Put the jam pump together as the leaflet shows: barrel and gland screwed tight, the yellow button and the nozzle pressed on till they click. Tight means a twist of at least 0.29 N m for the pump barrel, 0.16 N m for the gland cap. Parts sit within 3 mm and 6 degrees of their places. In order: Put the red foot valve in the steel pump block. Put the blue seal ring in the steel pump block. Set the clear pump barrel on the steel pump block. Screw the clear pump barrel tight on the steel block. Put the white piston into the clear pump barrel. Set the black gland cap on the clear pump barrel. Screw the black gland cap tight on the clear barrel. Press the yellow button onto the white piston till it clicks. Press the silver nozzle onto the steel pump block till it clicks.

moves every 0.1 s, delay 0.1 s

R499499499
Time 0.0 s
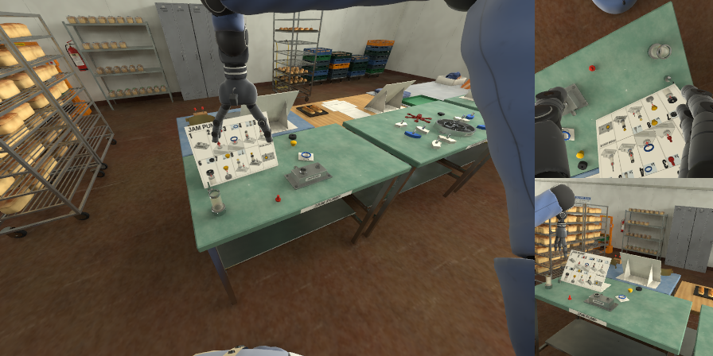C541 R477572387500600500400500508152t500408677i515590678m485590678e577480345

R499497499
R499492499e499495501
R498485498e499487502
R498479498e499481502
R498475498e499479501
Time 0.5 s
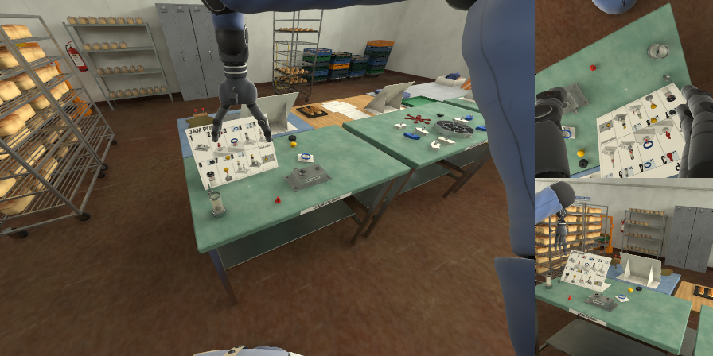C541 R477572387500600500400500508152t500408677i515590678m485590678e577481344

R499472499e499478500
R499474499e499479500
R499477499e499481501
R499479499e499482501
R499480499e500483502
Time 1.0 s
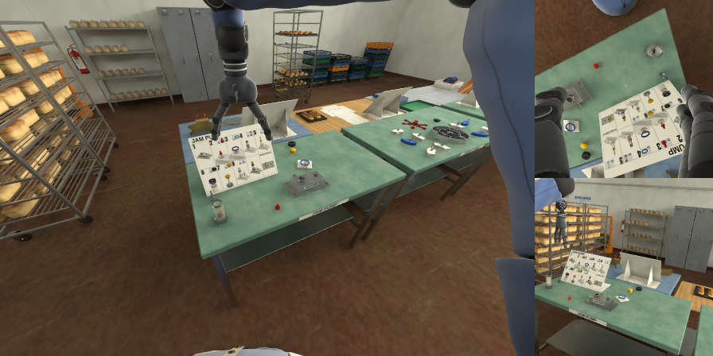C541 R477570387500600500400500508152t500408677i515590678m485590678e577479344

R498481498e500483502
R498479498e499481501
R499479499e499481501
R499479499e500482502
R499478499e500482502
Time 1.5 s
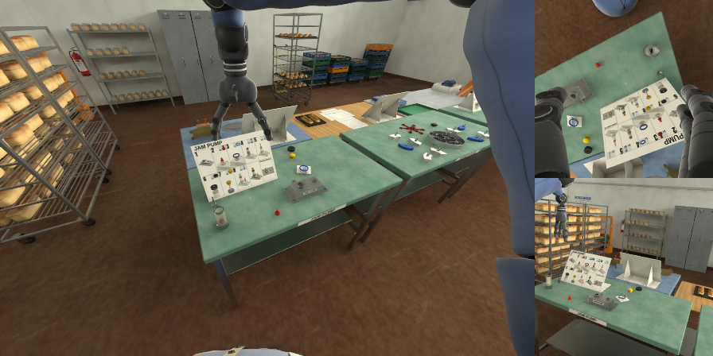C541 R477570387500600500400500508152t500408677i515590678m485590678e577479344

R498480499e500482502
R498486498e500485503
R498493498
hold
hold
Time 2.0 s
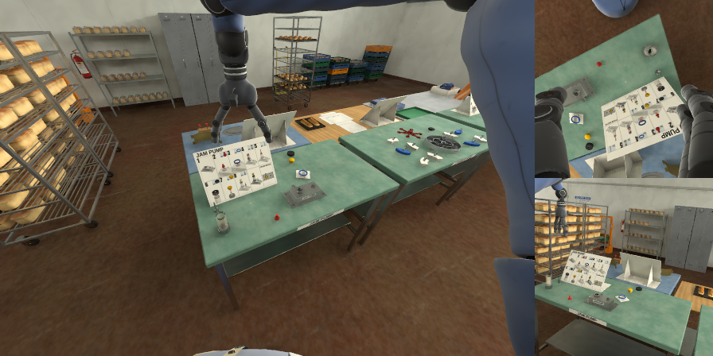C541 R477572387500600500400500508152t500408677i515590678m485590678e577480345

hold
R499498499
hold
B502497506
B507492518
B513486532
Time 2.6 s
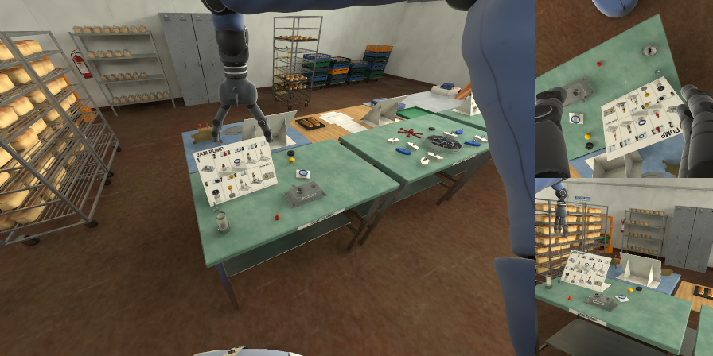C541 R477572387500600500400500508152t500408677i515590678m485590678e578480345

B519480545
B524475556
B528472565
B531470571
B532469573
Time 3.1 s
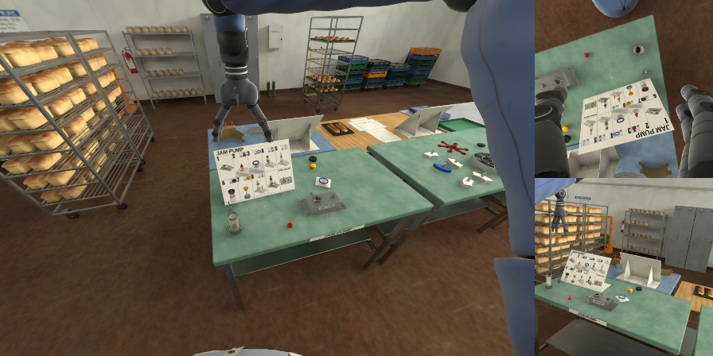C541 R478572388500600500400500508152t500408677i515590678m485590678e576480349

B532469573
B529470569
R498498497 B527473563
B522478552
B516483539
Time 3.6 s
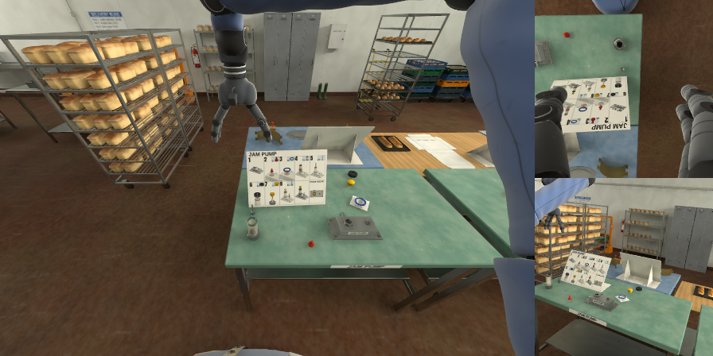C541 R477572387500600500400500508152t500408677i515590678m485590678e575480347

B511488526
hold
hold
hold
hold
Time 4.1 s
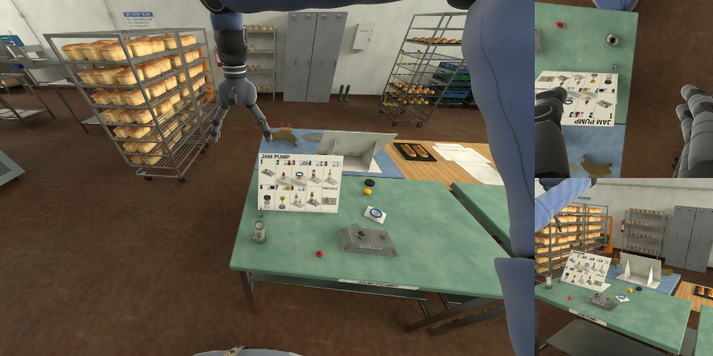C541 R477572386500600500400500508152t500408677i515590678m485590678e577479344

hold
R507509496t500504500i500496500m500496500e507494495
R514519489t500512500i500488500m500488500e514485488
R521526483501500501500e521481483
R526531480t500510499i500490499m500490499e528490486
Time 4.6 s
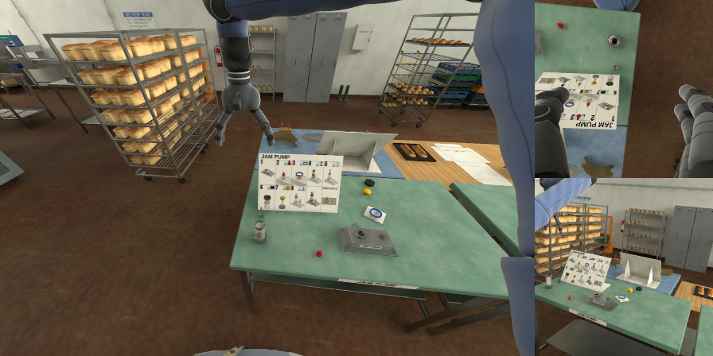C541 R481576385500600500400500508149t500414677i515585679m485585679e580476341

R530535480501500502500t500507499i500489499m500489499e535506494
R532538481t500506500i500489500m500489500
R532539481501500502500t500506500i500488500m500488500
R531539480t500507500i500487500m500487500
R531538478501500501500t500508500i500488500m500488500e536523500
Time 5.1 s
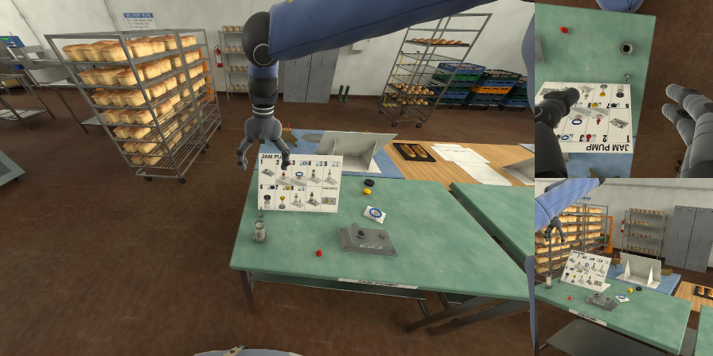C541 R497595376498600502400498508117t500427677i515567678m485567678e598479338

R530536477501500501500t500508500i500488500m500488500e536525499
R530537478t500508500i500488500m500488500e538534502
R532540479501500501500t500509500i500488500m500488500e539536500
R532540480501500501500t500510500i500488500m500488500e537531497
R532539479501500501500t500510500i500488500m500488500e535529494
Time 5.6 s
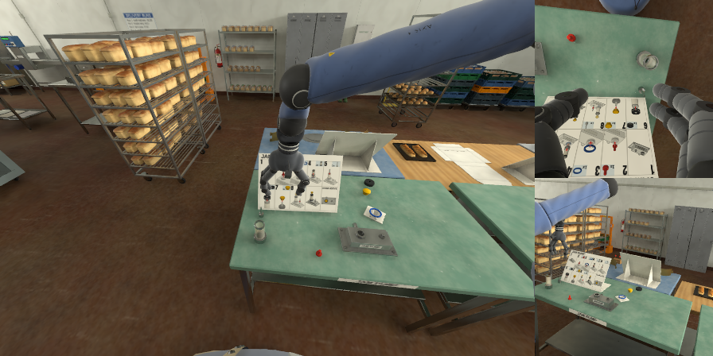C541 R512615366496600504400495508089t500438677i515549678m485549678e617494338

R531538479501500501500t500509500i500488500m500488500e536528492
R531538479t500511500i500488500m500488500
R531537479501500501500t500512500i500495500m500495500
R531538480501500501500t500512500i500495500m500495500
R532539480501500501500t500512500i500497500m500497500e535532485
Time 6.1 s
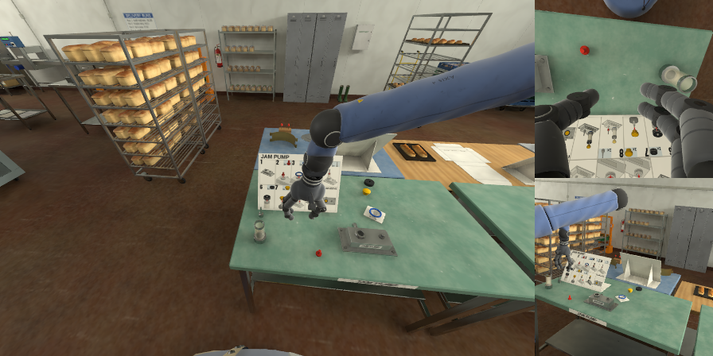C541 R531638354493600506401493508053t500456677i515531678m485531678e634509334

R532538480501500501500t500504500i500499500m500499500e534531482
R530536480501500501500t500506499i500494499m500494499e534532480
R528535480501500501500t500504500i500499500m500499500e533532479
R523532483t500505500
R518529487501500500500t500506499i500497499m500497499
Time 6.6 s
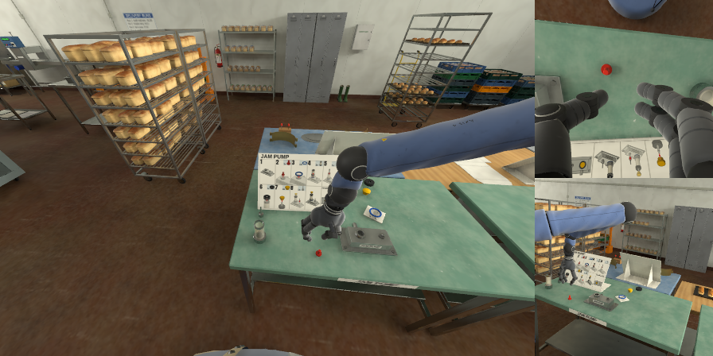C541 R547659344491599507401490508037t500467676i515526678m485526678e651526326

R511522492t500513496i500490497m500490497
R506515495t500501500i500501500m500501500
R502508497t500497501
Rt500494502
Ri500503501m500503501
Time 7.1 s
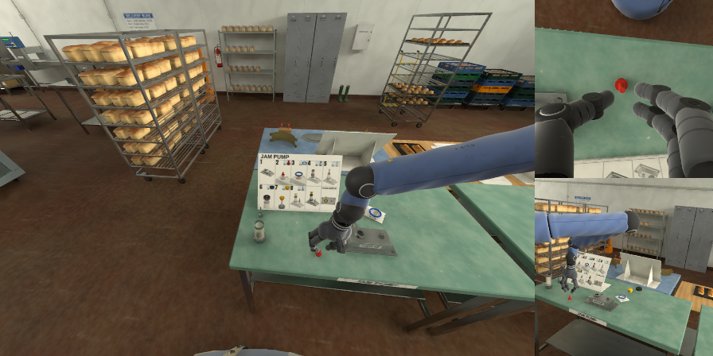C541 R554670340490599508401490508029t500474676i515525677m485525677e657535322

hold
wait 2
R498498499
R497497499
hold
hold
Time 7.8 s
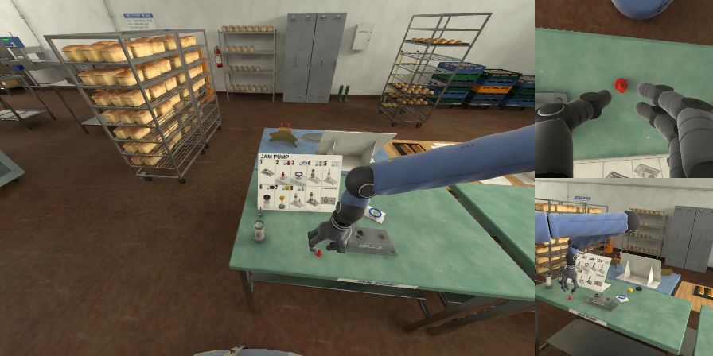C541 R553670340491599508401490508034t500471676i515528678m485528678e656535322

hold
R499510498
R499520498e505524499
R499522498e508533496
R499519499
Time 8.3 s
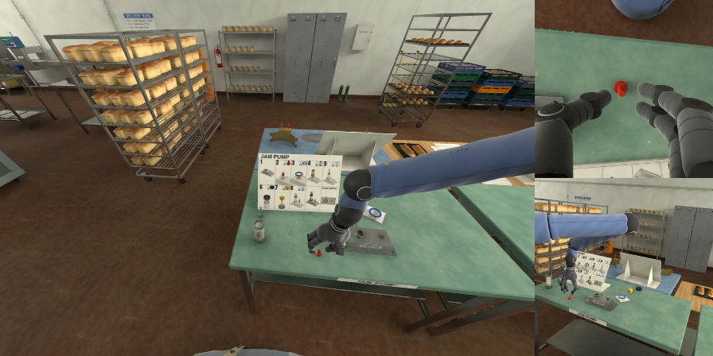C541 R553674340491599508401490508034t500471676i515528678m485528678e657540323

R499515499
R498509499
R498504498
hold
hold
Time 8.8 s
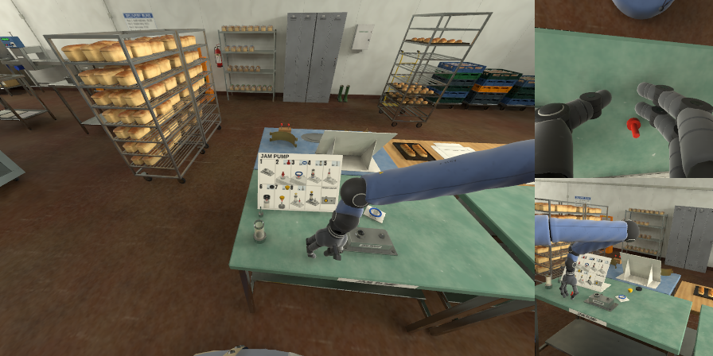C541 R553681339491599508401490508034t500471676i515528678m485528678e657547324

hold
R497489504
R495479510
R492473520
R490475527500500500500
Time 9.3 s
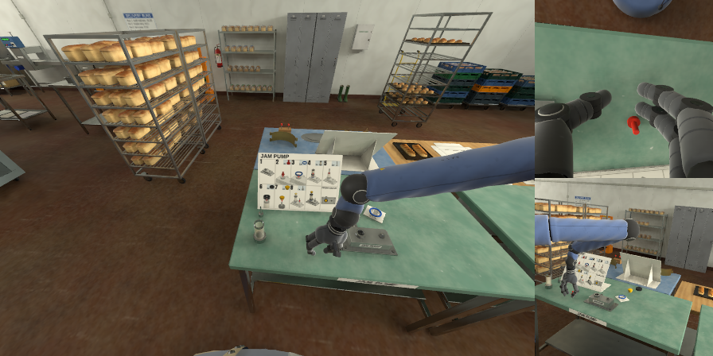C541 R552677342490599508401490508034t500471676i515528678m485528678e657544324

R489480529e493486506
R490487526e491489508
R492494520e494495506
R494501513
R497502506
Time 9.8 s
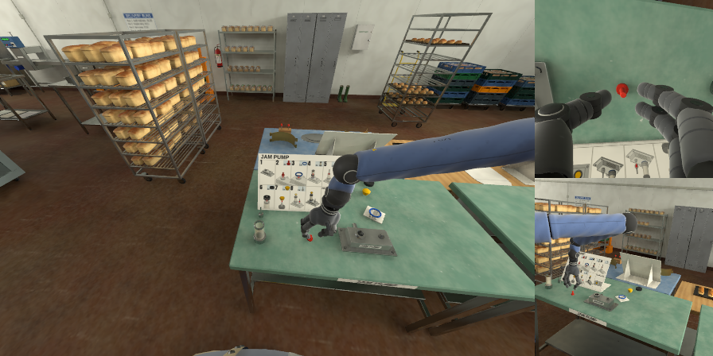C541 R548670356490599508401490508034t500471676i515528678m485528678e652538328

R499499501501500500500
hold
hold
R498509499
R497519499
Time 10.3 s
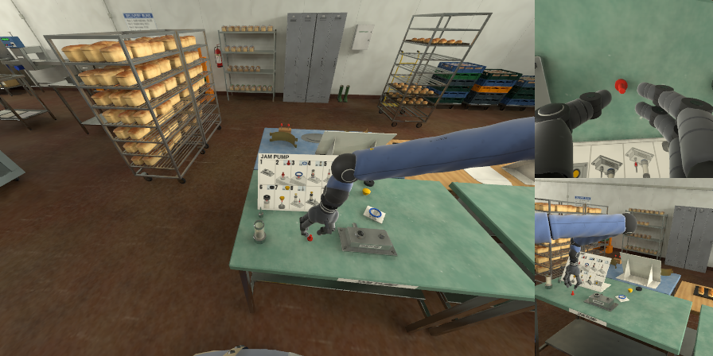C541 R548670357490599508401490508034t500471676i515528678m485528678e651539329

R498523500
R499519500e502514500
R500513499e502510499
R499508498e502507499
R499504498e503505498
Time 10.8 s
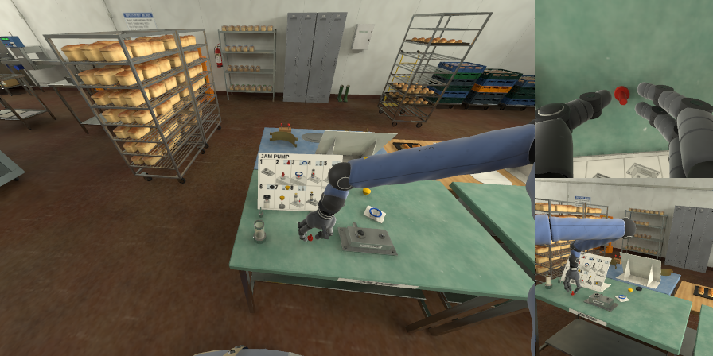C541 R547680357490599508401490508034t500471676i515528678m485528678e650545330

Re502503498
hold
hold
hold
hold
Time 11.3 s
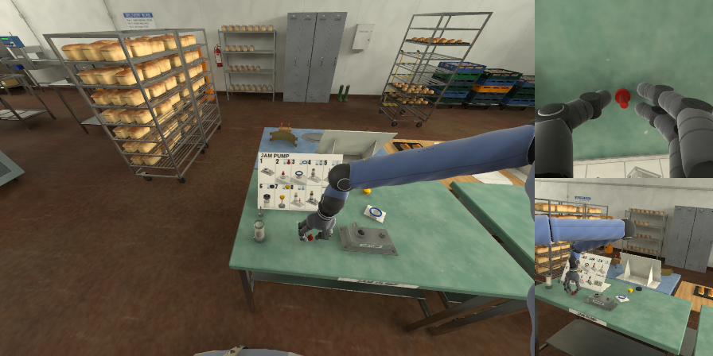C541 R548680357490599508401490508034t500471676i515528678m485528678e650545331

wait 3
Rt500504500i500495500m500495500
hold
Rt500504500i500495500m500495500
Rt500504500i500495500m500495500
Rt500501500i500499500m500499500
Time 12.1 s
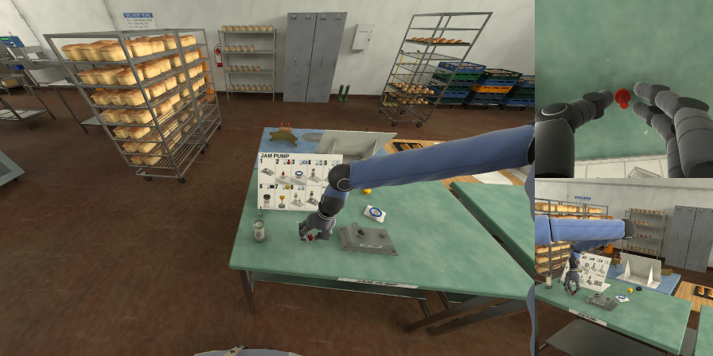C541 R548680357490599508401490508025t500475676i515523678m485523678e650545331

Rt500504499i500497499m500497499
Rt500501500i500499500m500499500
Rt500503499i500497499m500497499
Rt500501501i500499501m500499501
Rt500501500i500499500m500499500
Rt500501501i500498501m500498501
Rt500504500i500495500m500495500
hold
Rt500505500i500494500m500494500
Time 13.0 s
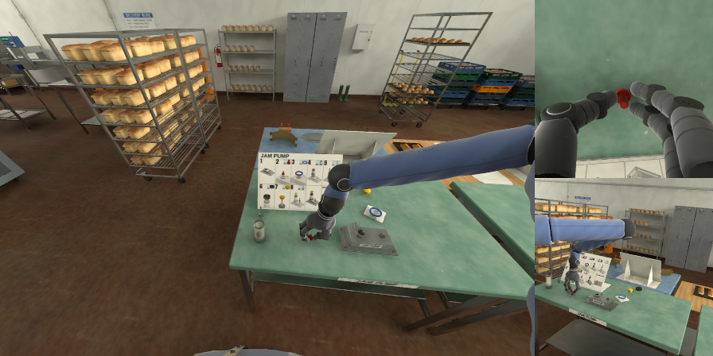C541 R548680357490599508401490508015t500481676i515517678m485517678e650545331

Rt500504500i500495500m500495500
Rt500504500i500495500m500495500
Rt500499500i500494500m500499500
Rt500501499i500499499m500497499
Rt500505498i500498498m500495498
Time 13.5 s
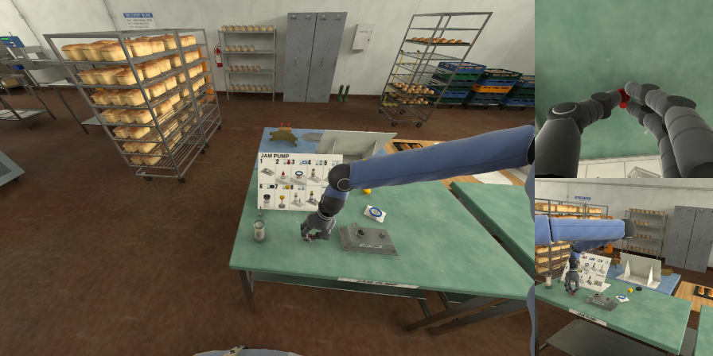C541 R548680357490599508401490508004t500485677i515510678m485513679e650545331

hold
hold
hold
R500494498m500495498
R502487498
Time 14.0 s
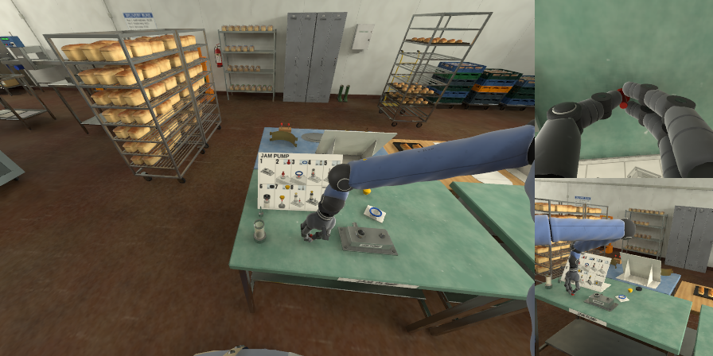C541 R548680357490599508401490508002t500486676i515508676m485512679e650545331

R507480499e511488489
R513477499e516483484
R524477499
R535481497
R543483497499500500500
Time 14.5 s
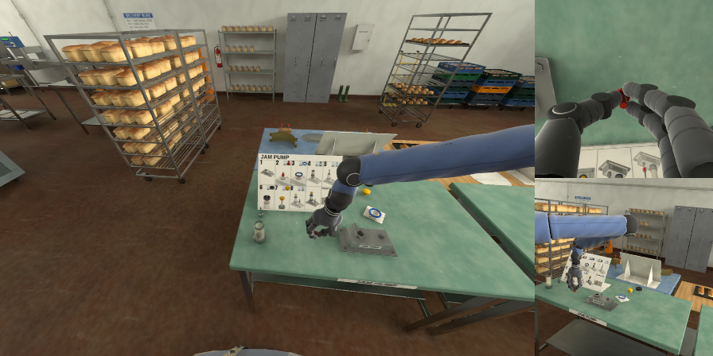C541 R554673357490599509401490508002t500486676i515508676m485512679e656540324

R545483497e533492457
R546483498e532492455
R545483498499500499500e528495457
R544484498e527497457
R541485498e522499461
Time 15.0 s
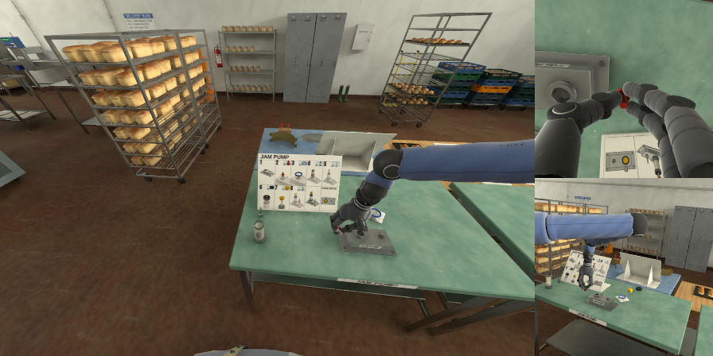C541 R578664356490599508401489508002t500486676i515508676m485512679e673536301

R536489497e518501466
R532492498
R523497498
R514501499
R507502499
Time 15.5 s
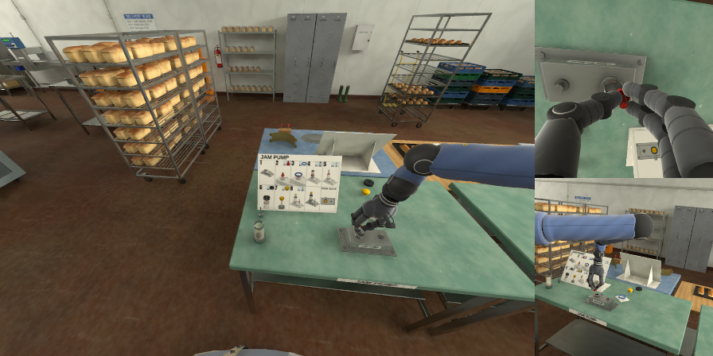C541 R597660355490599507401489508002t500486676i515508676m485512679e682537284

hold
hold
R498498499500500499500
hold
R499499499
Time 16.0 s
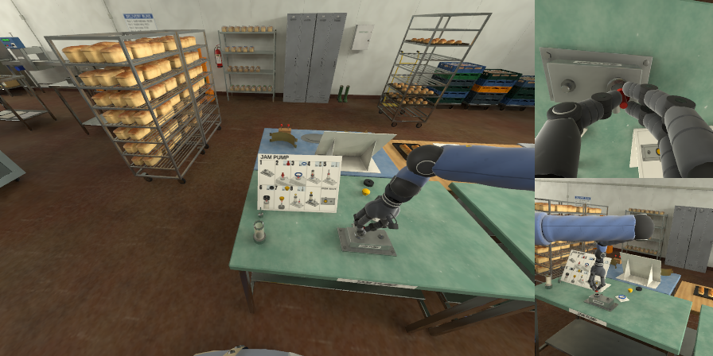C541 R599661355491599507401490508002t500486676i515508676m485512679e683538283

R500501499
R501503500
R501504500
R501504500
R501503500
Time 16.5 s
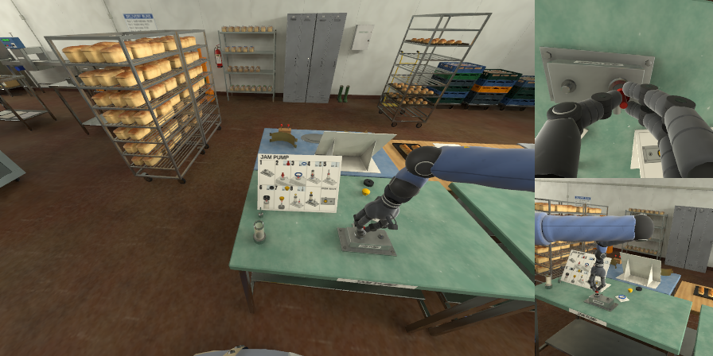C541 R600662355491599507401490508002t500486676i515508676m485512679e683538283

R500503499
R499504499
R498504499
R498504499
R499504499
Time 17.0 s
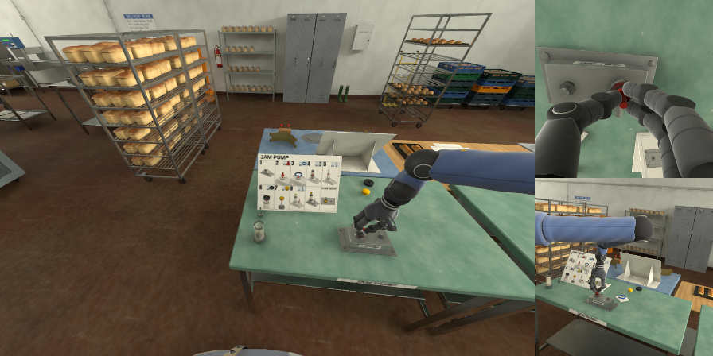C541 R600665356491599507401490508002t500486676i515508676m485512679e683540283

R499504499e503509496
R499503499e502512497
R500503499e502511497
R499503499
R499504498
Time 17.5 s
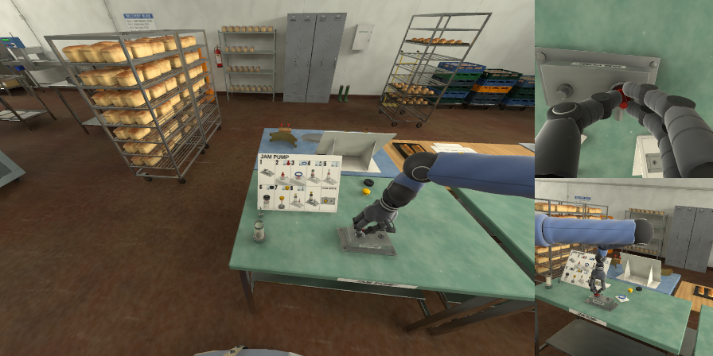C541 R600667356491599507401490508002t500486676i515508676m485512679e683543283

R499501499
hold
hold
Rt500503499
Rt500501499m500498499
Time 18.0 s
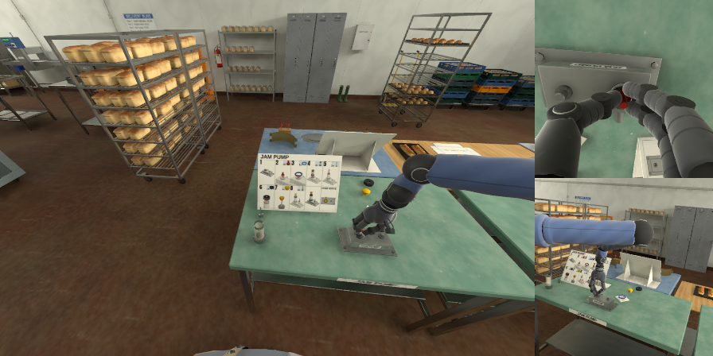C541 R600669355491599507401490508002t500486676i515508676m485512678e683544283

Rt500499500m500501500
Rt500498500i500502500m500502500
Rt500497500i500504500m500503500
Rt500496500i500505500m500504500
Rt500491500i500512501m500510500
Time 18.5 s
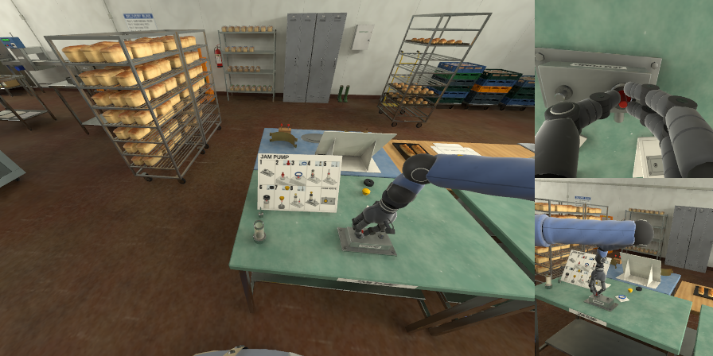C541 R600669355491599507401490508007t500483676i515510676m485515679e683544283

Rt500489500i500516501m500513499
Rt500491500
Ri500508501m500505500
hold
R502493503500501500500t500491500i500510500m500509500
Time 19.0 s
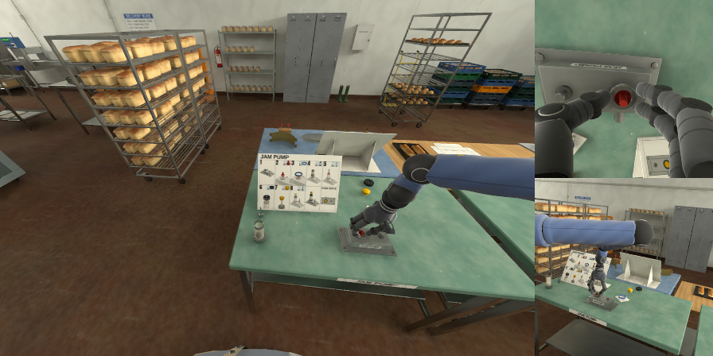C541 R600669355491599507401490508033t500471676i515526678m485528678e683544283

R507486509500502500500t500483500i500518500m500517500
R516486518499505499500t500479500i500522500m500521500
R524492525498509498500
R528498532498511497500e496497510
R530502535498512497500e493497515
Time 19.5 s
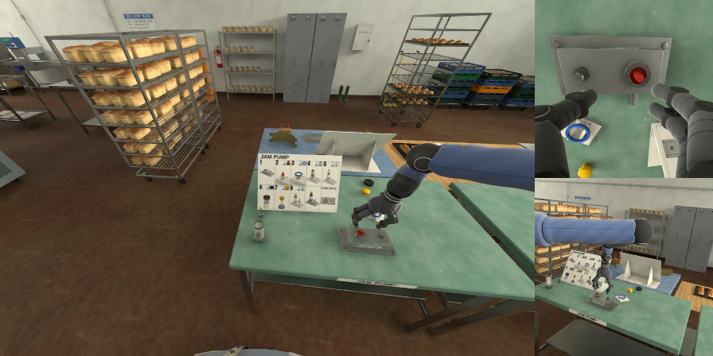C541 R609665365493600506402492518076t500450676i515549678m485548678e683542284

R532502535498512497500e492498516
R532502534498512497500e491499518
R530501533498512497500
R528502532498511497500
R525504528499510497500
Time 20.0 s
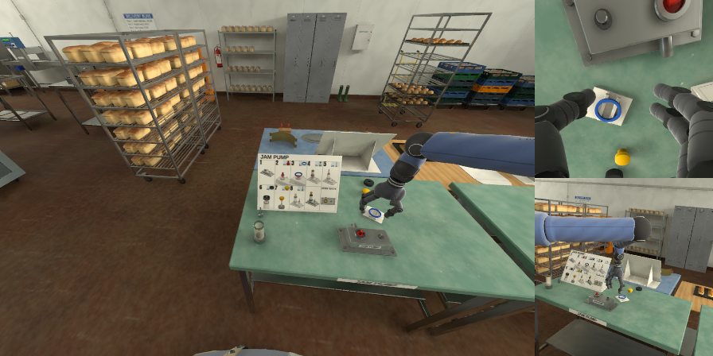C541 R626667383497600502408497539079t500449676i515550678m485550678e678541293

R521506524499509498500
R516508517499506498500
R510508511500503499500
R504505505
hold
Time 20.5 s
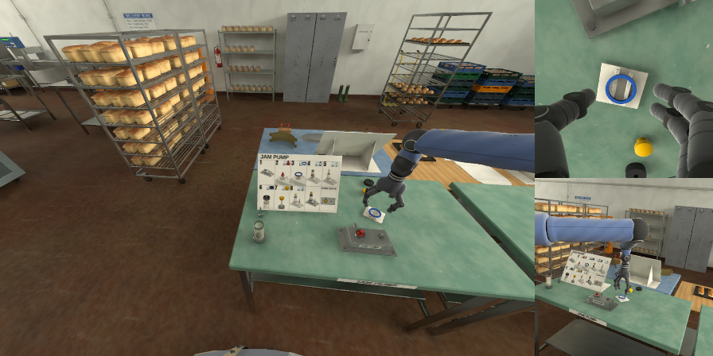C541 R636671393499600499413500550079t500449676i515550678m485550678e674543300

hold
hold
R499499499
R500502499e498500503
R503510500
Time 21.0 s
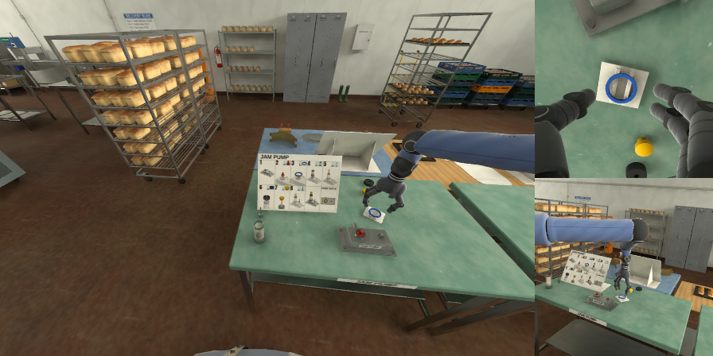C541 R636672394500600500413500549079t500449676i515550678m485550678e674543301

R505517500
R503521499
R500518499
R499512499
R499506499
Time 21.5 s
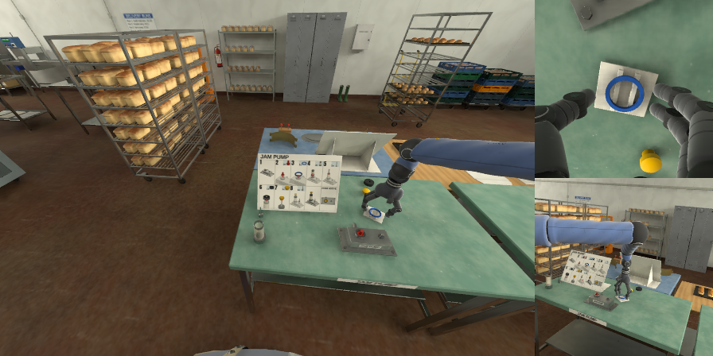C541 R638681394500600499413500550079t500449676i515550678m485550678e673547302

R498502499
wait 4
R499498499
R499497500
hold
hold
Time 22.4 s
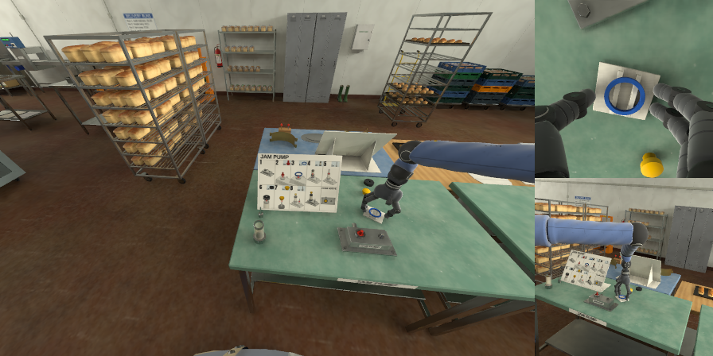C541 R638683394500600500413500549079t500449676i515550678m485550678e673548303

hold
R499499498t500505500i500495500m500495500
R499499497
Rt500505500i500495500m500495500
Rt500505500i500495500m500495500
Rt500505500i500495500m500495500
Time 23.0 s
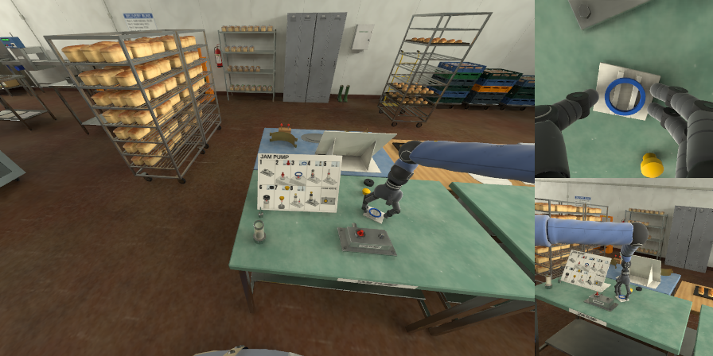C541 R638683394500600500413500549069t500454676i515545678m485545678e673548302

Rt500505500i500495500m500495500
Rt500505500i500495500m500495500
Rt500505500i500495500m500495500
Rt500505500i500495500m500495500
Rt500505500i500495500m500495500
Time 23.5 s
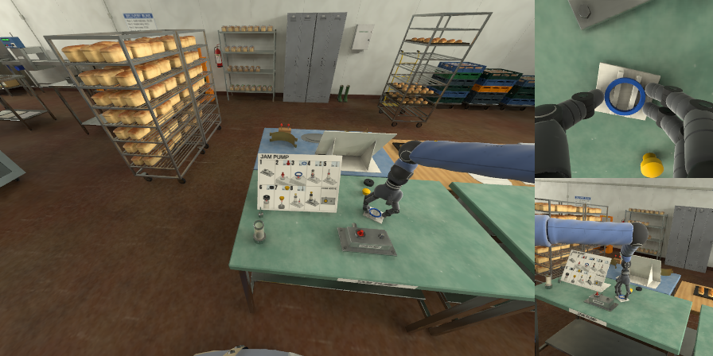C541 R638683394500600500413500549056t500461676i515539678m485539678e673548302

Rt500499500i500495500m500499500
Rt500502500i500499500m500498500
R499498499t500505499i500498499m500496499
Rt500508498i500497499
Rm500495499
Ri500496500
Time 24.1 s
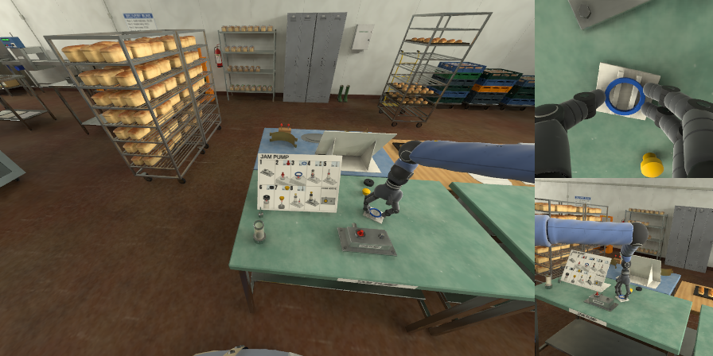C541 R638683394500600500413500549051t500463676i515536678m485536678e673548302

Rt500506499i500495499m500494499
hold
R499497499
R498493499
R497488498
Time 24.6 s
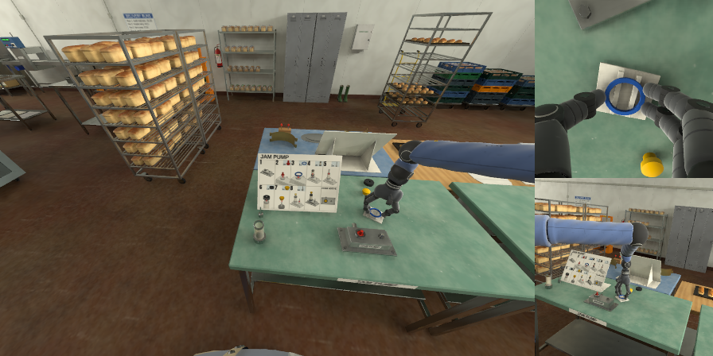C541 R638682394500600500413500549050t500463676i515536678m485536678e673548302

R494482495500497499500e501492498
R491477490500493500500e502487495
R483478484500489500500e504489492
R476482477500486500500
R472485472499485500500
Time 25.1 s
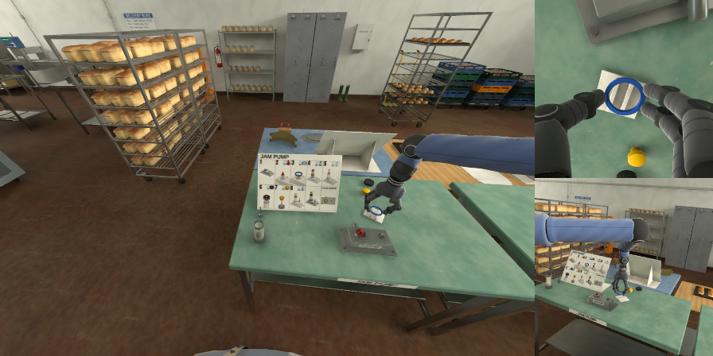C541 R633673389500600500408500538050t500463676i515536678m485536678e675542299

R470487470499484500500
R468488470499483500500
R468488470500483500500e502494495
R469487470500484500500e502494495
R469487470499484500500e501494497
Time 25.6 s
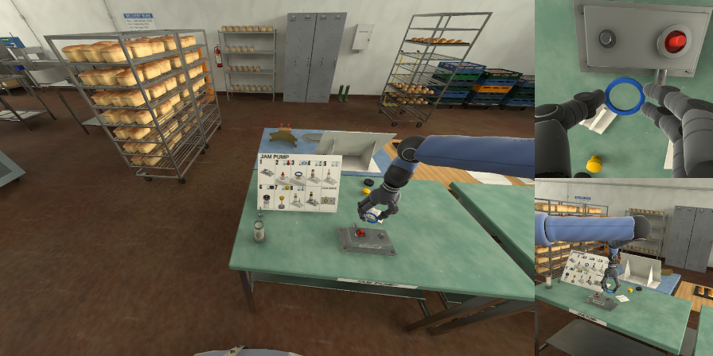C541 R617667373501600501400501509050t500463676i515536678m485536678e677539294

R470488471499484500500e500497499
R472490473499485500500e500496499
R476498476499489501500
R480505480499493501500
R488509488
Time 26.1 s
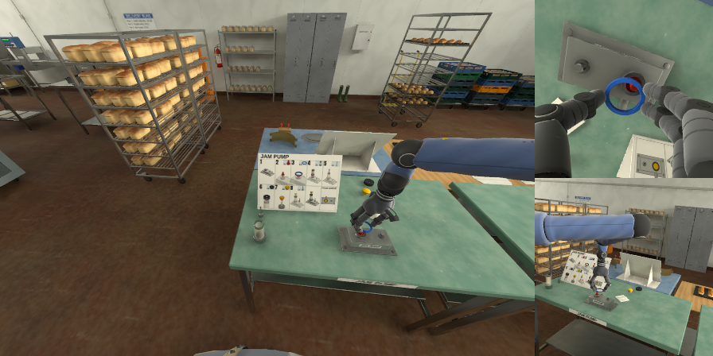C541 R604663361501600501401501485050t500463676i515536678m485536678e677536294

R494511495
R497507498
hold
hold
hold
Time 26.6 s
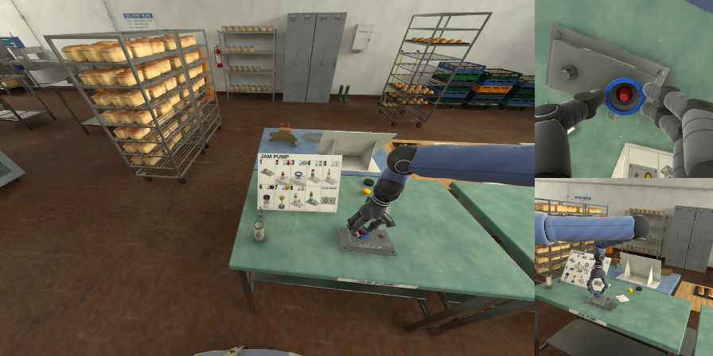C541 R600667357500600500402500482050t500463676i515536678m485536678e677539295

R499499499
R499500500
R499501500
R499502499
R499502499
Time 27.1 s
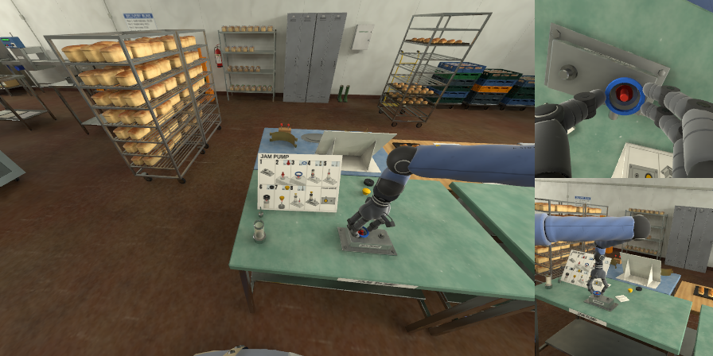C541 R600668358500600500402500483050t500463676i515536678m485536678e677539295

R499503499
R499503499
R499503499
R499503499
R499503499
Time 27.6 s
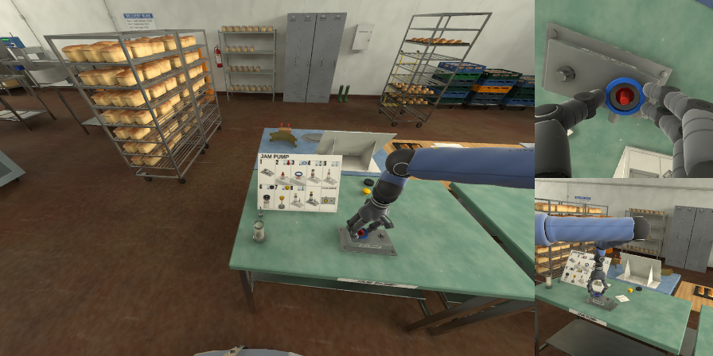C541 R601670358500600500402500483050t500463676i515536678m485536678e676540296

R499503499
R499503499
R499502499
hold
hold
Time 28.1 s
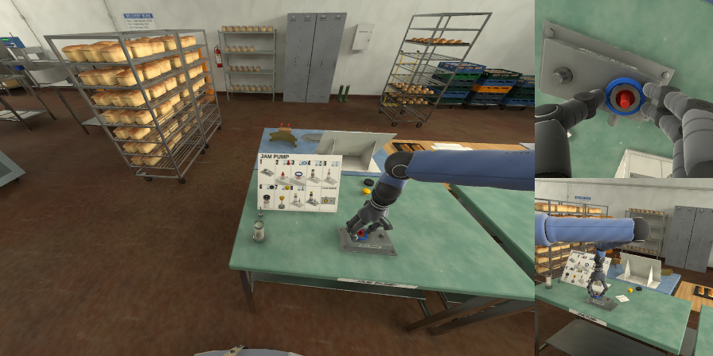C541 R601672358500600500402500483050t500463676i515536678m485536678e676541296

Rt500505499i500497500m500496499
Rt500502500i500499500m500499500
Rt500499500i500501500m500501500
Rt500498500i500502500m500502500
Rt500497500i500504500m500504500
Rt500496500i500505500m500505500
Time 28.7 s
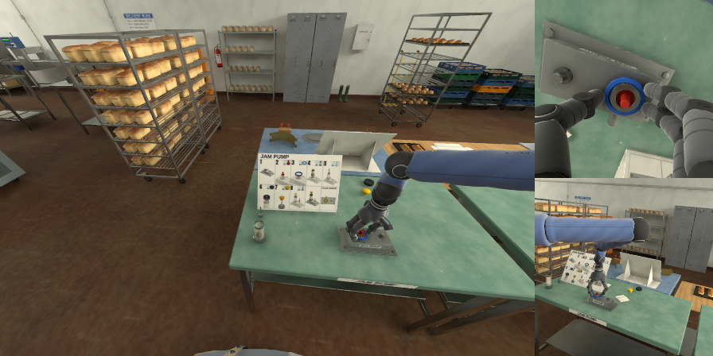C541 R601672358500600500402500483054t500461677i515537678m485537678e676541296

Rt500489500i500512500m500514500
Rt500489500i500511500m500516500
Rm500514499
Rm500505500
R499497499m500498500
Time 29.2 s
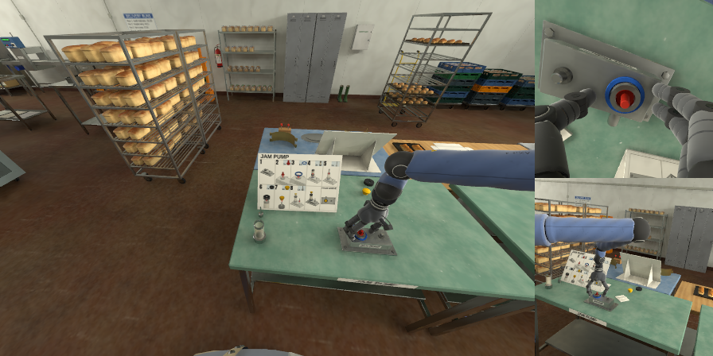C541 R601673358500600500402500483080t500449677i515549678m485554678e676541296

R498486500500498500500e500492498
R495474500500495500500t500504500i500496500m500496500
R483468500500490499500t500505500i500495500m500495500
R469470500500485499500t500505500i500495500m500495500
R455479501500482500500m500495500e480486529
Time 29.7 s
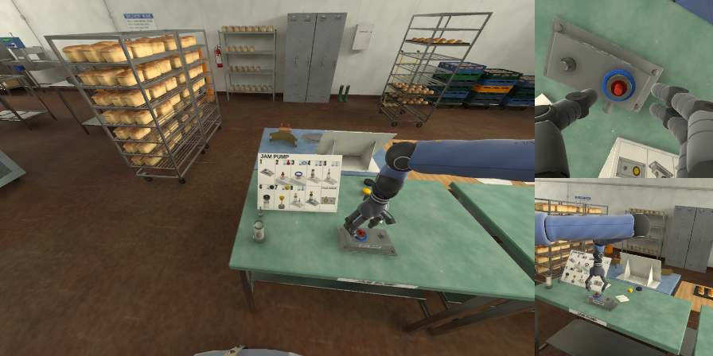C541 R596662358500600500404500472073t500452677i515546678m485549678e675536297

R447488501500481500500m500499500e475489536
R444492501499481500500t500505500i500496500m500497500e469491541
R444492500499481500500t500502500i500499500m500499500e467493540
R443491500500481500500t500499500m500498500e467492538
R444491500500481501500t500498500e464492536
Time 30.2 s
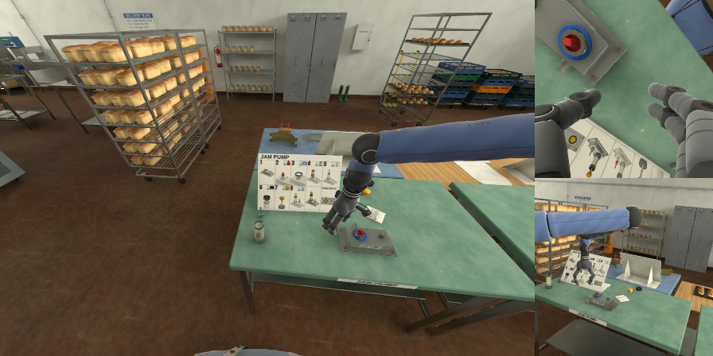C541 R568657359501600500420501440065t500456677i515543678m485545678e660530317

R444492500500482501500
R444491501500481501500
R444492500500481500500e458494533
R444492500500481500500e454493532
R444492500500481500500e455493529
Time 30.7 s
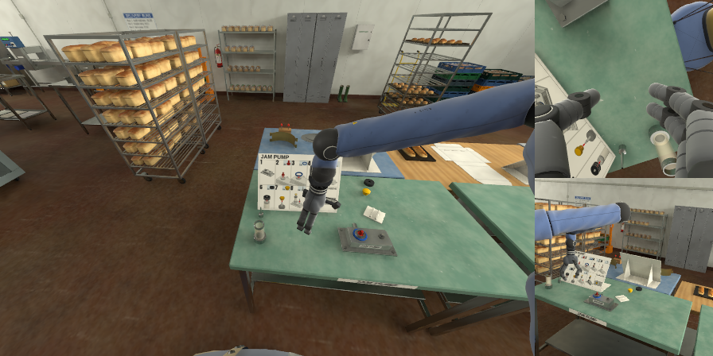C541 R539653359501600500445501416067t500455677i515544678m485545678e637525337

R445493500500481501500e457496525
R445493501500481501500e455496523
R445492500500482500500e453495522
R446492500500482500500e453496520
R449493500500483501500e457497516
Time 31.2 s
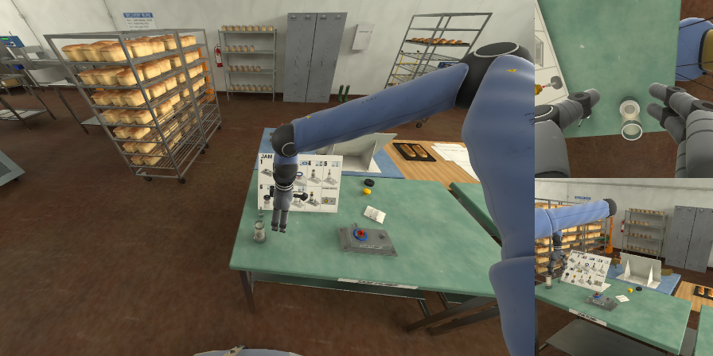C541 R510650360501600500478500403067t500455677i515544678m485545678e610521352

R455496500500485501500
R462500499500487500500
R473504499500492500500
R482507499500497501500
R491505500500499501500
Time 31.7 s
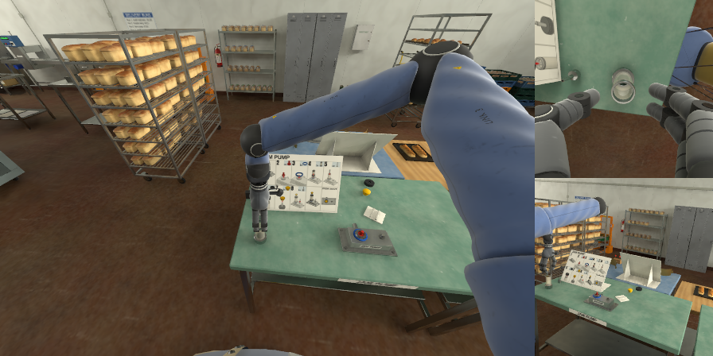C541 R492650360501600499500499400067t500455677i515544678m485545678e589521359

R497501499
hold
hold
hold
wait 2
R499500499
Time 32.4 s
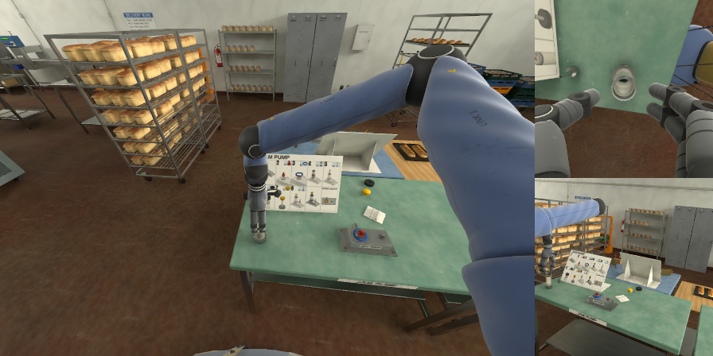C541 R489651360500600499500499400067t500455677i515544678m485545678e588522360

hold
hold
hold
R499507499
R499515499
R499521499e498513503
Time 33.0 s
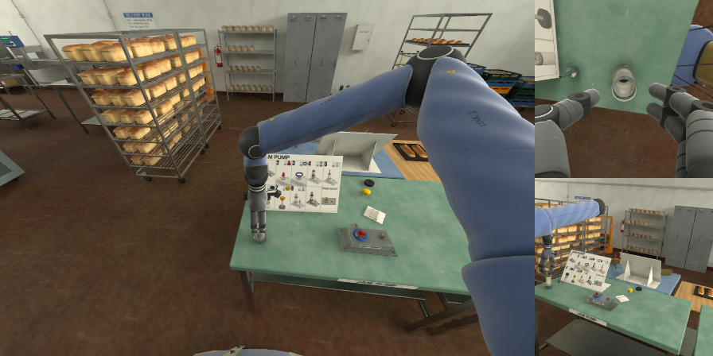C541 R489652360500600499500499400067t500455677i515544678m485545678e588523360

R500523500e498514503
R500521499e499516503
R499516499
R499511499
R499507499
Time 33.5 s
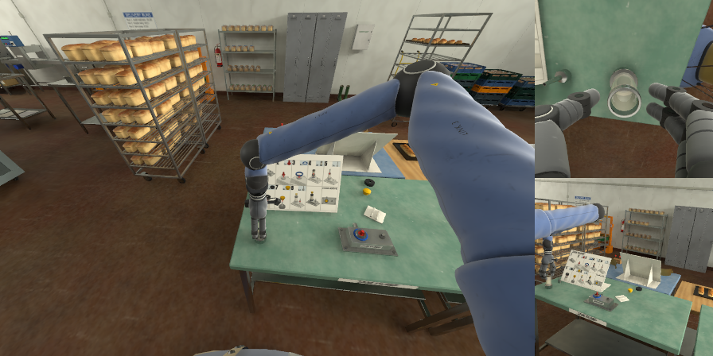C541 R490663360500600499500499400067t500455677i515544678m485545678e586530362

hold
hold
hold
Rt500508500i500492500m500492500
Rt500512500i500488500m500488500
Rt500512500i500488500m500488500
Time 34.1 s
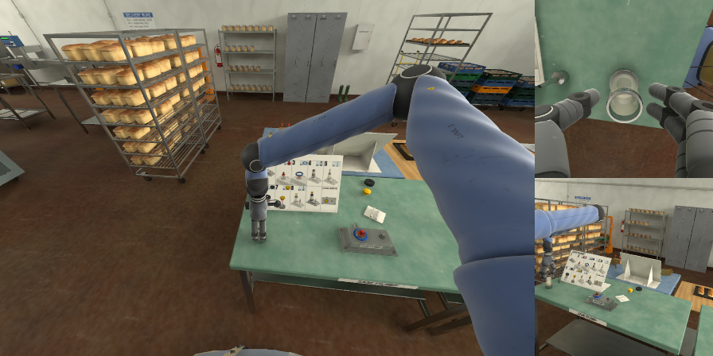C541 R490665360500600499500499400064t500456677i515542678m485543678e586531362

Rt500512500i500488500m500488500
Rt500512500i500488500m500488500
Rt500502500i500488500m500488500
Rt500504498i500497499m500498499
R499500499t500513495i500492496m500493496
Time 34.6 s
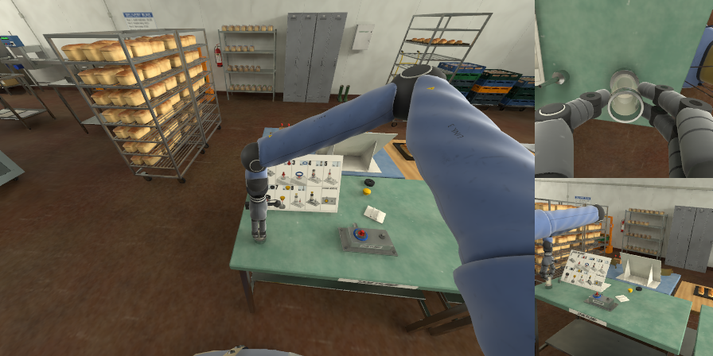C541 R490665360500600499500499400036t500470678i515528679m485528679e586531362

Rt500523492i500487495m500489495
Rt500524491i500485494m500486495
Ri500484495m500485496
Rt500522492
Ri500483495
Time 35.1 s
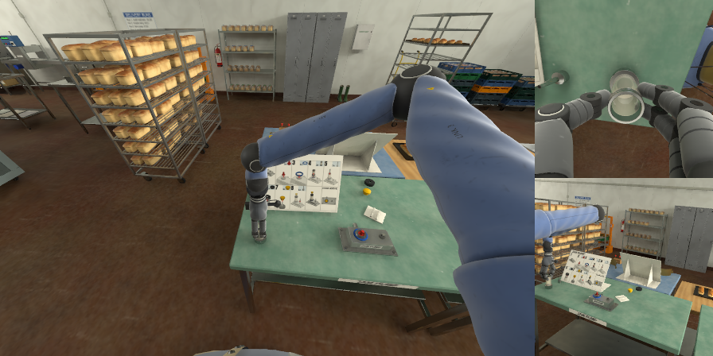C541 R490666360500600499500499400034t500472676i515528678m485527678e586531362

hold
hold
R500493499
R502487499
R507481499501496500500
R515477498500491500500
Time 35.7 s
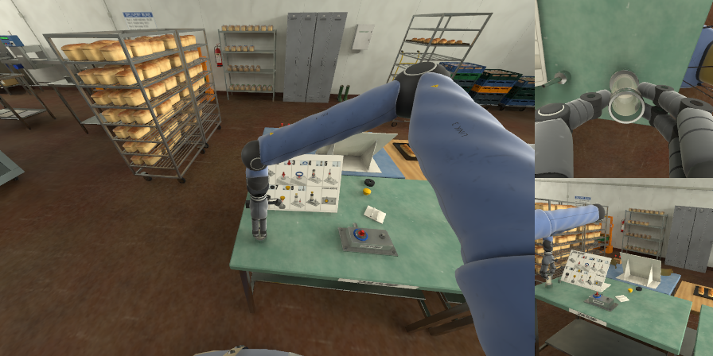C541 R490663360500600499500499400034t500472676i515528678m485527678e587530362

R527480498500487500500
R537486498500485500500e536485486
R543490498500483500500e540488484
R546489498500482499500e545487481
R546490498500482499500e544490479
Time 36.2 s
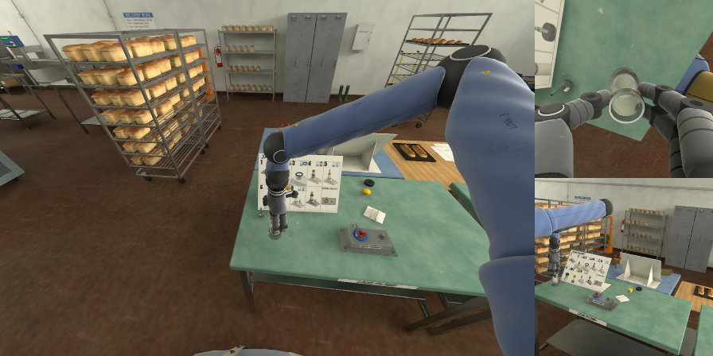C541 R509656360500600500528500404034t500472676i515528678m485527678e603522355

R546490498500482499500e545491477
R547490498500481500500e544491474
R548490498500481500500e546491471
R546491497500482499500e544493471
R546491497500482499500e541495470
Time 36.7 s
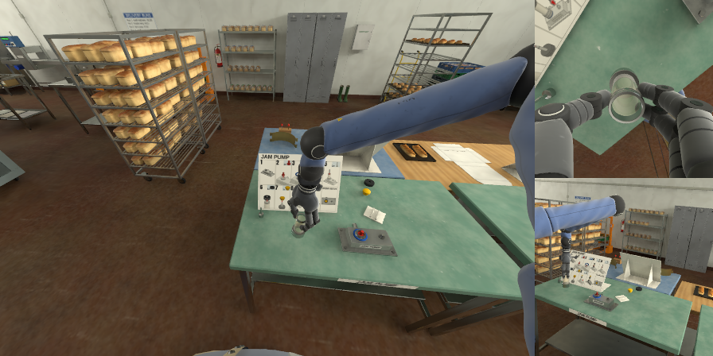C541 R534651359500600501559501419034t500472676i515528678m485527678e626516342

R546490498499482499500e541495468
R546489498499482499500e541496466
R545489498500481499500e539497465
R546489498500481499500e538497463
R546490497500482499500e537499462
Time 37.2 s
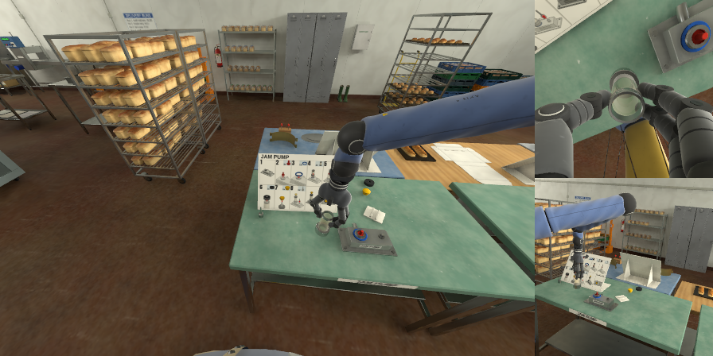C541 R560647358500600500583500444033t500472676i515528678m485527678e648513324

R546490497500482500500e534500461
R546490498500482500500e531501461
R546490498500482499500e530503461
R544491498500482499500e527505463
R542492498500483499500e524506466
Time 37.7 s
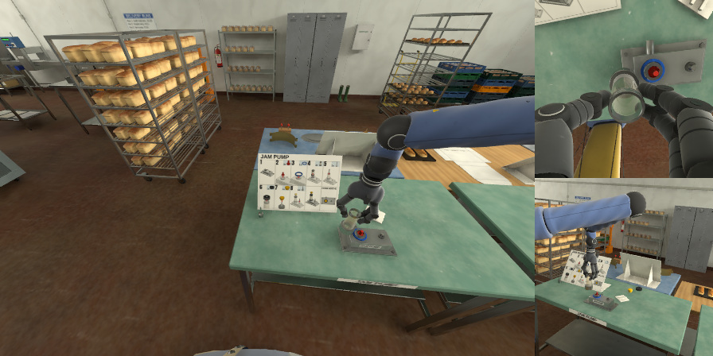C541 R582643357499600500596501472033t500472676i515528678m485527678e665513303

R535499499500488499500e518507474
R527508499500492499500e514512482
R516514500t500520493i500482494m500484495e511520491
R506513500e509524497
R500507499e506518499
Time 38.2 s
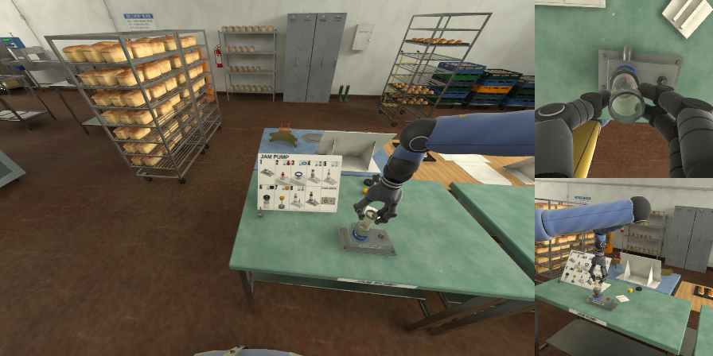C541 R600647357499600500600501492033t500472676i515528678m485527678e674519291

Re502506499
R498498498
hold
hold
R499498498
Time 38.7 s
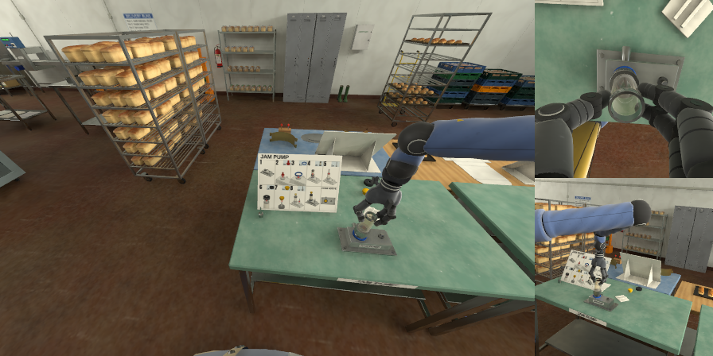C541 R600648357500600500600500492033t500472676i515528678m485527678e675522292

R499499497
R499500497
R499501498
R499501499
R499502499
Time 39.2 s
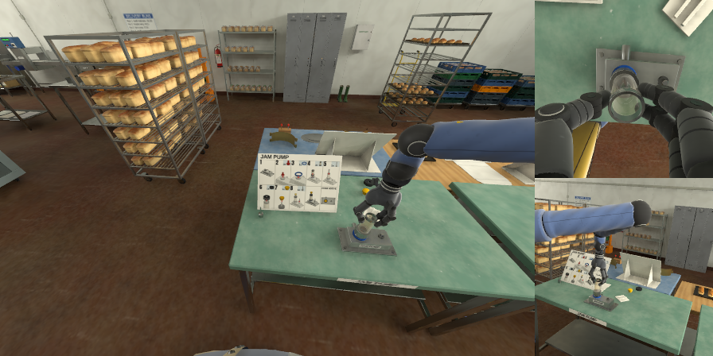C541 R600650357500600500600500491033t500472676i515528678m485527678e676523291

R499502500
R499501500
R499497499t500522492i500484495
hold
hold
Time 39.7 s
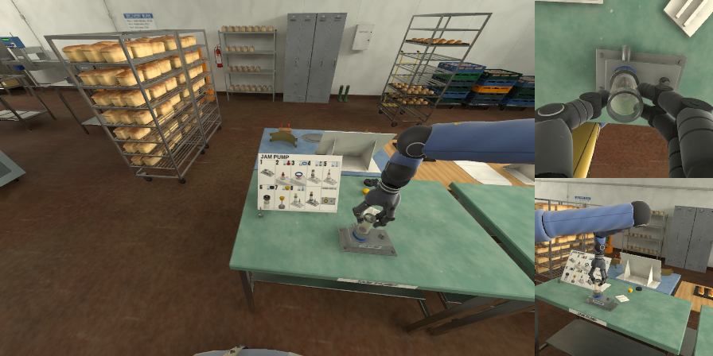C541 R600650357500600500600500492033t500471676i515527678m485526677e676524292

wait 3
R500498499
R500499499500503500500
R500498499500520500500
R500498499500538500500
R500498500500547500500e502505498
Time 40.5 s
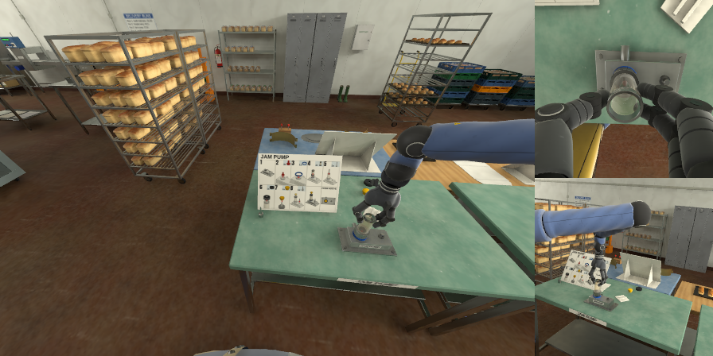C541 R600651357500600500598500480033t500471676i515527678m485525677e676524292

R500498499501548500500
R500498499501548500500e501504498
R500498499500548500500
R500498500500549500500
R500498499500549500500e502506498
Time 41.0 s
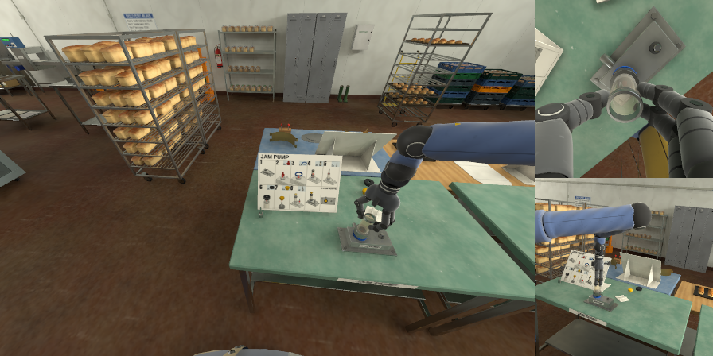C541 R600651357500600500548500412033t500471676i515527678m485526677e676526292

R500498499500549500500
R500498499500549500500
R500498499500549500500e502505498
R500498499500548500500
R500497499500548500500e501503498
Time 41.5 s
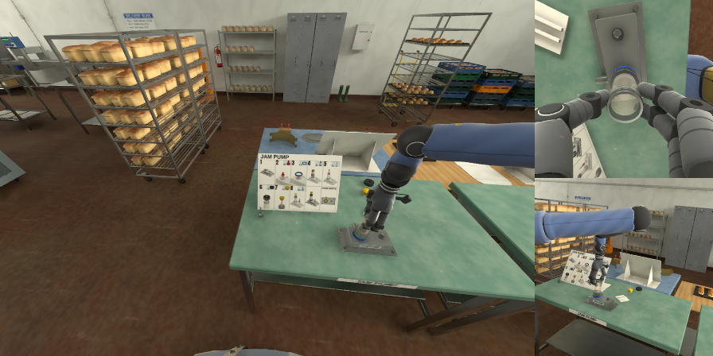C541 R600651358500600500469500405033t500471676i515527678m485526677e677529291

R500497498500549500500
R500497498500549499500
R500497498500548499500e503506498
R500497499500548500500e502504498
R500497498500548500500
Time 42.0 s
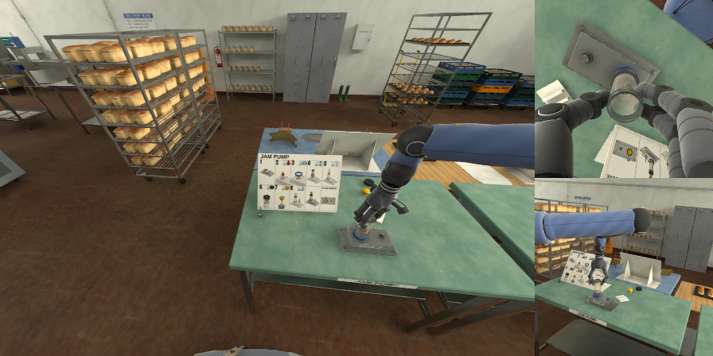C541 R600650358500600500407500464033t500471676i515527678m485526678e678531291

R500497498500549500500e502504497
R499497499500549500500
R499497499500548500500e501503498
R499497499500548500500
R499497498500548500500
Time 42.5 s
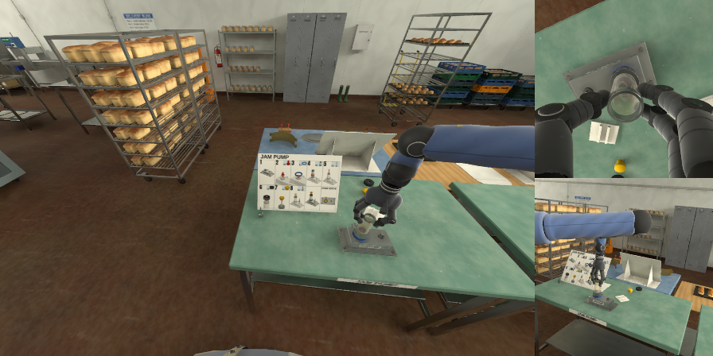C541 R601651358500600500418500558033t500471676i515528678m485526678e678532290

R499497498500548500500e501503498
R499497499500549500500
R499497499500547500500
R499497499500548500500e502505498
R499497499500539500500
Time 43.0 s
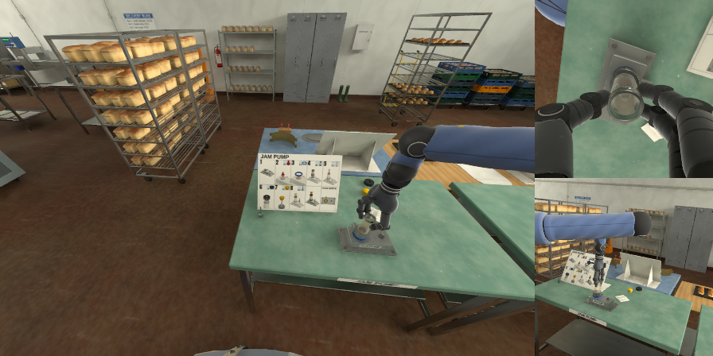C541 R601651357500600500494500600033t500471676i515528678m485526678e679534290

R499497499500521500500
hold
hold
R499497499500500500500
hold
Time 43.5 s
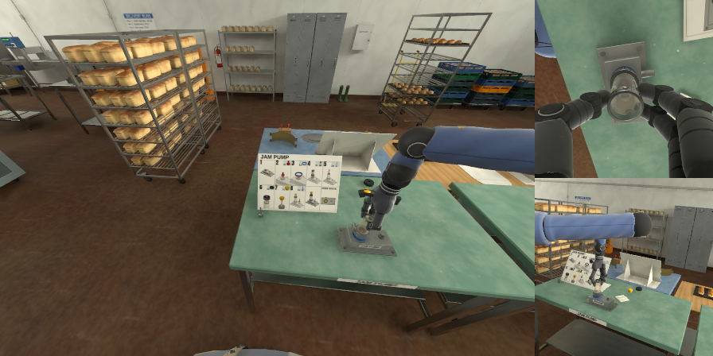C541 R601651357500600500531500595033t500471676i515528678m485526678e679535290

hold
hold
R499497499500497500500t500520493i500485495m500487495
R500498500500495499500t500509497i500493498m500494498
R499498500500493499500t500499500i500501500m500501500
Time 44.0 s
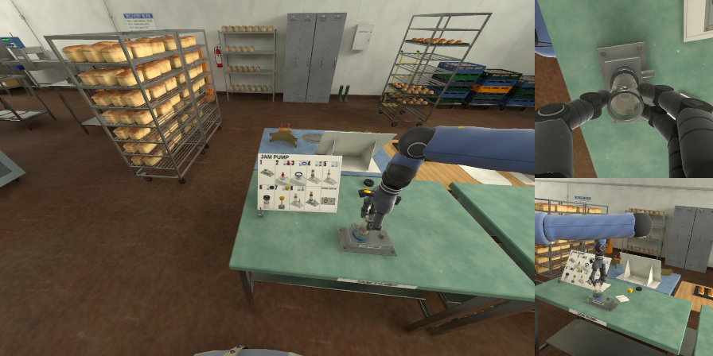C541 R601651357500600500529500596033t500471676i515528678m485526677e679535290

R499498500500488500500t500498500i500502500m500502500
R499498500500473500500t500498500i500503500m500503500
R499499500500460500500t500497500i500504500m500504500e500497499
R499499500500454500500t500494500i500506500m500508500
R499498499500452499500t500494500
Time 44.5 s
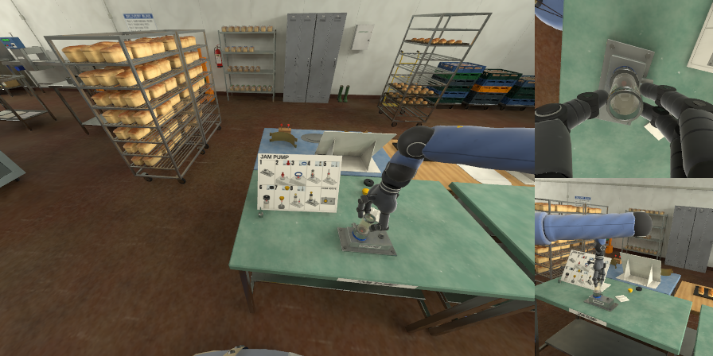C541 R601651357500600500483500599042t500467677i515532678m485530678e678535290

R499498499500452499500t500497500e501499499
R499499499500452500500
R499499500500452500500e501498498
R499499500500453500500
R499498500500452500500e500497499
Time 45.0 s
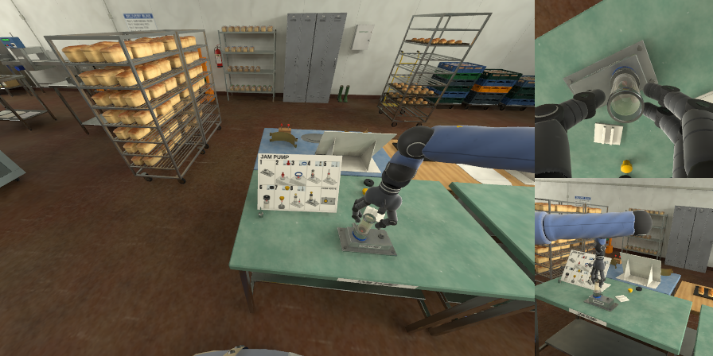C541 R601651358500600500412500548051t500462677i515536678m485536678e678533290

R499498499500453499500
R499498499500453499500
R498499499500452500500e500497499
R498498499500453500500
R498498500500452500500
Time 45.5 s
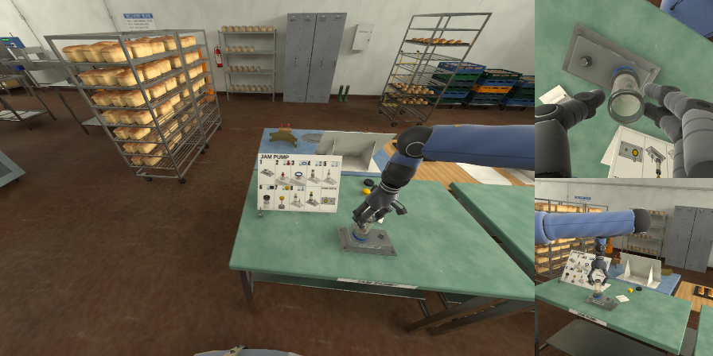C541 R601651358500600500407500462051t500462677i515536678m485536678e678531291

R498498500500453500500e501499499
R499499499501453500500
R498498499501453500500e500497498
R498499499500452499500
R498498499500452499500
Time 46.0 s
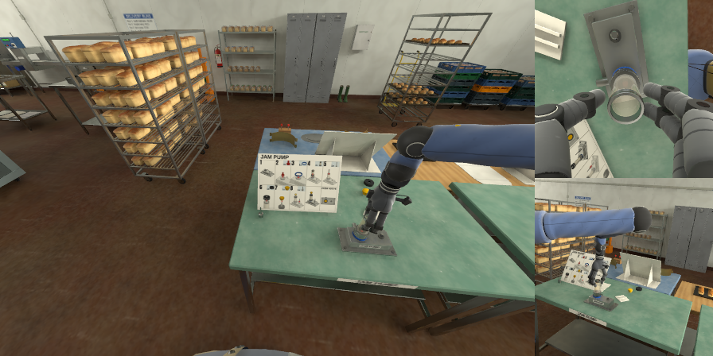C541 R600651358500600501462500407051t500462677i515536678m485536678e677530291

R498498499500453500500e500498499
R499498499500453500500
R498498499500453500500e500497499
R498499498500453500500
R498499498500453500500e500498499
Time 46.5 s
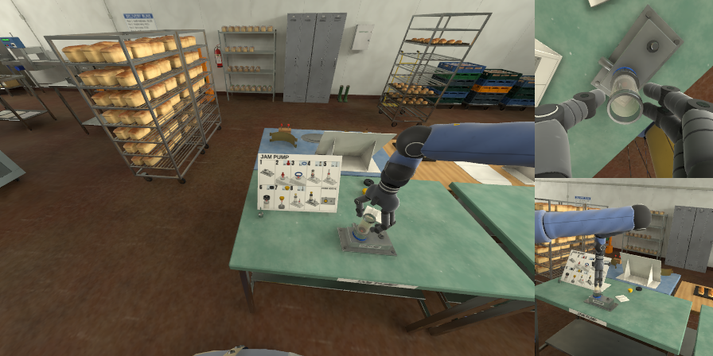C541 R600651358500600500548500412051t500462677i515536678m485536678e676527292

R499499499500453500500
R499498499500452500500e500497499
R499498498500453500500
R499498498501462500500t500508500i500492500m500493500
Rt500512500i500488500m500489500
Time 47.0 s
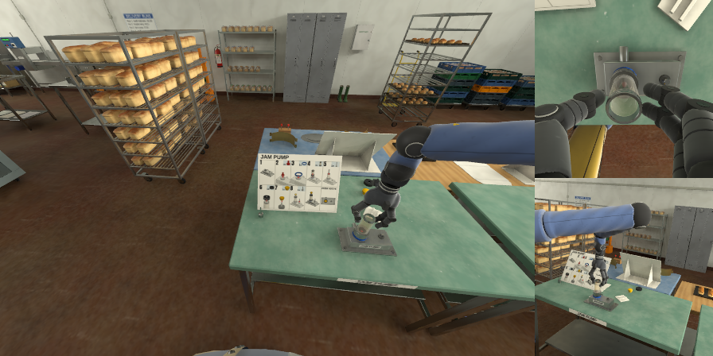C541 R600651357500600500599500489051t500463677i515536678m485536678e676525292

R499499499500506500500t500512500i500488500m500489500e500499499
R499498500500529500500t500499500i500488500m500489501
R499498500500544500500t500506498i500497499m500498500
R499499500500549500500t500515495i500491496m500493497e502506499
R498499500500549500500t500524492i500487494m500487494
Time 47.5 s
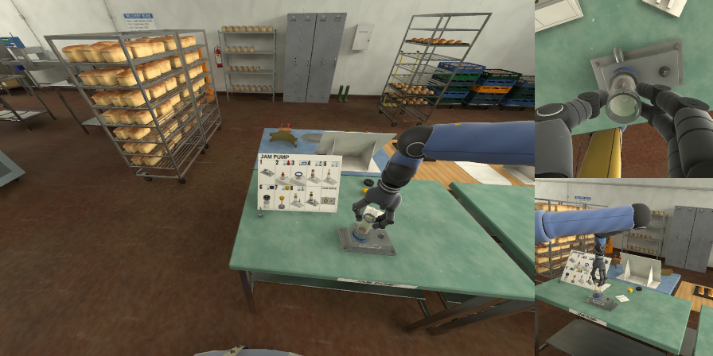C541 R600651358500600500589500454036t500468677i515526679m485527679e676526292

R499498500500549500500t500524491i500485494m500485494
R500498499500549500500t500523492i500483495m500483495e503506497
R500498499500549500500i500483494
R499498499500549500500t500522492e502504498
R499498499500549500500m500483494
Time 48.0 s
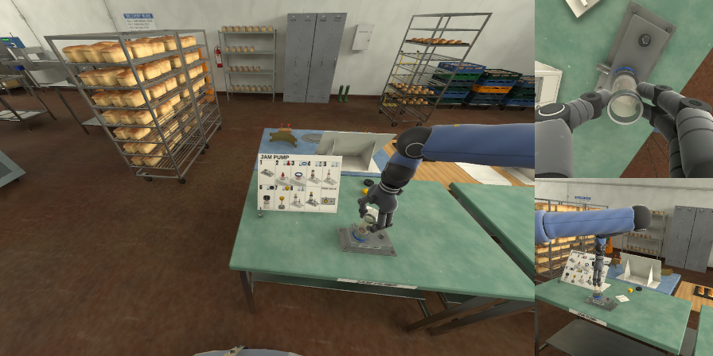C541 R600652358500600500518500402033t500471676i515526678m485528678e677528292

R499498499500548500500
R499497499500549500500e501503498
R499497499500549500500
R499498500500548500500
R499497500500549500500e502505498
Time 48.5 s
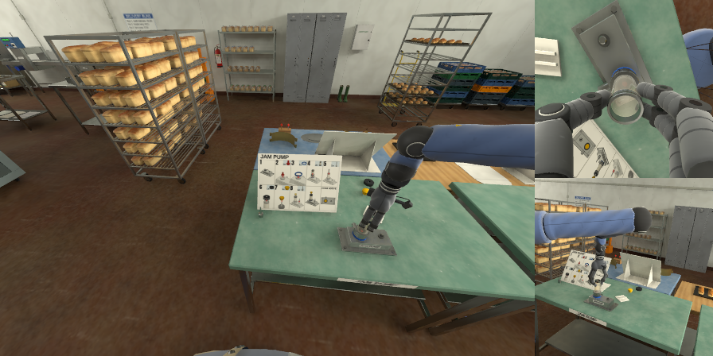C541 R601651358500600500434500425033t500472676i515527678m485528678e677530291

R499497500500549500500
R499497500500548500500
R499497500500549500500e502503497
R499497500500549500500
R499497500501549499500
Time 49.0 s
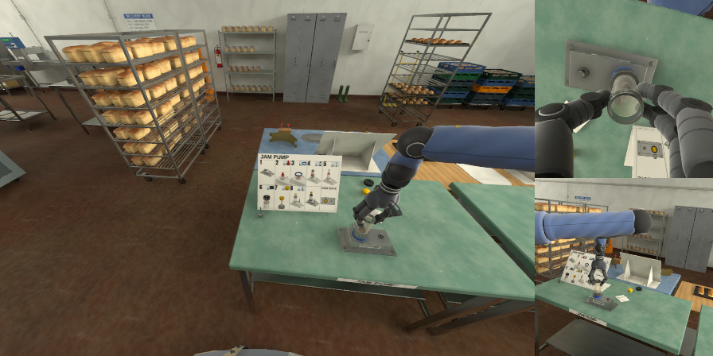C541 R601651358500600500400500506033t500472676i515527678m485528678e678532291

R499497501501549500500e502504497
R499497501500548500500
R499497501500548500500
R499497501500549500500e503505497
R499497501501549500500
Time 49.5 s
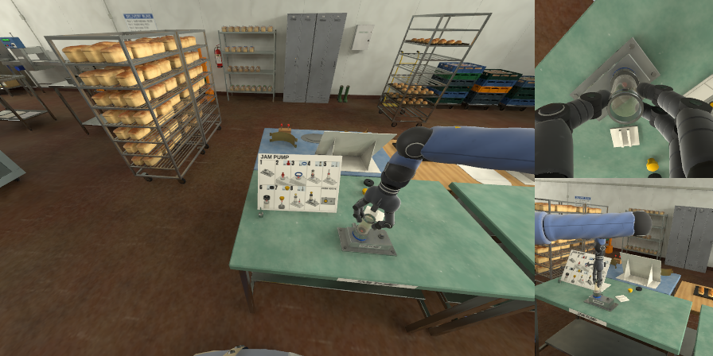C541 R601652357500600500442500582033t500471676i515527678m485528678e678534291

R500497501501550500500e502501496
R500496500500549500500
R500496500500547500500
R500497500500532500500
R500496500501513499500
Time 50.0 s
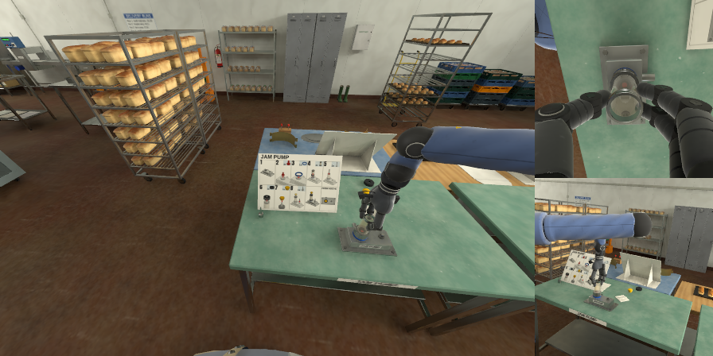C541 R600652357499600500526500597033t500471676i515526678m485528678e679536290

R500496500501503499500
hold
R499498499
hold
R499498499
hold
R499498499500500500500
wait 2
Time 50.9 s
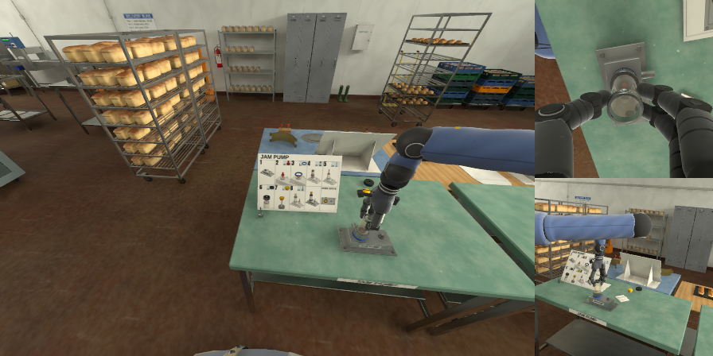C541 R600652357500600500532500595033t500471676i515527678m485528678e679536291

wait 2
R500497499500498500500t500512496i500490497m500490497
R501496500500496500500t500501500i500499500m500499500
R501497500500493500500t500499500i500501500m500501500
R501499499500489499500t500498500i500503500m500503500
R500499499501475499500t500498500i500504500m500504500
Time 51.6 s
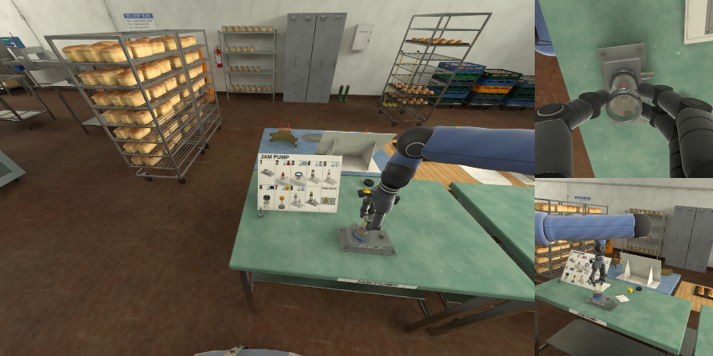C541 R600651357499600500526500596037t500469677i515527678m485528678e679536290

R499499499501460500500t500494499i500508500m500507500e500498498
R499499499500453500500t500494499
R499498500500452500500t500496500
R499498500500452500500t500499500e500499499
R499498499500452499500
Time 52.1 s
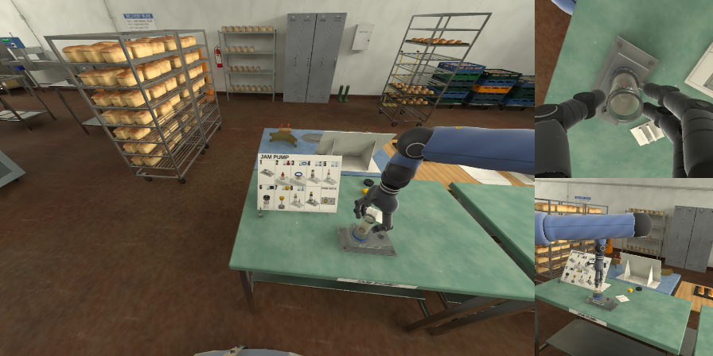C541 R601652357500600500459500591051t500462676i515536678m485535678e679535290

R499498499500452499500e501498499
R499499499500452500500
R499499500500453500500e500498499
R499499500500453500500
R499498500500452500500e500497499
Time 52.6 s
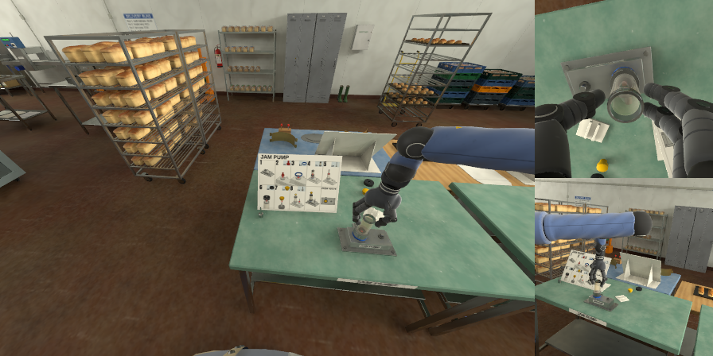C541 R601652358500600500403500525051t500462676i515536678m485536678e678534291

R499498499500452499500
R499498499501452499500
R498499499500452500500e501498498
R499499499500453500500
R498498500500453500500e500496499
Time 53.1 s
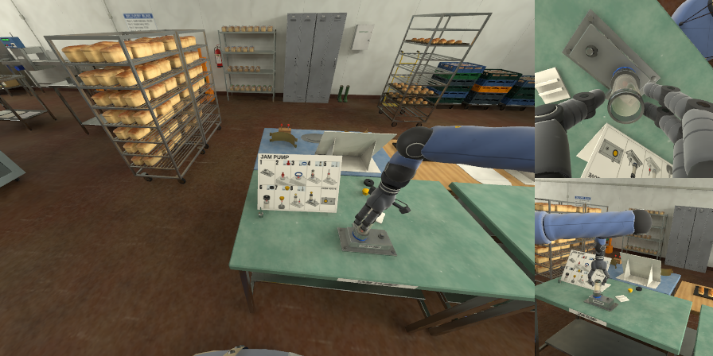C541 R601652358500600500420500440051t500462676i515536678m485536678e678532291

R498498500500453500500
R498497500500452500500
R498498499500452500500e501499499
R498499499501453500500
R498499498501452499500e499496500
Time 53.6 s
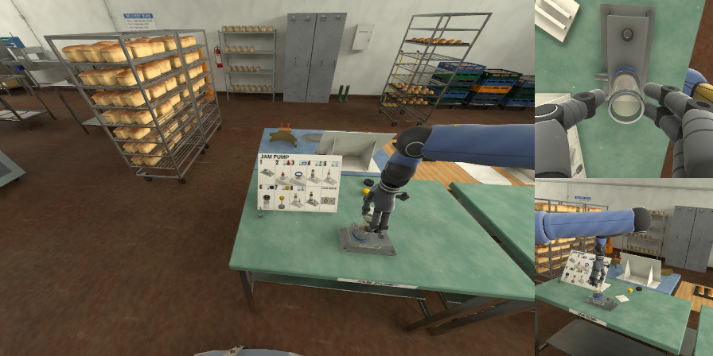C541 R600652358500600500496500400051t500462676i515536678m485536678e677530292

R498499498500452499500
R498498499500452500500
R498498499500452500500e501498498
R499498499500453500500
R498498499500452500500e500496499
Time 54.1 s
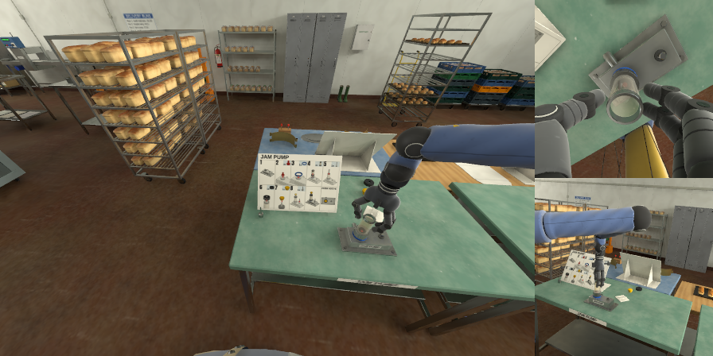C541 R600652358500600500576500435051t500462676i515536678m485536678e676528292

R499499498500452500500
R499498498500462500500t500507500i500492500m500493500
Rt500512500i500488500m500488500
R499499499500507500500t500512500i500488500m500488500
R499499500500529500500t500501500i500487500m500488500e501502499
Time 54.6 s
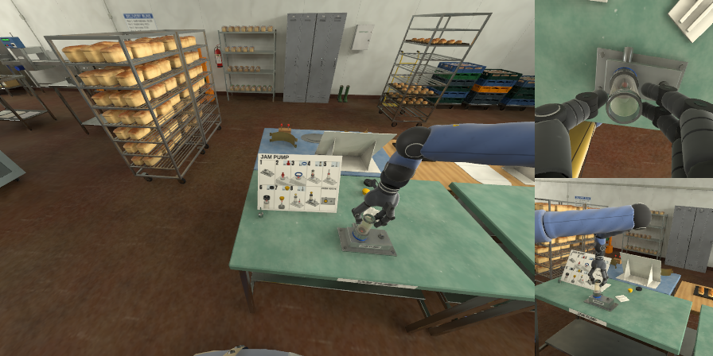C541 R600652357500600500600500499040t500468677i515530678m485530678e676527292

R499499500500544500500t500507497i500496498m500496498
R499499500500549500500t500516494i500492496m500490496
R499499500500550500500t500524491i500487494m500485494e502505498
R499498500500550499500t500522492i500486495
R499498500501549499500t500522493m500484495
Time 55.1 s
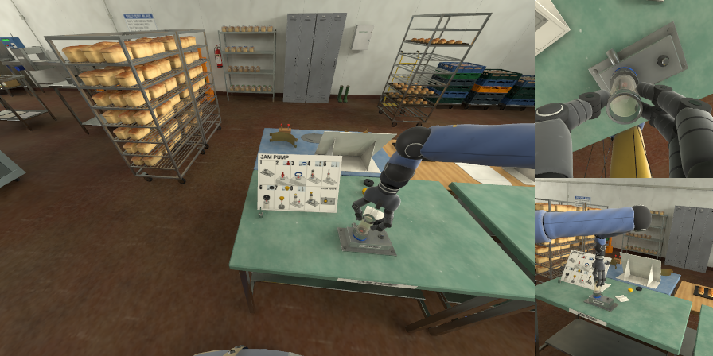C541 R600652358499600500573500432034t500470676i515526678m485527678e676528292

R499498500501548500500i500485495e503505496
R500498499500549500500m500483495
R499498499500548500500
R499498499500548500500e503505497
R499497499500549500500
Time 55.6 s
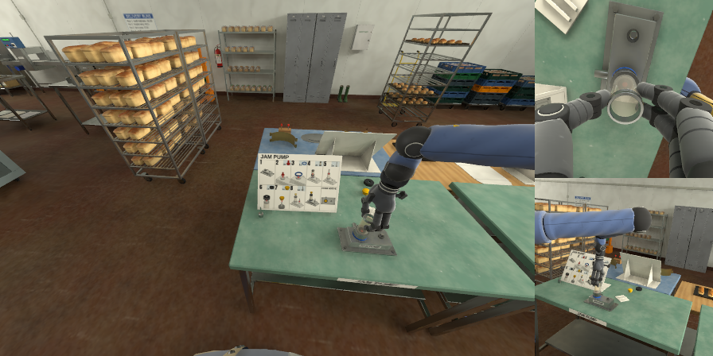C541 R600652358500600500500500400034t500471676i515526678m485528678e677530292

R499497499500549500500e502503497
R499497499501548500500
R499497499501548500500
R499497500500549500500e501504499
R499497500500549500500
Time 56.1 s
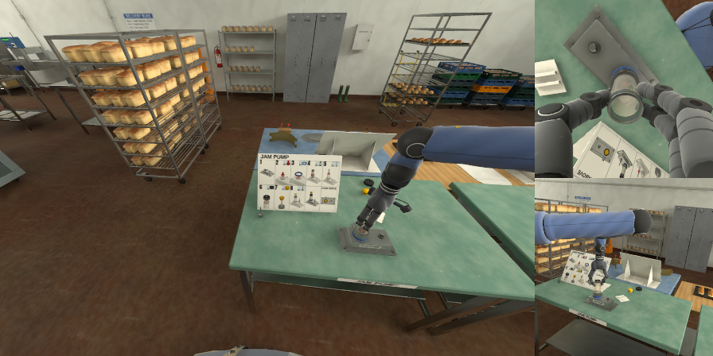C541 R601652358500600501416500445034t500471676i515527678m485528678e678532291

R499497500500549500500e501502498
R499497500500549500500
R499497500500549500500
R499497500500549500500e502505498
R499497500500549500500
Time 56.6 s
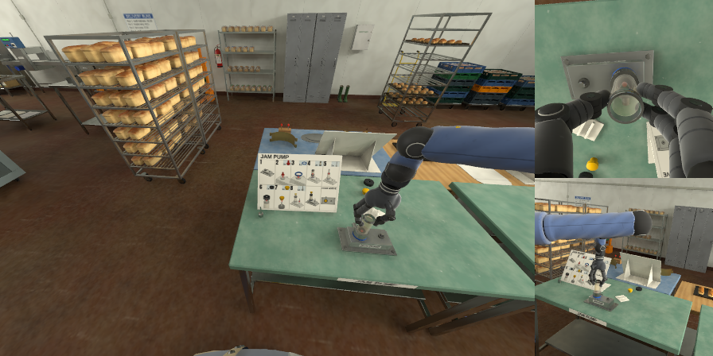C541 R601652357500600500405500532034t500471676i515527678m485528678e678534291

R499497500500549500500e501502498
R499497500501549500500
R499497501501549500500
R499497501500549500500e501504499
R499497501500548500500
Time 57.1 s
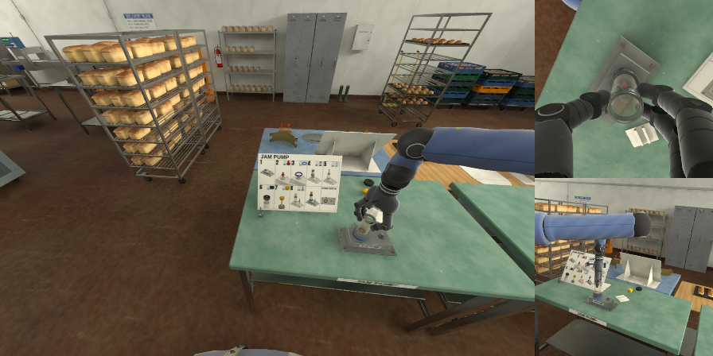C541 R601652357500600500467500595034t500471676i515527678m485527678e679536290

R499497501500547500500
R500497500500532500500e502502497
R500497500500514500500
hold
hold
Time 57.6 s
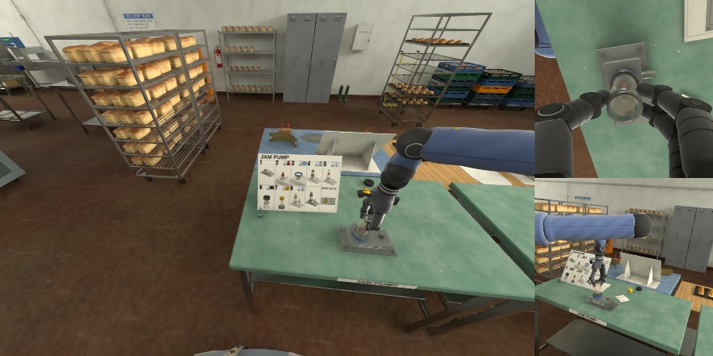C541 R600652357500600500532500595034t500471677i515526678m485527678e679537291

R499498499500500500500
hold
hold
hold
R499498499
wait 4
R500497499500498500500t500512496i500492498m500490497
R500497500501496499500t500501500i500499500m500499500
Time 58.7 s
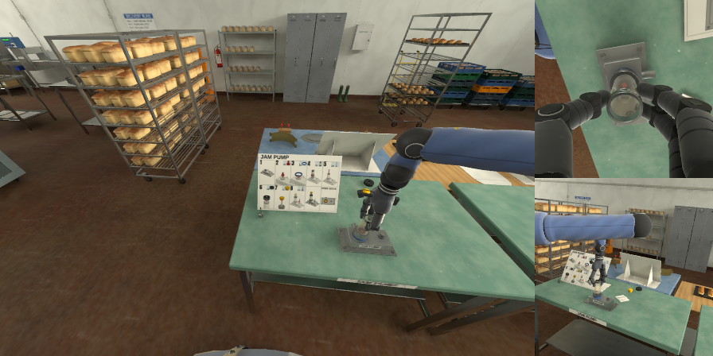C541 R600652357499600500532501595034t500471676i515526678m485527678e679537291

R500498500501493499500t500499500i500501500m500501500
R500498499500488500500t500498500i500503500m500503500
R500499499500474500500t500498500i500504500m500504500
R500499499500460500500t500494500i500508500m500508500e501499498
R499499499500454500500t500494500m500506500
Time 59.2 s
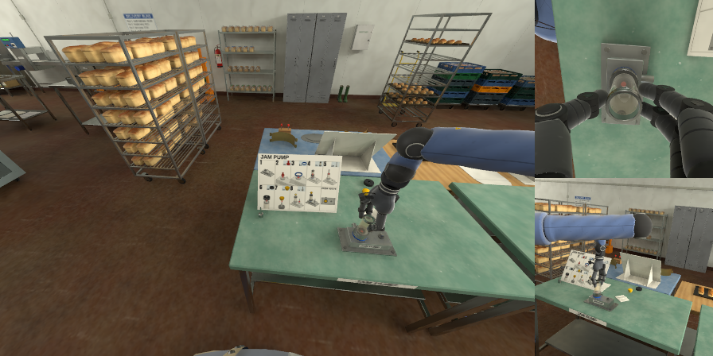C541 R601652357500600500502500600041t500467677i515530678m485531678e679537290

R498498499500452500500t500496500e500497499
R499499499501452499500t500499500
R499498500501452499500
R499498499500453500500e500499499
R499498500500453500500
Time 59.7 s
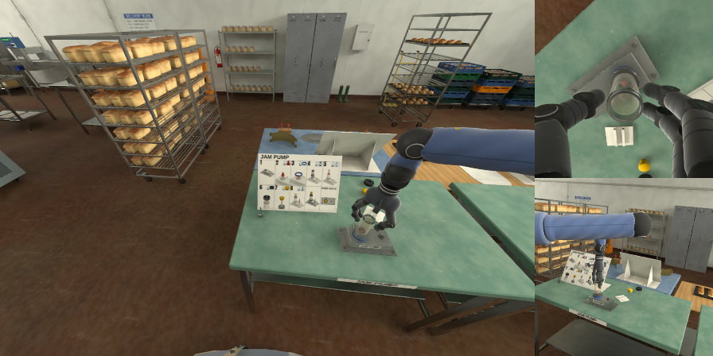C541 R601652358500600501424500564052t500462677i515536678m485536678e679536291

R499499500500452500500e500496499
R499499499500453499500
R499498500500452499500
R499498499500452500500e499497499
R499498499500452500500
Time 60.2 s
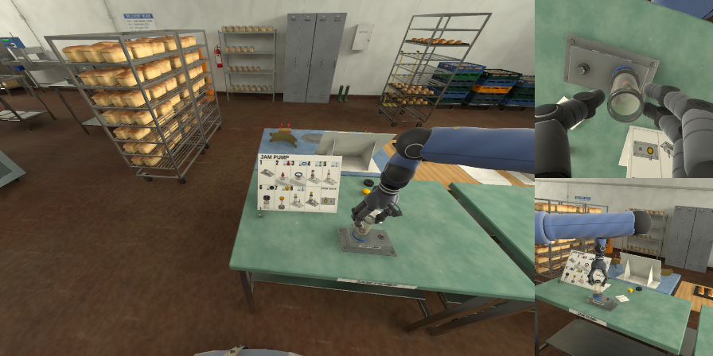C541 R601653358500600500402500481052t500462677i515536678m485536678e678534291

R498498500500453500500
R498499499500453500500e500499500
R498499499500453500500
R498498499501452500500
R498498499501453500500e499497499
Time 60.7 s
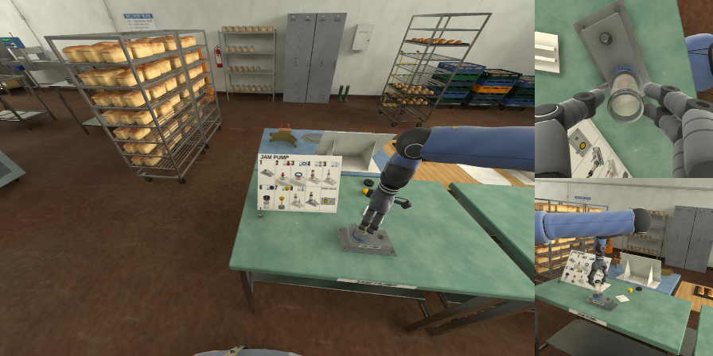C541 R600653358500600500452500412052t500462677i515536678m485536678e677532292

R499498499500452499500
R499498499500452499500
R498499499500453500500e500498499
R498499499500453500500
R498498499500453500500
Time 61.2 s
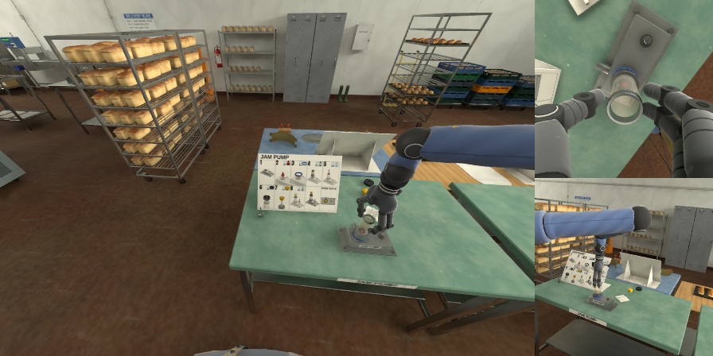C541 R600652358500600500538500408052t500462677i515536678m485536678e677529292

R498498499500452500500e501497498
R499498499500453500500
R499498498500452500500
R499499498500452500500e501499498
R499499498501462500500t500508500i500492500m500492500
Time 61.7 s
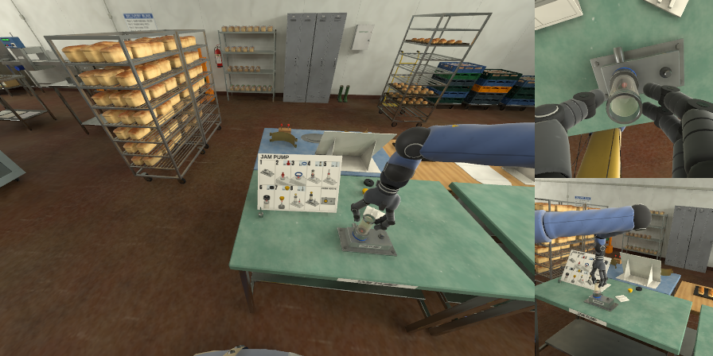C541 R600652358500600500593500463052t500462677i515536678m485536678e676527292

R498498499501482500500t500513500i500488500m500488500
R499499499500506500500t500513500i500487500m500488500
R499499500500529500500t500500499i500488500m500488500e500502500
R499499500500544500500t500508497i500496498m500495498
R499499500500549500500t500517494i500492496m500490496
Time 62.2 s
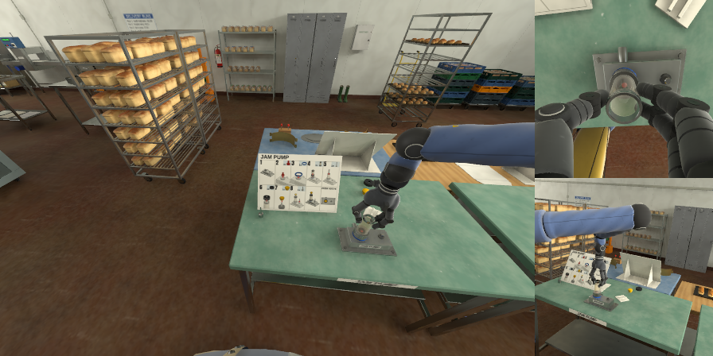C541 R600652358500600500598500478036t500469678i515526679m485527679e676527292

R499499500500549500500t500525491i500487494m500485493e503506498
R499498499500548500500m500484494
R499498499500549500500t500523492i500485495m500482494
R499498499500549500500e503506497
R499497499500548500500
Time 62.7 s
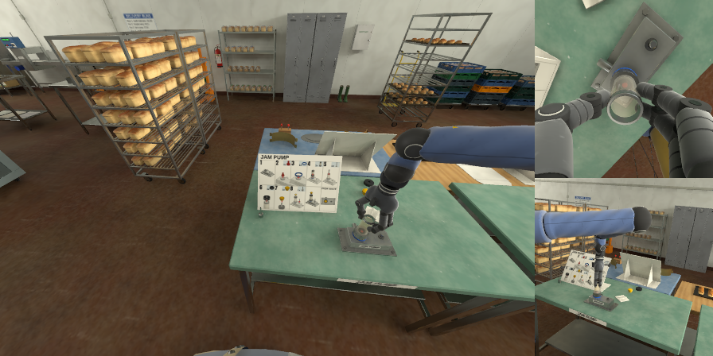C541 R600653358500600500535500406033t500471676i515526678m485528678e677530292

R499497499500548500500e502503497
R499497499500548500500
R499497499501548500500
R499497500500548500500e502505498
R499497500500548500500
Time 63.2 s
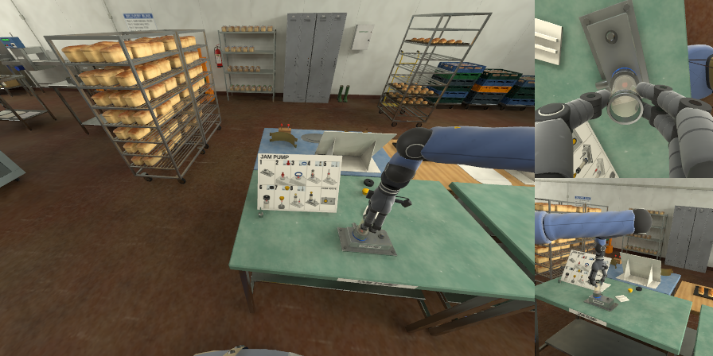C541 R600653358500600500448500414033t500471676i515526678m485528678e678532291

R498497500500548500500e501501498
R499497500500549500500
R499497500500549500500
R499497500501548500500e501505498
R499497500501548499500
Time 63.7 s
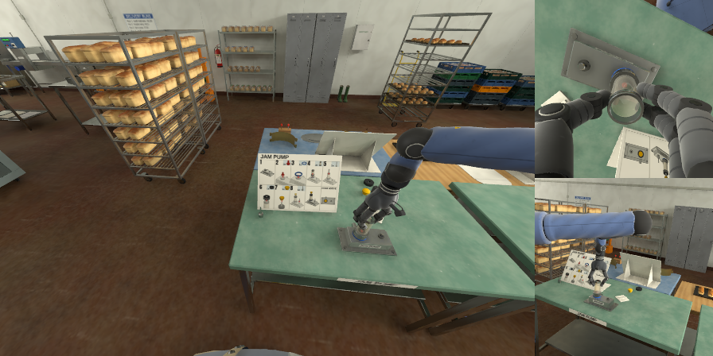C541 R601652358500600500401500487033t500472676i515527678m485528678e678533291

R499497500500548500500
R499497501500549500500e503505497
R499497501500549500500
R499497501500548500500e501501498
R499497501501545500500
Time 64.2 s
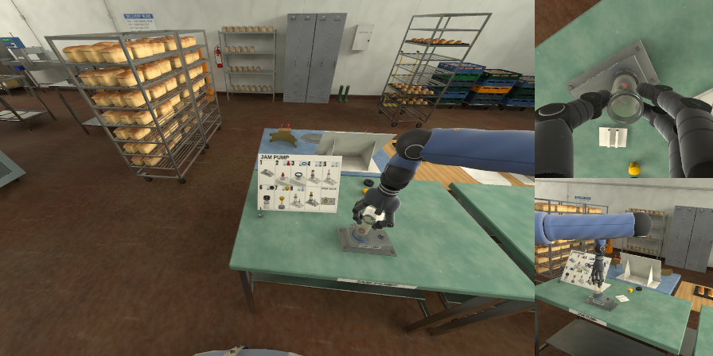C541 R601653357500600500428500569033t500472676i515526678m485528678e679536291

R500496501501537499500
R500496501500530500500
R500497501500528500500e501500498
R500496501500523500500
R500496501501512500500
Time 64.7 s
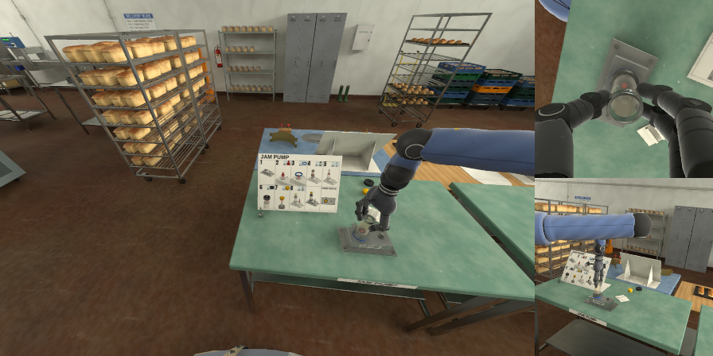C541 R600653357500600500482500598033t500471677i515526678m485528678e679536291

hold
R501496500500501499500
R500497501500501499500
R500497501
R499498499500500500500
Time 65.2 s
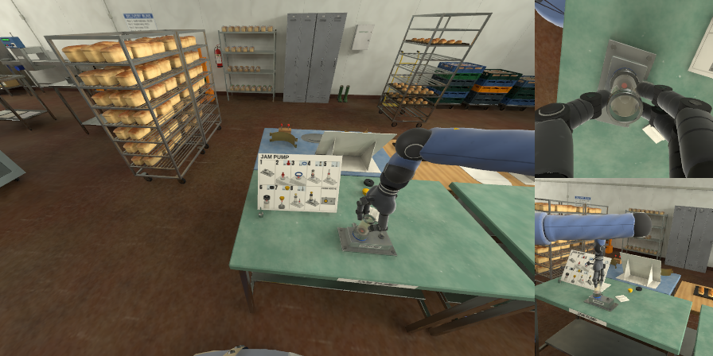C541 R600653357500600500488500599033t500471677i515526678m485527678e679536291

hold
hold
hold
R499498499500500500500
hold
hold
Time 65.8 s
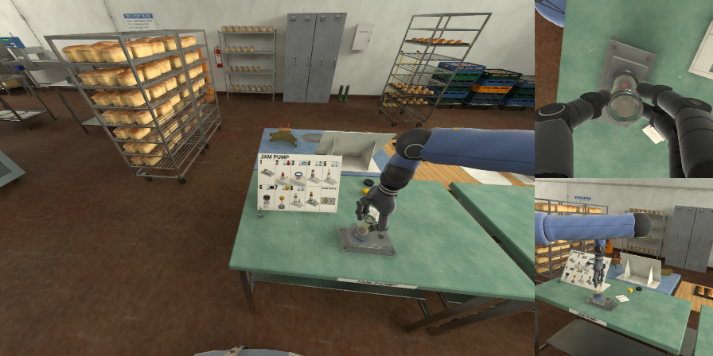C541 R600653357500600500486500599033t500471677i515526678m485528678e678536291

hold
Rt500517495i500488497m500485496
Rt500506499i500496499m500495499
Rt500499500i500501500m500501500
Rt500498500i500502500m500502500
Rt500497500i500503500m500503500
Rt500496500i500504500m500504500
Rt500489499i500513499m500511499
Rt500487500i500515500m500513500
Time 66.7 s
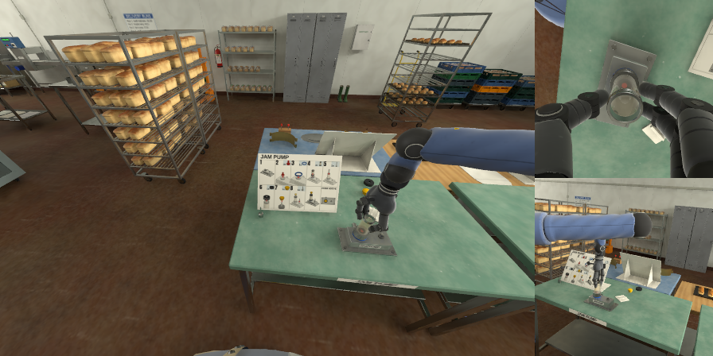C541 R600653357500600500487500599041t500467677i515530678m485531679e678536291

Rt500490500i500511500m500510500
Rt500495500
hold
hold
R499497499
R500485500e500486496
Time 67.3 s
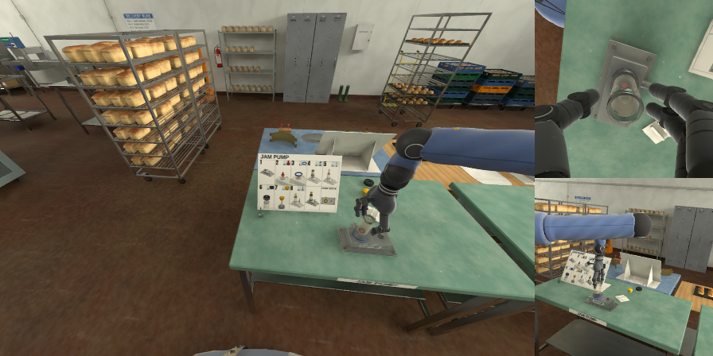C541 R600653357500600500487500599067t500454677i515544678m485544678e678536291

R500472501501497499500t500504500i500496500m500495500e499475494
R497461504501491499500t500512500i500488500m500488500e498476495
R492458509501486499500t500512500i500488500m500488500e495479501
R484463523501483500500t500504500i500498500m500499500e483466515
R477473534500481499500t500507499i500495499m500494499e475467529
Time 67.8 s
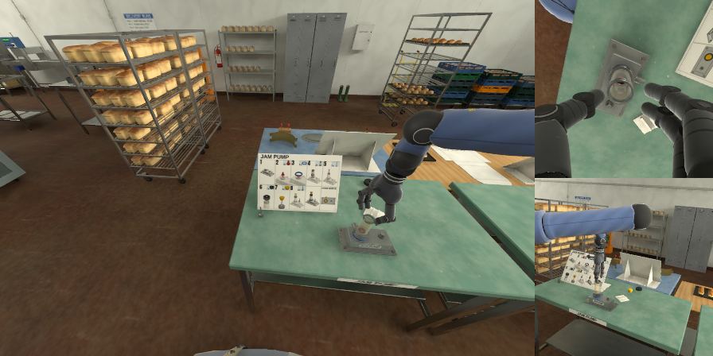C541 R599638360500600502475498597049t500464677i515535678m485535679e677525290

R474478541500481499500t500504500i500496500e472476534
R473481542501481500500t500507499i500495499e474484531
R474481541502481500500t500514496i500489497m500489497
R474481539502482500500t500503500i500498500m500498500
R473480539502482500500t500496501i500501501m500502501
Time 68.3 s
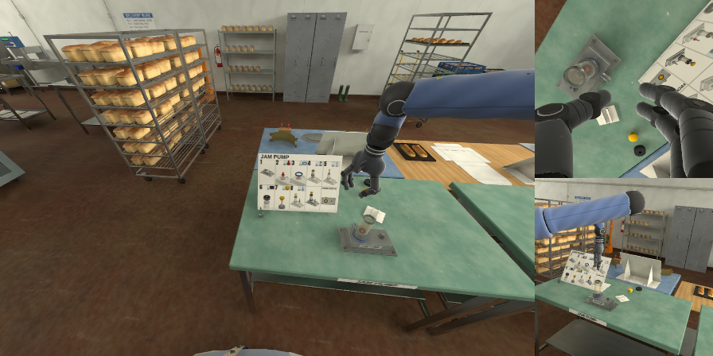C541 R587626380500600503443498582032t500473675i515528677m485527677e662511306

R473480540502481500500e471487527
R473481541502481500500e469486526
R473481542502481500500e468488526
R473481542502482500500e468491525
R473480542502481501500e466491525
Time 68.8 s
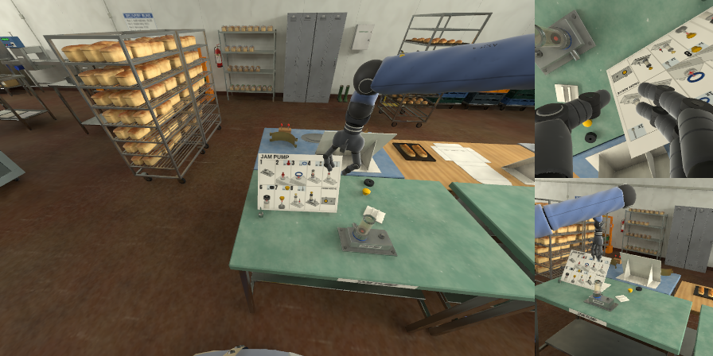C541 R575618401499600504420497560037t500470676i515529678m485529678e645503322

R473481542502481501500e465492524
R473481541502481501500e464493524
R473483541502481500500e462495524
R473486542502482500500e460497524
R472495542502482501500e457502526
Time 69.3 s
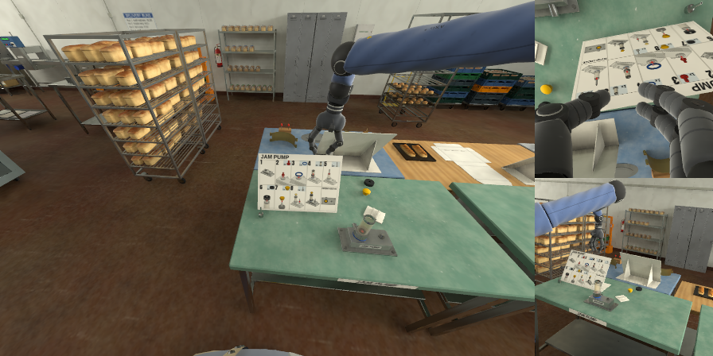C541 R560608426496600505403494525037t500470676i515529678m485529678e625498334

R472504543502481501500e458513529
R473511542502481501500e457520530
R473514542502482501500
R473515542502482501500
R473517540502481500500
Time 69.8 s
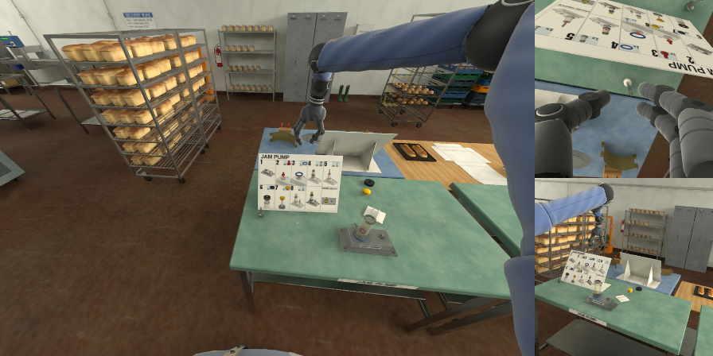C541 R547609447492600504400492494037t500470676i515529678m485529678e602502349

R477525533502481500500
R482534525502482501500
R491542514502482501500
R498545504502483501500e493537512
R501542499501486501500e498538510
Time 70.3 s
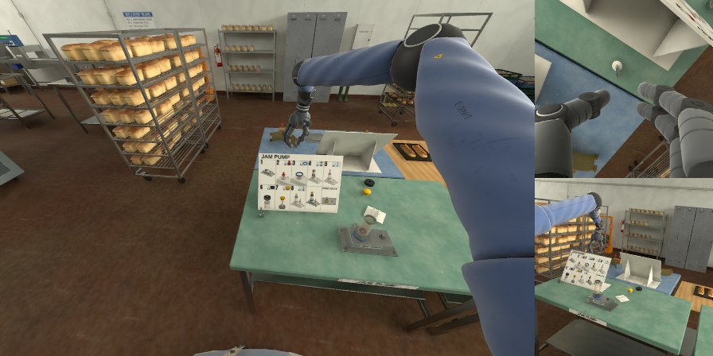C541 R536626466489599501410491457037t500470676i515529678m485529678e580515359

R501535498501489501500e497532508
R498526498501492500500
R498518498501496500500
R498508498
hold
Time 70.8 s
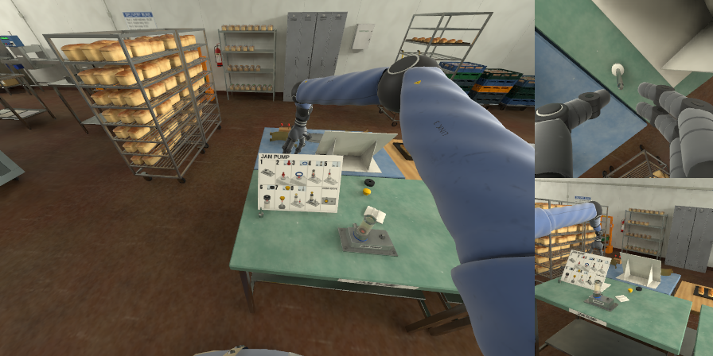C541 R535643466488599500420490441037t500470676i515529678m485529678e580527362

hold
hold
R499499498
R500503497
R502511496
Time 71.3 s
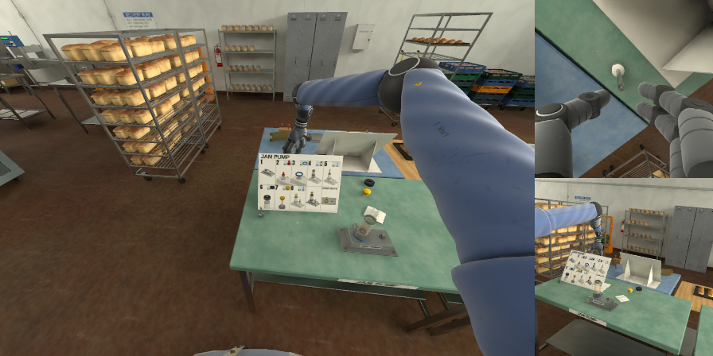C541 R535644466487599500420490441037t500470676i515529678m485529678e581528362

R502519496
R501525498
R500524499
R499519499
R499514498
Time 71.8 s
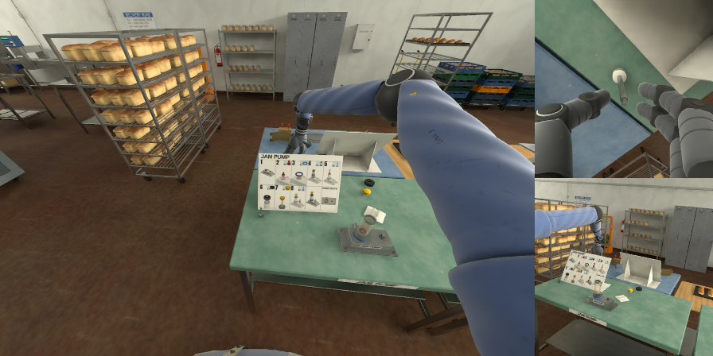C541 R536653466487599500420490441037t500470676i515529678m485529678e582534363

R499508498
R499504498
hold
R499500499
hold
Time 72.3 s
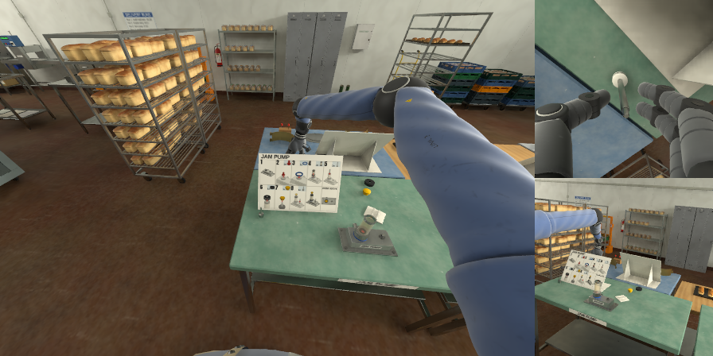C541 R536660465487599500420490441037t500470676i515529678m485529678e582537363

hold
hold
hold
R500497498
hold
hold
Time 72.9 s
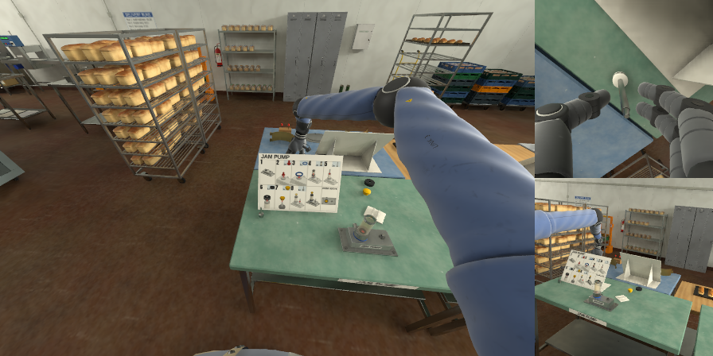C541 R537660465487599500420490441037t500470676i515529678m485529678e582537363

hold
R498499499t500504500i500496500m500495500
R497500499
Rt500504500i500496500m500495500
Rt500504500i500496500m500495500
Rt500504500i500496500m500495500
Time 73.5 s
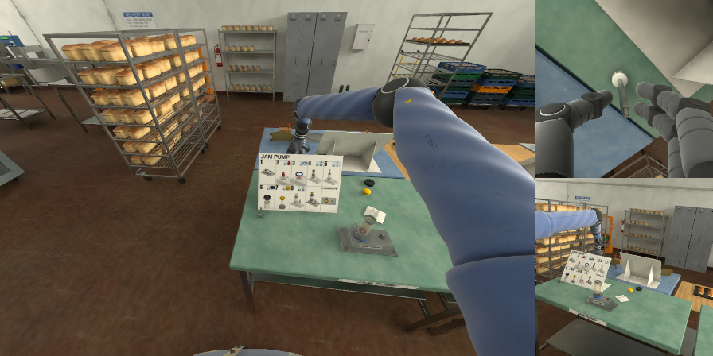C541 R536660465487599500420490441029t500473676i515525678m485524678e581538363

Rt500504500i500496500m500495500
Rt500504500i500496500m500495500
Rt500504500i500496500m500495500
Rt500504500i500496500m500495500
Rt500504500i500496500m500495500
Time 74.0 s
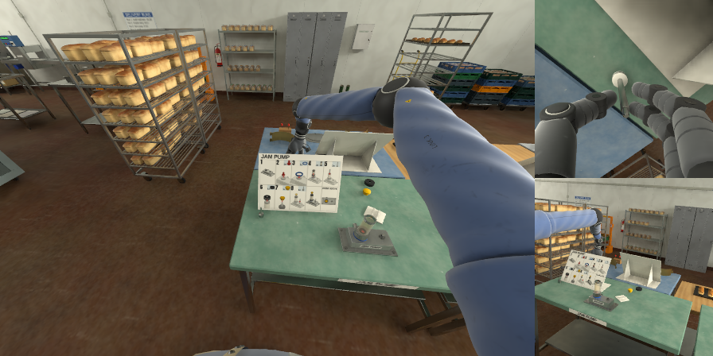C541 R536660466487599500420490441017t500479676i515519678m485517678e581538363

Rt500504500i500496500m500495500
Rt500504500i500496500m500495500
Rt500504500i500496500m500495500
Rt500499500i500496500m500500499
Ri500495500m500500499
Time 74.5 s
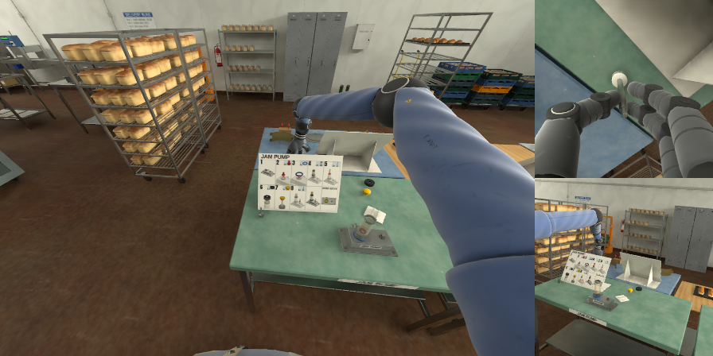C541 R536660466487599500420490441007t500484676i515514678m485512679e581538363

Ri500495500
Ri500495500
Rt500504499i500499499m500497499
Rt500509497i500497498m500494498
Rt500512495i500495496m500491496
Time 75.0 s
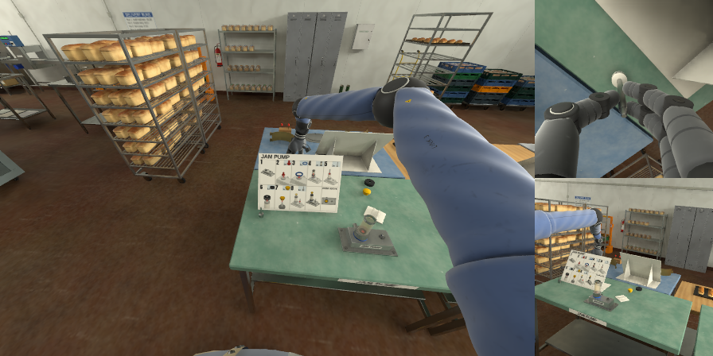C541 R536660465487599500420490441004t500483676i515507678m485512678e581538363

Rt500510496m500491496
Ri500496499m500489496
hold
hold
R499492498
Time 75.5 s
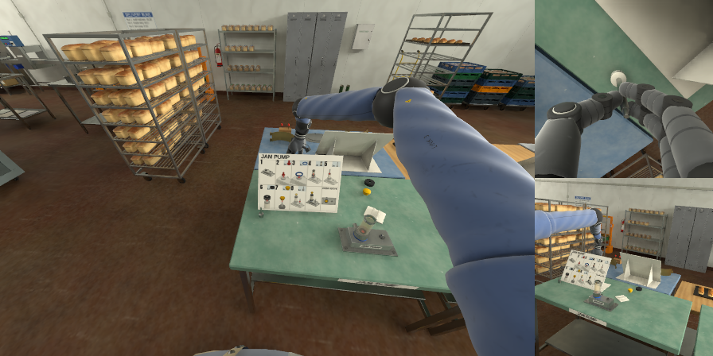C541 R536660465487599500420490441000t500487675i515503675m485512678e581538363

R499485498500499500500
R499475498500497500500
R499468498500494500500
R499458499500491500500e490487500
R499451499500488500500e488482499
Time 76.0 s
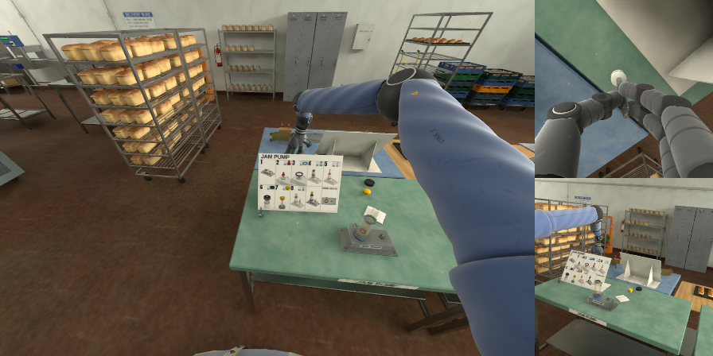C541 R536651465487599500423490437000t500487675i515502675m485512678e582532362

R499446499500487500500e483474498
R499444499499486500500
R499444499499486500500
R499445499499486500500
R501446495499486500500m500488495
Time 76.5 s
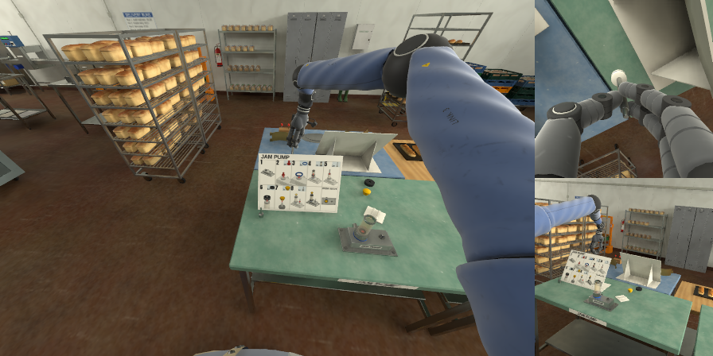C541 R536627466487599497438490422000t500487675i515502675m485512678e577516360

R504446490500486500500
R512452478500487499500
R519460467499487499500
R523464462499486500500
R523466461499486501500
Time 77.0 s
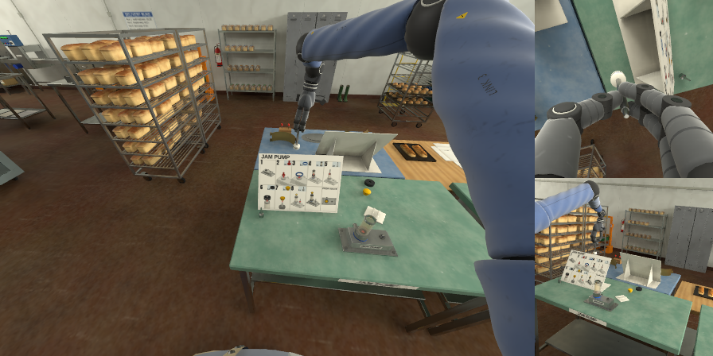C541 R541598457489599494463490408000t500487675i515502675m485512678e580496352

R522466461499486500500
R522468461498486500500e517468476
R522473459498486500500e519471475
R524481456498486500500e525476474
R526496455499486500500e535490478
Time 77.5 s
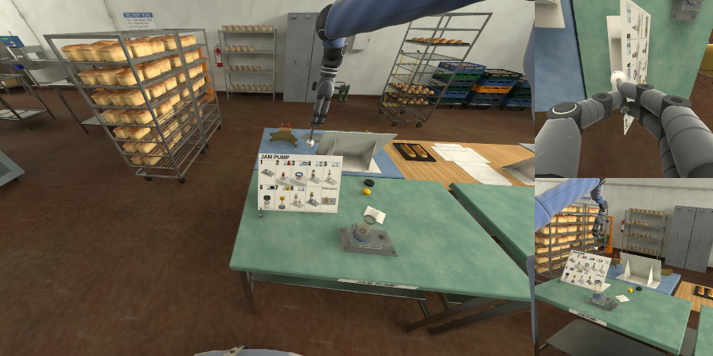C541 R554581437490599491488490401000t500487675i515502675m485512678e596476336

R528509454499486500500e543502481
R528518455498487500500
R527520455498486500500
R525519455499486500500
R524518455499486500500e541514482
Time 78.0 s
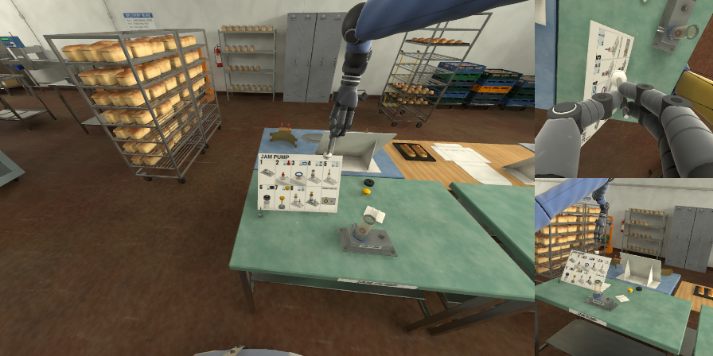C541 R567585416492599488511489401000t500487675i515502675m485512678e618473323

R525517455499486500500e540516482
R527518456499486500500
R527518457499486500500
R525518456499486500500
R525518455499487499500
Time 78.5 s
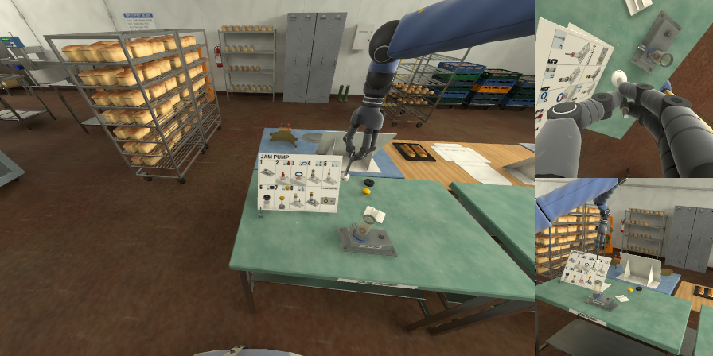C541 R583596390496599486539489408000t500487675i515502675m485512678e639477309

R525518456499487499500
R525517457499487500500e533520478
R523516459499487500500e533523478
R520517465499489500500t500507498m500487495
R515518473499492499500
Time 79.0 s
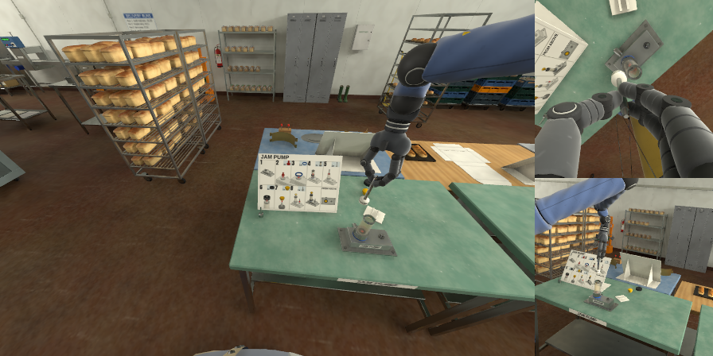C541 R596606370499599485558488419000t500487675i515502675m485512678e656485295

R508515483499496499500
R503512490
R500507495t500509496i500498499
hold
hold
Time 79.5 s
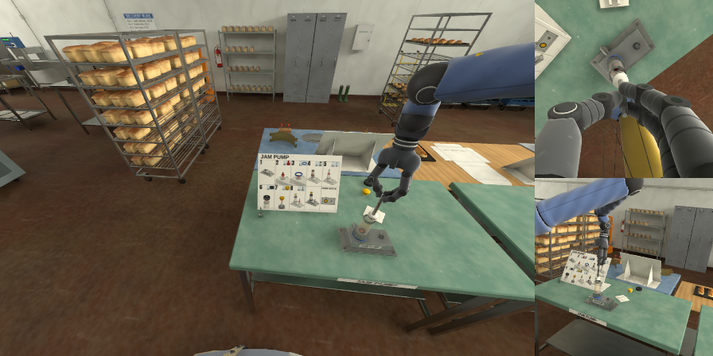C541 R602615359501599484566487426000t500487676i515502675m485511678e662489291

hold
R499498498501500500500
R498499498504500500500
R498500499505500500500
R499501499
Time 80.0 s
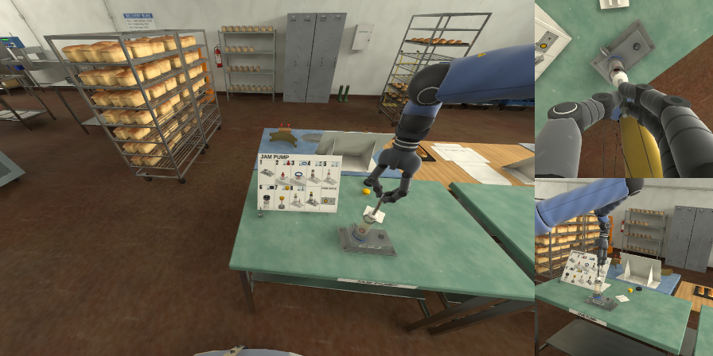C541 R602615359501599485566488426000t500487676i515502675m485511678e663490290

R499502499
R498504499
R498504499t500508497m500486494
R498503499
R499503499e507513501
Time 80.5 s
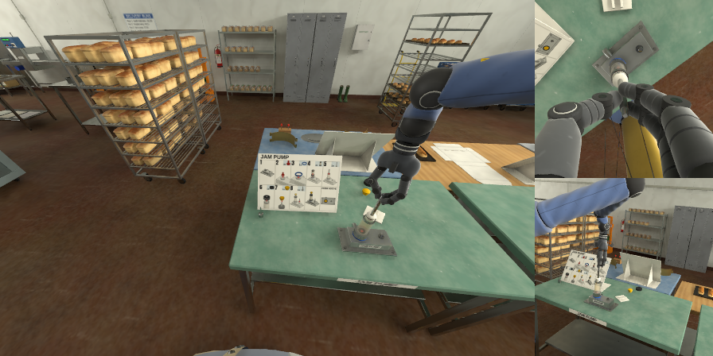C541 R602618359501599489566491425000t500487676i515502675m485511678e664492289

R499503499e509518501
R499504499e507514501
R498504499
R498502499
hold
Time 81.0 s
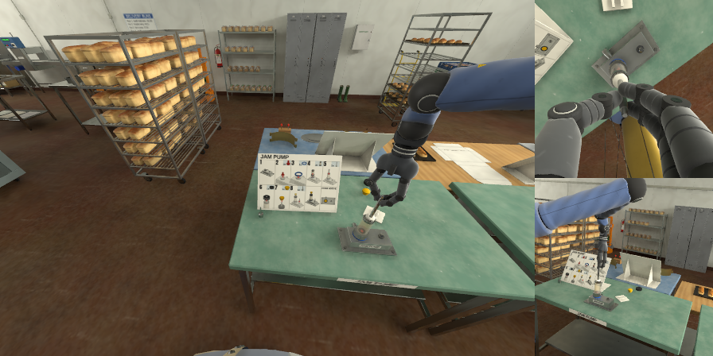C541 R602620359501599489566491425000t500487676i515501675m485511678e666497291

hold
R498507498
R498516498
R499522499
R499525500
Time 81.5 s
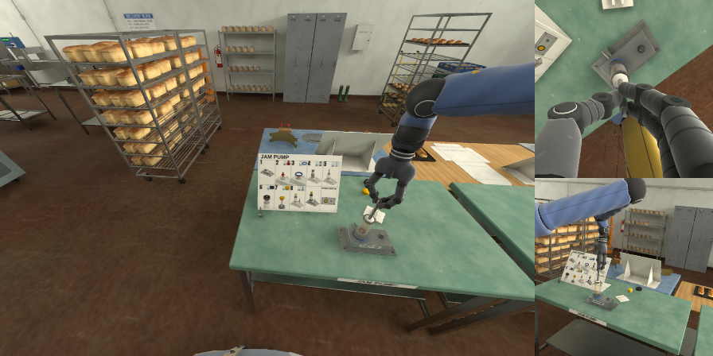C541 R602624359501599489566491425000t500487676i515501675m485511678e666499292

R498524500e506521507
R498521499e509527505
R499517499501500500500
R499513498
R499507499
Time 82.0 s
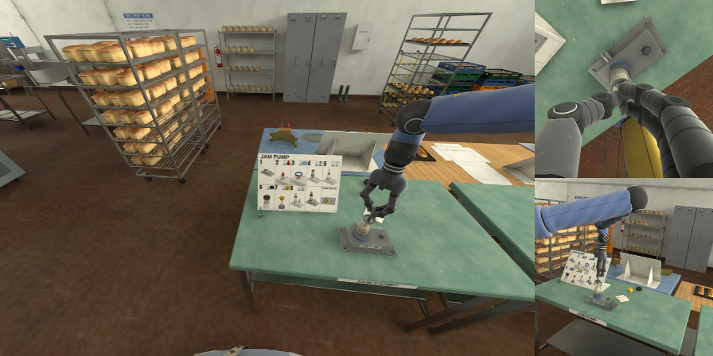C541 R601637359501599489566491425000t500487676i515501675m485511678e668508296

R498503499
R499500499
R499499499
hold
hold
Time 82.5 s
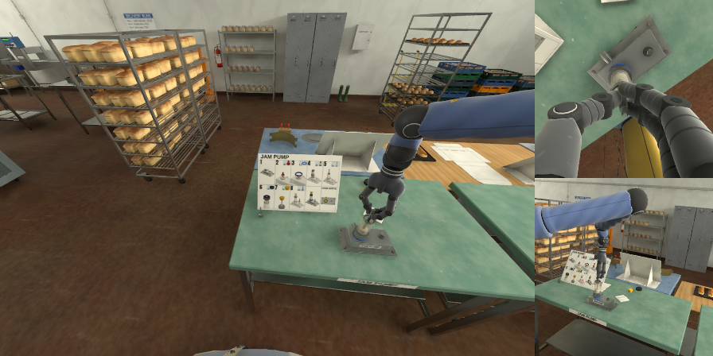C541 R601640359501599489566491425000t500487676i515501675m485511678e669510296

Rt500504499i500499500m500493498
Rt500500501i500499500m500499500
Rt500499500i500502500m500501500
Rt500497499i500504500m500503499
Rt500496499i500505500m500503499
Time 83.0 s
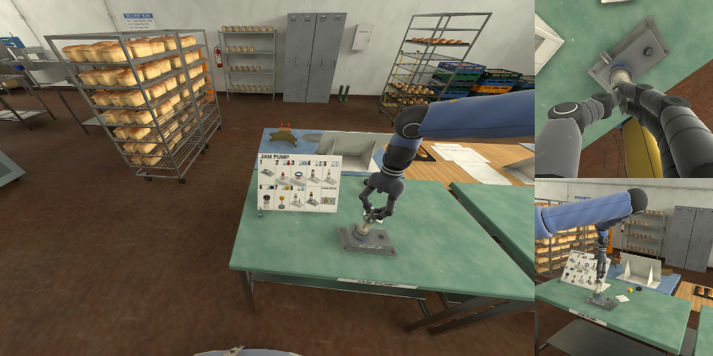C541 R601639359501599489566491425000t500485677i515501675m485513679e669510296

Rt500492499i500513501m500508499
Rt500485500i500522502m500515500
Rt500489500i500520502
Ri500514502
hold
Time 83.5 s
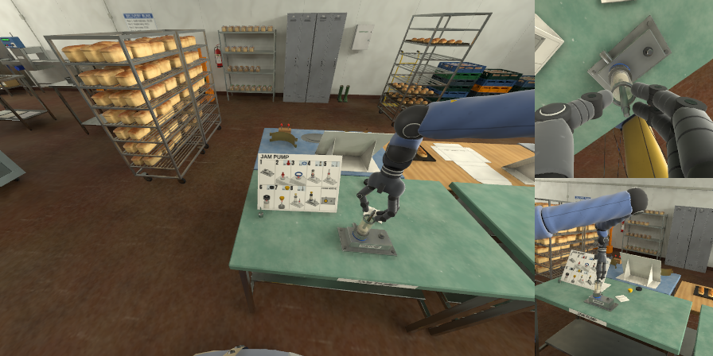C541 R601639359501599489566491425030t500471676i515522677m485526678e669510296

R501496503t500492500i500510501m500508500
R505490510t500484501i500517501m500515500
R511491521501500500500t500481500i500520500m500519500
R517500531
R521510538501501500500t500493500e493506515
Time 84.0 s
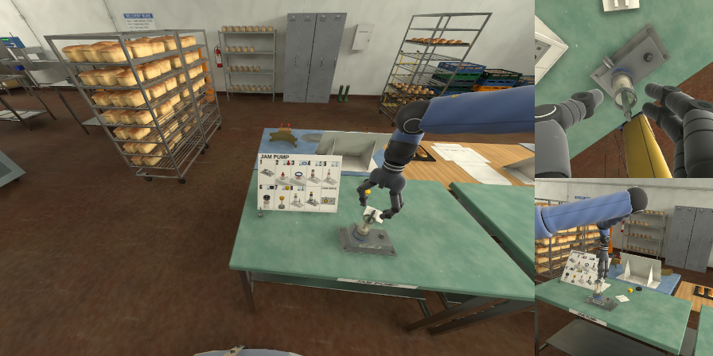C541 R604637364501599490566492425063t500456677i515541678m485542678e668509297

R522514542502501500500i500503500e493510517
R523514543503501500500e496521517
R523514543503502500500e496525518
R523514543
R523514543503501499500
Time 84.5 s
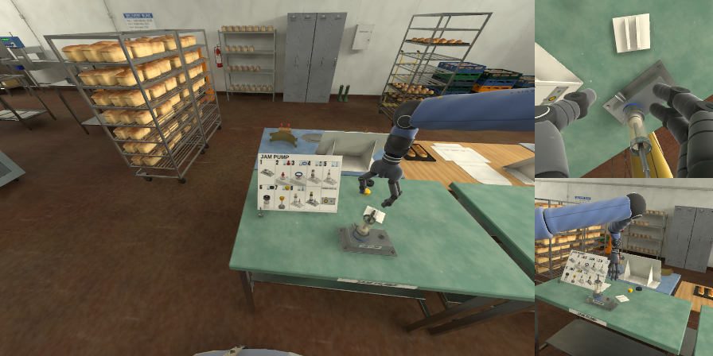C541 R617645386500600491564493424077t500449677i515549678m485549678e665516305

R523514543503501499500
R523515543503501499500e490524521
R524515544503501499500e488527523
R524515543503501499500
R524514543503501499500
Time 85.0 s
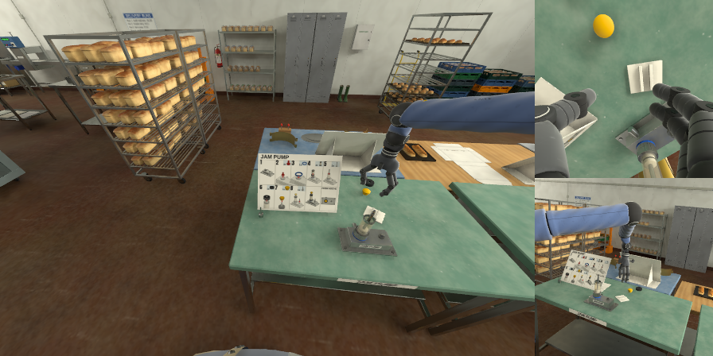C541 R629652408500600493563495423077t500449677i515549678m485549678e658525318

R523514543503502499500
R523513543503502499500e478530527
R523514543503501499500e473533530
R523515541503501499500
R521513540503501499500
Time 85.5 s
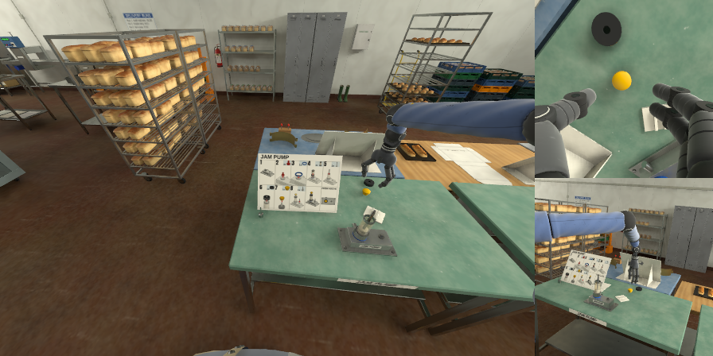C541 R644662434499600496561498421077t500449677i515549678m485549678e646537332

R518512536503501499500
R515514529
R512515522502501499500
R507513514
R502508506
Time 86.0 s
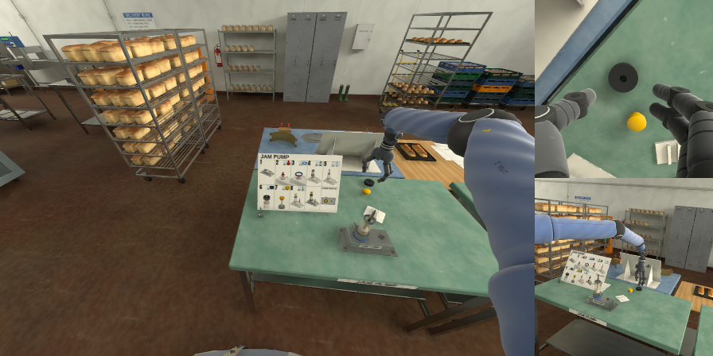C541 R654670451499600499559500420077t500449677i515549678m485549678e625552348

R500503501
hold
R498498497501500499500
hold
hold
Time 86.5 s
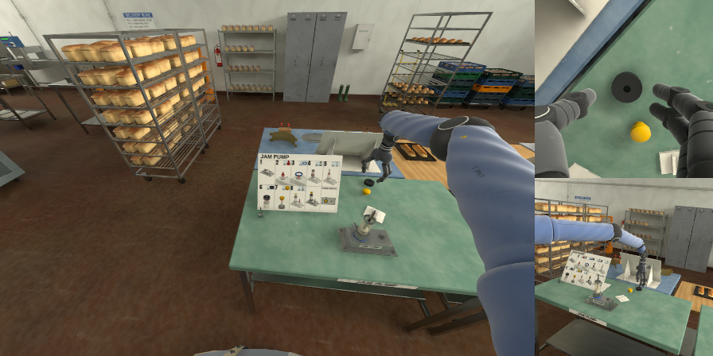C541 R655673454500600500559500420077t500449677i515549678m485549678e622556350

hold
R499509494
R500518492
R500522492
R499519495
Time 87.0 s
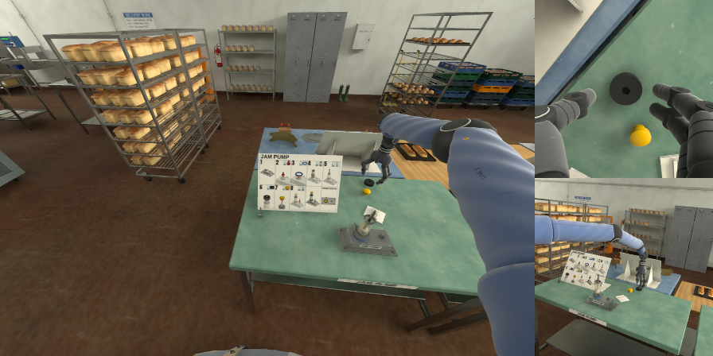C541 R656677453500600500559500420077t500449677i515549678m485549678e623558349

R498515497
R498509497
hold
R499499496
hold
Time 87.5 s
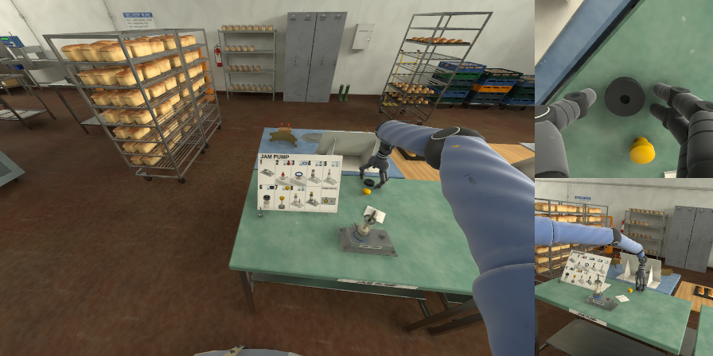C541 R656684453500600500559500420077t500449677i515549678m485549678e621563350

hold
Rt500504500i500496500m500496500
Rt500512500i500488500m500488500
Rt500512500i500488500m500488500
Rt500512500i500488500m500488500
Rt500512500i500488500m500488500
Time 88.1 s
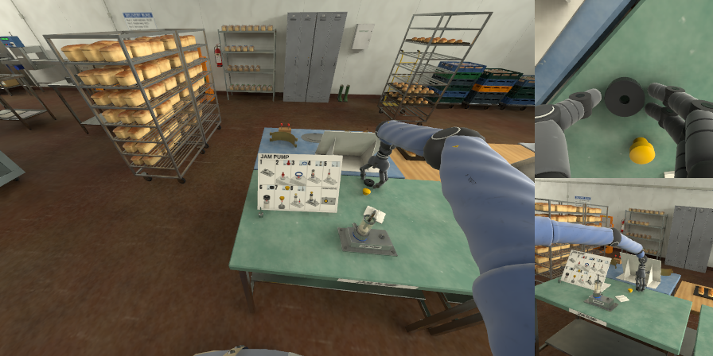C541 R656684453500600500559500420059t500459677i515540678m485540678e621564350

Rt500501500i500499500m500499500
Rt500504498i500497499m500497499
Rt500509497i500494498m500494498
Rt500512497i500491498m500491498
hold
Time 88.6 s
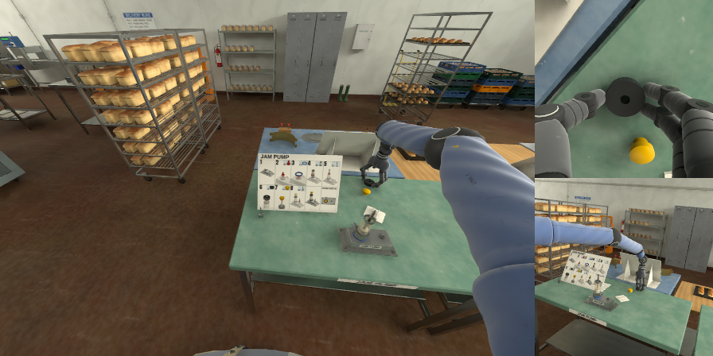C541 R656684453500600500559500420049t500464676i515535678m485535678e621564350

Rt500512497i500491498m500491498
hold
hold
Ri500490498
hold
R498498495
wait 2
R498498496
hold
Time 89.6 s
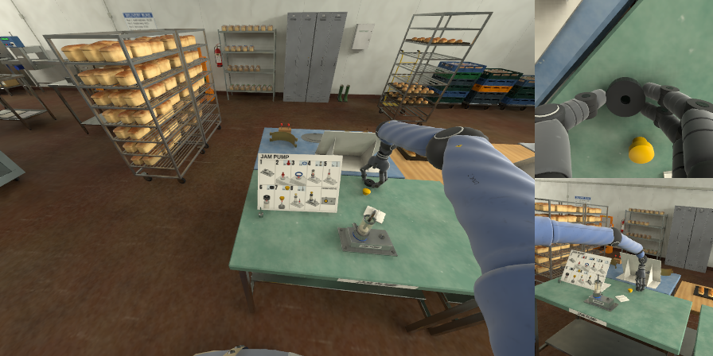C541 R656684452500600500559500420047t500465676i515535678m485535678e622563349

R499497497
R498493497
R498487497500499500500
R499477496500496500500
R498470495500492500500e498493501
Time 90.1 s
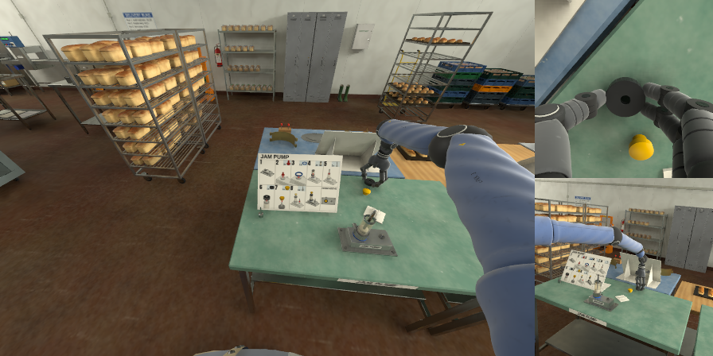C541 R656682452500600500560500420047t500465676i515535678m485535678e623561349

R496464490500488500500
R491462484500486500500
R486467473499484500500e530472480
R480474465499483500500
R477479460499483501500
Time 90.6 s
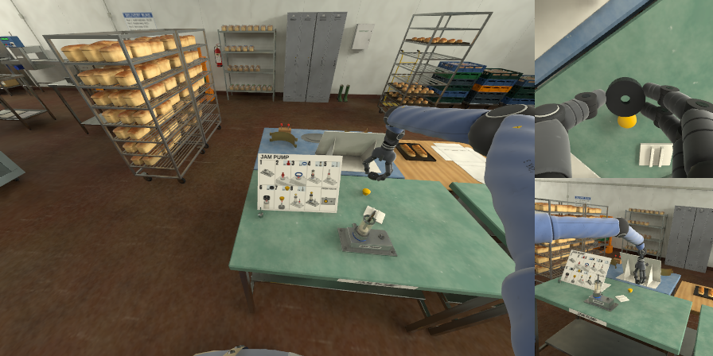C541 R652666446501600501576500435047t500465676i515535678m485535678e637545340

R476480458499483501500
R476480457499482501500
R475480457499482501500
R474480457499482501500
R474480456499482501500
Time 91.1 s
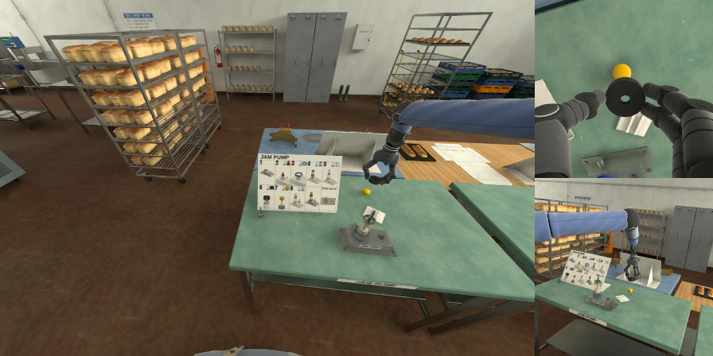C541 R640655425501600501593500463047t500465676i515535678m485535678e656532322

R475480457498482501500
R475480457498482501500e513487479
R475480458499482500500e512486479
R475480457499482500500e512487478
R476480457498482501500
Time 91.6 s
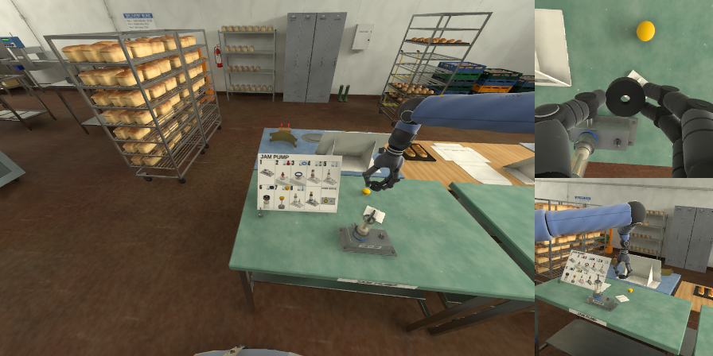C541 R627645403501600502600499496047t500465676i515535678m485534678e666523306

R475481457498482501500
R475481458498482501500
R474481459498482500500
R474480458499482500500e507492483
R474480458499482500500e507492483
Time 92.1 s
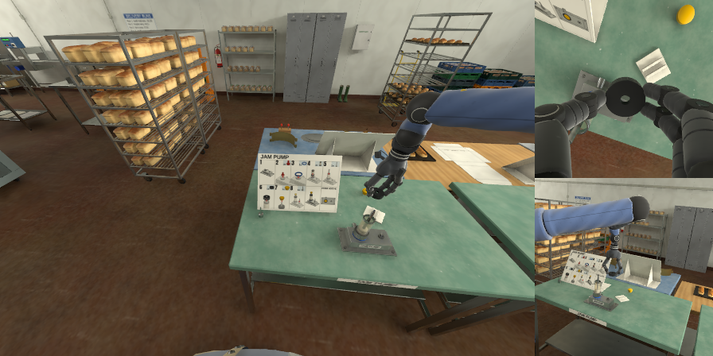C541 R614635381500600501596499529047t500465676i515535678m485534678e672518295

R475481459498482501500e507494484
R477483461498483501500e506495485
R480491466498487500500
R483501472499492500500
R488510482
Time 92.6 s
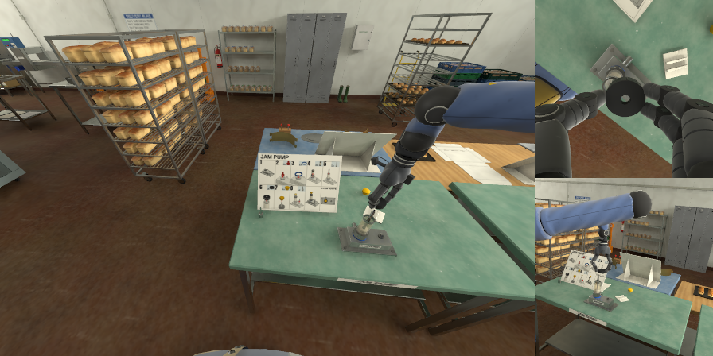C541 R604627363500600501583499555047t500465676i515535678m485534678e675514286

R495513492499499501500
R498509497
hold
hold
hold
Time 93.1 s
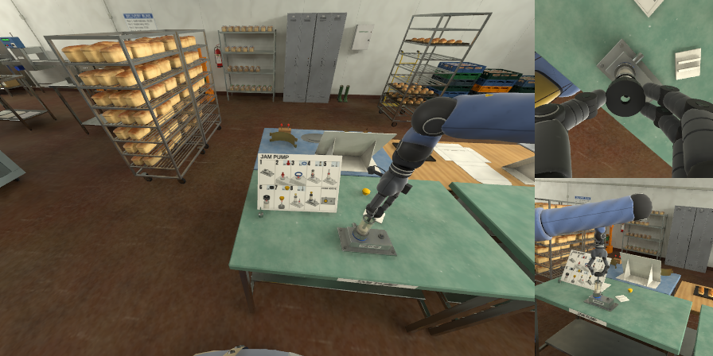C541 R600632356500600500580500559047t500465676i515535678m485534678e676516286

hold
hold
R499499501
R499499502
hold
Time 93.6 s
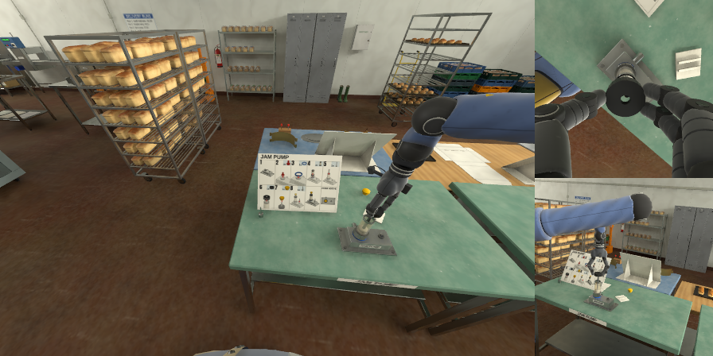C541 R600631356500600500580500559047t500465676i515535678m485534678e676516286

hold
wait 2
R499499499
R499501499
R499503499
R499503499
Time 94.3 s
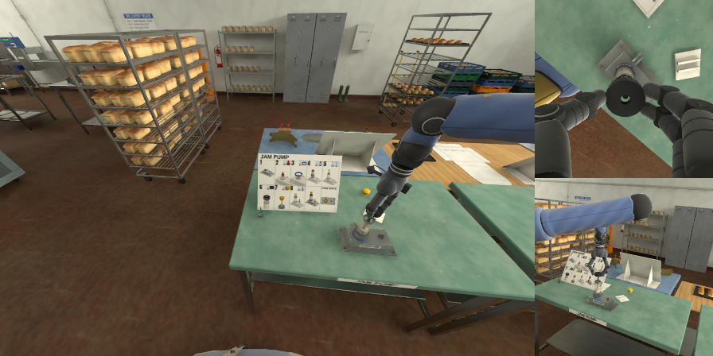C541 R600632357500600500580500559047t500465676i515535678m485534678e676516287

R499503499
R499504498
R499504498
R498504499
R498504499
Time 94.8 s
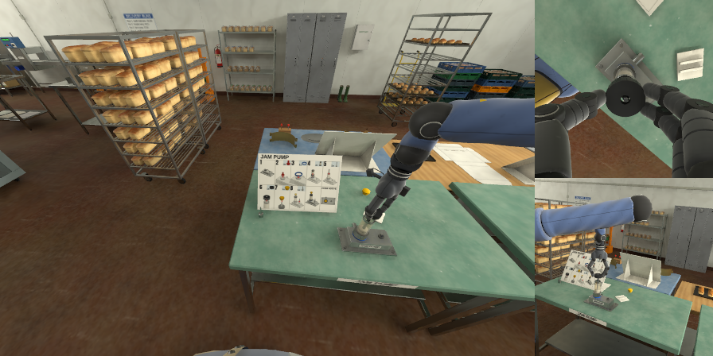C541 R600635357500600500580500559047t500465676i515535678m485534678e676518287

R499504499e499501501
R499504499
R499504499
R499504498
R499503499
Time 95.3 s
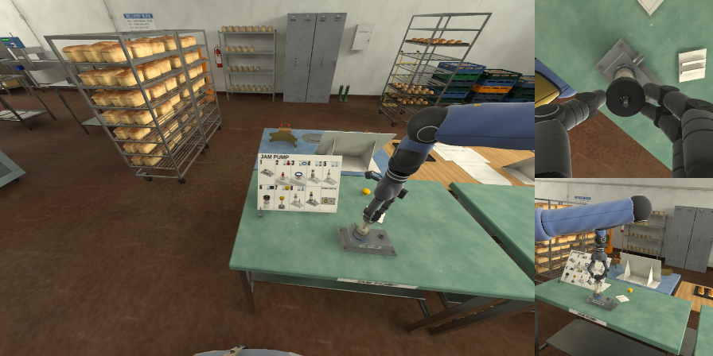C541 R600638357500600500580500559047t500465676i515535678m485534678e676518288

R498504499
R498504499
R499503499
R499503499
R499504499
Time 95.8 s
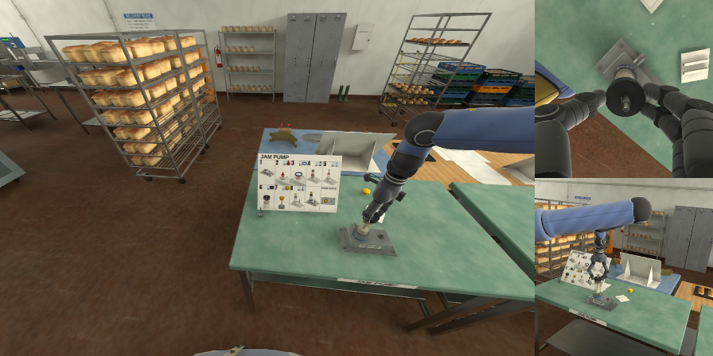C541 R600641357500600500580500559047t500465676i515535678m485534678e676520289

R499504499
R499504499
hold
R499498499
hold
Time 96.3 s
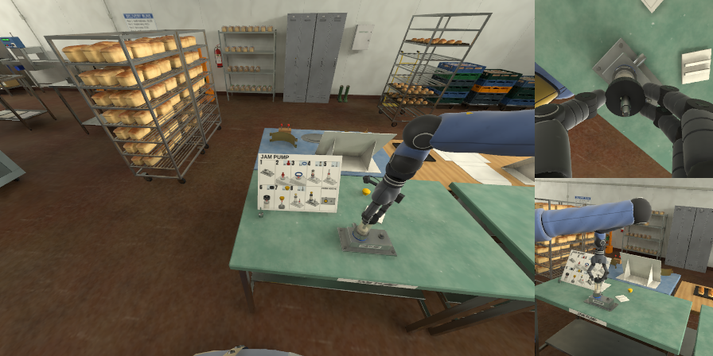C541 R600643357500600501580500559047t500465676i515534678m485534678e676521289

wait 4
R499499498
R499500498500503500500
R499500499500519500500
R499500499500537500500
R499500499500547500500e501505500
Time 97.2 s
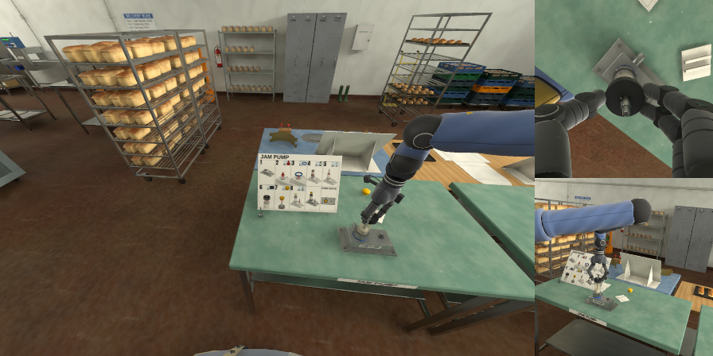C541 R600643357500600501587500550047t500464676i515534678m485534678e676521289

R499499499499549500500
R499499499500549500500
R499500499500550500500e502505498
R499499499500549500500
R499499499500550500500
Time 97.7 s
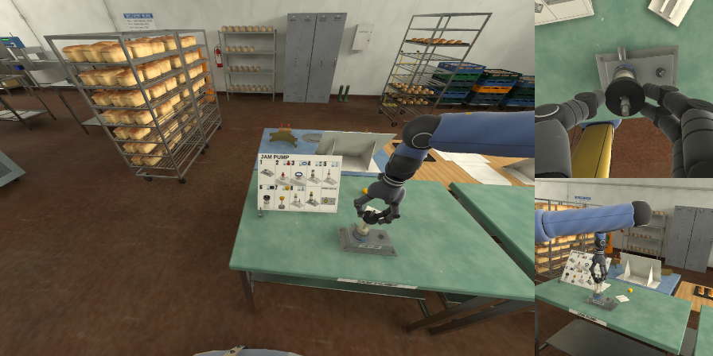C541 R600643357500600500593500464047t500464676i515534678m485534677e677523290

R499499499500549500500e503506498
R499499499500549500500
R499499499500549500500e502503498
R499499499500549500500
R499499499500549500500
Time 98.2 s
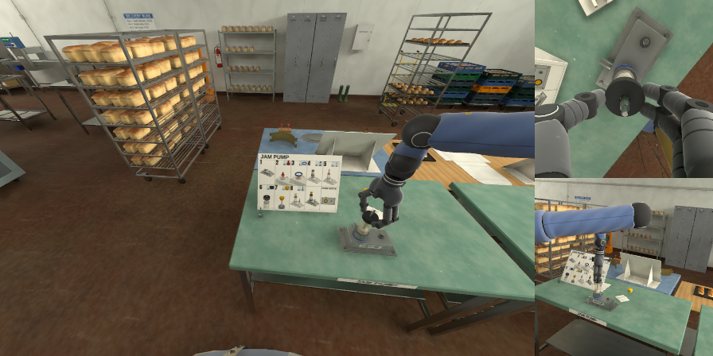C541 R600643358500600500528500404047t500464676i515534678m485534677e677525290

R499499499500549500500e502504498
R499499498500549500500
R499499498500549500500
R499499498500549500500e503506497
R499498498500549500500
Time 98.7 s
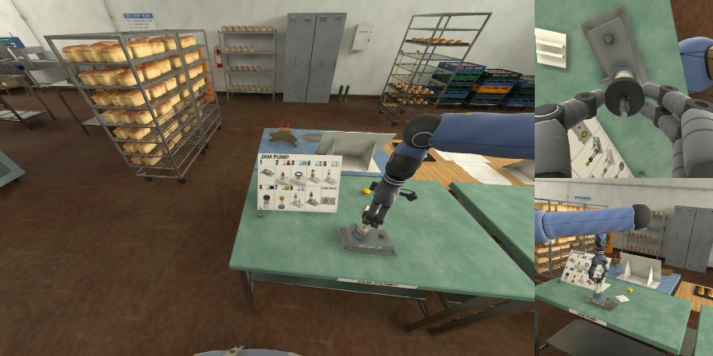C541 R600643358500600500441500419047t500464676i515534678m485533678e678527289

R499498498500550500500e501503498
R499498498500550500500
R499498498500548500500
R499498498500549500500e502505498
R499498498500548500500
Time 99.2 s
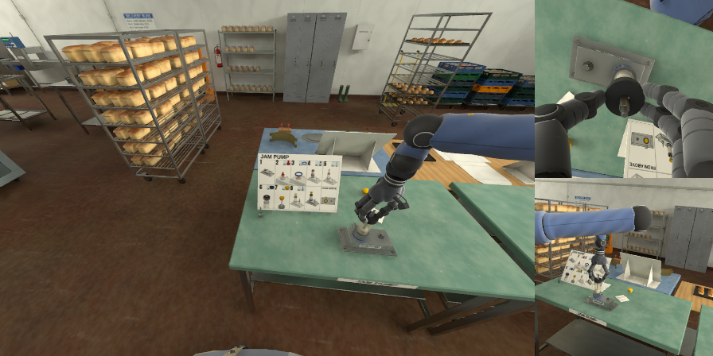C541 R601643358500600500400500498047t500464676i515534678m485534678e678529289

R499498498500547500500
R499498498500547500500e500503499
R498498498500547500500
R498498498500547500500
R498498498500547500500e501504499
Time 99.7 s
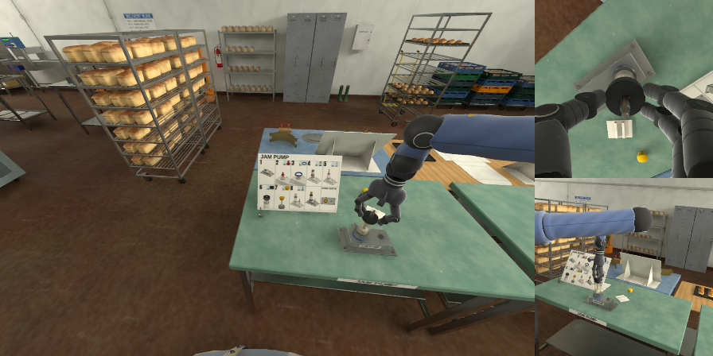C541 R601643357500600501435499576047t500464676i515534678m485534678e679530288

R498498498499546500500
R498498499500547500500e501503499
R498498499500546500500
R499498498500533500500
R499498499500515500500
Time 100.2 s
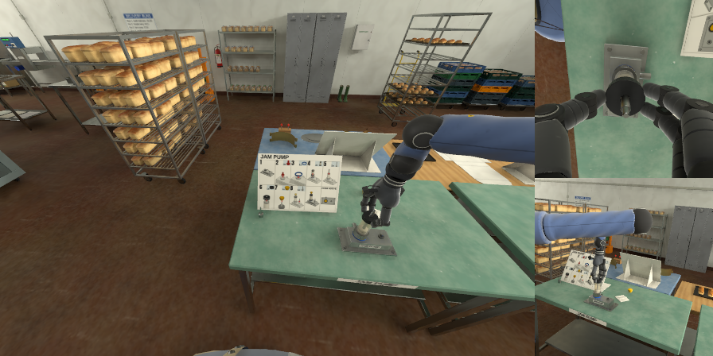C541 R600643357500600500517500599047t500465676i515534678m485534678e679531289

hold
hold
R499498499500498500500t500510498e500495498
R499498499500496500500t500505499i500496499m500496499e499492499
R499500499500493500500t500499500i500501500m500501500e498491500
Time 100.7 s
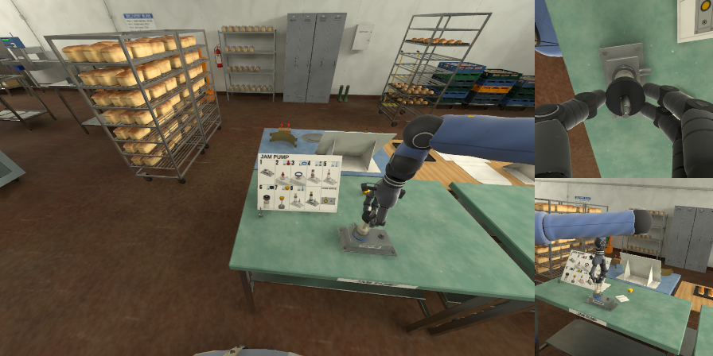C541 R600643357500600500529500596047t500465676i515534678m485534678e679531289

R499502499500489500500t500498500i500502500m500502500
R499501499500474500500t500497500i500503500m500503500e499496499
R499500499500460500500t500496500i500504500m500504500
R499498500500453500500t500495500i500505500m500506500
R499498499500453500500e500499499
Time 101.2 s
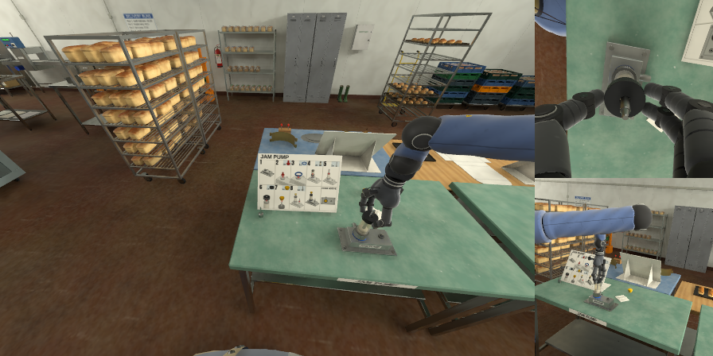C541 R601644357500600500491500600054t500461676i515538678m485537678e678527289

R499499499500452500500i500502500
R499498499500452500500e500498499
R499498499500452499500
R499498500501452499500e500498499
R499499499500452500500
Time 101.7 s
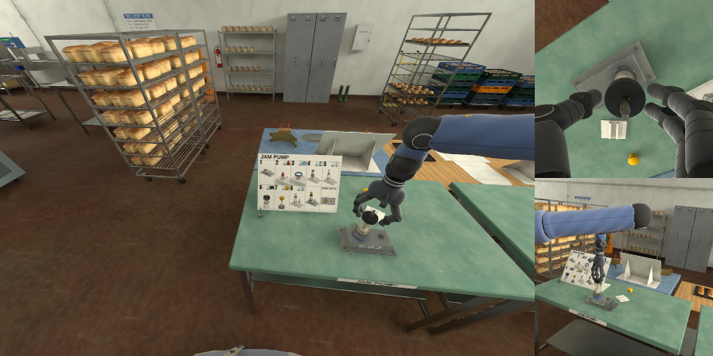C541 R601644357500600500417500555062t500457676i515541678m485541678e677526290

R499499499500452500500e500499499
R499499500500453500500
R498498500500452500500e499497500
R498498500500453500500
R498498499501452500500e500497498
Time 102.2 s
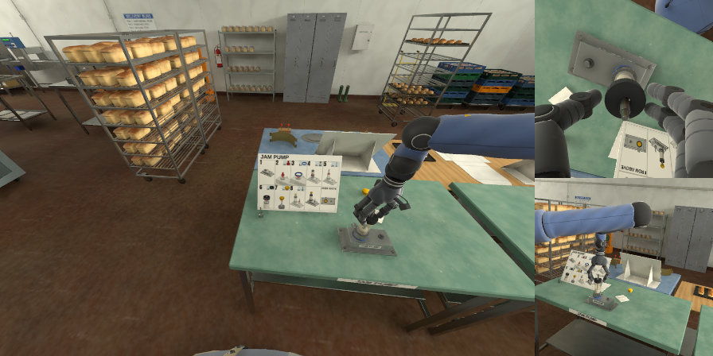C541 R601644358500600500405500470062t500457676i515541678m485542678e677524290

R499499499501452500500
R499498499500453500500
R498499499500453499500
R498499499500453499500
R498499499500454500500
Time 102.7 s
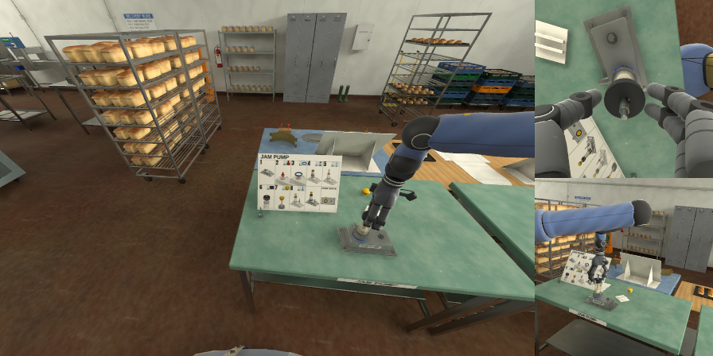C541 R600644358500600500463500407062t500457676i515541678m485542678e676523290

R499498499500453500500
R499498499501452500500e501499497
R498498499501452500500
R498498499500452500500e500498499
R498499498500453500500
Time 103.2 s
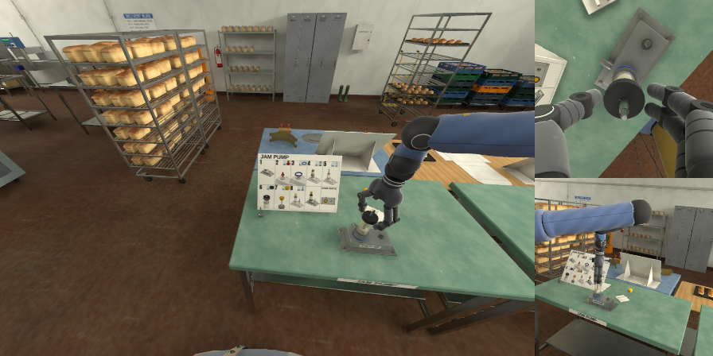C541 R600644358500600500548500412062t500457676i515541678m485542678e676522290

R499499499500453500500t500501500i500499500e501498498
R499498499500465500500t500509500i500491500m500491500
R499498499500487500500t500512500i500488500m500489500
R499499498500512500500t500512500i500488500m500489500
R499499499500534500500t500501500i500501500m500501500e502504498
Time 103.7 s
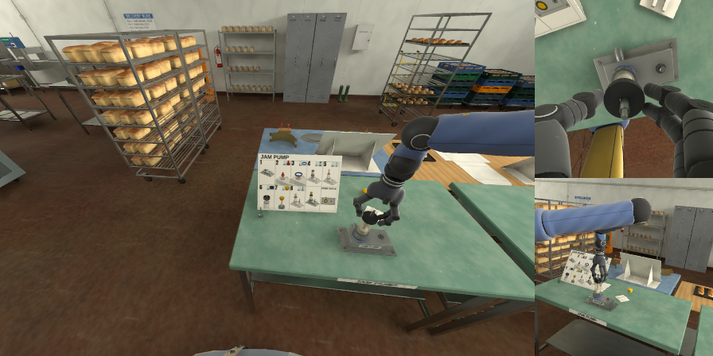C541 R600644357500600500592500461053t500462676i515537678m485538678e676521290

R499499499500546500500t500505498i500498499m500499499
R499499499500549500500t500510497i500494498m500495499
R499499499500549500500t500512496i500491497m500492498e501504499
R499499499500550500500t500512497i500492498
R499498499500549499500t500513497i500491498m500491498
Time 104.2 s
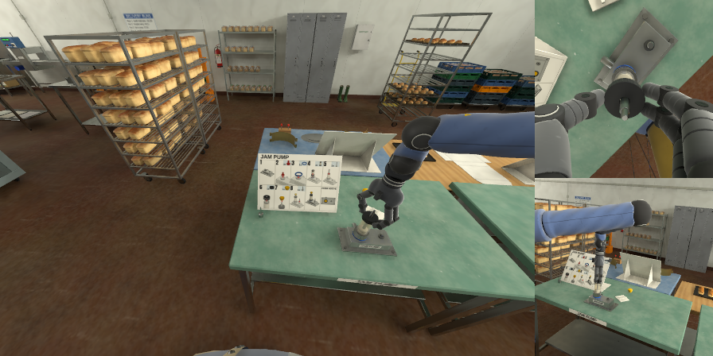C541 R600644358499600500537500407048t500464676i515534678m485535678e676522290

R499498498500549500500e501505499
R499498498500549500500
R499498498500549500500
R499498499499549500500e502505499
R499498499499549500500
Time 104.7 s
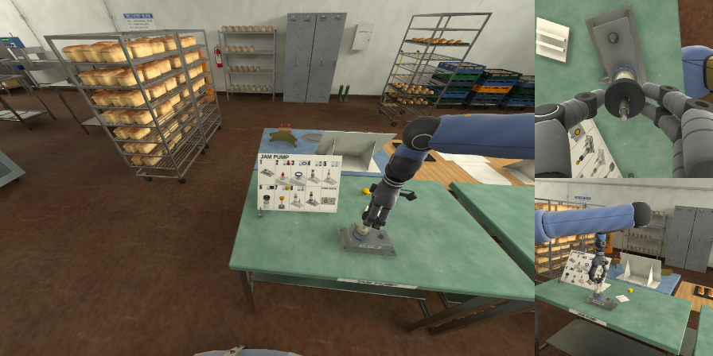C541 R600644358500600501449500414047t500464676i515534678m485534678e677525289

R499498499500548500500e502504498
R499498499500549500500
R499498498500549500500
R499498499500549500500e502505498
R498498499500549500500
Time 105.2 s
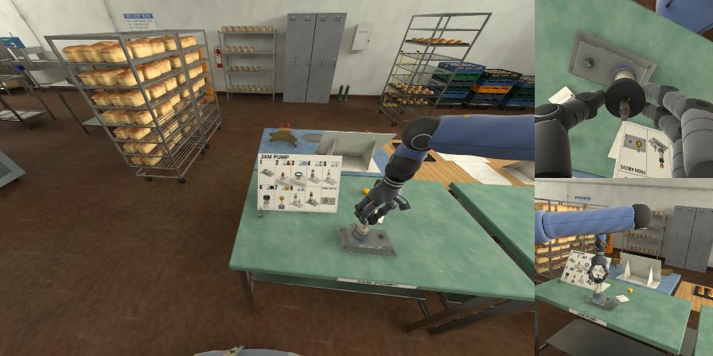C541 R601644358500600500402500478047t500465676i515534678m485535678e678527289

R498498499500550500500e502503498
R499498499500549500500
R499498499500549500500
R499498499500549500500e504506496
R499498499500549500500e502501497
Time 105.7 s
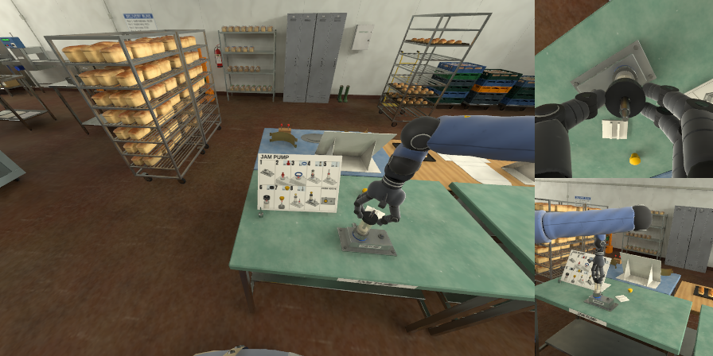C541 R601644357500600500429500571047t500465676i515534678m485535678e678528290

R499498499500549500500
R499497499501549500500
R499497499501549500500e503505496
R499498499500540500500
R499498499500521500500
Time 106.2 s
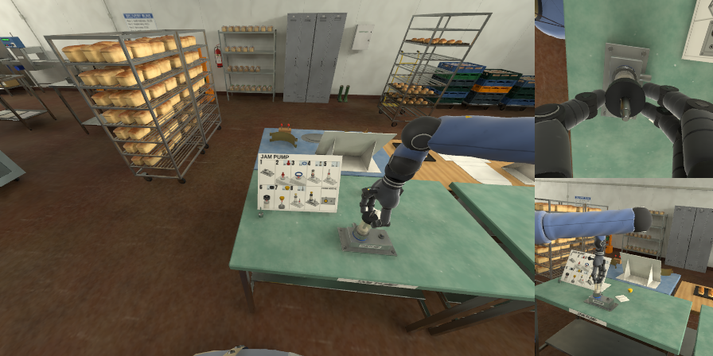C541 R600644357500600500513500599047t500465676i515534678m485534678e678530289

hold
hold
R500497499500498500500t500509498i500492499m500493499
R500498499500496500500t500503499i500497499m500497499
R500499499500493500500t500499500i500501500m500501500
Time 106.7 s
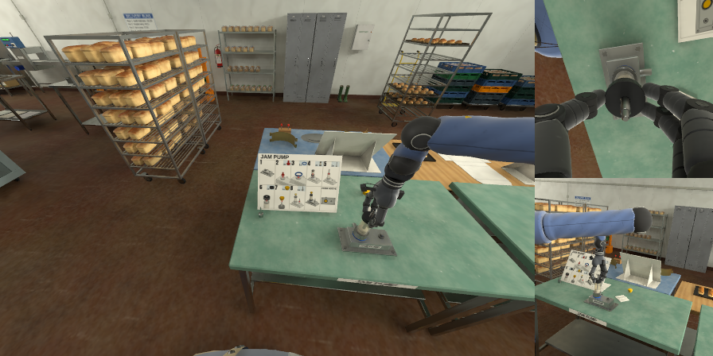C541 R600644357500600500530500595047t500465676i515534678m485534678e678530289

R500499499500487500500t500498500i500502500m500502500
R500499499501473500500t500498500i500503500m500504500e501499497
R500499499501459500500t500497500i500504500m500505500
R499499499500453499500t500495500i500505500m500505500e501498499
R499499499500452499500
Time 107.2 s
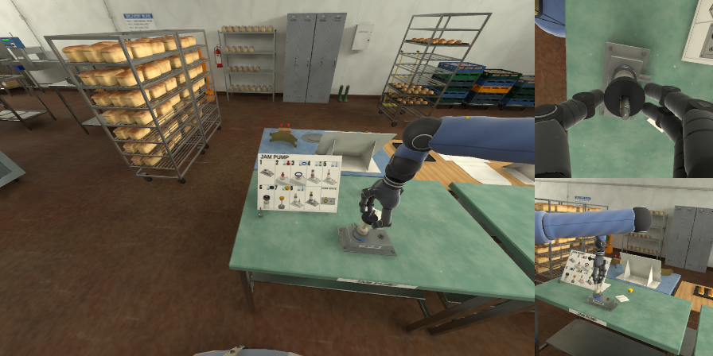C541 R601645357499600500492500600054t500461676i515537678m485538678e678530289

R498498499500452500500e500498499
R499498499500452500500
R499498499500452500500e500498499
R499499499500452500500
R499498500500452500500e500498499
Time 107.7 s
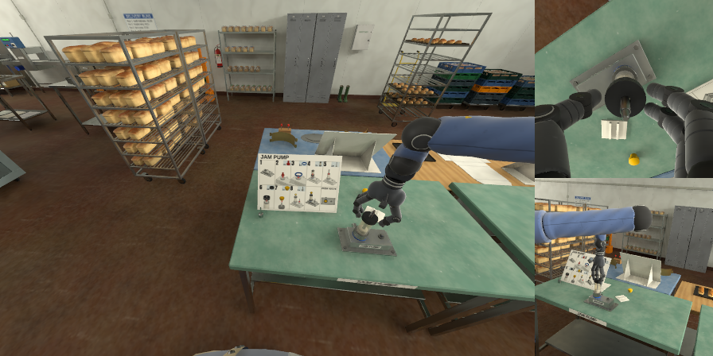C541 R601645357500600500422500563061t500457676i515541678m485541678e678528289

R499499499500452500500
R499498499501452499500e500498499
R499498499501452499500
R498498499500453500500e500497499
R498499499500453500500
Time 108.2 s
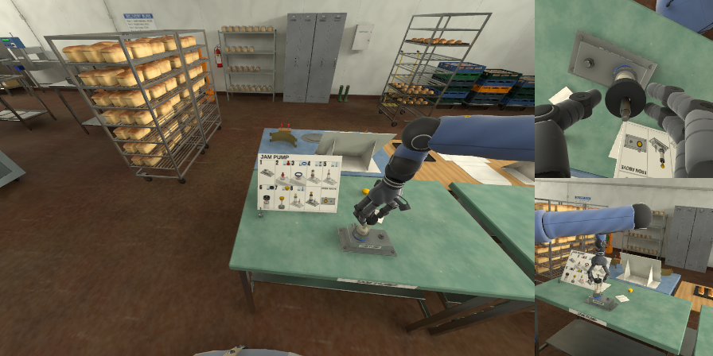C541 R601645358500600500405500470062t500457676i515541678m485541678e677526290

R499498500500452500500e500498499
R498498499500452500500
R498498499500452500500e500498499
R498499499501452500500
R498498500501452500500e499496499
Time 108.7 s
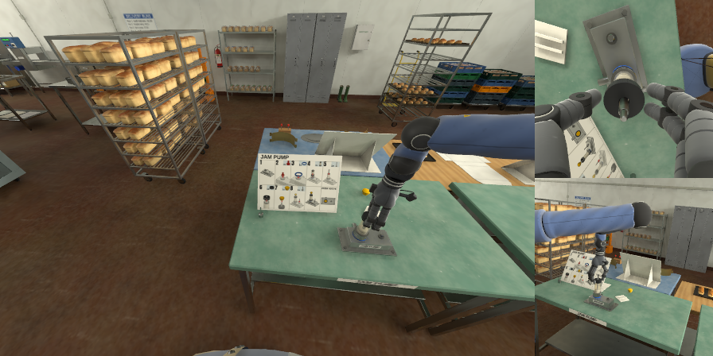C541 R600645357500600500464500407062t500457676i515541678m485541678e677524290

R499498499500452500500
R498498499500453499500
R498499499500452500500e501500499
R498499499500452500500
R499499498500453500500e500496498
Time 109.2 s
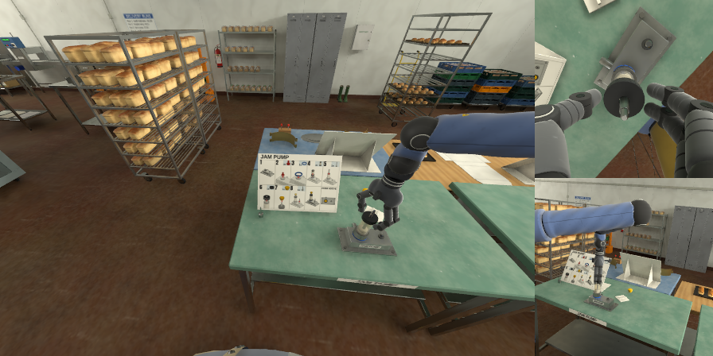C541 R600644358500600500550500414062t500457676i515541678m485541678e676522290

R498499498501453500500t500501500i500498500m500499500
R498498499501467500500t500510500i500490500m500490500
R499498498500488500500t500512500i500488500m500488500
R500499499500514500500t500512500i500488500m500488500
R500499500500536500500t500501499i500499499m500501500e501503499
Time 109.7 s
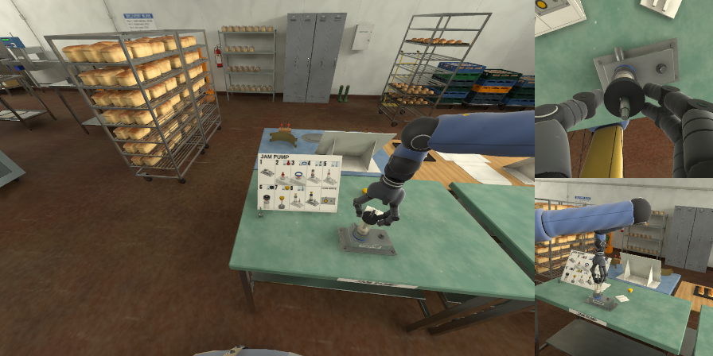C541 R600644357500600500592500461049t500463677i515535678m485534678e676521290

R499499500500547500500t500506498i500497498m500499499
R499499500500549500500t500511496i500494497m500495498
R500499499500549500500t500511497i500492498m500493498e502506498
R500498499500550500500t500512497i500491498m500492498
R500498499500549500500
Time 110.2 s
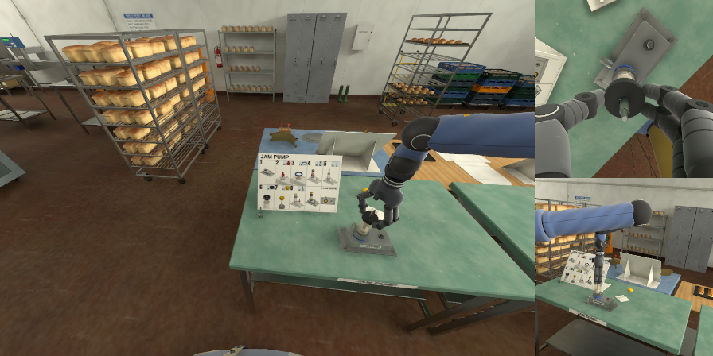C541 R600644358499600500537500407047t500464676i515534677m485534678e676522290

R500498499500549500500e501504499
R500498499500549499500
R499498499500549499500
R500498498500548500500e502505498
R500498498500549500500
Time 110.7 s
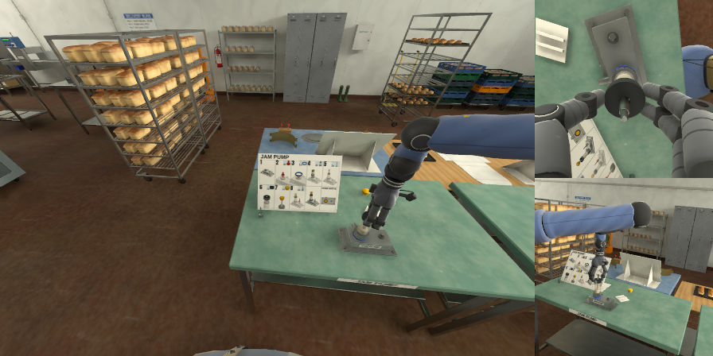C541 R600645358500600500449500414047t500465676i515534678m485534678e677525290

R500498498500549500500
R499498498500549500500e502505498
R499497498500550500500
R499497498500549500500e501502498
R499497498500549500500
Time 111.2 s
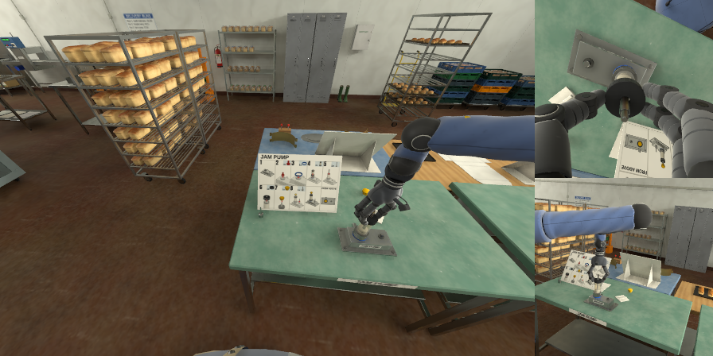C541 R601645358500600501401500488047t500465676i515534678m485534678e678527289

R499497498500549500500
R499497499500549500500e502504498
R499498499500549500500
R499497499500549500500e502504498
R499497499500549500500
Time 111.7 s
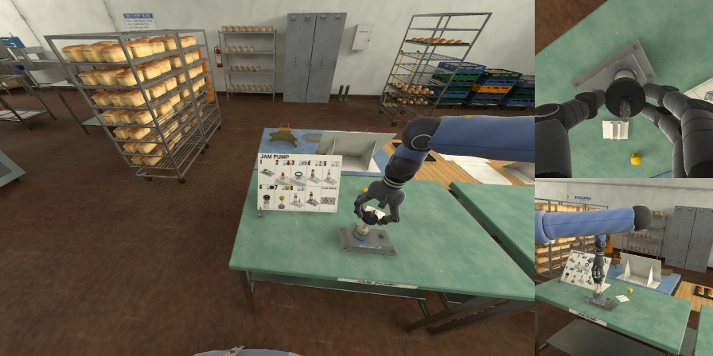C541 R601645357500600500430500572047t500465676i515534678m485534678e678528289

R499497499500549500500e502504498
R499497499500548500500
R499497499500548500500e502504498
R499497499500538500500
R499497499500519500500
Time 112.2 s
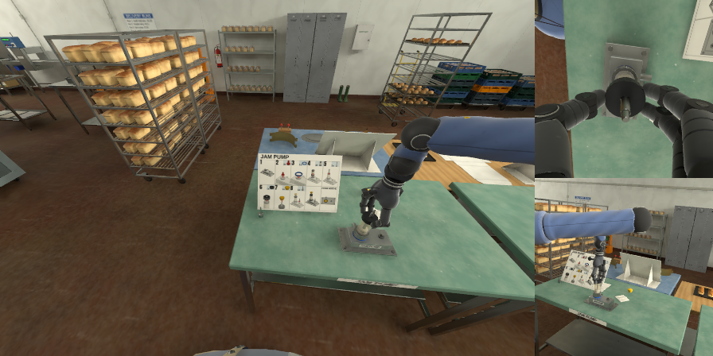C541 R601645357500600500514500599047t500465676i515534678m485534678e678530289

hold
hold
R499498499500500500500
hold
R499498499
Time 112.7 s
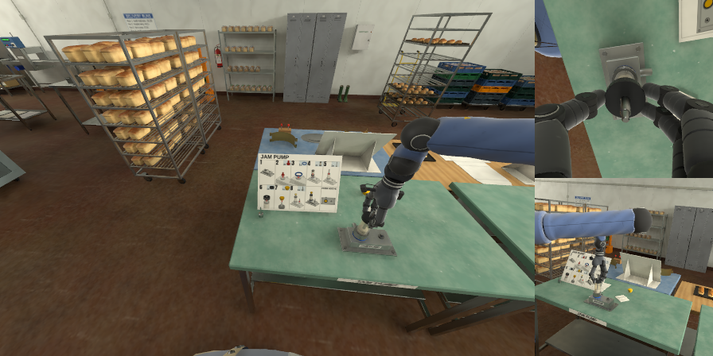C541 R600645357500600500531500595047t500465676i515534678m485534678e678531289

hold
R499498499500500500500
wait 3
Rt500510498m500491498
R499497499500497500500t500505499i500496499m500496499
R500497499500495500500t500499500i500501500m500501500
R500498499501493500500t500499500i500502500m500502500
R500499500501488499500t500498500i500503500m500503500
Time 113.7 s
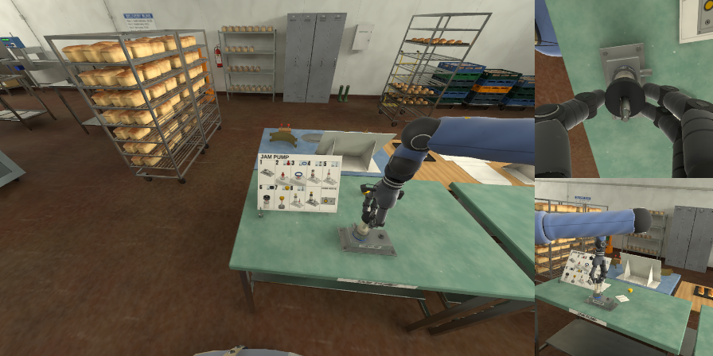C541 R601645357500600500528501596048t500464676i515535678m485534678e678531289

R499499500500474499500t500497500i500504500m500504500
R499499500500460500500t500495500i500505500m500505500e500498499
R499499499500453500500t500495500m500504500
R499498499500452500500m500503500
R499498499500453500500t500499500e501499498
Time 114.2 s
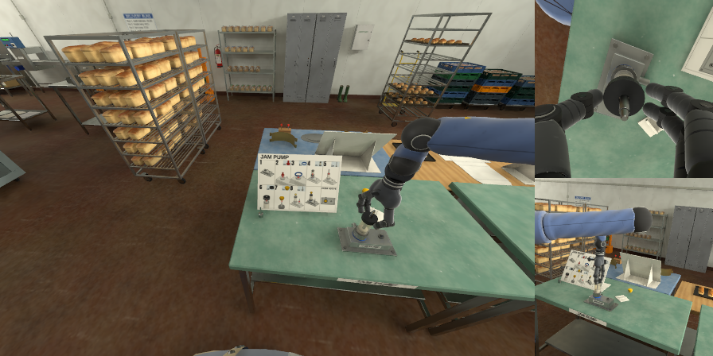C541 R601645357500600500474500596059t500458676i515540678m485540678e678530289

R499498499500452500500
R499499499500452500500e500498499
R499499499500452500500
R499498500501453500500e500498498
R499498499501453500500
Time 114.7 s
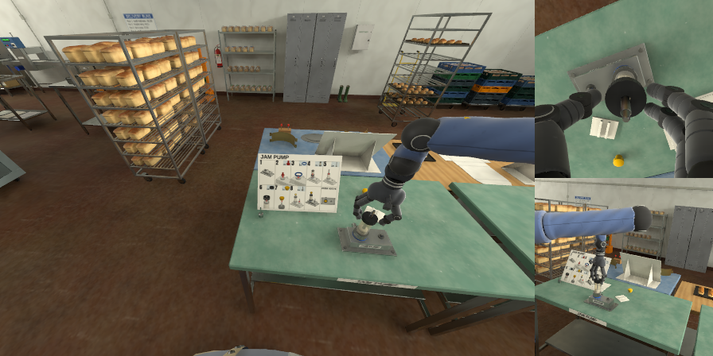C541 R601645358500600500409500540061t500457676i515541678m485541678e678529289

R499498499500453499500
R499499499500452499500e499498501
R498499500500452500500
R498498499500453500500e501499498
R499498499500452500500
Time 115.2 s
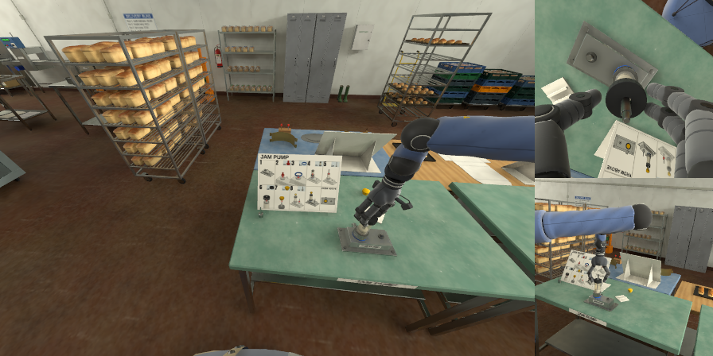C541 R601645358500600500411500455061t500457676i515541678m485541678e677527290

R499498499501452500500e500498498
R498499499501452500500
R498498499500452500500e499496500
R498498499500453500500
R498498500500453500500
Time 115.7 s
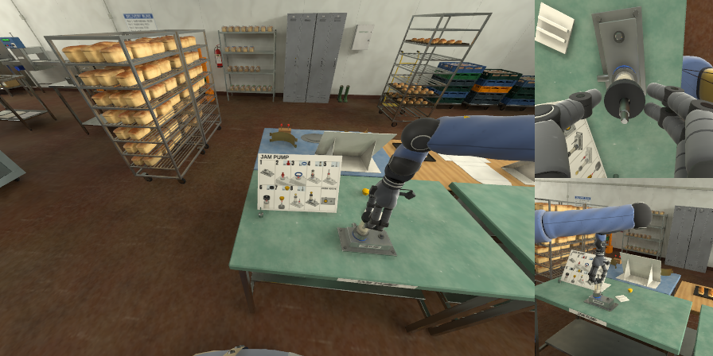C541 R601645358500600500471500404061t500457676i515541678m485541678e677525290

R499499499501452499500e500498499
R499499499501453500500
R498498498500453500500e500498499
R498498498500453500500
R498498499500453500500t500501500i500499500m500499500e500497499
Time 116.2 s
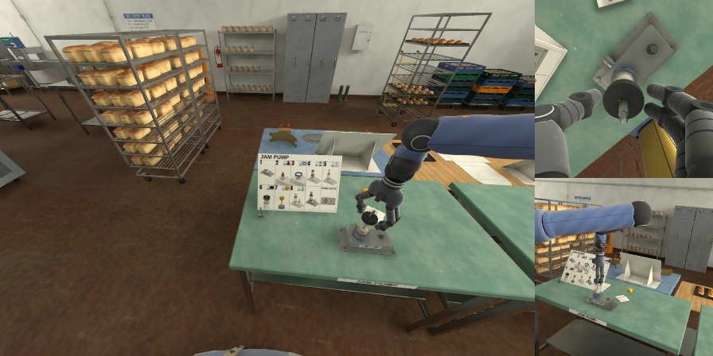C541 R600645357500600500563500422061t500457676i515541678m485541678e676523290

R499499499500468500500t500510500i500490500m500491500
R499498499500489500500t500512500i500488500m500489500
R499498499500514500500t500512500i500488500m500489500
R499498499500535500500t500502499i500501500m500501500e502504498
R499499499500546500500t500506498i500499499m500498499
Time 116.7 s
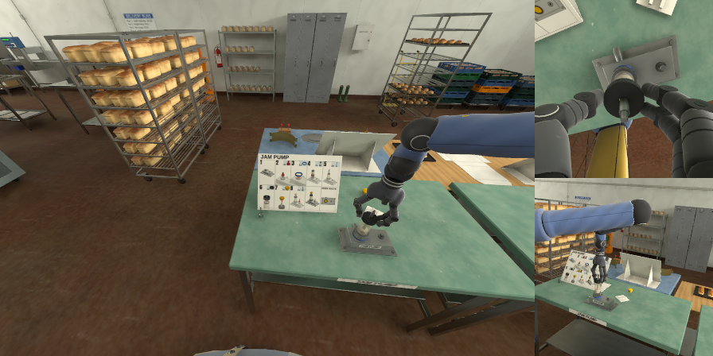C541 R600645357500600500590500456049t500462677i515533678m485534678e676522290

R499499499500548499500t500511497i500495498m500494498
R500499499500548499500t500512497i500492498m500492498e503506498
R499498499500548500500t500513497i500491498m500491498
R499498499500548500500e503505497
R500498499500549500500
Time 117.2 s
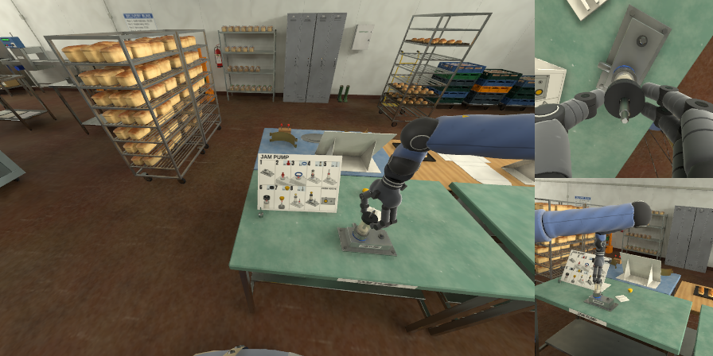C541 R600645358500600500518500402048t500464677i515534678m485535678e677525290

R499498499500549500500e501502498
R499498499500548500500
R499498499500548499500
R499498499500548499500e502505499
R499498500500548500500
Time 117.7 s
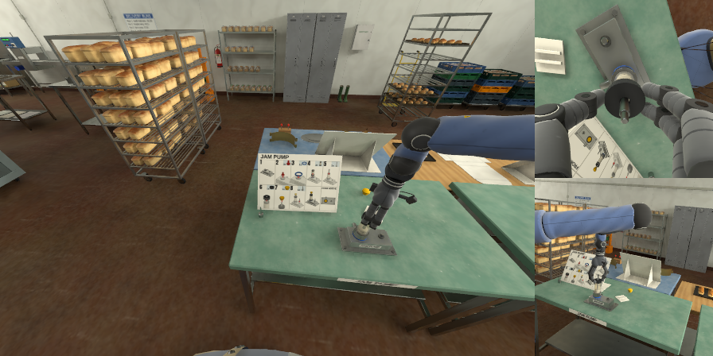C541 R601645358500600500434500425048t500464677i515534678m485535678e677526290

R499497500500548500500e503504497
R499497499500549500500
R499498499500548499500e503505498
R499497500500548500500e501502498
R499497500500548500500
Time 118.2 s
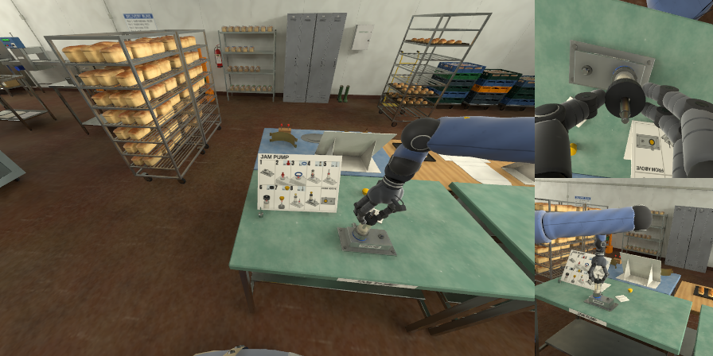C541 R601645358500600500400500505048t500465677i515534678m485535678e678528290

R500497499500549500500
R500497500500549500500e501503498
R500497500500547499500
R499497500500539499500
R499497500500533500500
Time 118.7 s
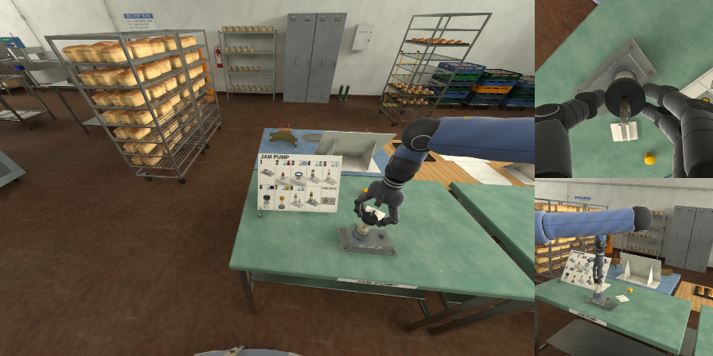C541 R601645357500600500435500576048t500465677i515534678m485535678e678529290

R500497500500529500500
R500497500500526500500e501501498
R500497500500517500500
hold
hold
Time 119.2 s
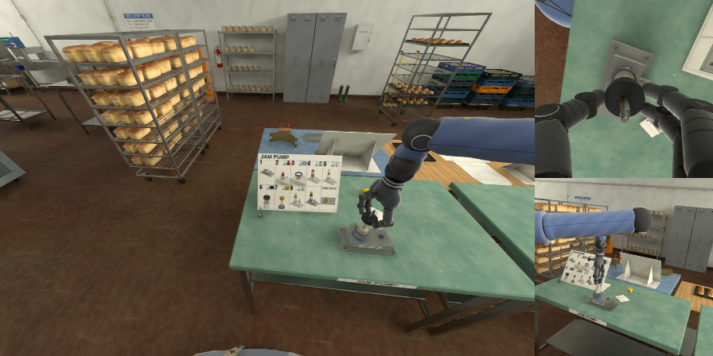C541 R601645357499600500486500599048t500464677i515534678m485534678e679530289

R499498499500500499500
hold
hold
R499498499500506500500
R499498499500512500500
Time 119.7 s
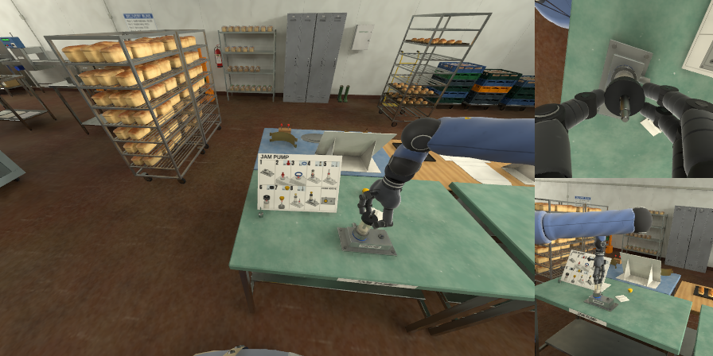C541 R601645357500600500487500599047t500464677i515534678m485534677e678530289

R499498499500514500500
R499498499499513500500
R499498499499509500500
hold
R499498499500501499500
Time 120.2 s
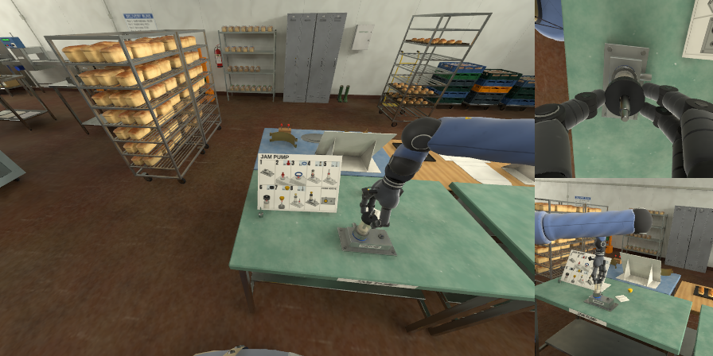C541 R601645357499600500506500600046t500464677i515533678m485533677e679531289

hold
Rt500509498i500493499m500495499
Rt500503500i500498500m500498500
Rt500499500i500501500m500501500
Rt500498500i500502500m500502500
Rt500497500i500503500m500503500
Rt500496500i500504500m500504500
Rt500489500i500512500m500512500
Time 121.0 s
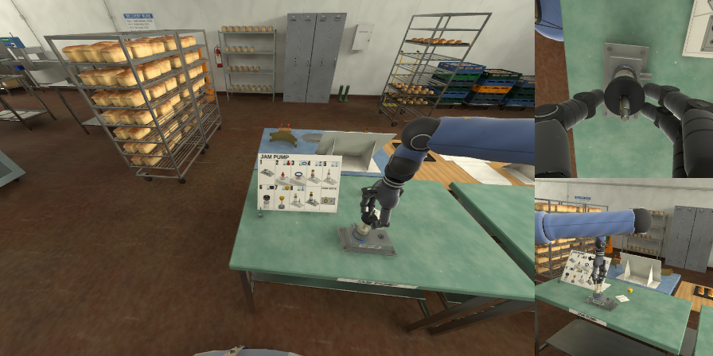C541 R601645357500600500508500600051t500462677i515536678m485535678e678531289

Rt500489500i500512500m500512500
hold
Rm500505501
hold
Ri500501500m500501500
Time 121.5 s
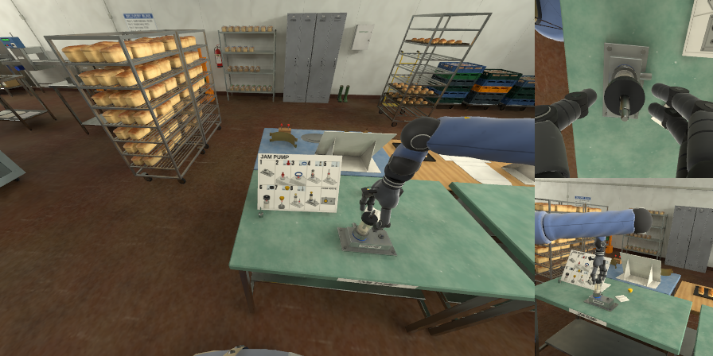C541 R601645357500600500508500600076t500450677i515548678m485548678e678531290

R499497499e502499497
R500487500500498500500e501489495
R503479503500496500500t500504500i500496500m500496500e499480494
R513483511500491500500t500505500i500495500m500495500e501485492
R524492519500486500500t500505500i500495500m500495500e503496492
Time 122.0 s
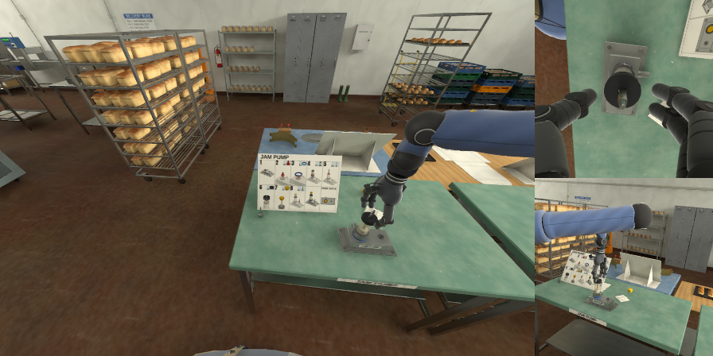C541 R602640359500600500503500600073t500452677i515547678m485547678e678526289

R532504524500484500500t500501500i500499500m500499500e503504495
R534511527501483500500t500505499i500497500m500497500
R534514527501482499500t500502500
R533513527501482499500t500505500i500496500m500496500
R532513527501482499500t500500501i500499500m500499500e498503506
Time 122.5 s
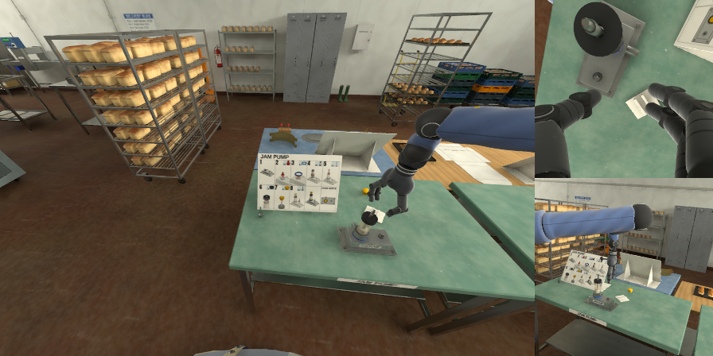C541 R620644372499600500472500596063t500457677i515542678m485542678e678526287

R532514527501482499500t500499500
R529513530501483499500
R526514532501483499500
R518514537502482499500
R511515540501482499500e481503533
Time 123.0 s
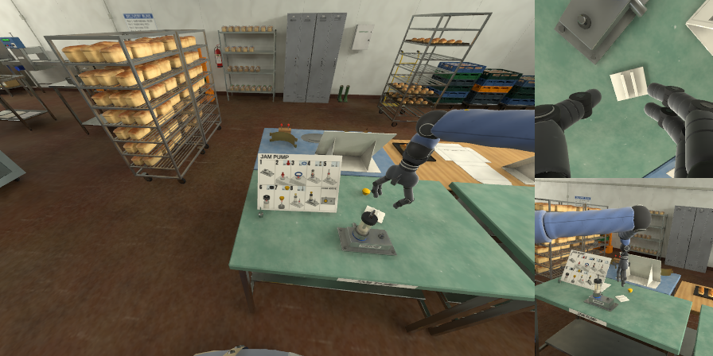C541 R636652389499600499442500582063t500457677i515542678m485541678e675528294

R505514543501482499500e479509536
R503513543501482499500e481517533
R502514543502482500500e478517535
R502513543502483500500e473512538
R502512542502483499500e472514537
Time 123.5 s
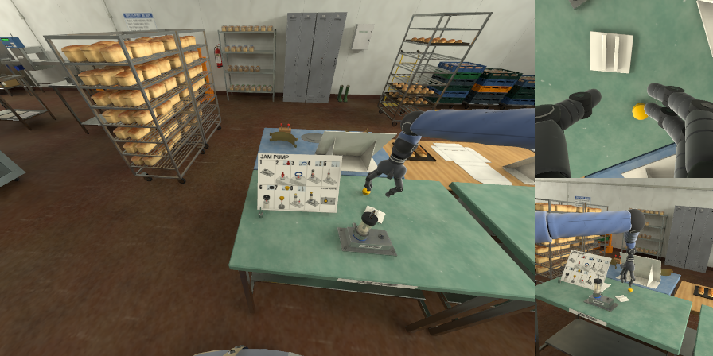C541 R640661412499600500419499558063t500457677i515542678m485541678e665533311

R502512539501484499500e474521533
R502514533501486499500e476522529
R502515527501488500500
R501513518501492499500
R499510510
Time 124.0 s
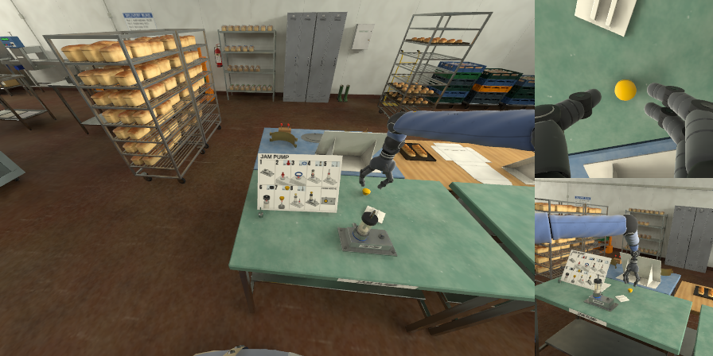C541 R642669430499600499406499535063t500457677i515542678m485541678e652540327

R499505503
R499501500501500500500
hold
hold
R498508498
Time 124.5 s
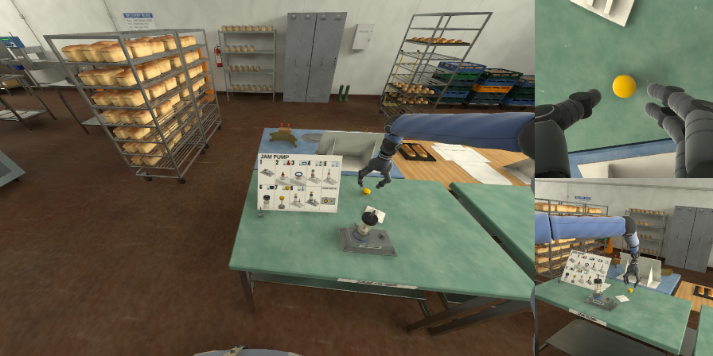C541 R643671432499600500406499533063t500457677i515542678m485541678e649542330

R498518497
R498522497
R499520499
R499515499
R499508499
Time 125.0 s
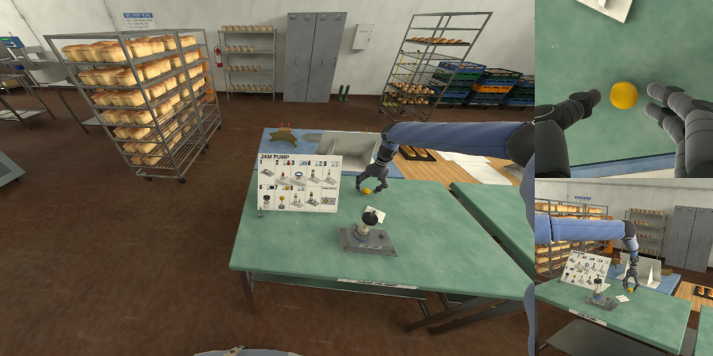C541 R642681432499600500406499533063t500457677i515542678m485541678e649548331

R499502498
hold
R499498499
hold
Rt500504500i500496500m500496500
Rt500512500i500488500m500488500
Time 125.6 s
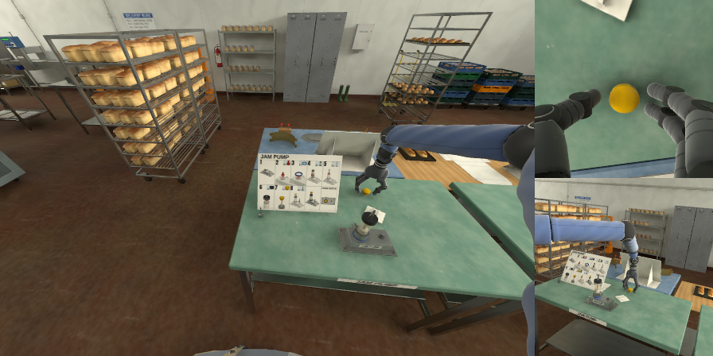C541 R642683432499600500406499534063t500457677i515542678m485541678e649550331

Rt500512500i500488500m500488500
Rt500512500i500488500m500488500
Rt500513500i500488500m500488500
Rt500504499i500498499m500498499
Rt500511496i500492497m500493497
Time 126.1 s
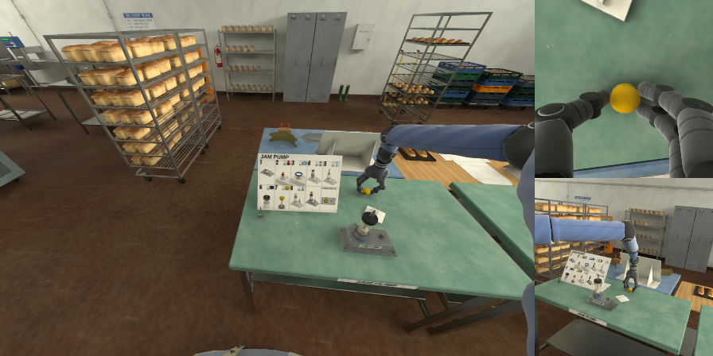C541 R642683432499600500406499534034t500471677i515528679m485527679e649549331

Rt500519492i500486495m500486495
Rt500523491i500482494m500483494
Rt500521491
Rt500522492i500481494m500482494
hold
hold
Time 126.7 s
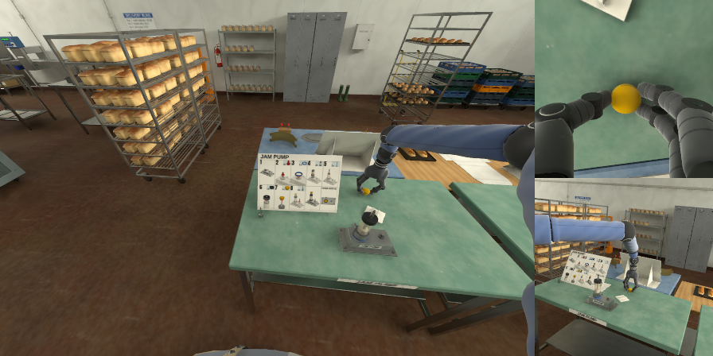C541 R642683432499600500406499534031t500473676i515527678m485527677e649550331

R499492499
R499486499500499500500e497493503
R499477499500496500500e500490500
R498471497500492500500e503496497
R495465492500487500500e507492493
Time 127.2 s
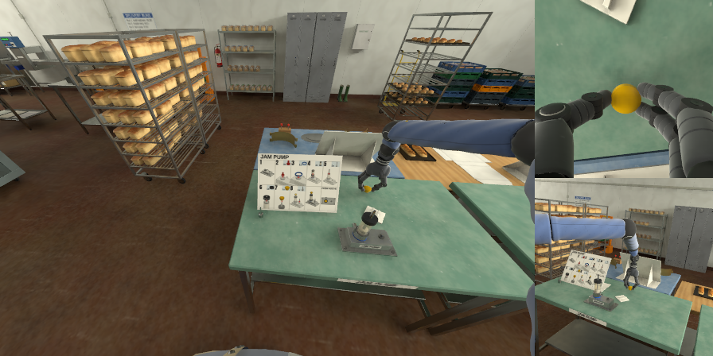C541 R642676432499600501404499530031t500473676i515527678m485527677e649546330

R491462485500484499500e509481489
R485466475500483499500
R480472466499482500500
R479474462499481500500
R479475461499481500500
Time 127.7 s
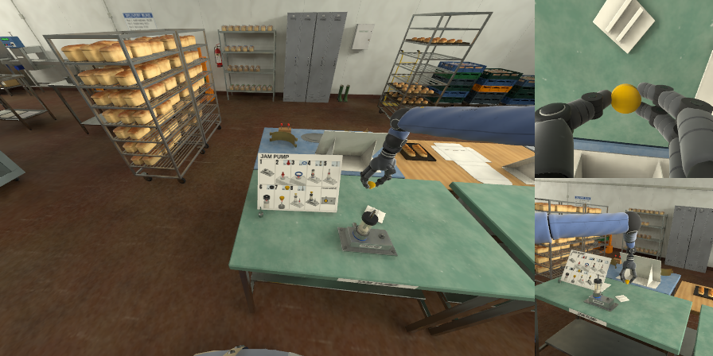C541 R636660420500600501400500499031t500473676i515527678m485527677e658535320

R478475462499481500500e513482480
R478475462499481500500
R478475462498481500500
R478477461498481501500
R479477463499482501500e508484482
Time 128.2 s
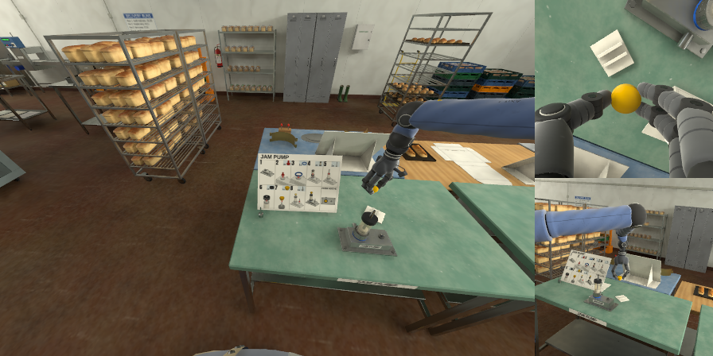C541 R624647400500600501407501464031t500473676i515527678m485527677e667526307

R480478464499483500500e506483484
R478477464499483500500e506485484
R477477462498482500500
R477476462499481500500
R478476462499481500500
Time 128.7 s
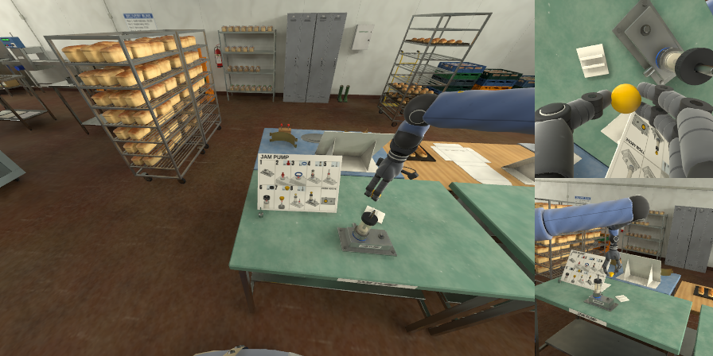C541 R614636381500600501423501436031t500473676i515527678m485527677e671518296

R479477463499482500500e506492484
R480477465498483500500e505490485
R481481468498485500500e504493488
R482487472499488500500e504496490
R486496478499492500500
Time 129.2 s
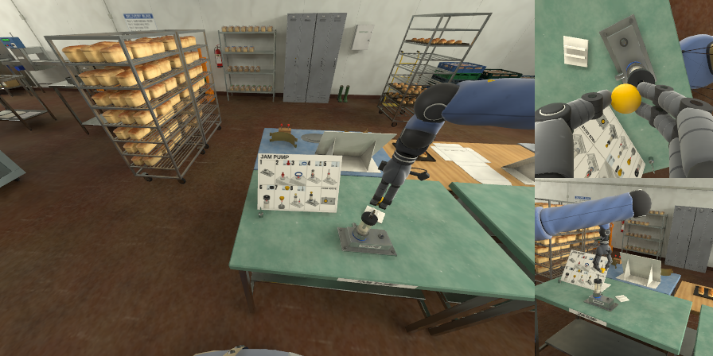C541 R604625364501600501447502415031t500473676i515527678m485527677e675513287

R491504485
R495505492
R498502497499500501500
hold
hold
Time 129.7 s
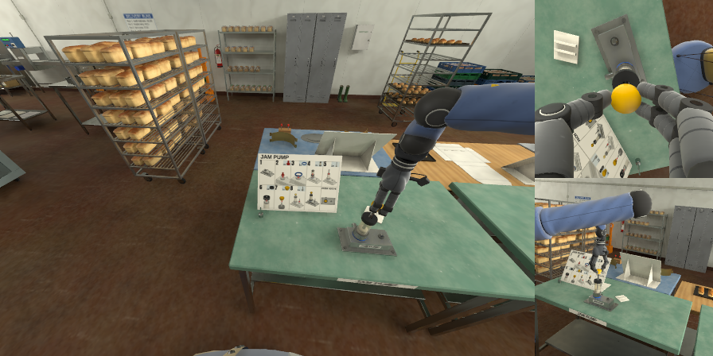C541 R601627358500600501451501413031t500473676i515527678m485527677e676513286

hold
R498498499
R497499499
R497501499
R498502498
R499503498
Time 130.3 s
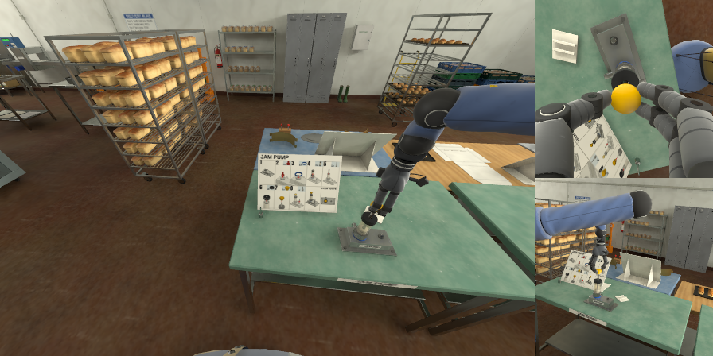C541 R600627358500600500451500413031t500473676i515527678m485527677e675514286

R499503499
R499504499
R498504499
R498503499
R498503499
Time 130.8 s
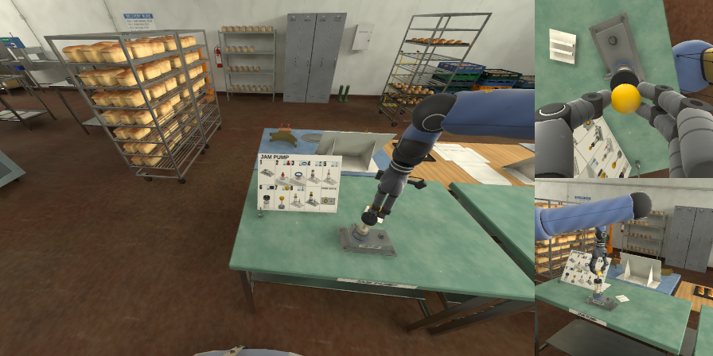C541 R600630358500600500451500413031t500473676i515527678m485527677e676515287

R499503499
R499503499
R499505499
R499506499
R499506499
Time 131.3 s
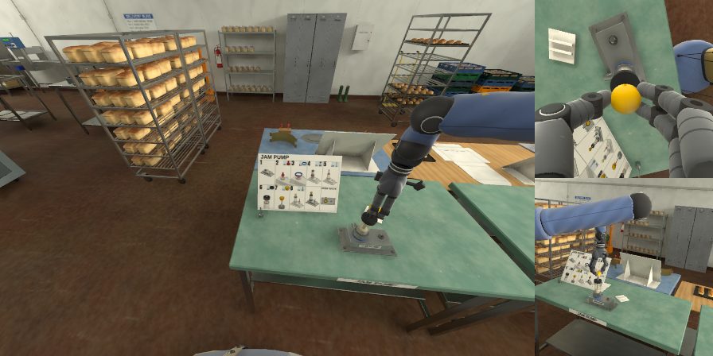C541 R600632359500600500451500413031t500473676i515527677m485527677e676516288

hold
R499499499
hold
hold
hold
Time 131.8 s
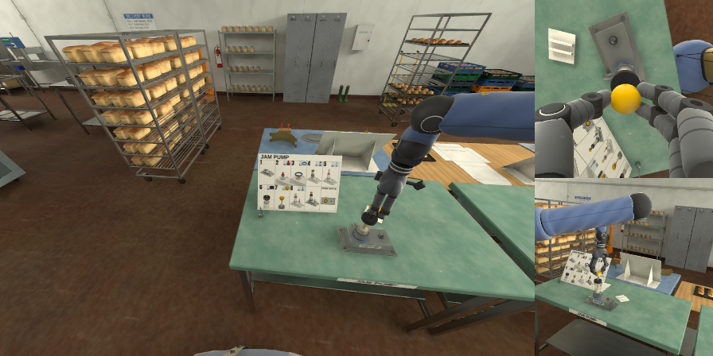C541 R600631359500600500451500413031t500473676i515527677m485526677e676516288

hold
hold
R499498499
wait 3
Rt500515495i500488497m500489497
Rt500504499i500497499m500497499
Rt500499500i500501500m500501500
Rt500498500i500502500m500502500
Rt500497500i500503500m500503500
Rt500494500i500505500m500505500
Rt500487500i500513500m500513500
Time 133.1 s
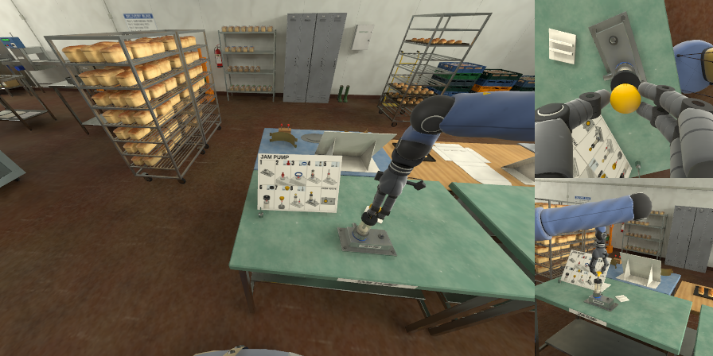C541 R600631358500600500451500413037t500470677i515529678m485529677e676516287

Ri500511500m500511500
hold
hold
R497496499
R494487500500502500500
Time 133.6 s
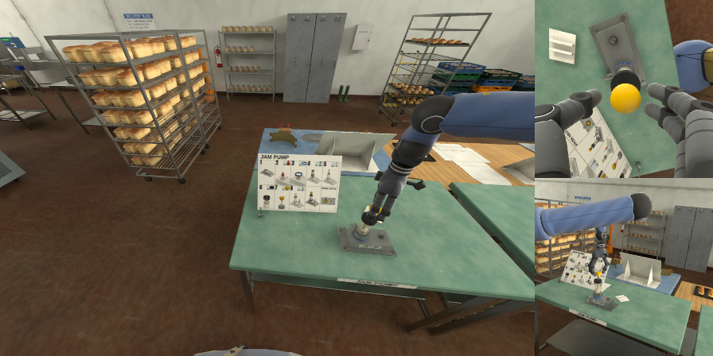C541 R600631358500600500451500413061t500457677i515541678m485541678e676516287

R486482502500504500500t500505500i500495500m500496500
R472489506500507500500
R459501511499509500500t500505500m500496500e477492535
R452510514499511500500t500505500i500495500m500496500e472494542
R451514515499512500500m500496500e473500542
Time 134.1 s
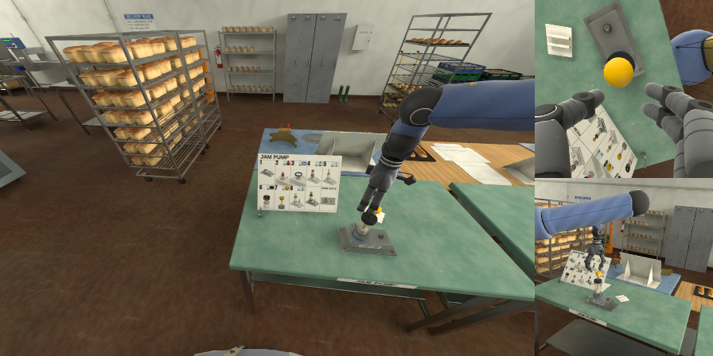C541 R589627362500600500443500418054t500462677i515537678m485538678e669512297

R451515514500512501500t500504499m500498500e473504540
R453514513500511501500t500501500i500500501e472506538
R453514512500512501500i500499500m500499500e471508537
R452515513500512501500e470510536
R452514514500511502500i500499500e468510534
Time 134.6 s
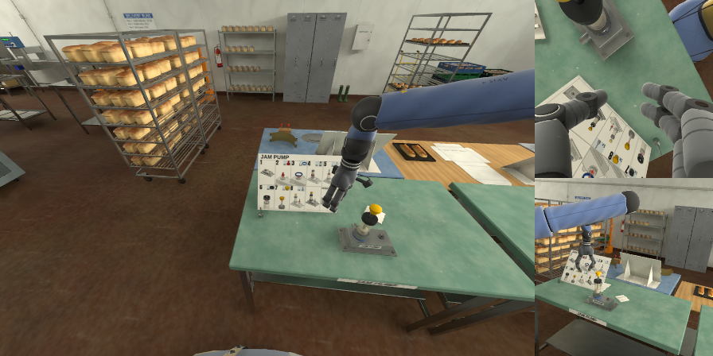C541 R564636369500600498426499433047t500466676i515534678m485535678e652512320

R452514515500512502500e469511532
R453513515501512501500
R453514514501512501500
R453515514501512501500
R452515514500511502500e465516527
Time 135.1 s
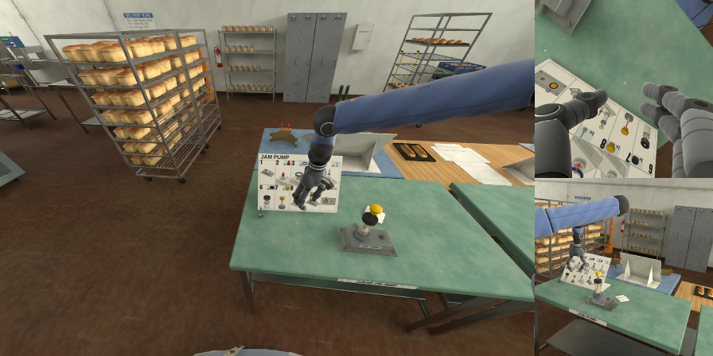C541 R539644378498600498413497451046t500465677i515533678m485534678e632517338

R452514514500511502500e464514525
R453514513501512501500e465516523
R453515513501512501500e464519522
R453514514501512501500e462520521
R455513513500511501500e465518518
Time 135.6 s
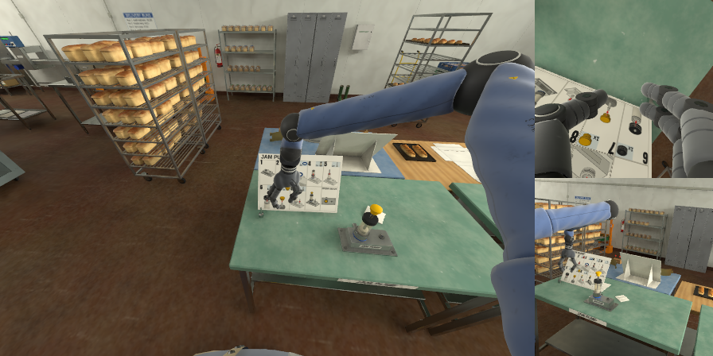C541 R514653386496600498404496471046t500465677i515533678m485534678e611525352

R457513512501510501500e465518516
R463514510501509501500e471518513
R472514508501507501500e479516509
R481513505501504501500
R489509502501502501500
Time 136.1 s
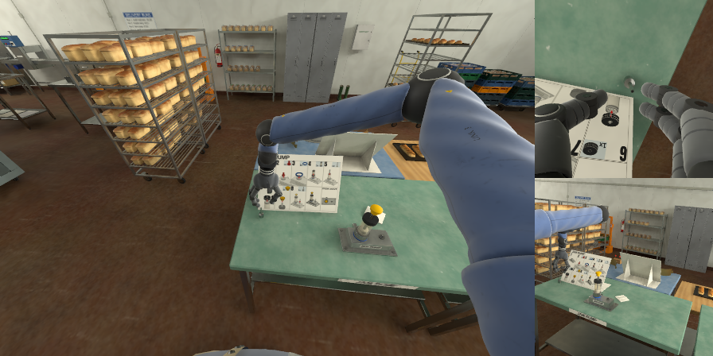C541 R494661392495600499401494489046t500466677i515533678m485534678e594533360

R495504500
hold
R499499499
hold
R498501499
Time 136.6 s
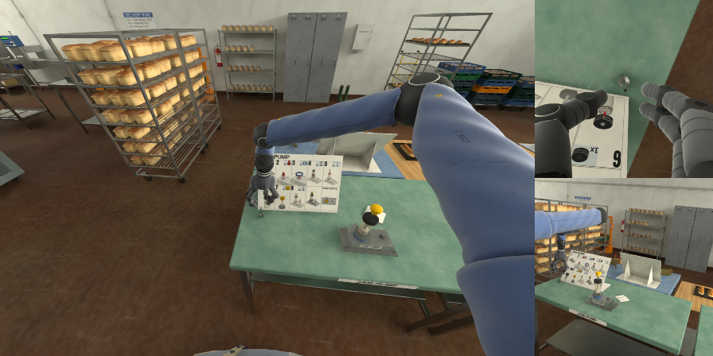C541 R492663393494600500401494491046t500466677i515533678m485534678e592535361

R498508498
R498516498
R499522498
R499524499
R499526498e494518503
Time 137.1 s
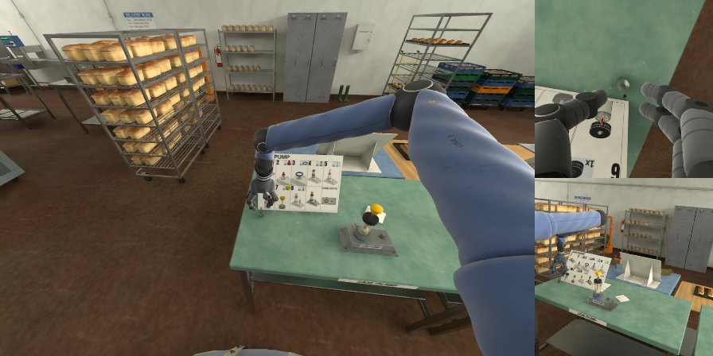C541 R491670393494600500401494491046t500466677i515533678m485534678e591540362

R499525499
R499521499
R499516498
R499510499
R499506499
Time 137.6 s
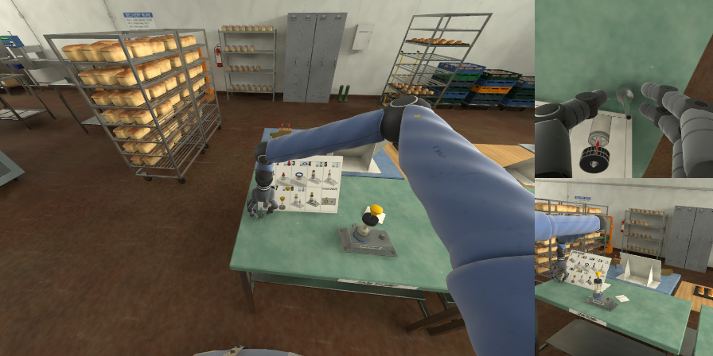C541 R491682393494600500401494491046t500466677i515533678m485534678e589549363

R499502499
hold
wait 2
R500499499t500504500i500496500m500497500
Rt500512500i500488500m500489500
Rt500512500i500488500
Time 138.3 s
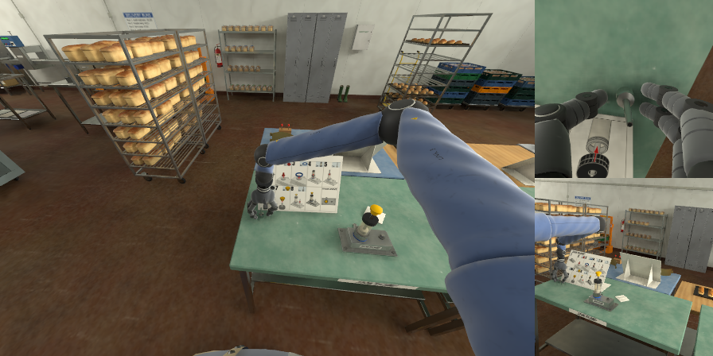C541 R491685393494600500401494491045t500466677i515533678m485534678e589550363

Rt500512500i500487500m500489501
Rt500505500i500493500m500489500
Rt500505500i500494500m500490500
Rt500499500i500499500m500494500
Rt500505498i500496498m500498499
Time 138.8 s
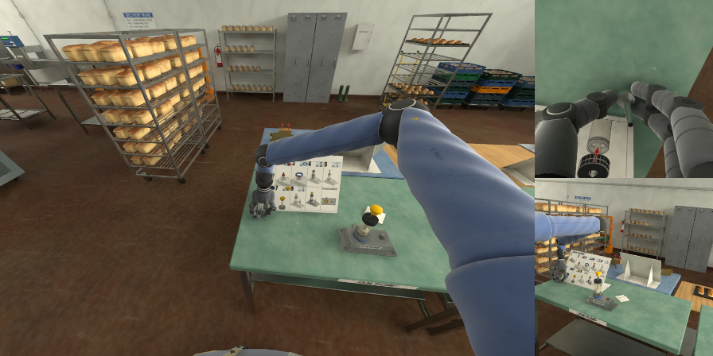C541 R491685393494600500401494491017t500479677i515519679m485518678e589550363

Rt500512495i500491496m500493496
Rt500519492i500486494m500488494
Rt500520491i500485494m500487494
Rt500519492m500487495
R499493499
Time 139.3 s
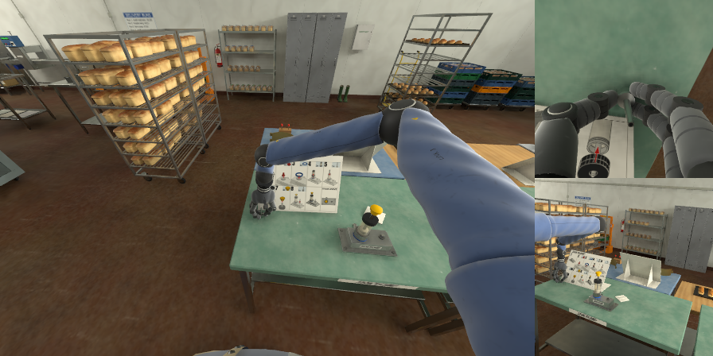C541 R491685393494600500401494491013t500482676i515517678m485517677e589550363

R501486499
R507478499500498500500
R514473498500495500500e513479495
R527471497500492500500
R538472496499490500500
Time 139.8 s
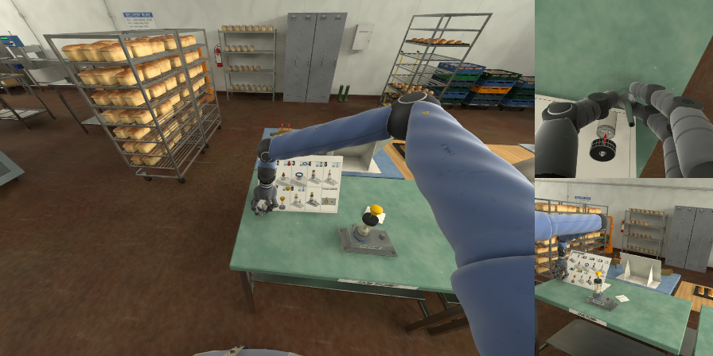C541 R495677392493600500401494487013t500482676i515517678m485517677e593544362

R546472495499490500500
R548472495499490499500e541475481
R549472495500489499500e540475479
R547472494500489499500e540476477
R547472494499489500500e537479476
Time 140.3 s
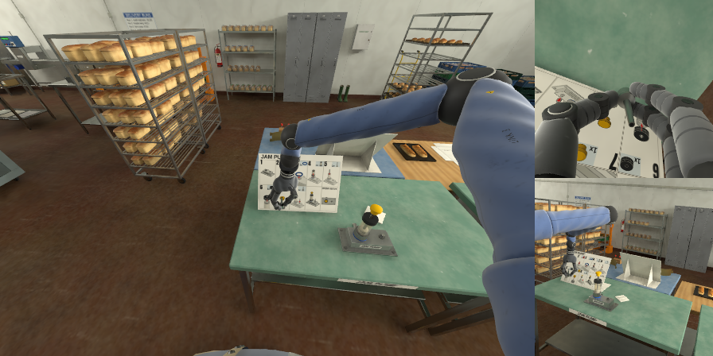C541 R519662390494600499405494469013t500482676i515517678m485517677e614530352

R547472495499489499500
R547472495499489499500
R548471495499489499500
R548471494499489500500e533482470
R548471495500489500500e531481469
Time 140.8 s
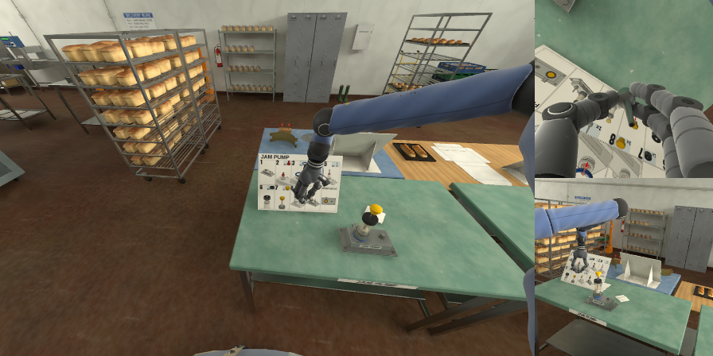C541 R544648388494600497414494450013t500482676i515517678m485517677e634519337

R548471495500489499500
R547471495499489499500
R548472496499489499500
R549473496500489499500e524487469
R548473493500489499500e523487468
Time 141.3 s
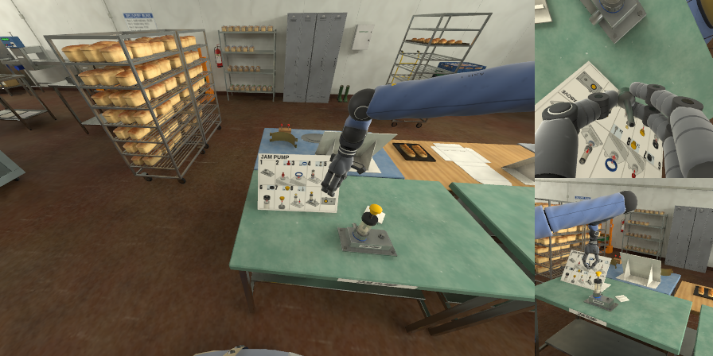C541 R571633385494600496426493433013t500482676i515517678m485517677e651511320

R547475488499489499500e523492468
R546483479499489499500e526498465
R546491471500489499500e529503461
R545496467500489499500e530507459
R543499465499490499500e528509459
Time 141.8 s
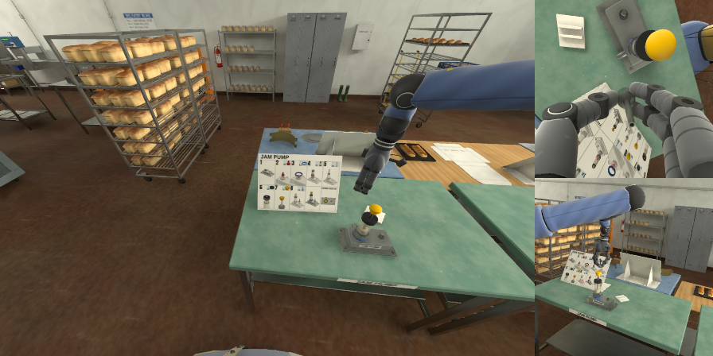C541 R594624379495600495440493420013t500482676i515517678m485517677e666507299

R541499465499490499500e527512458
R541501465499489499500e526514457
R536512470500489499500
R528527476499489499500
R516541486499489499500
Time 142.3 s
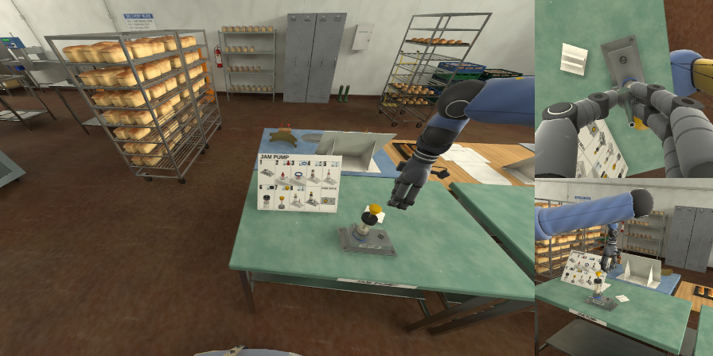C541 R618626360496600495459494409013t500482676i515517678m485517677e680514277

R505551495500489499500e502519508
R499552499500490499500e499516514
R498548499500490499500
R498542498501492500500e502527509
R499535498501494500500e504529505
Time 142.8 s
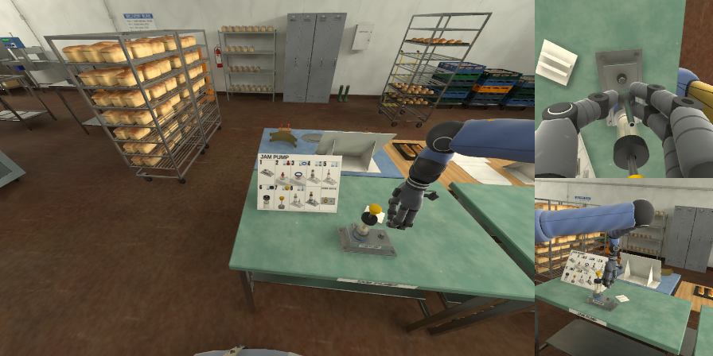C541 R623652356499600492478492403013t500482676i515517678m485517677e681524280

R500527498501496500500e504528503
R499518499e504523500
R498508499e504515497
R498501499e502508498
Re501503499
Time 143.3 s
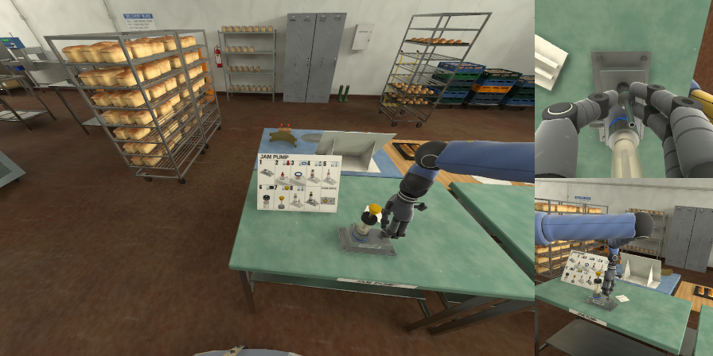C541 R623665356499600493484493402013t500482676i515517678m485517677e682535282

hold
hold
R499500499
R499500500
R499502500
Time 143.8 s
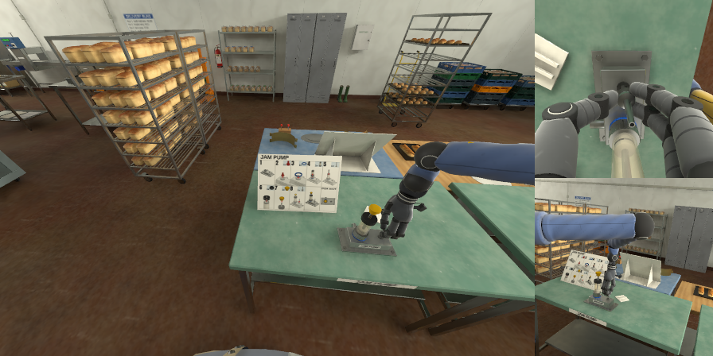C541 R623666356499600493484493402013t500482676i515517678m485517677e683536282

R499503500
R499504499
R499503499
R499503499
R499503499
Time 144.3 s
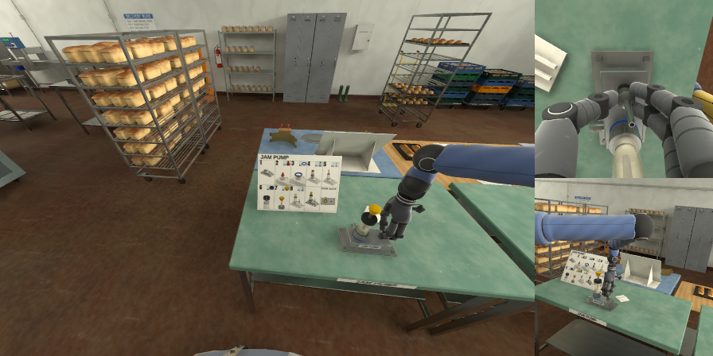C541 R623668356499600493484493402013t500482676i515517678m485517677e682537283

R499504499
R499504500
R499504500
R499505499
R499505499
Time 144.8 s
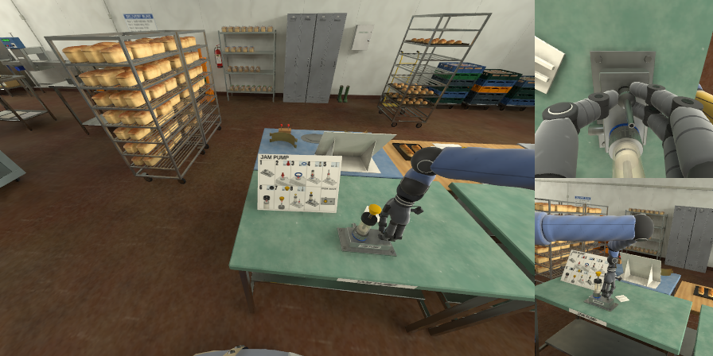C541 R623671356499600493484493402013t500482676i515517678m485517677e682538284

R499506499
R499508499
R499508499
hold
R499505499
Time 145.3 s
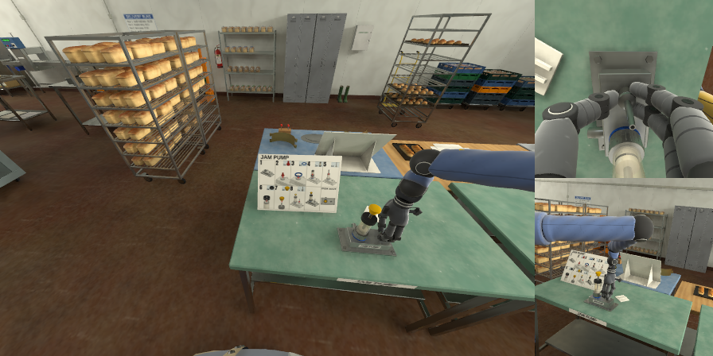C541 R623672357499600493484493402012t500483675i515517677m485518677e682539285

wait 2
R499502499
R499501499t500512495i500489496m500489496
R499501499t500504499i500496499m500496499
Rt500499500i500501500m500501500
Rt500498500i500502500m500502500
Rt500497500i500502500m500503500
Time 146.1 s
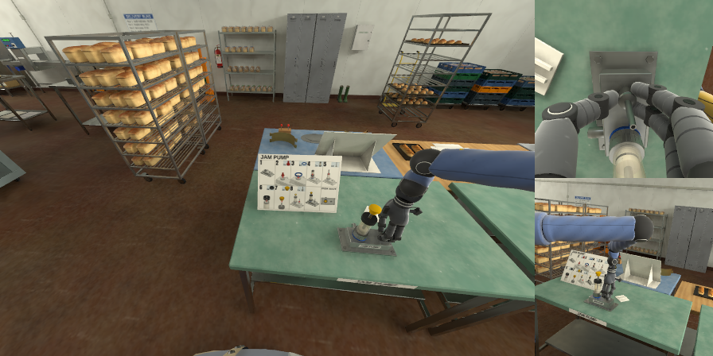C541 R623672357499600493484493402016t500482675i515519678m485520678e682539284

R498499498t500496500i500503500m500503500
R498498498t500487501i500513500m500512500
Rt500487501i500514500m500512500
Rt500490501i500510500m500509500
Rt500495500
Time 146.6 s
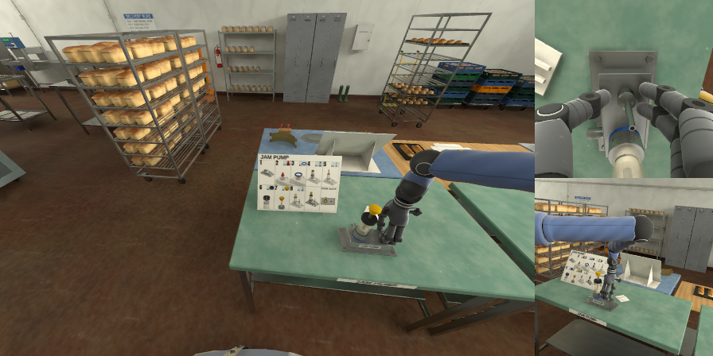C541 R623673356499600493484493402041t500469676i515532678m485532678e682539284

R499496500
R499486500
R500474499501500500500
R503462496502500500500
R508456494503500499500
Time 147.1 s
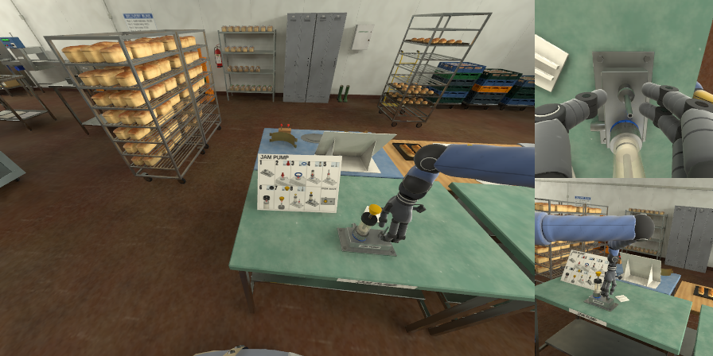C541 R623666356499600494484494402046t500465676i515534678m485534678e683538281

R518457491503500499500i500499500
R526462488502500499500
R528469487502500499500
R524475489
R518481492
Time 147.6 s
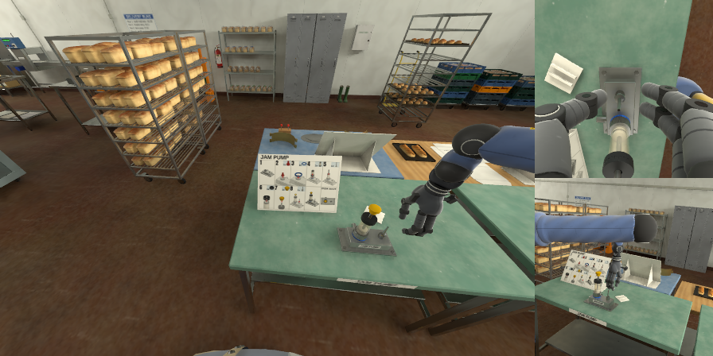C541 R635646351500600500484500401046t500465676i515533678m485534678e689537263

R512486495500500499500
R505492497
hold
hold
hold
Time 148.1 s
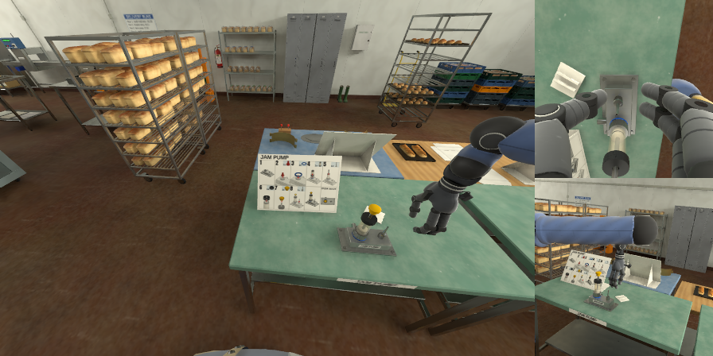C541 R640641350500600500484500401046t500465676i515533678m485534678e691538257

hold
hold
hold
hold
hold
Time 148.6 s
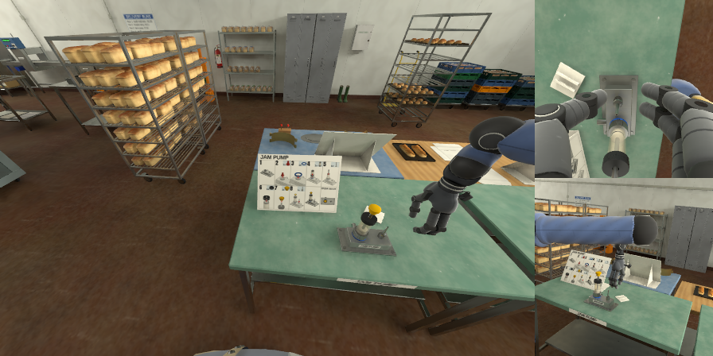C541 R640642349500600500484500401046t500465676i515533678m485534678e691538257

hold
hold
hold
hold
hold
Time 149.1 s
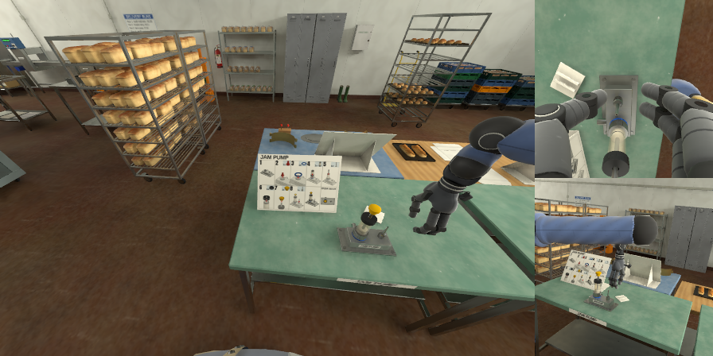C541 R640642349500600500484500401046t500465676i515533678m485534678e691538257

done
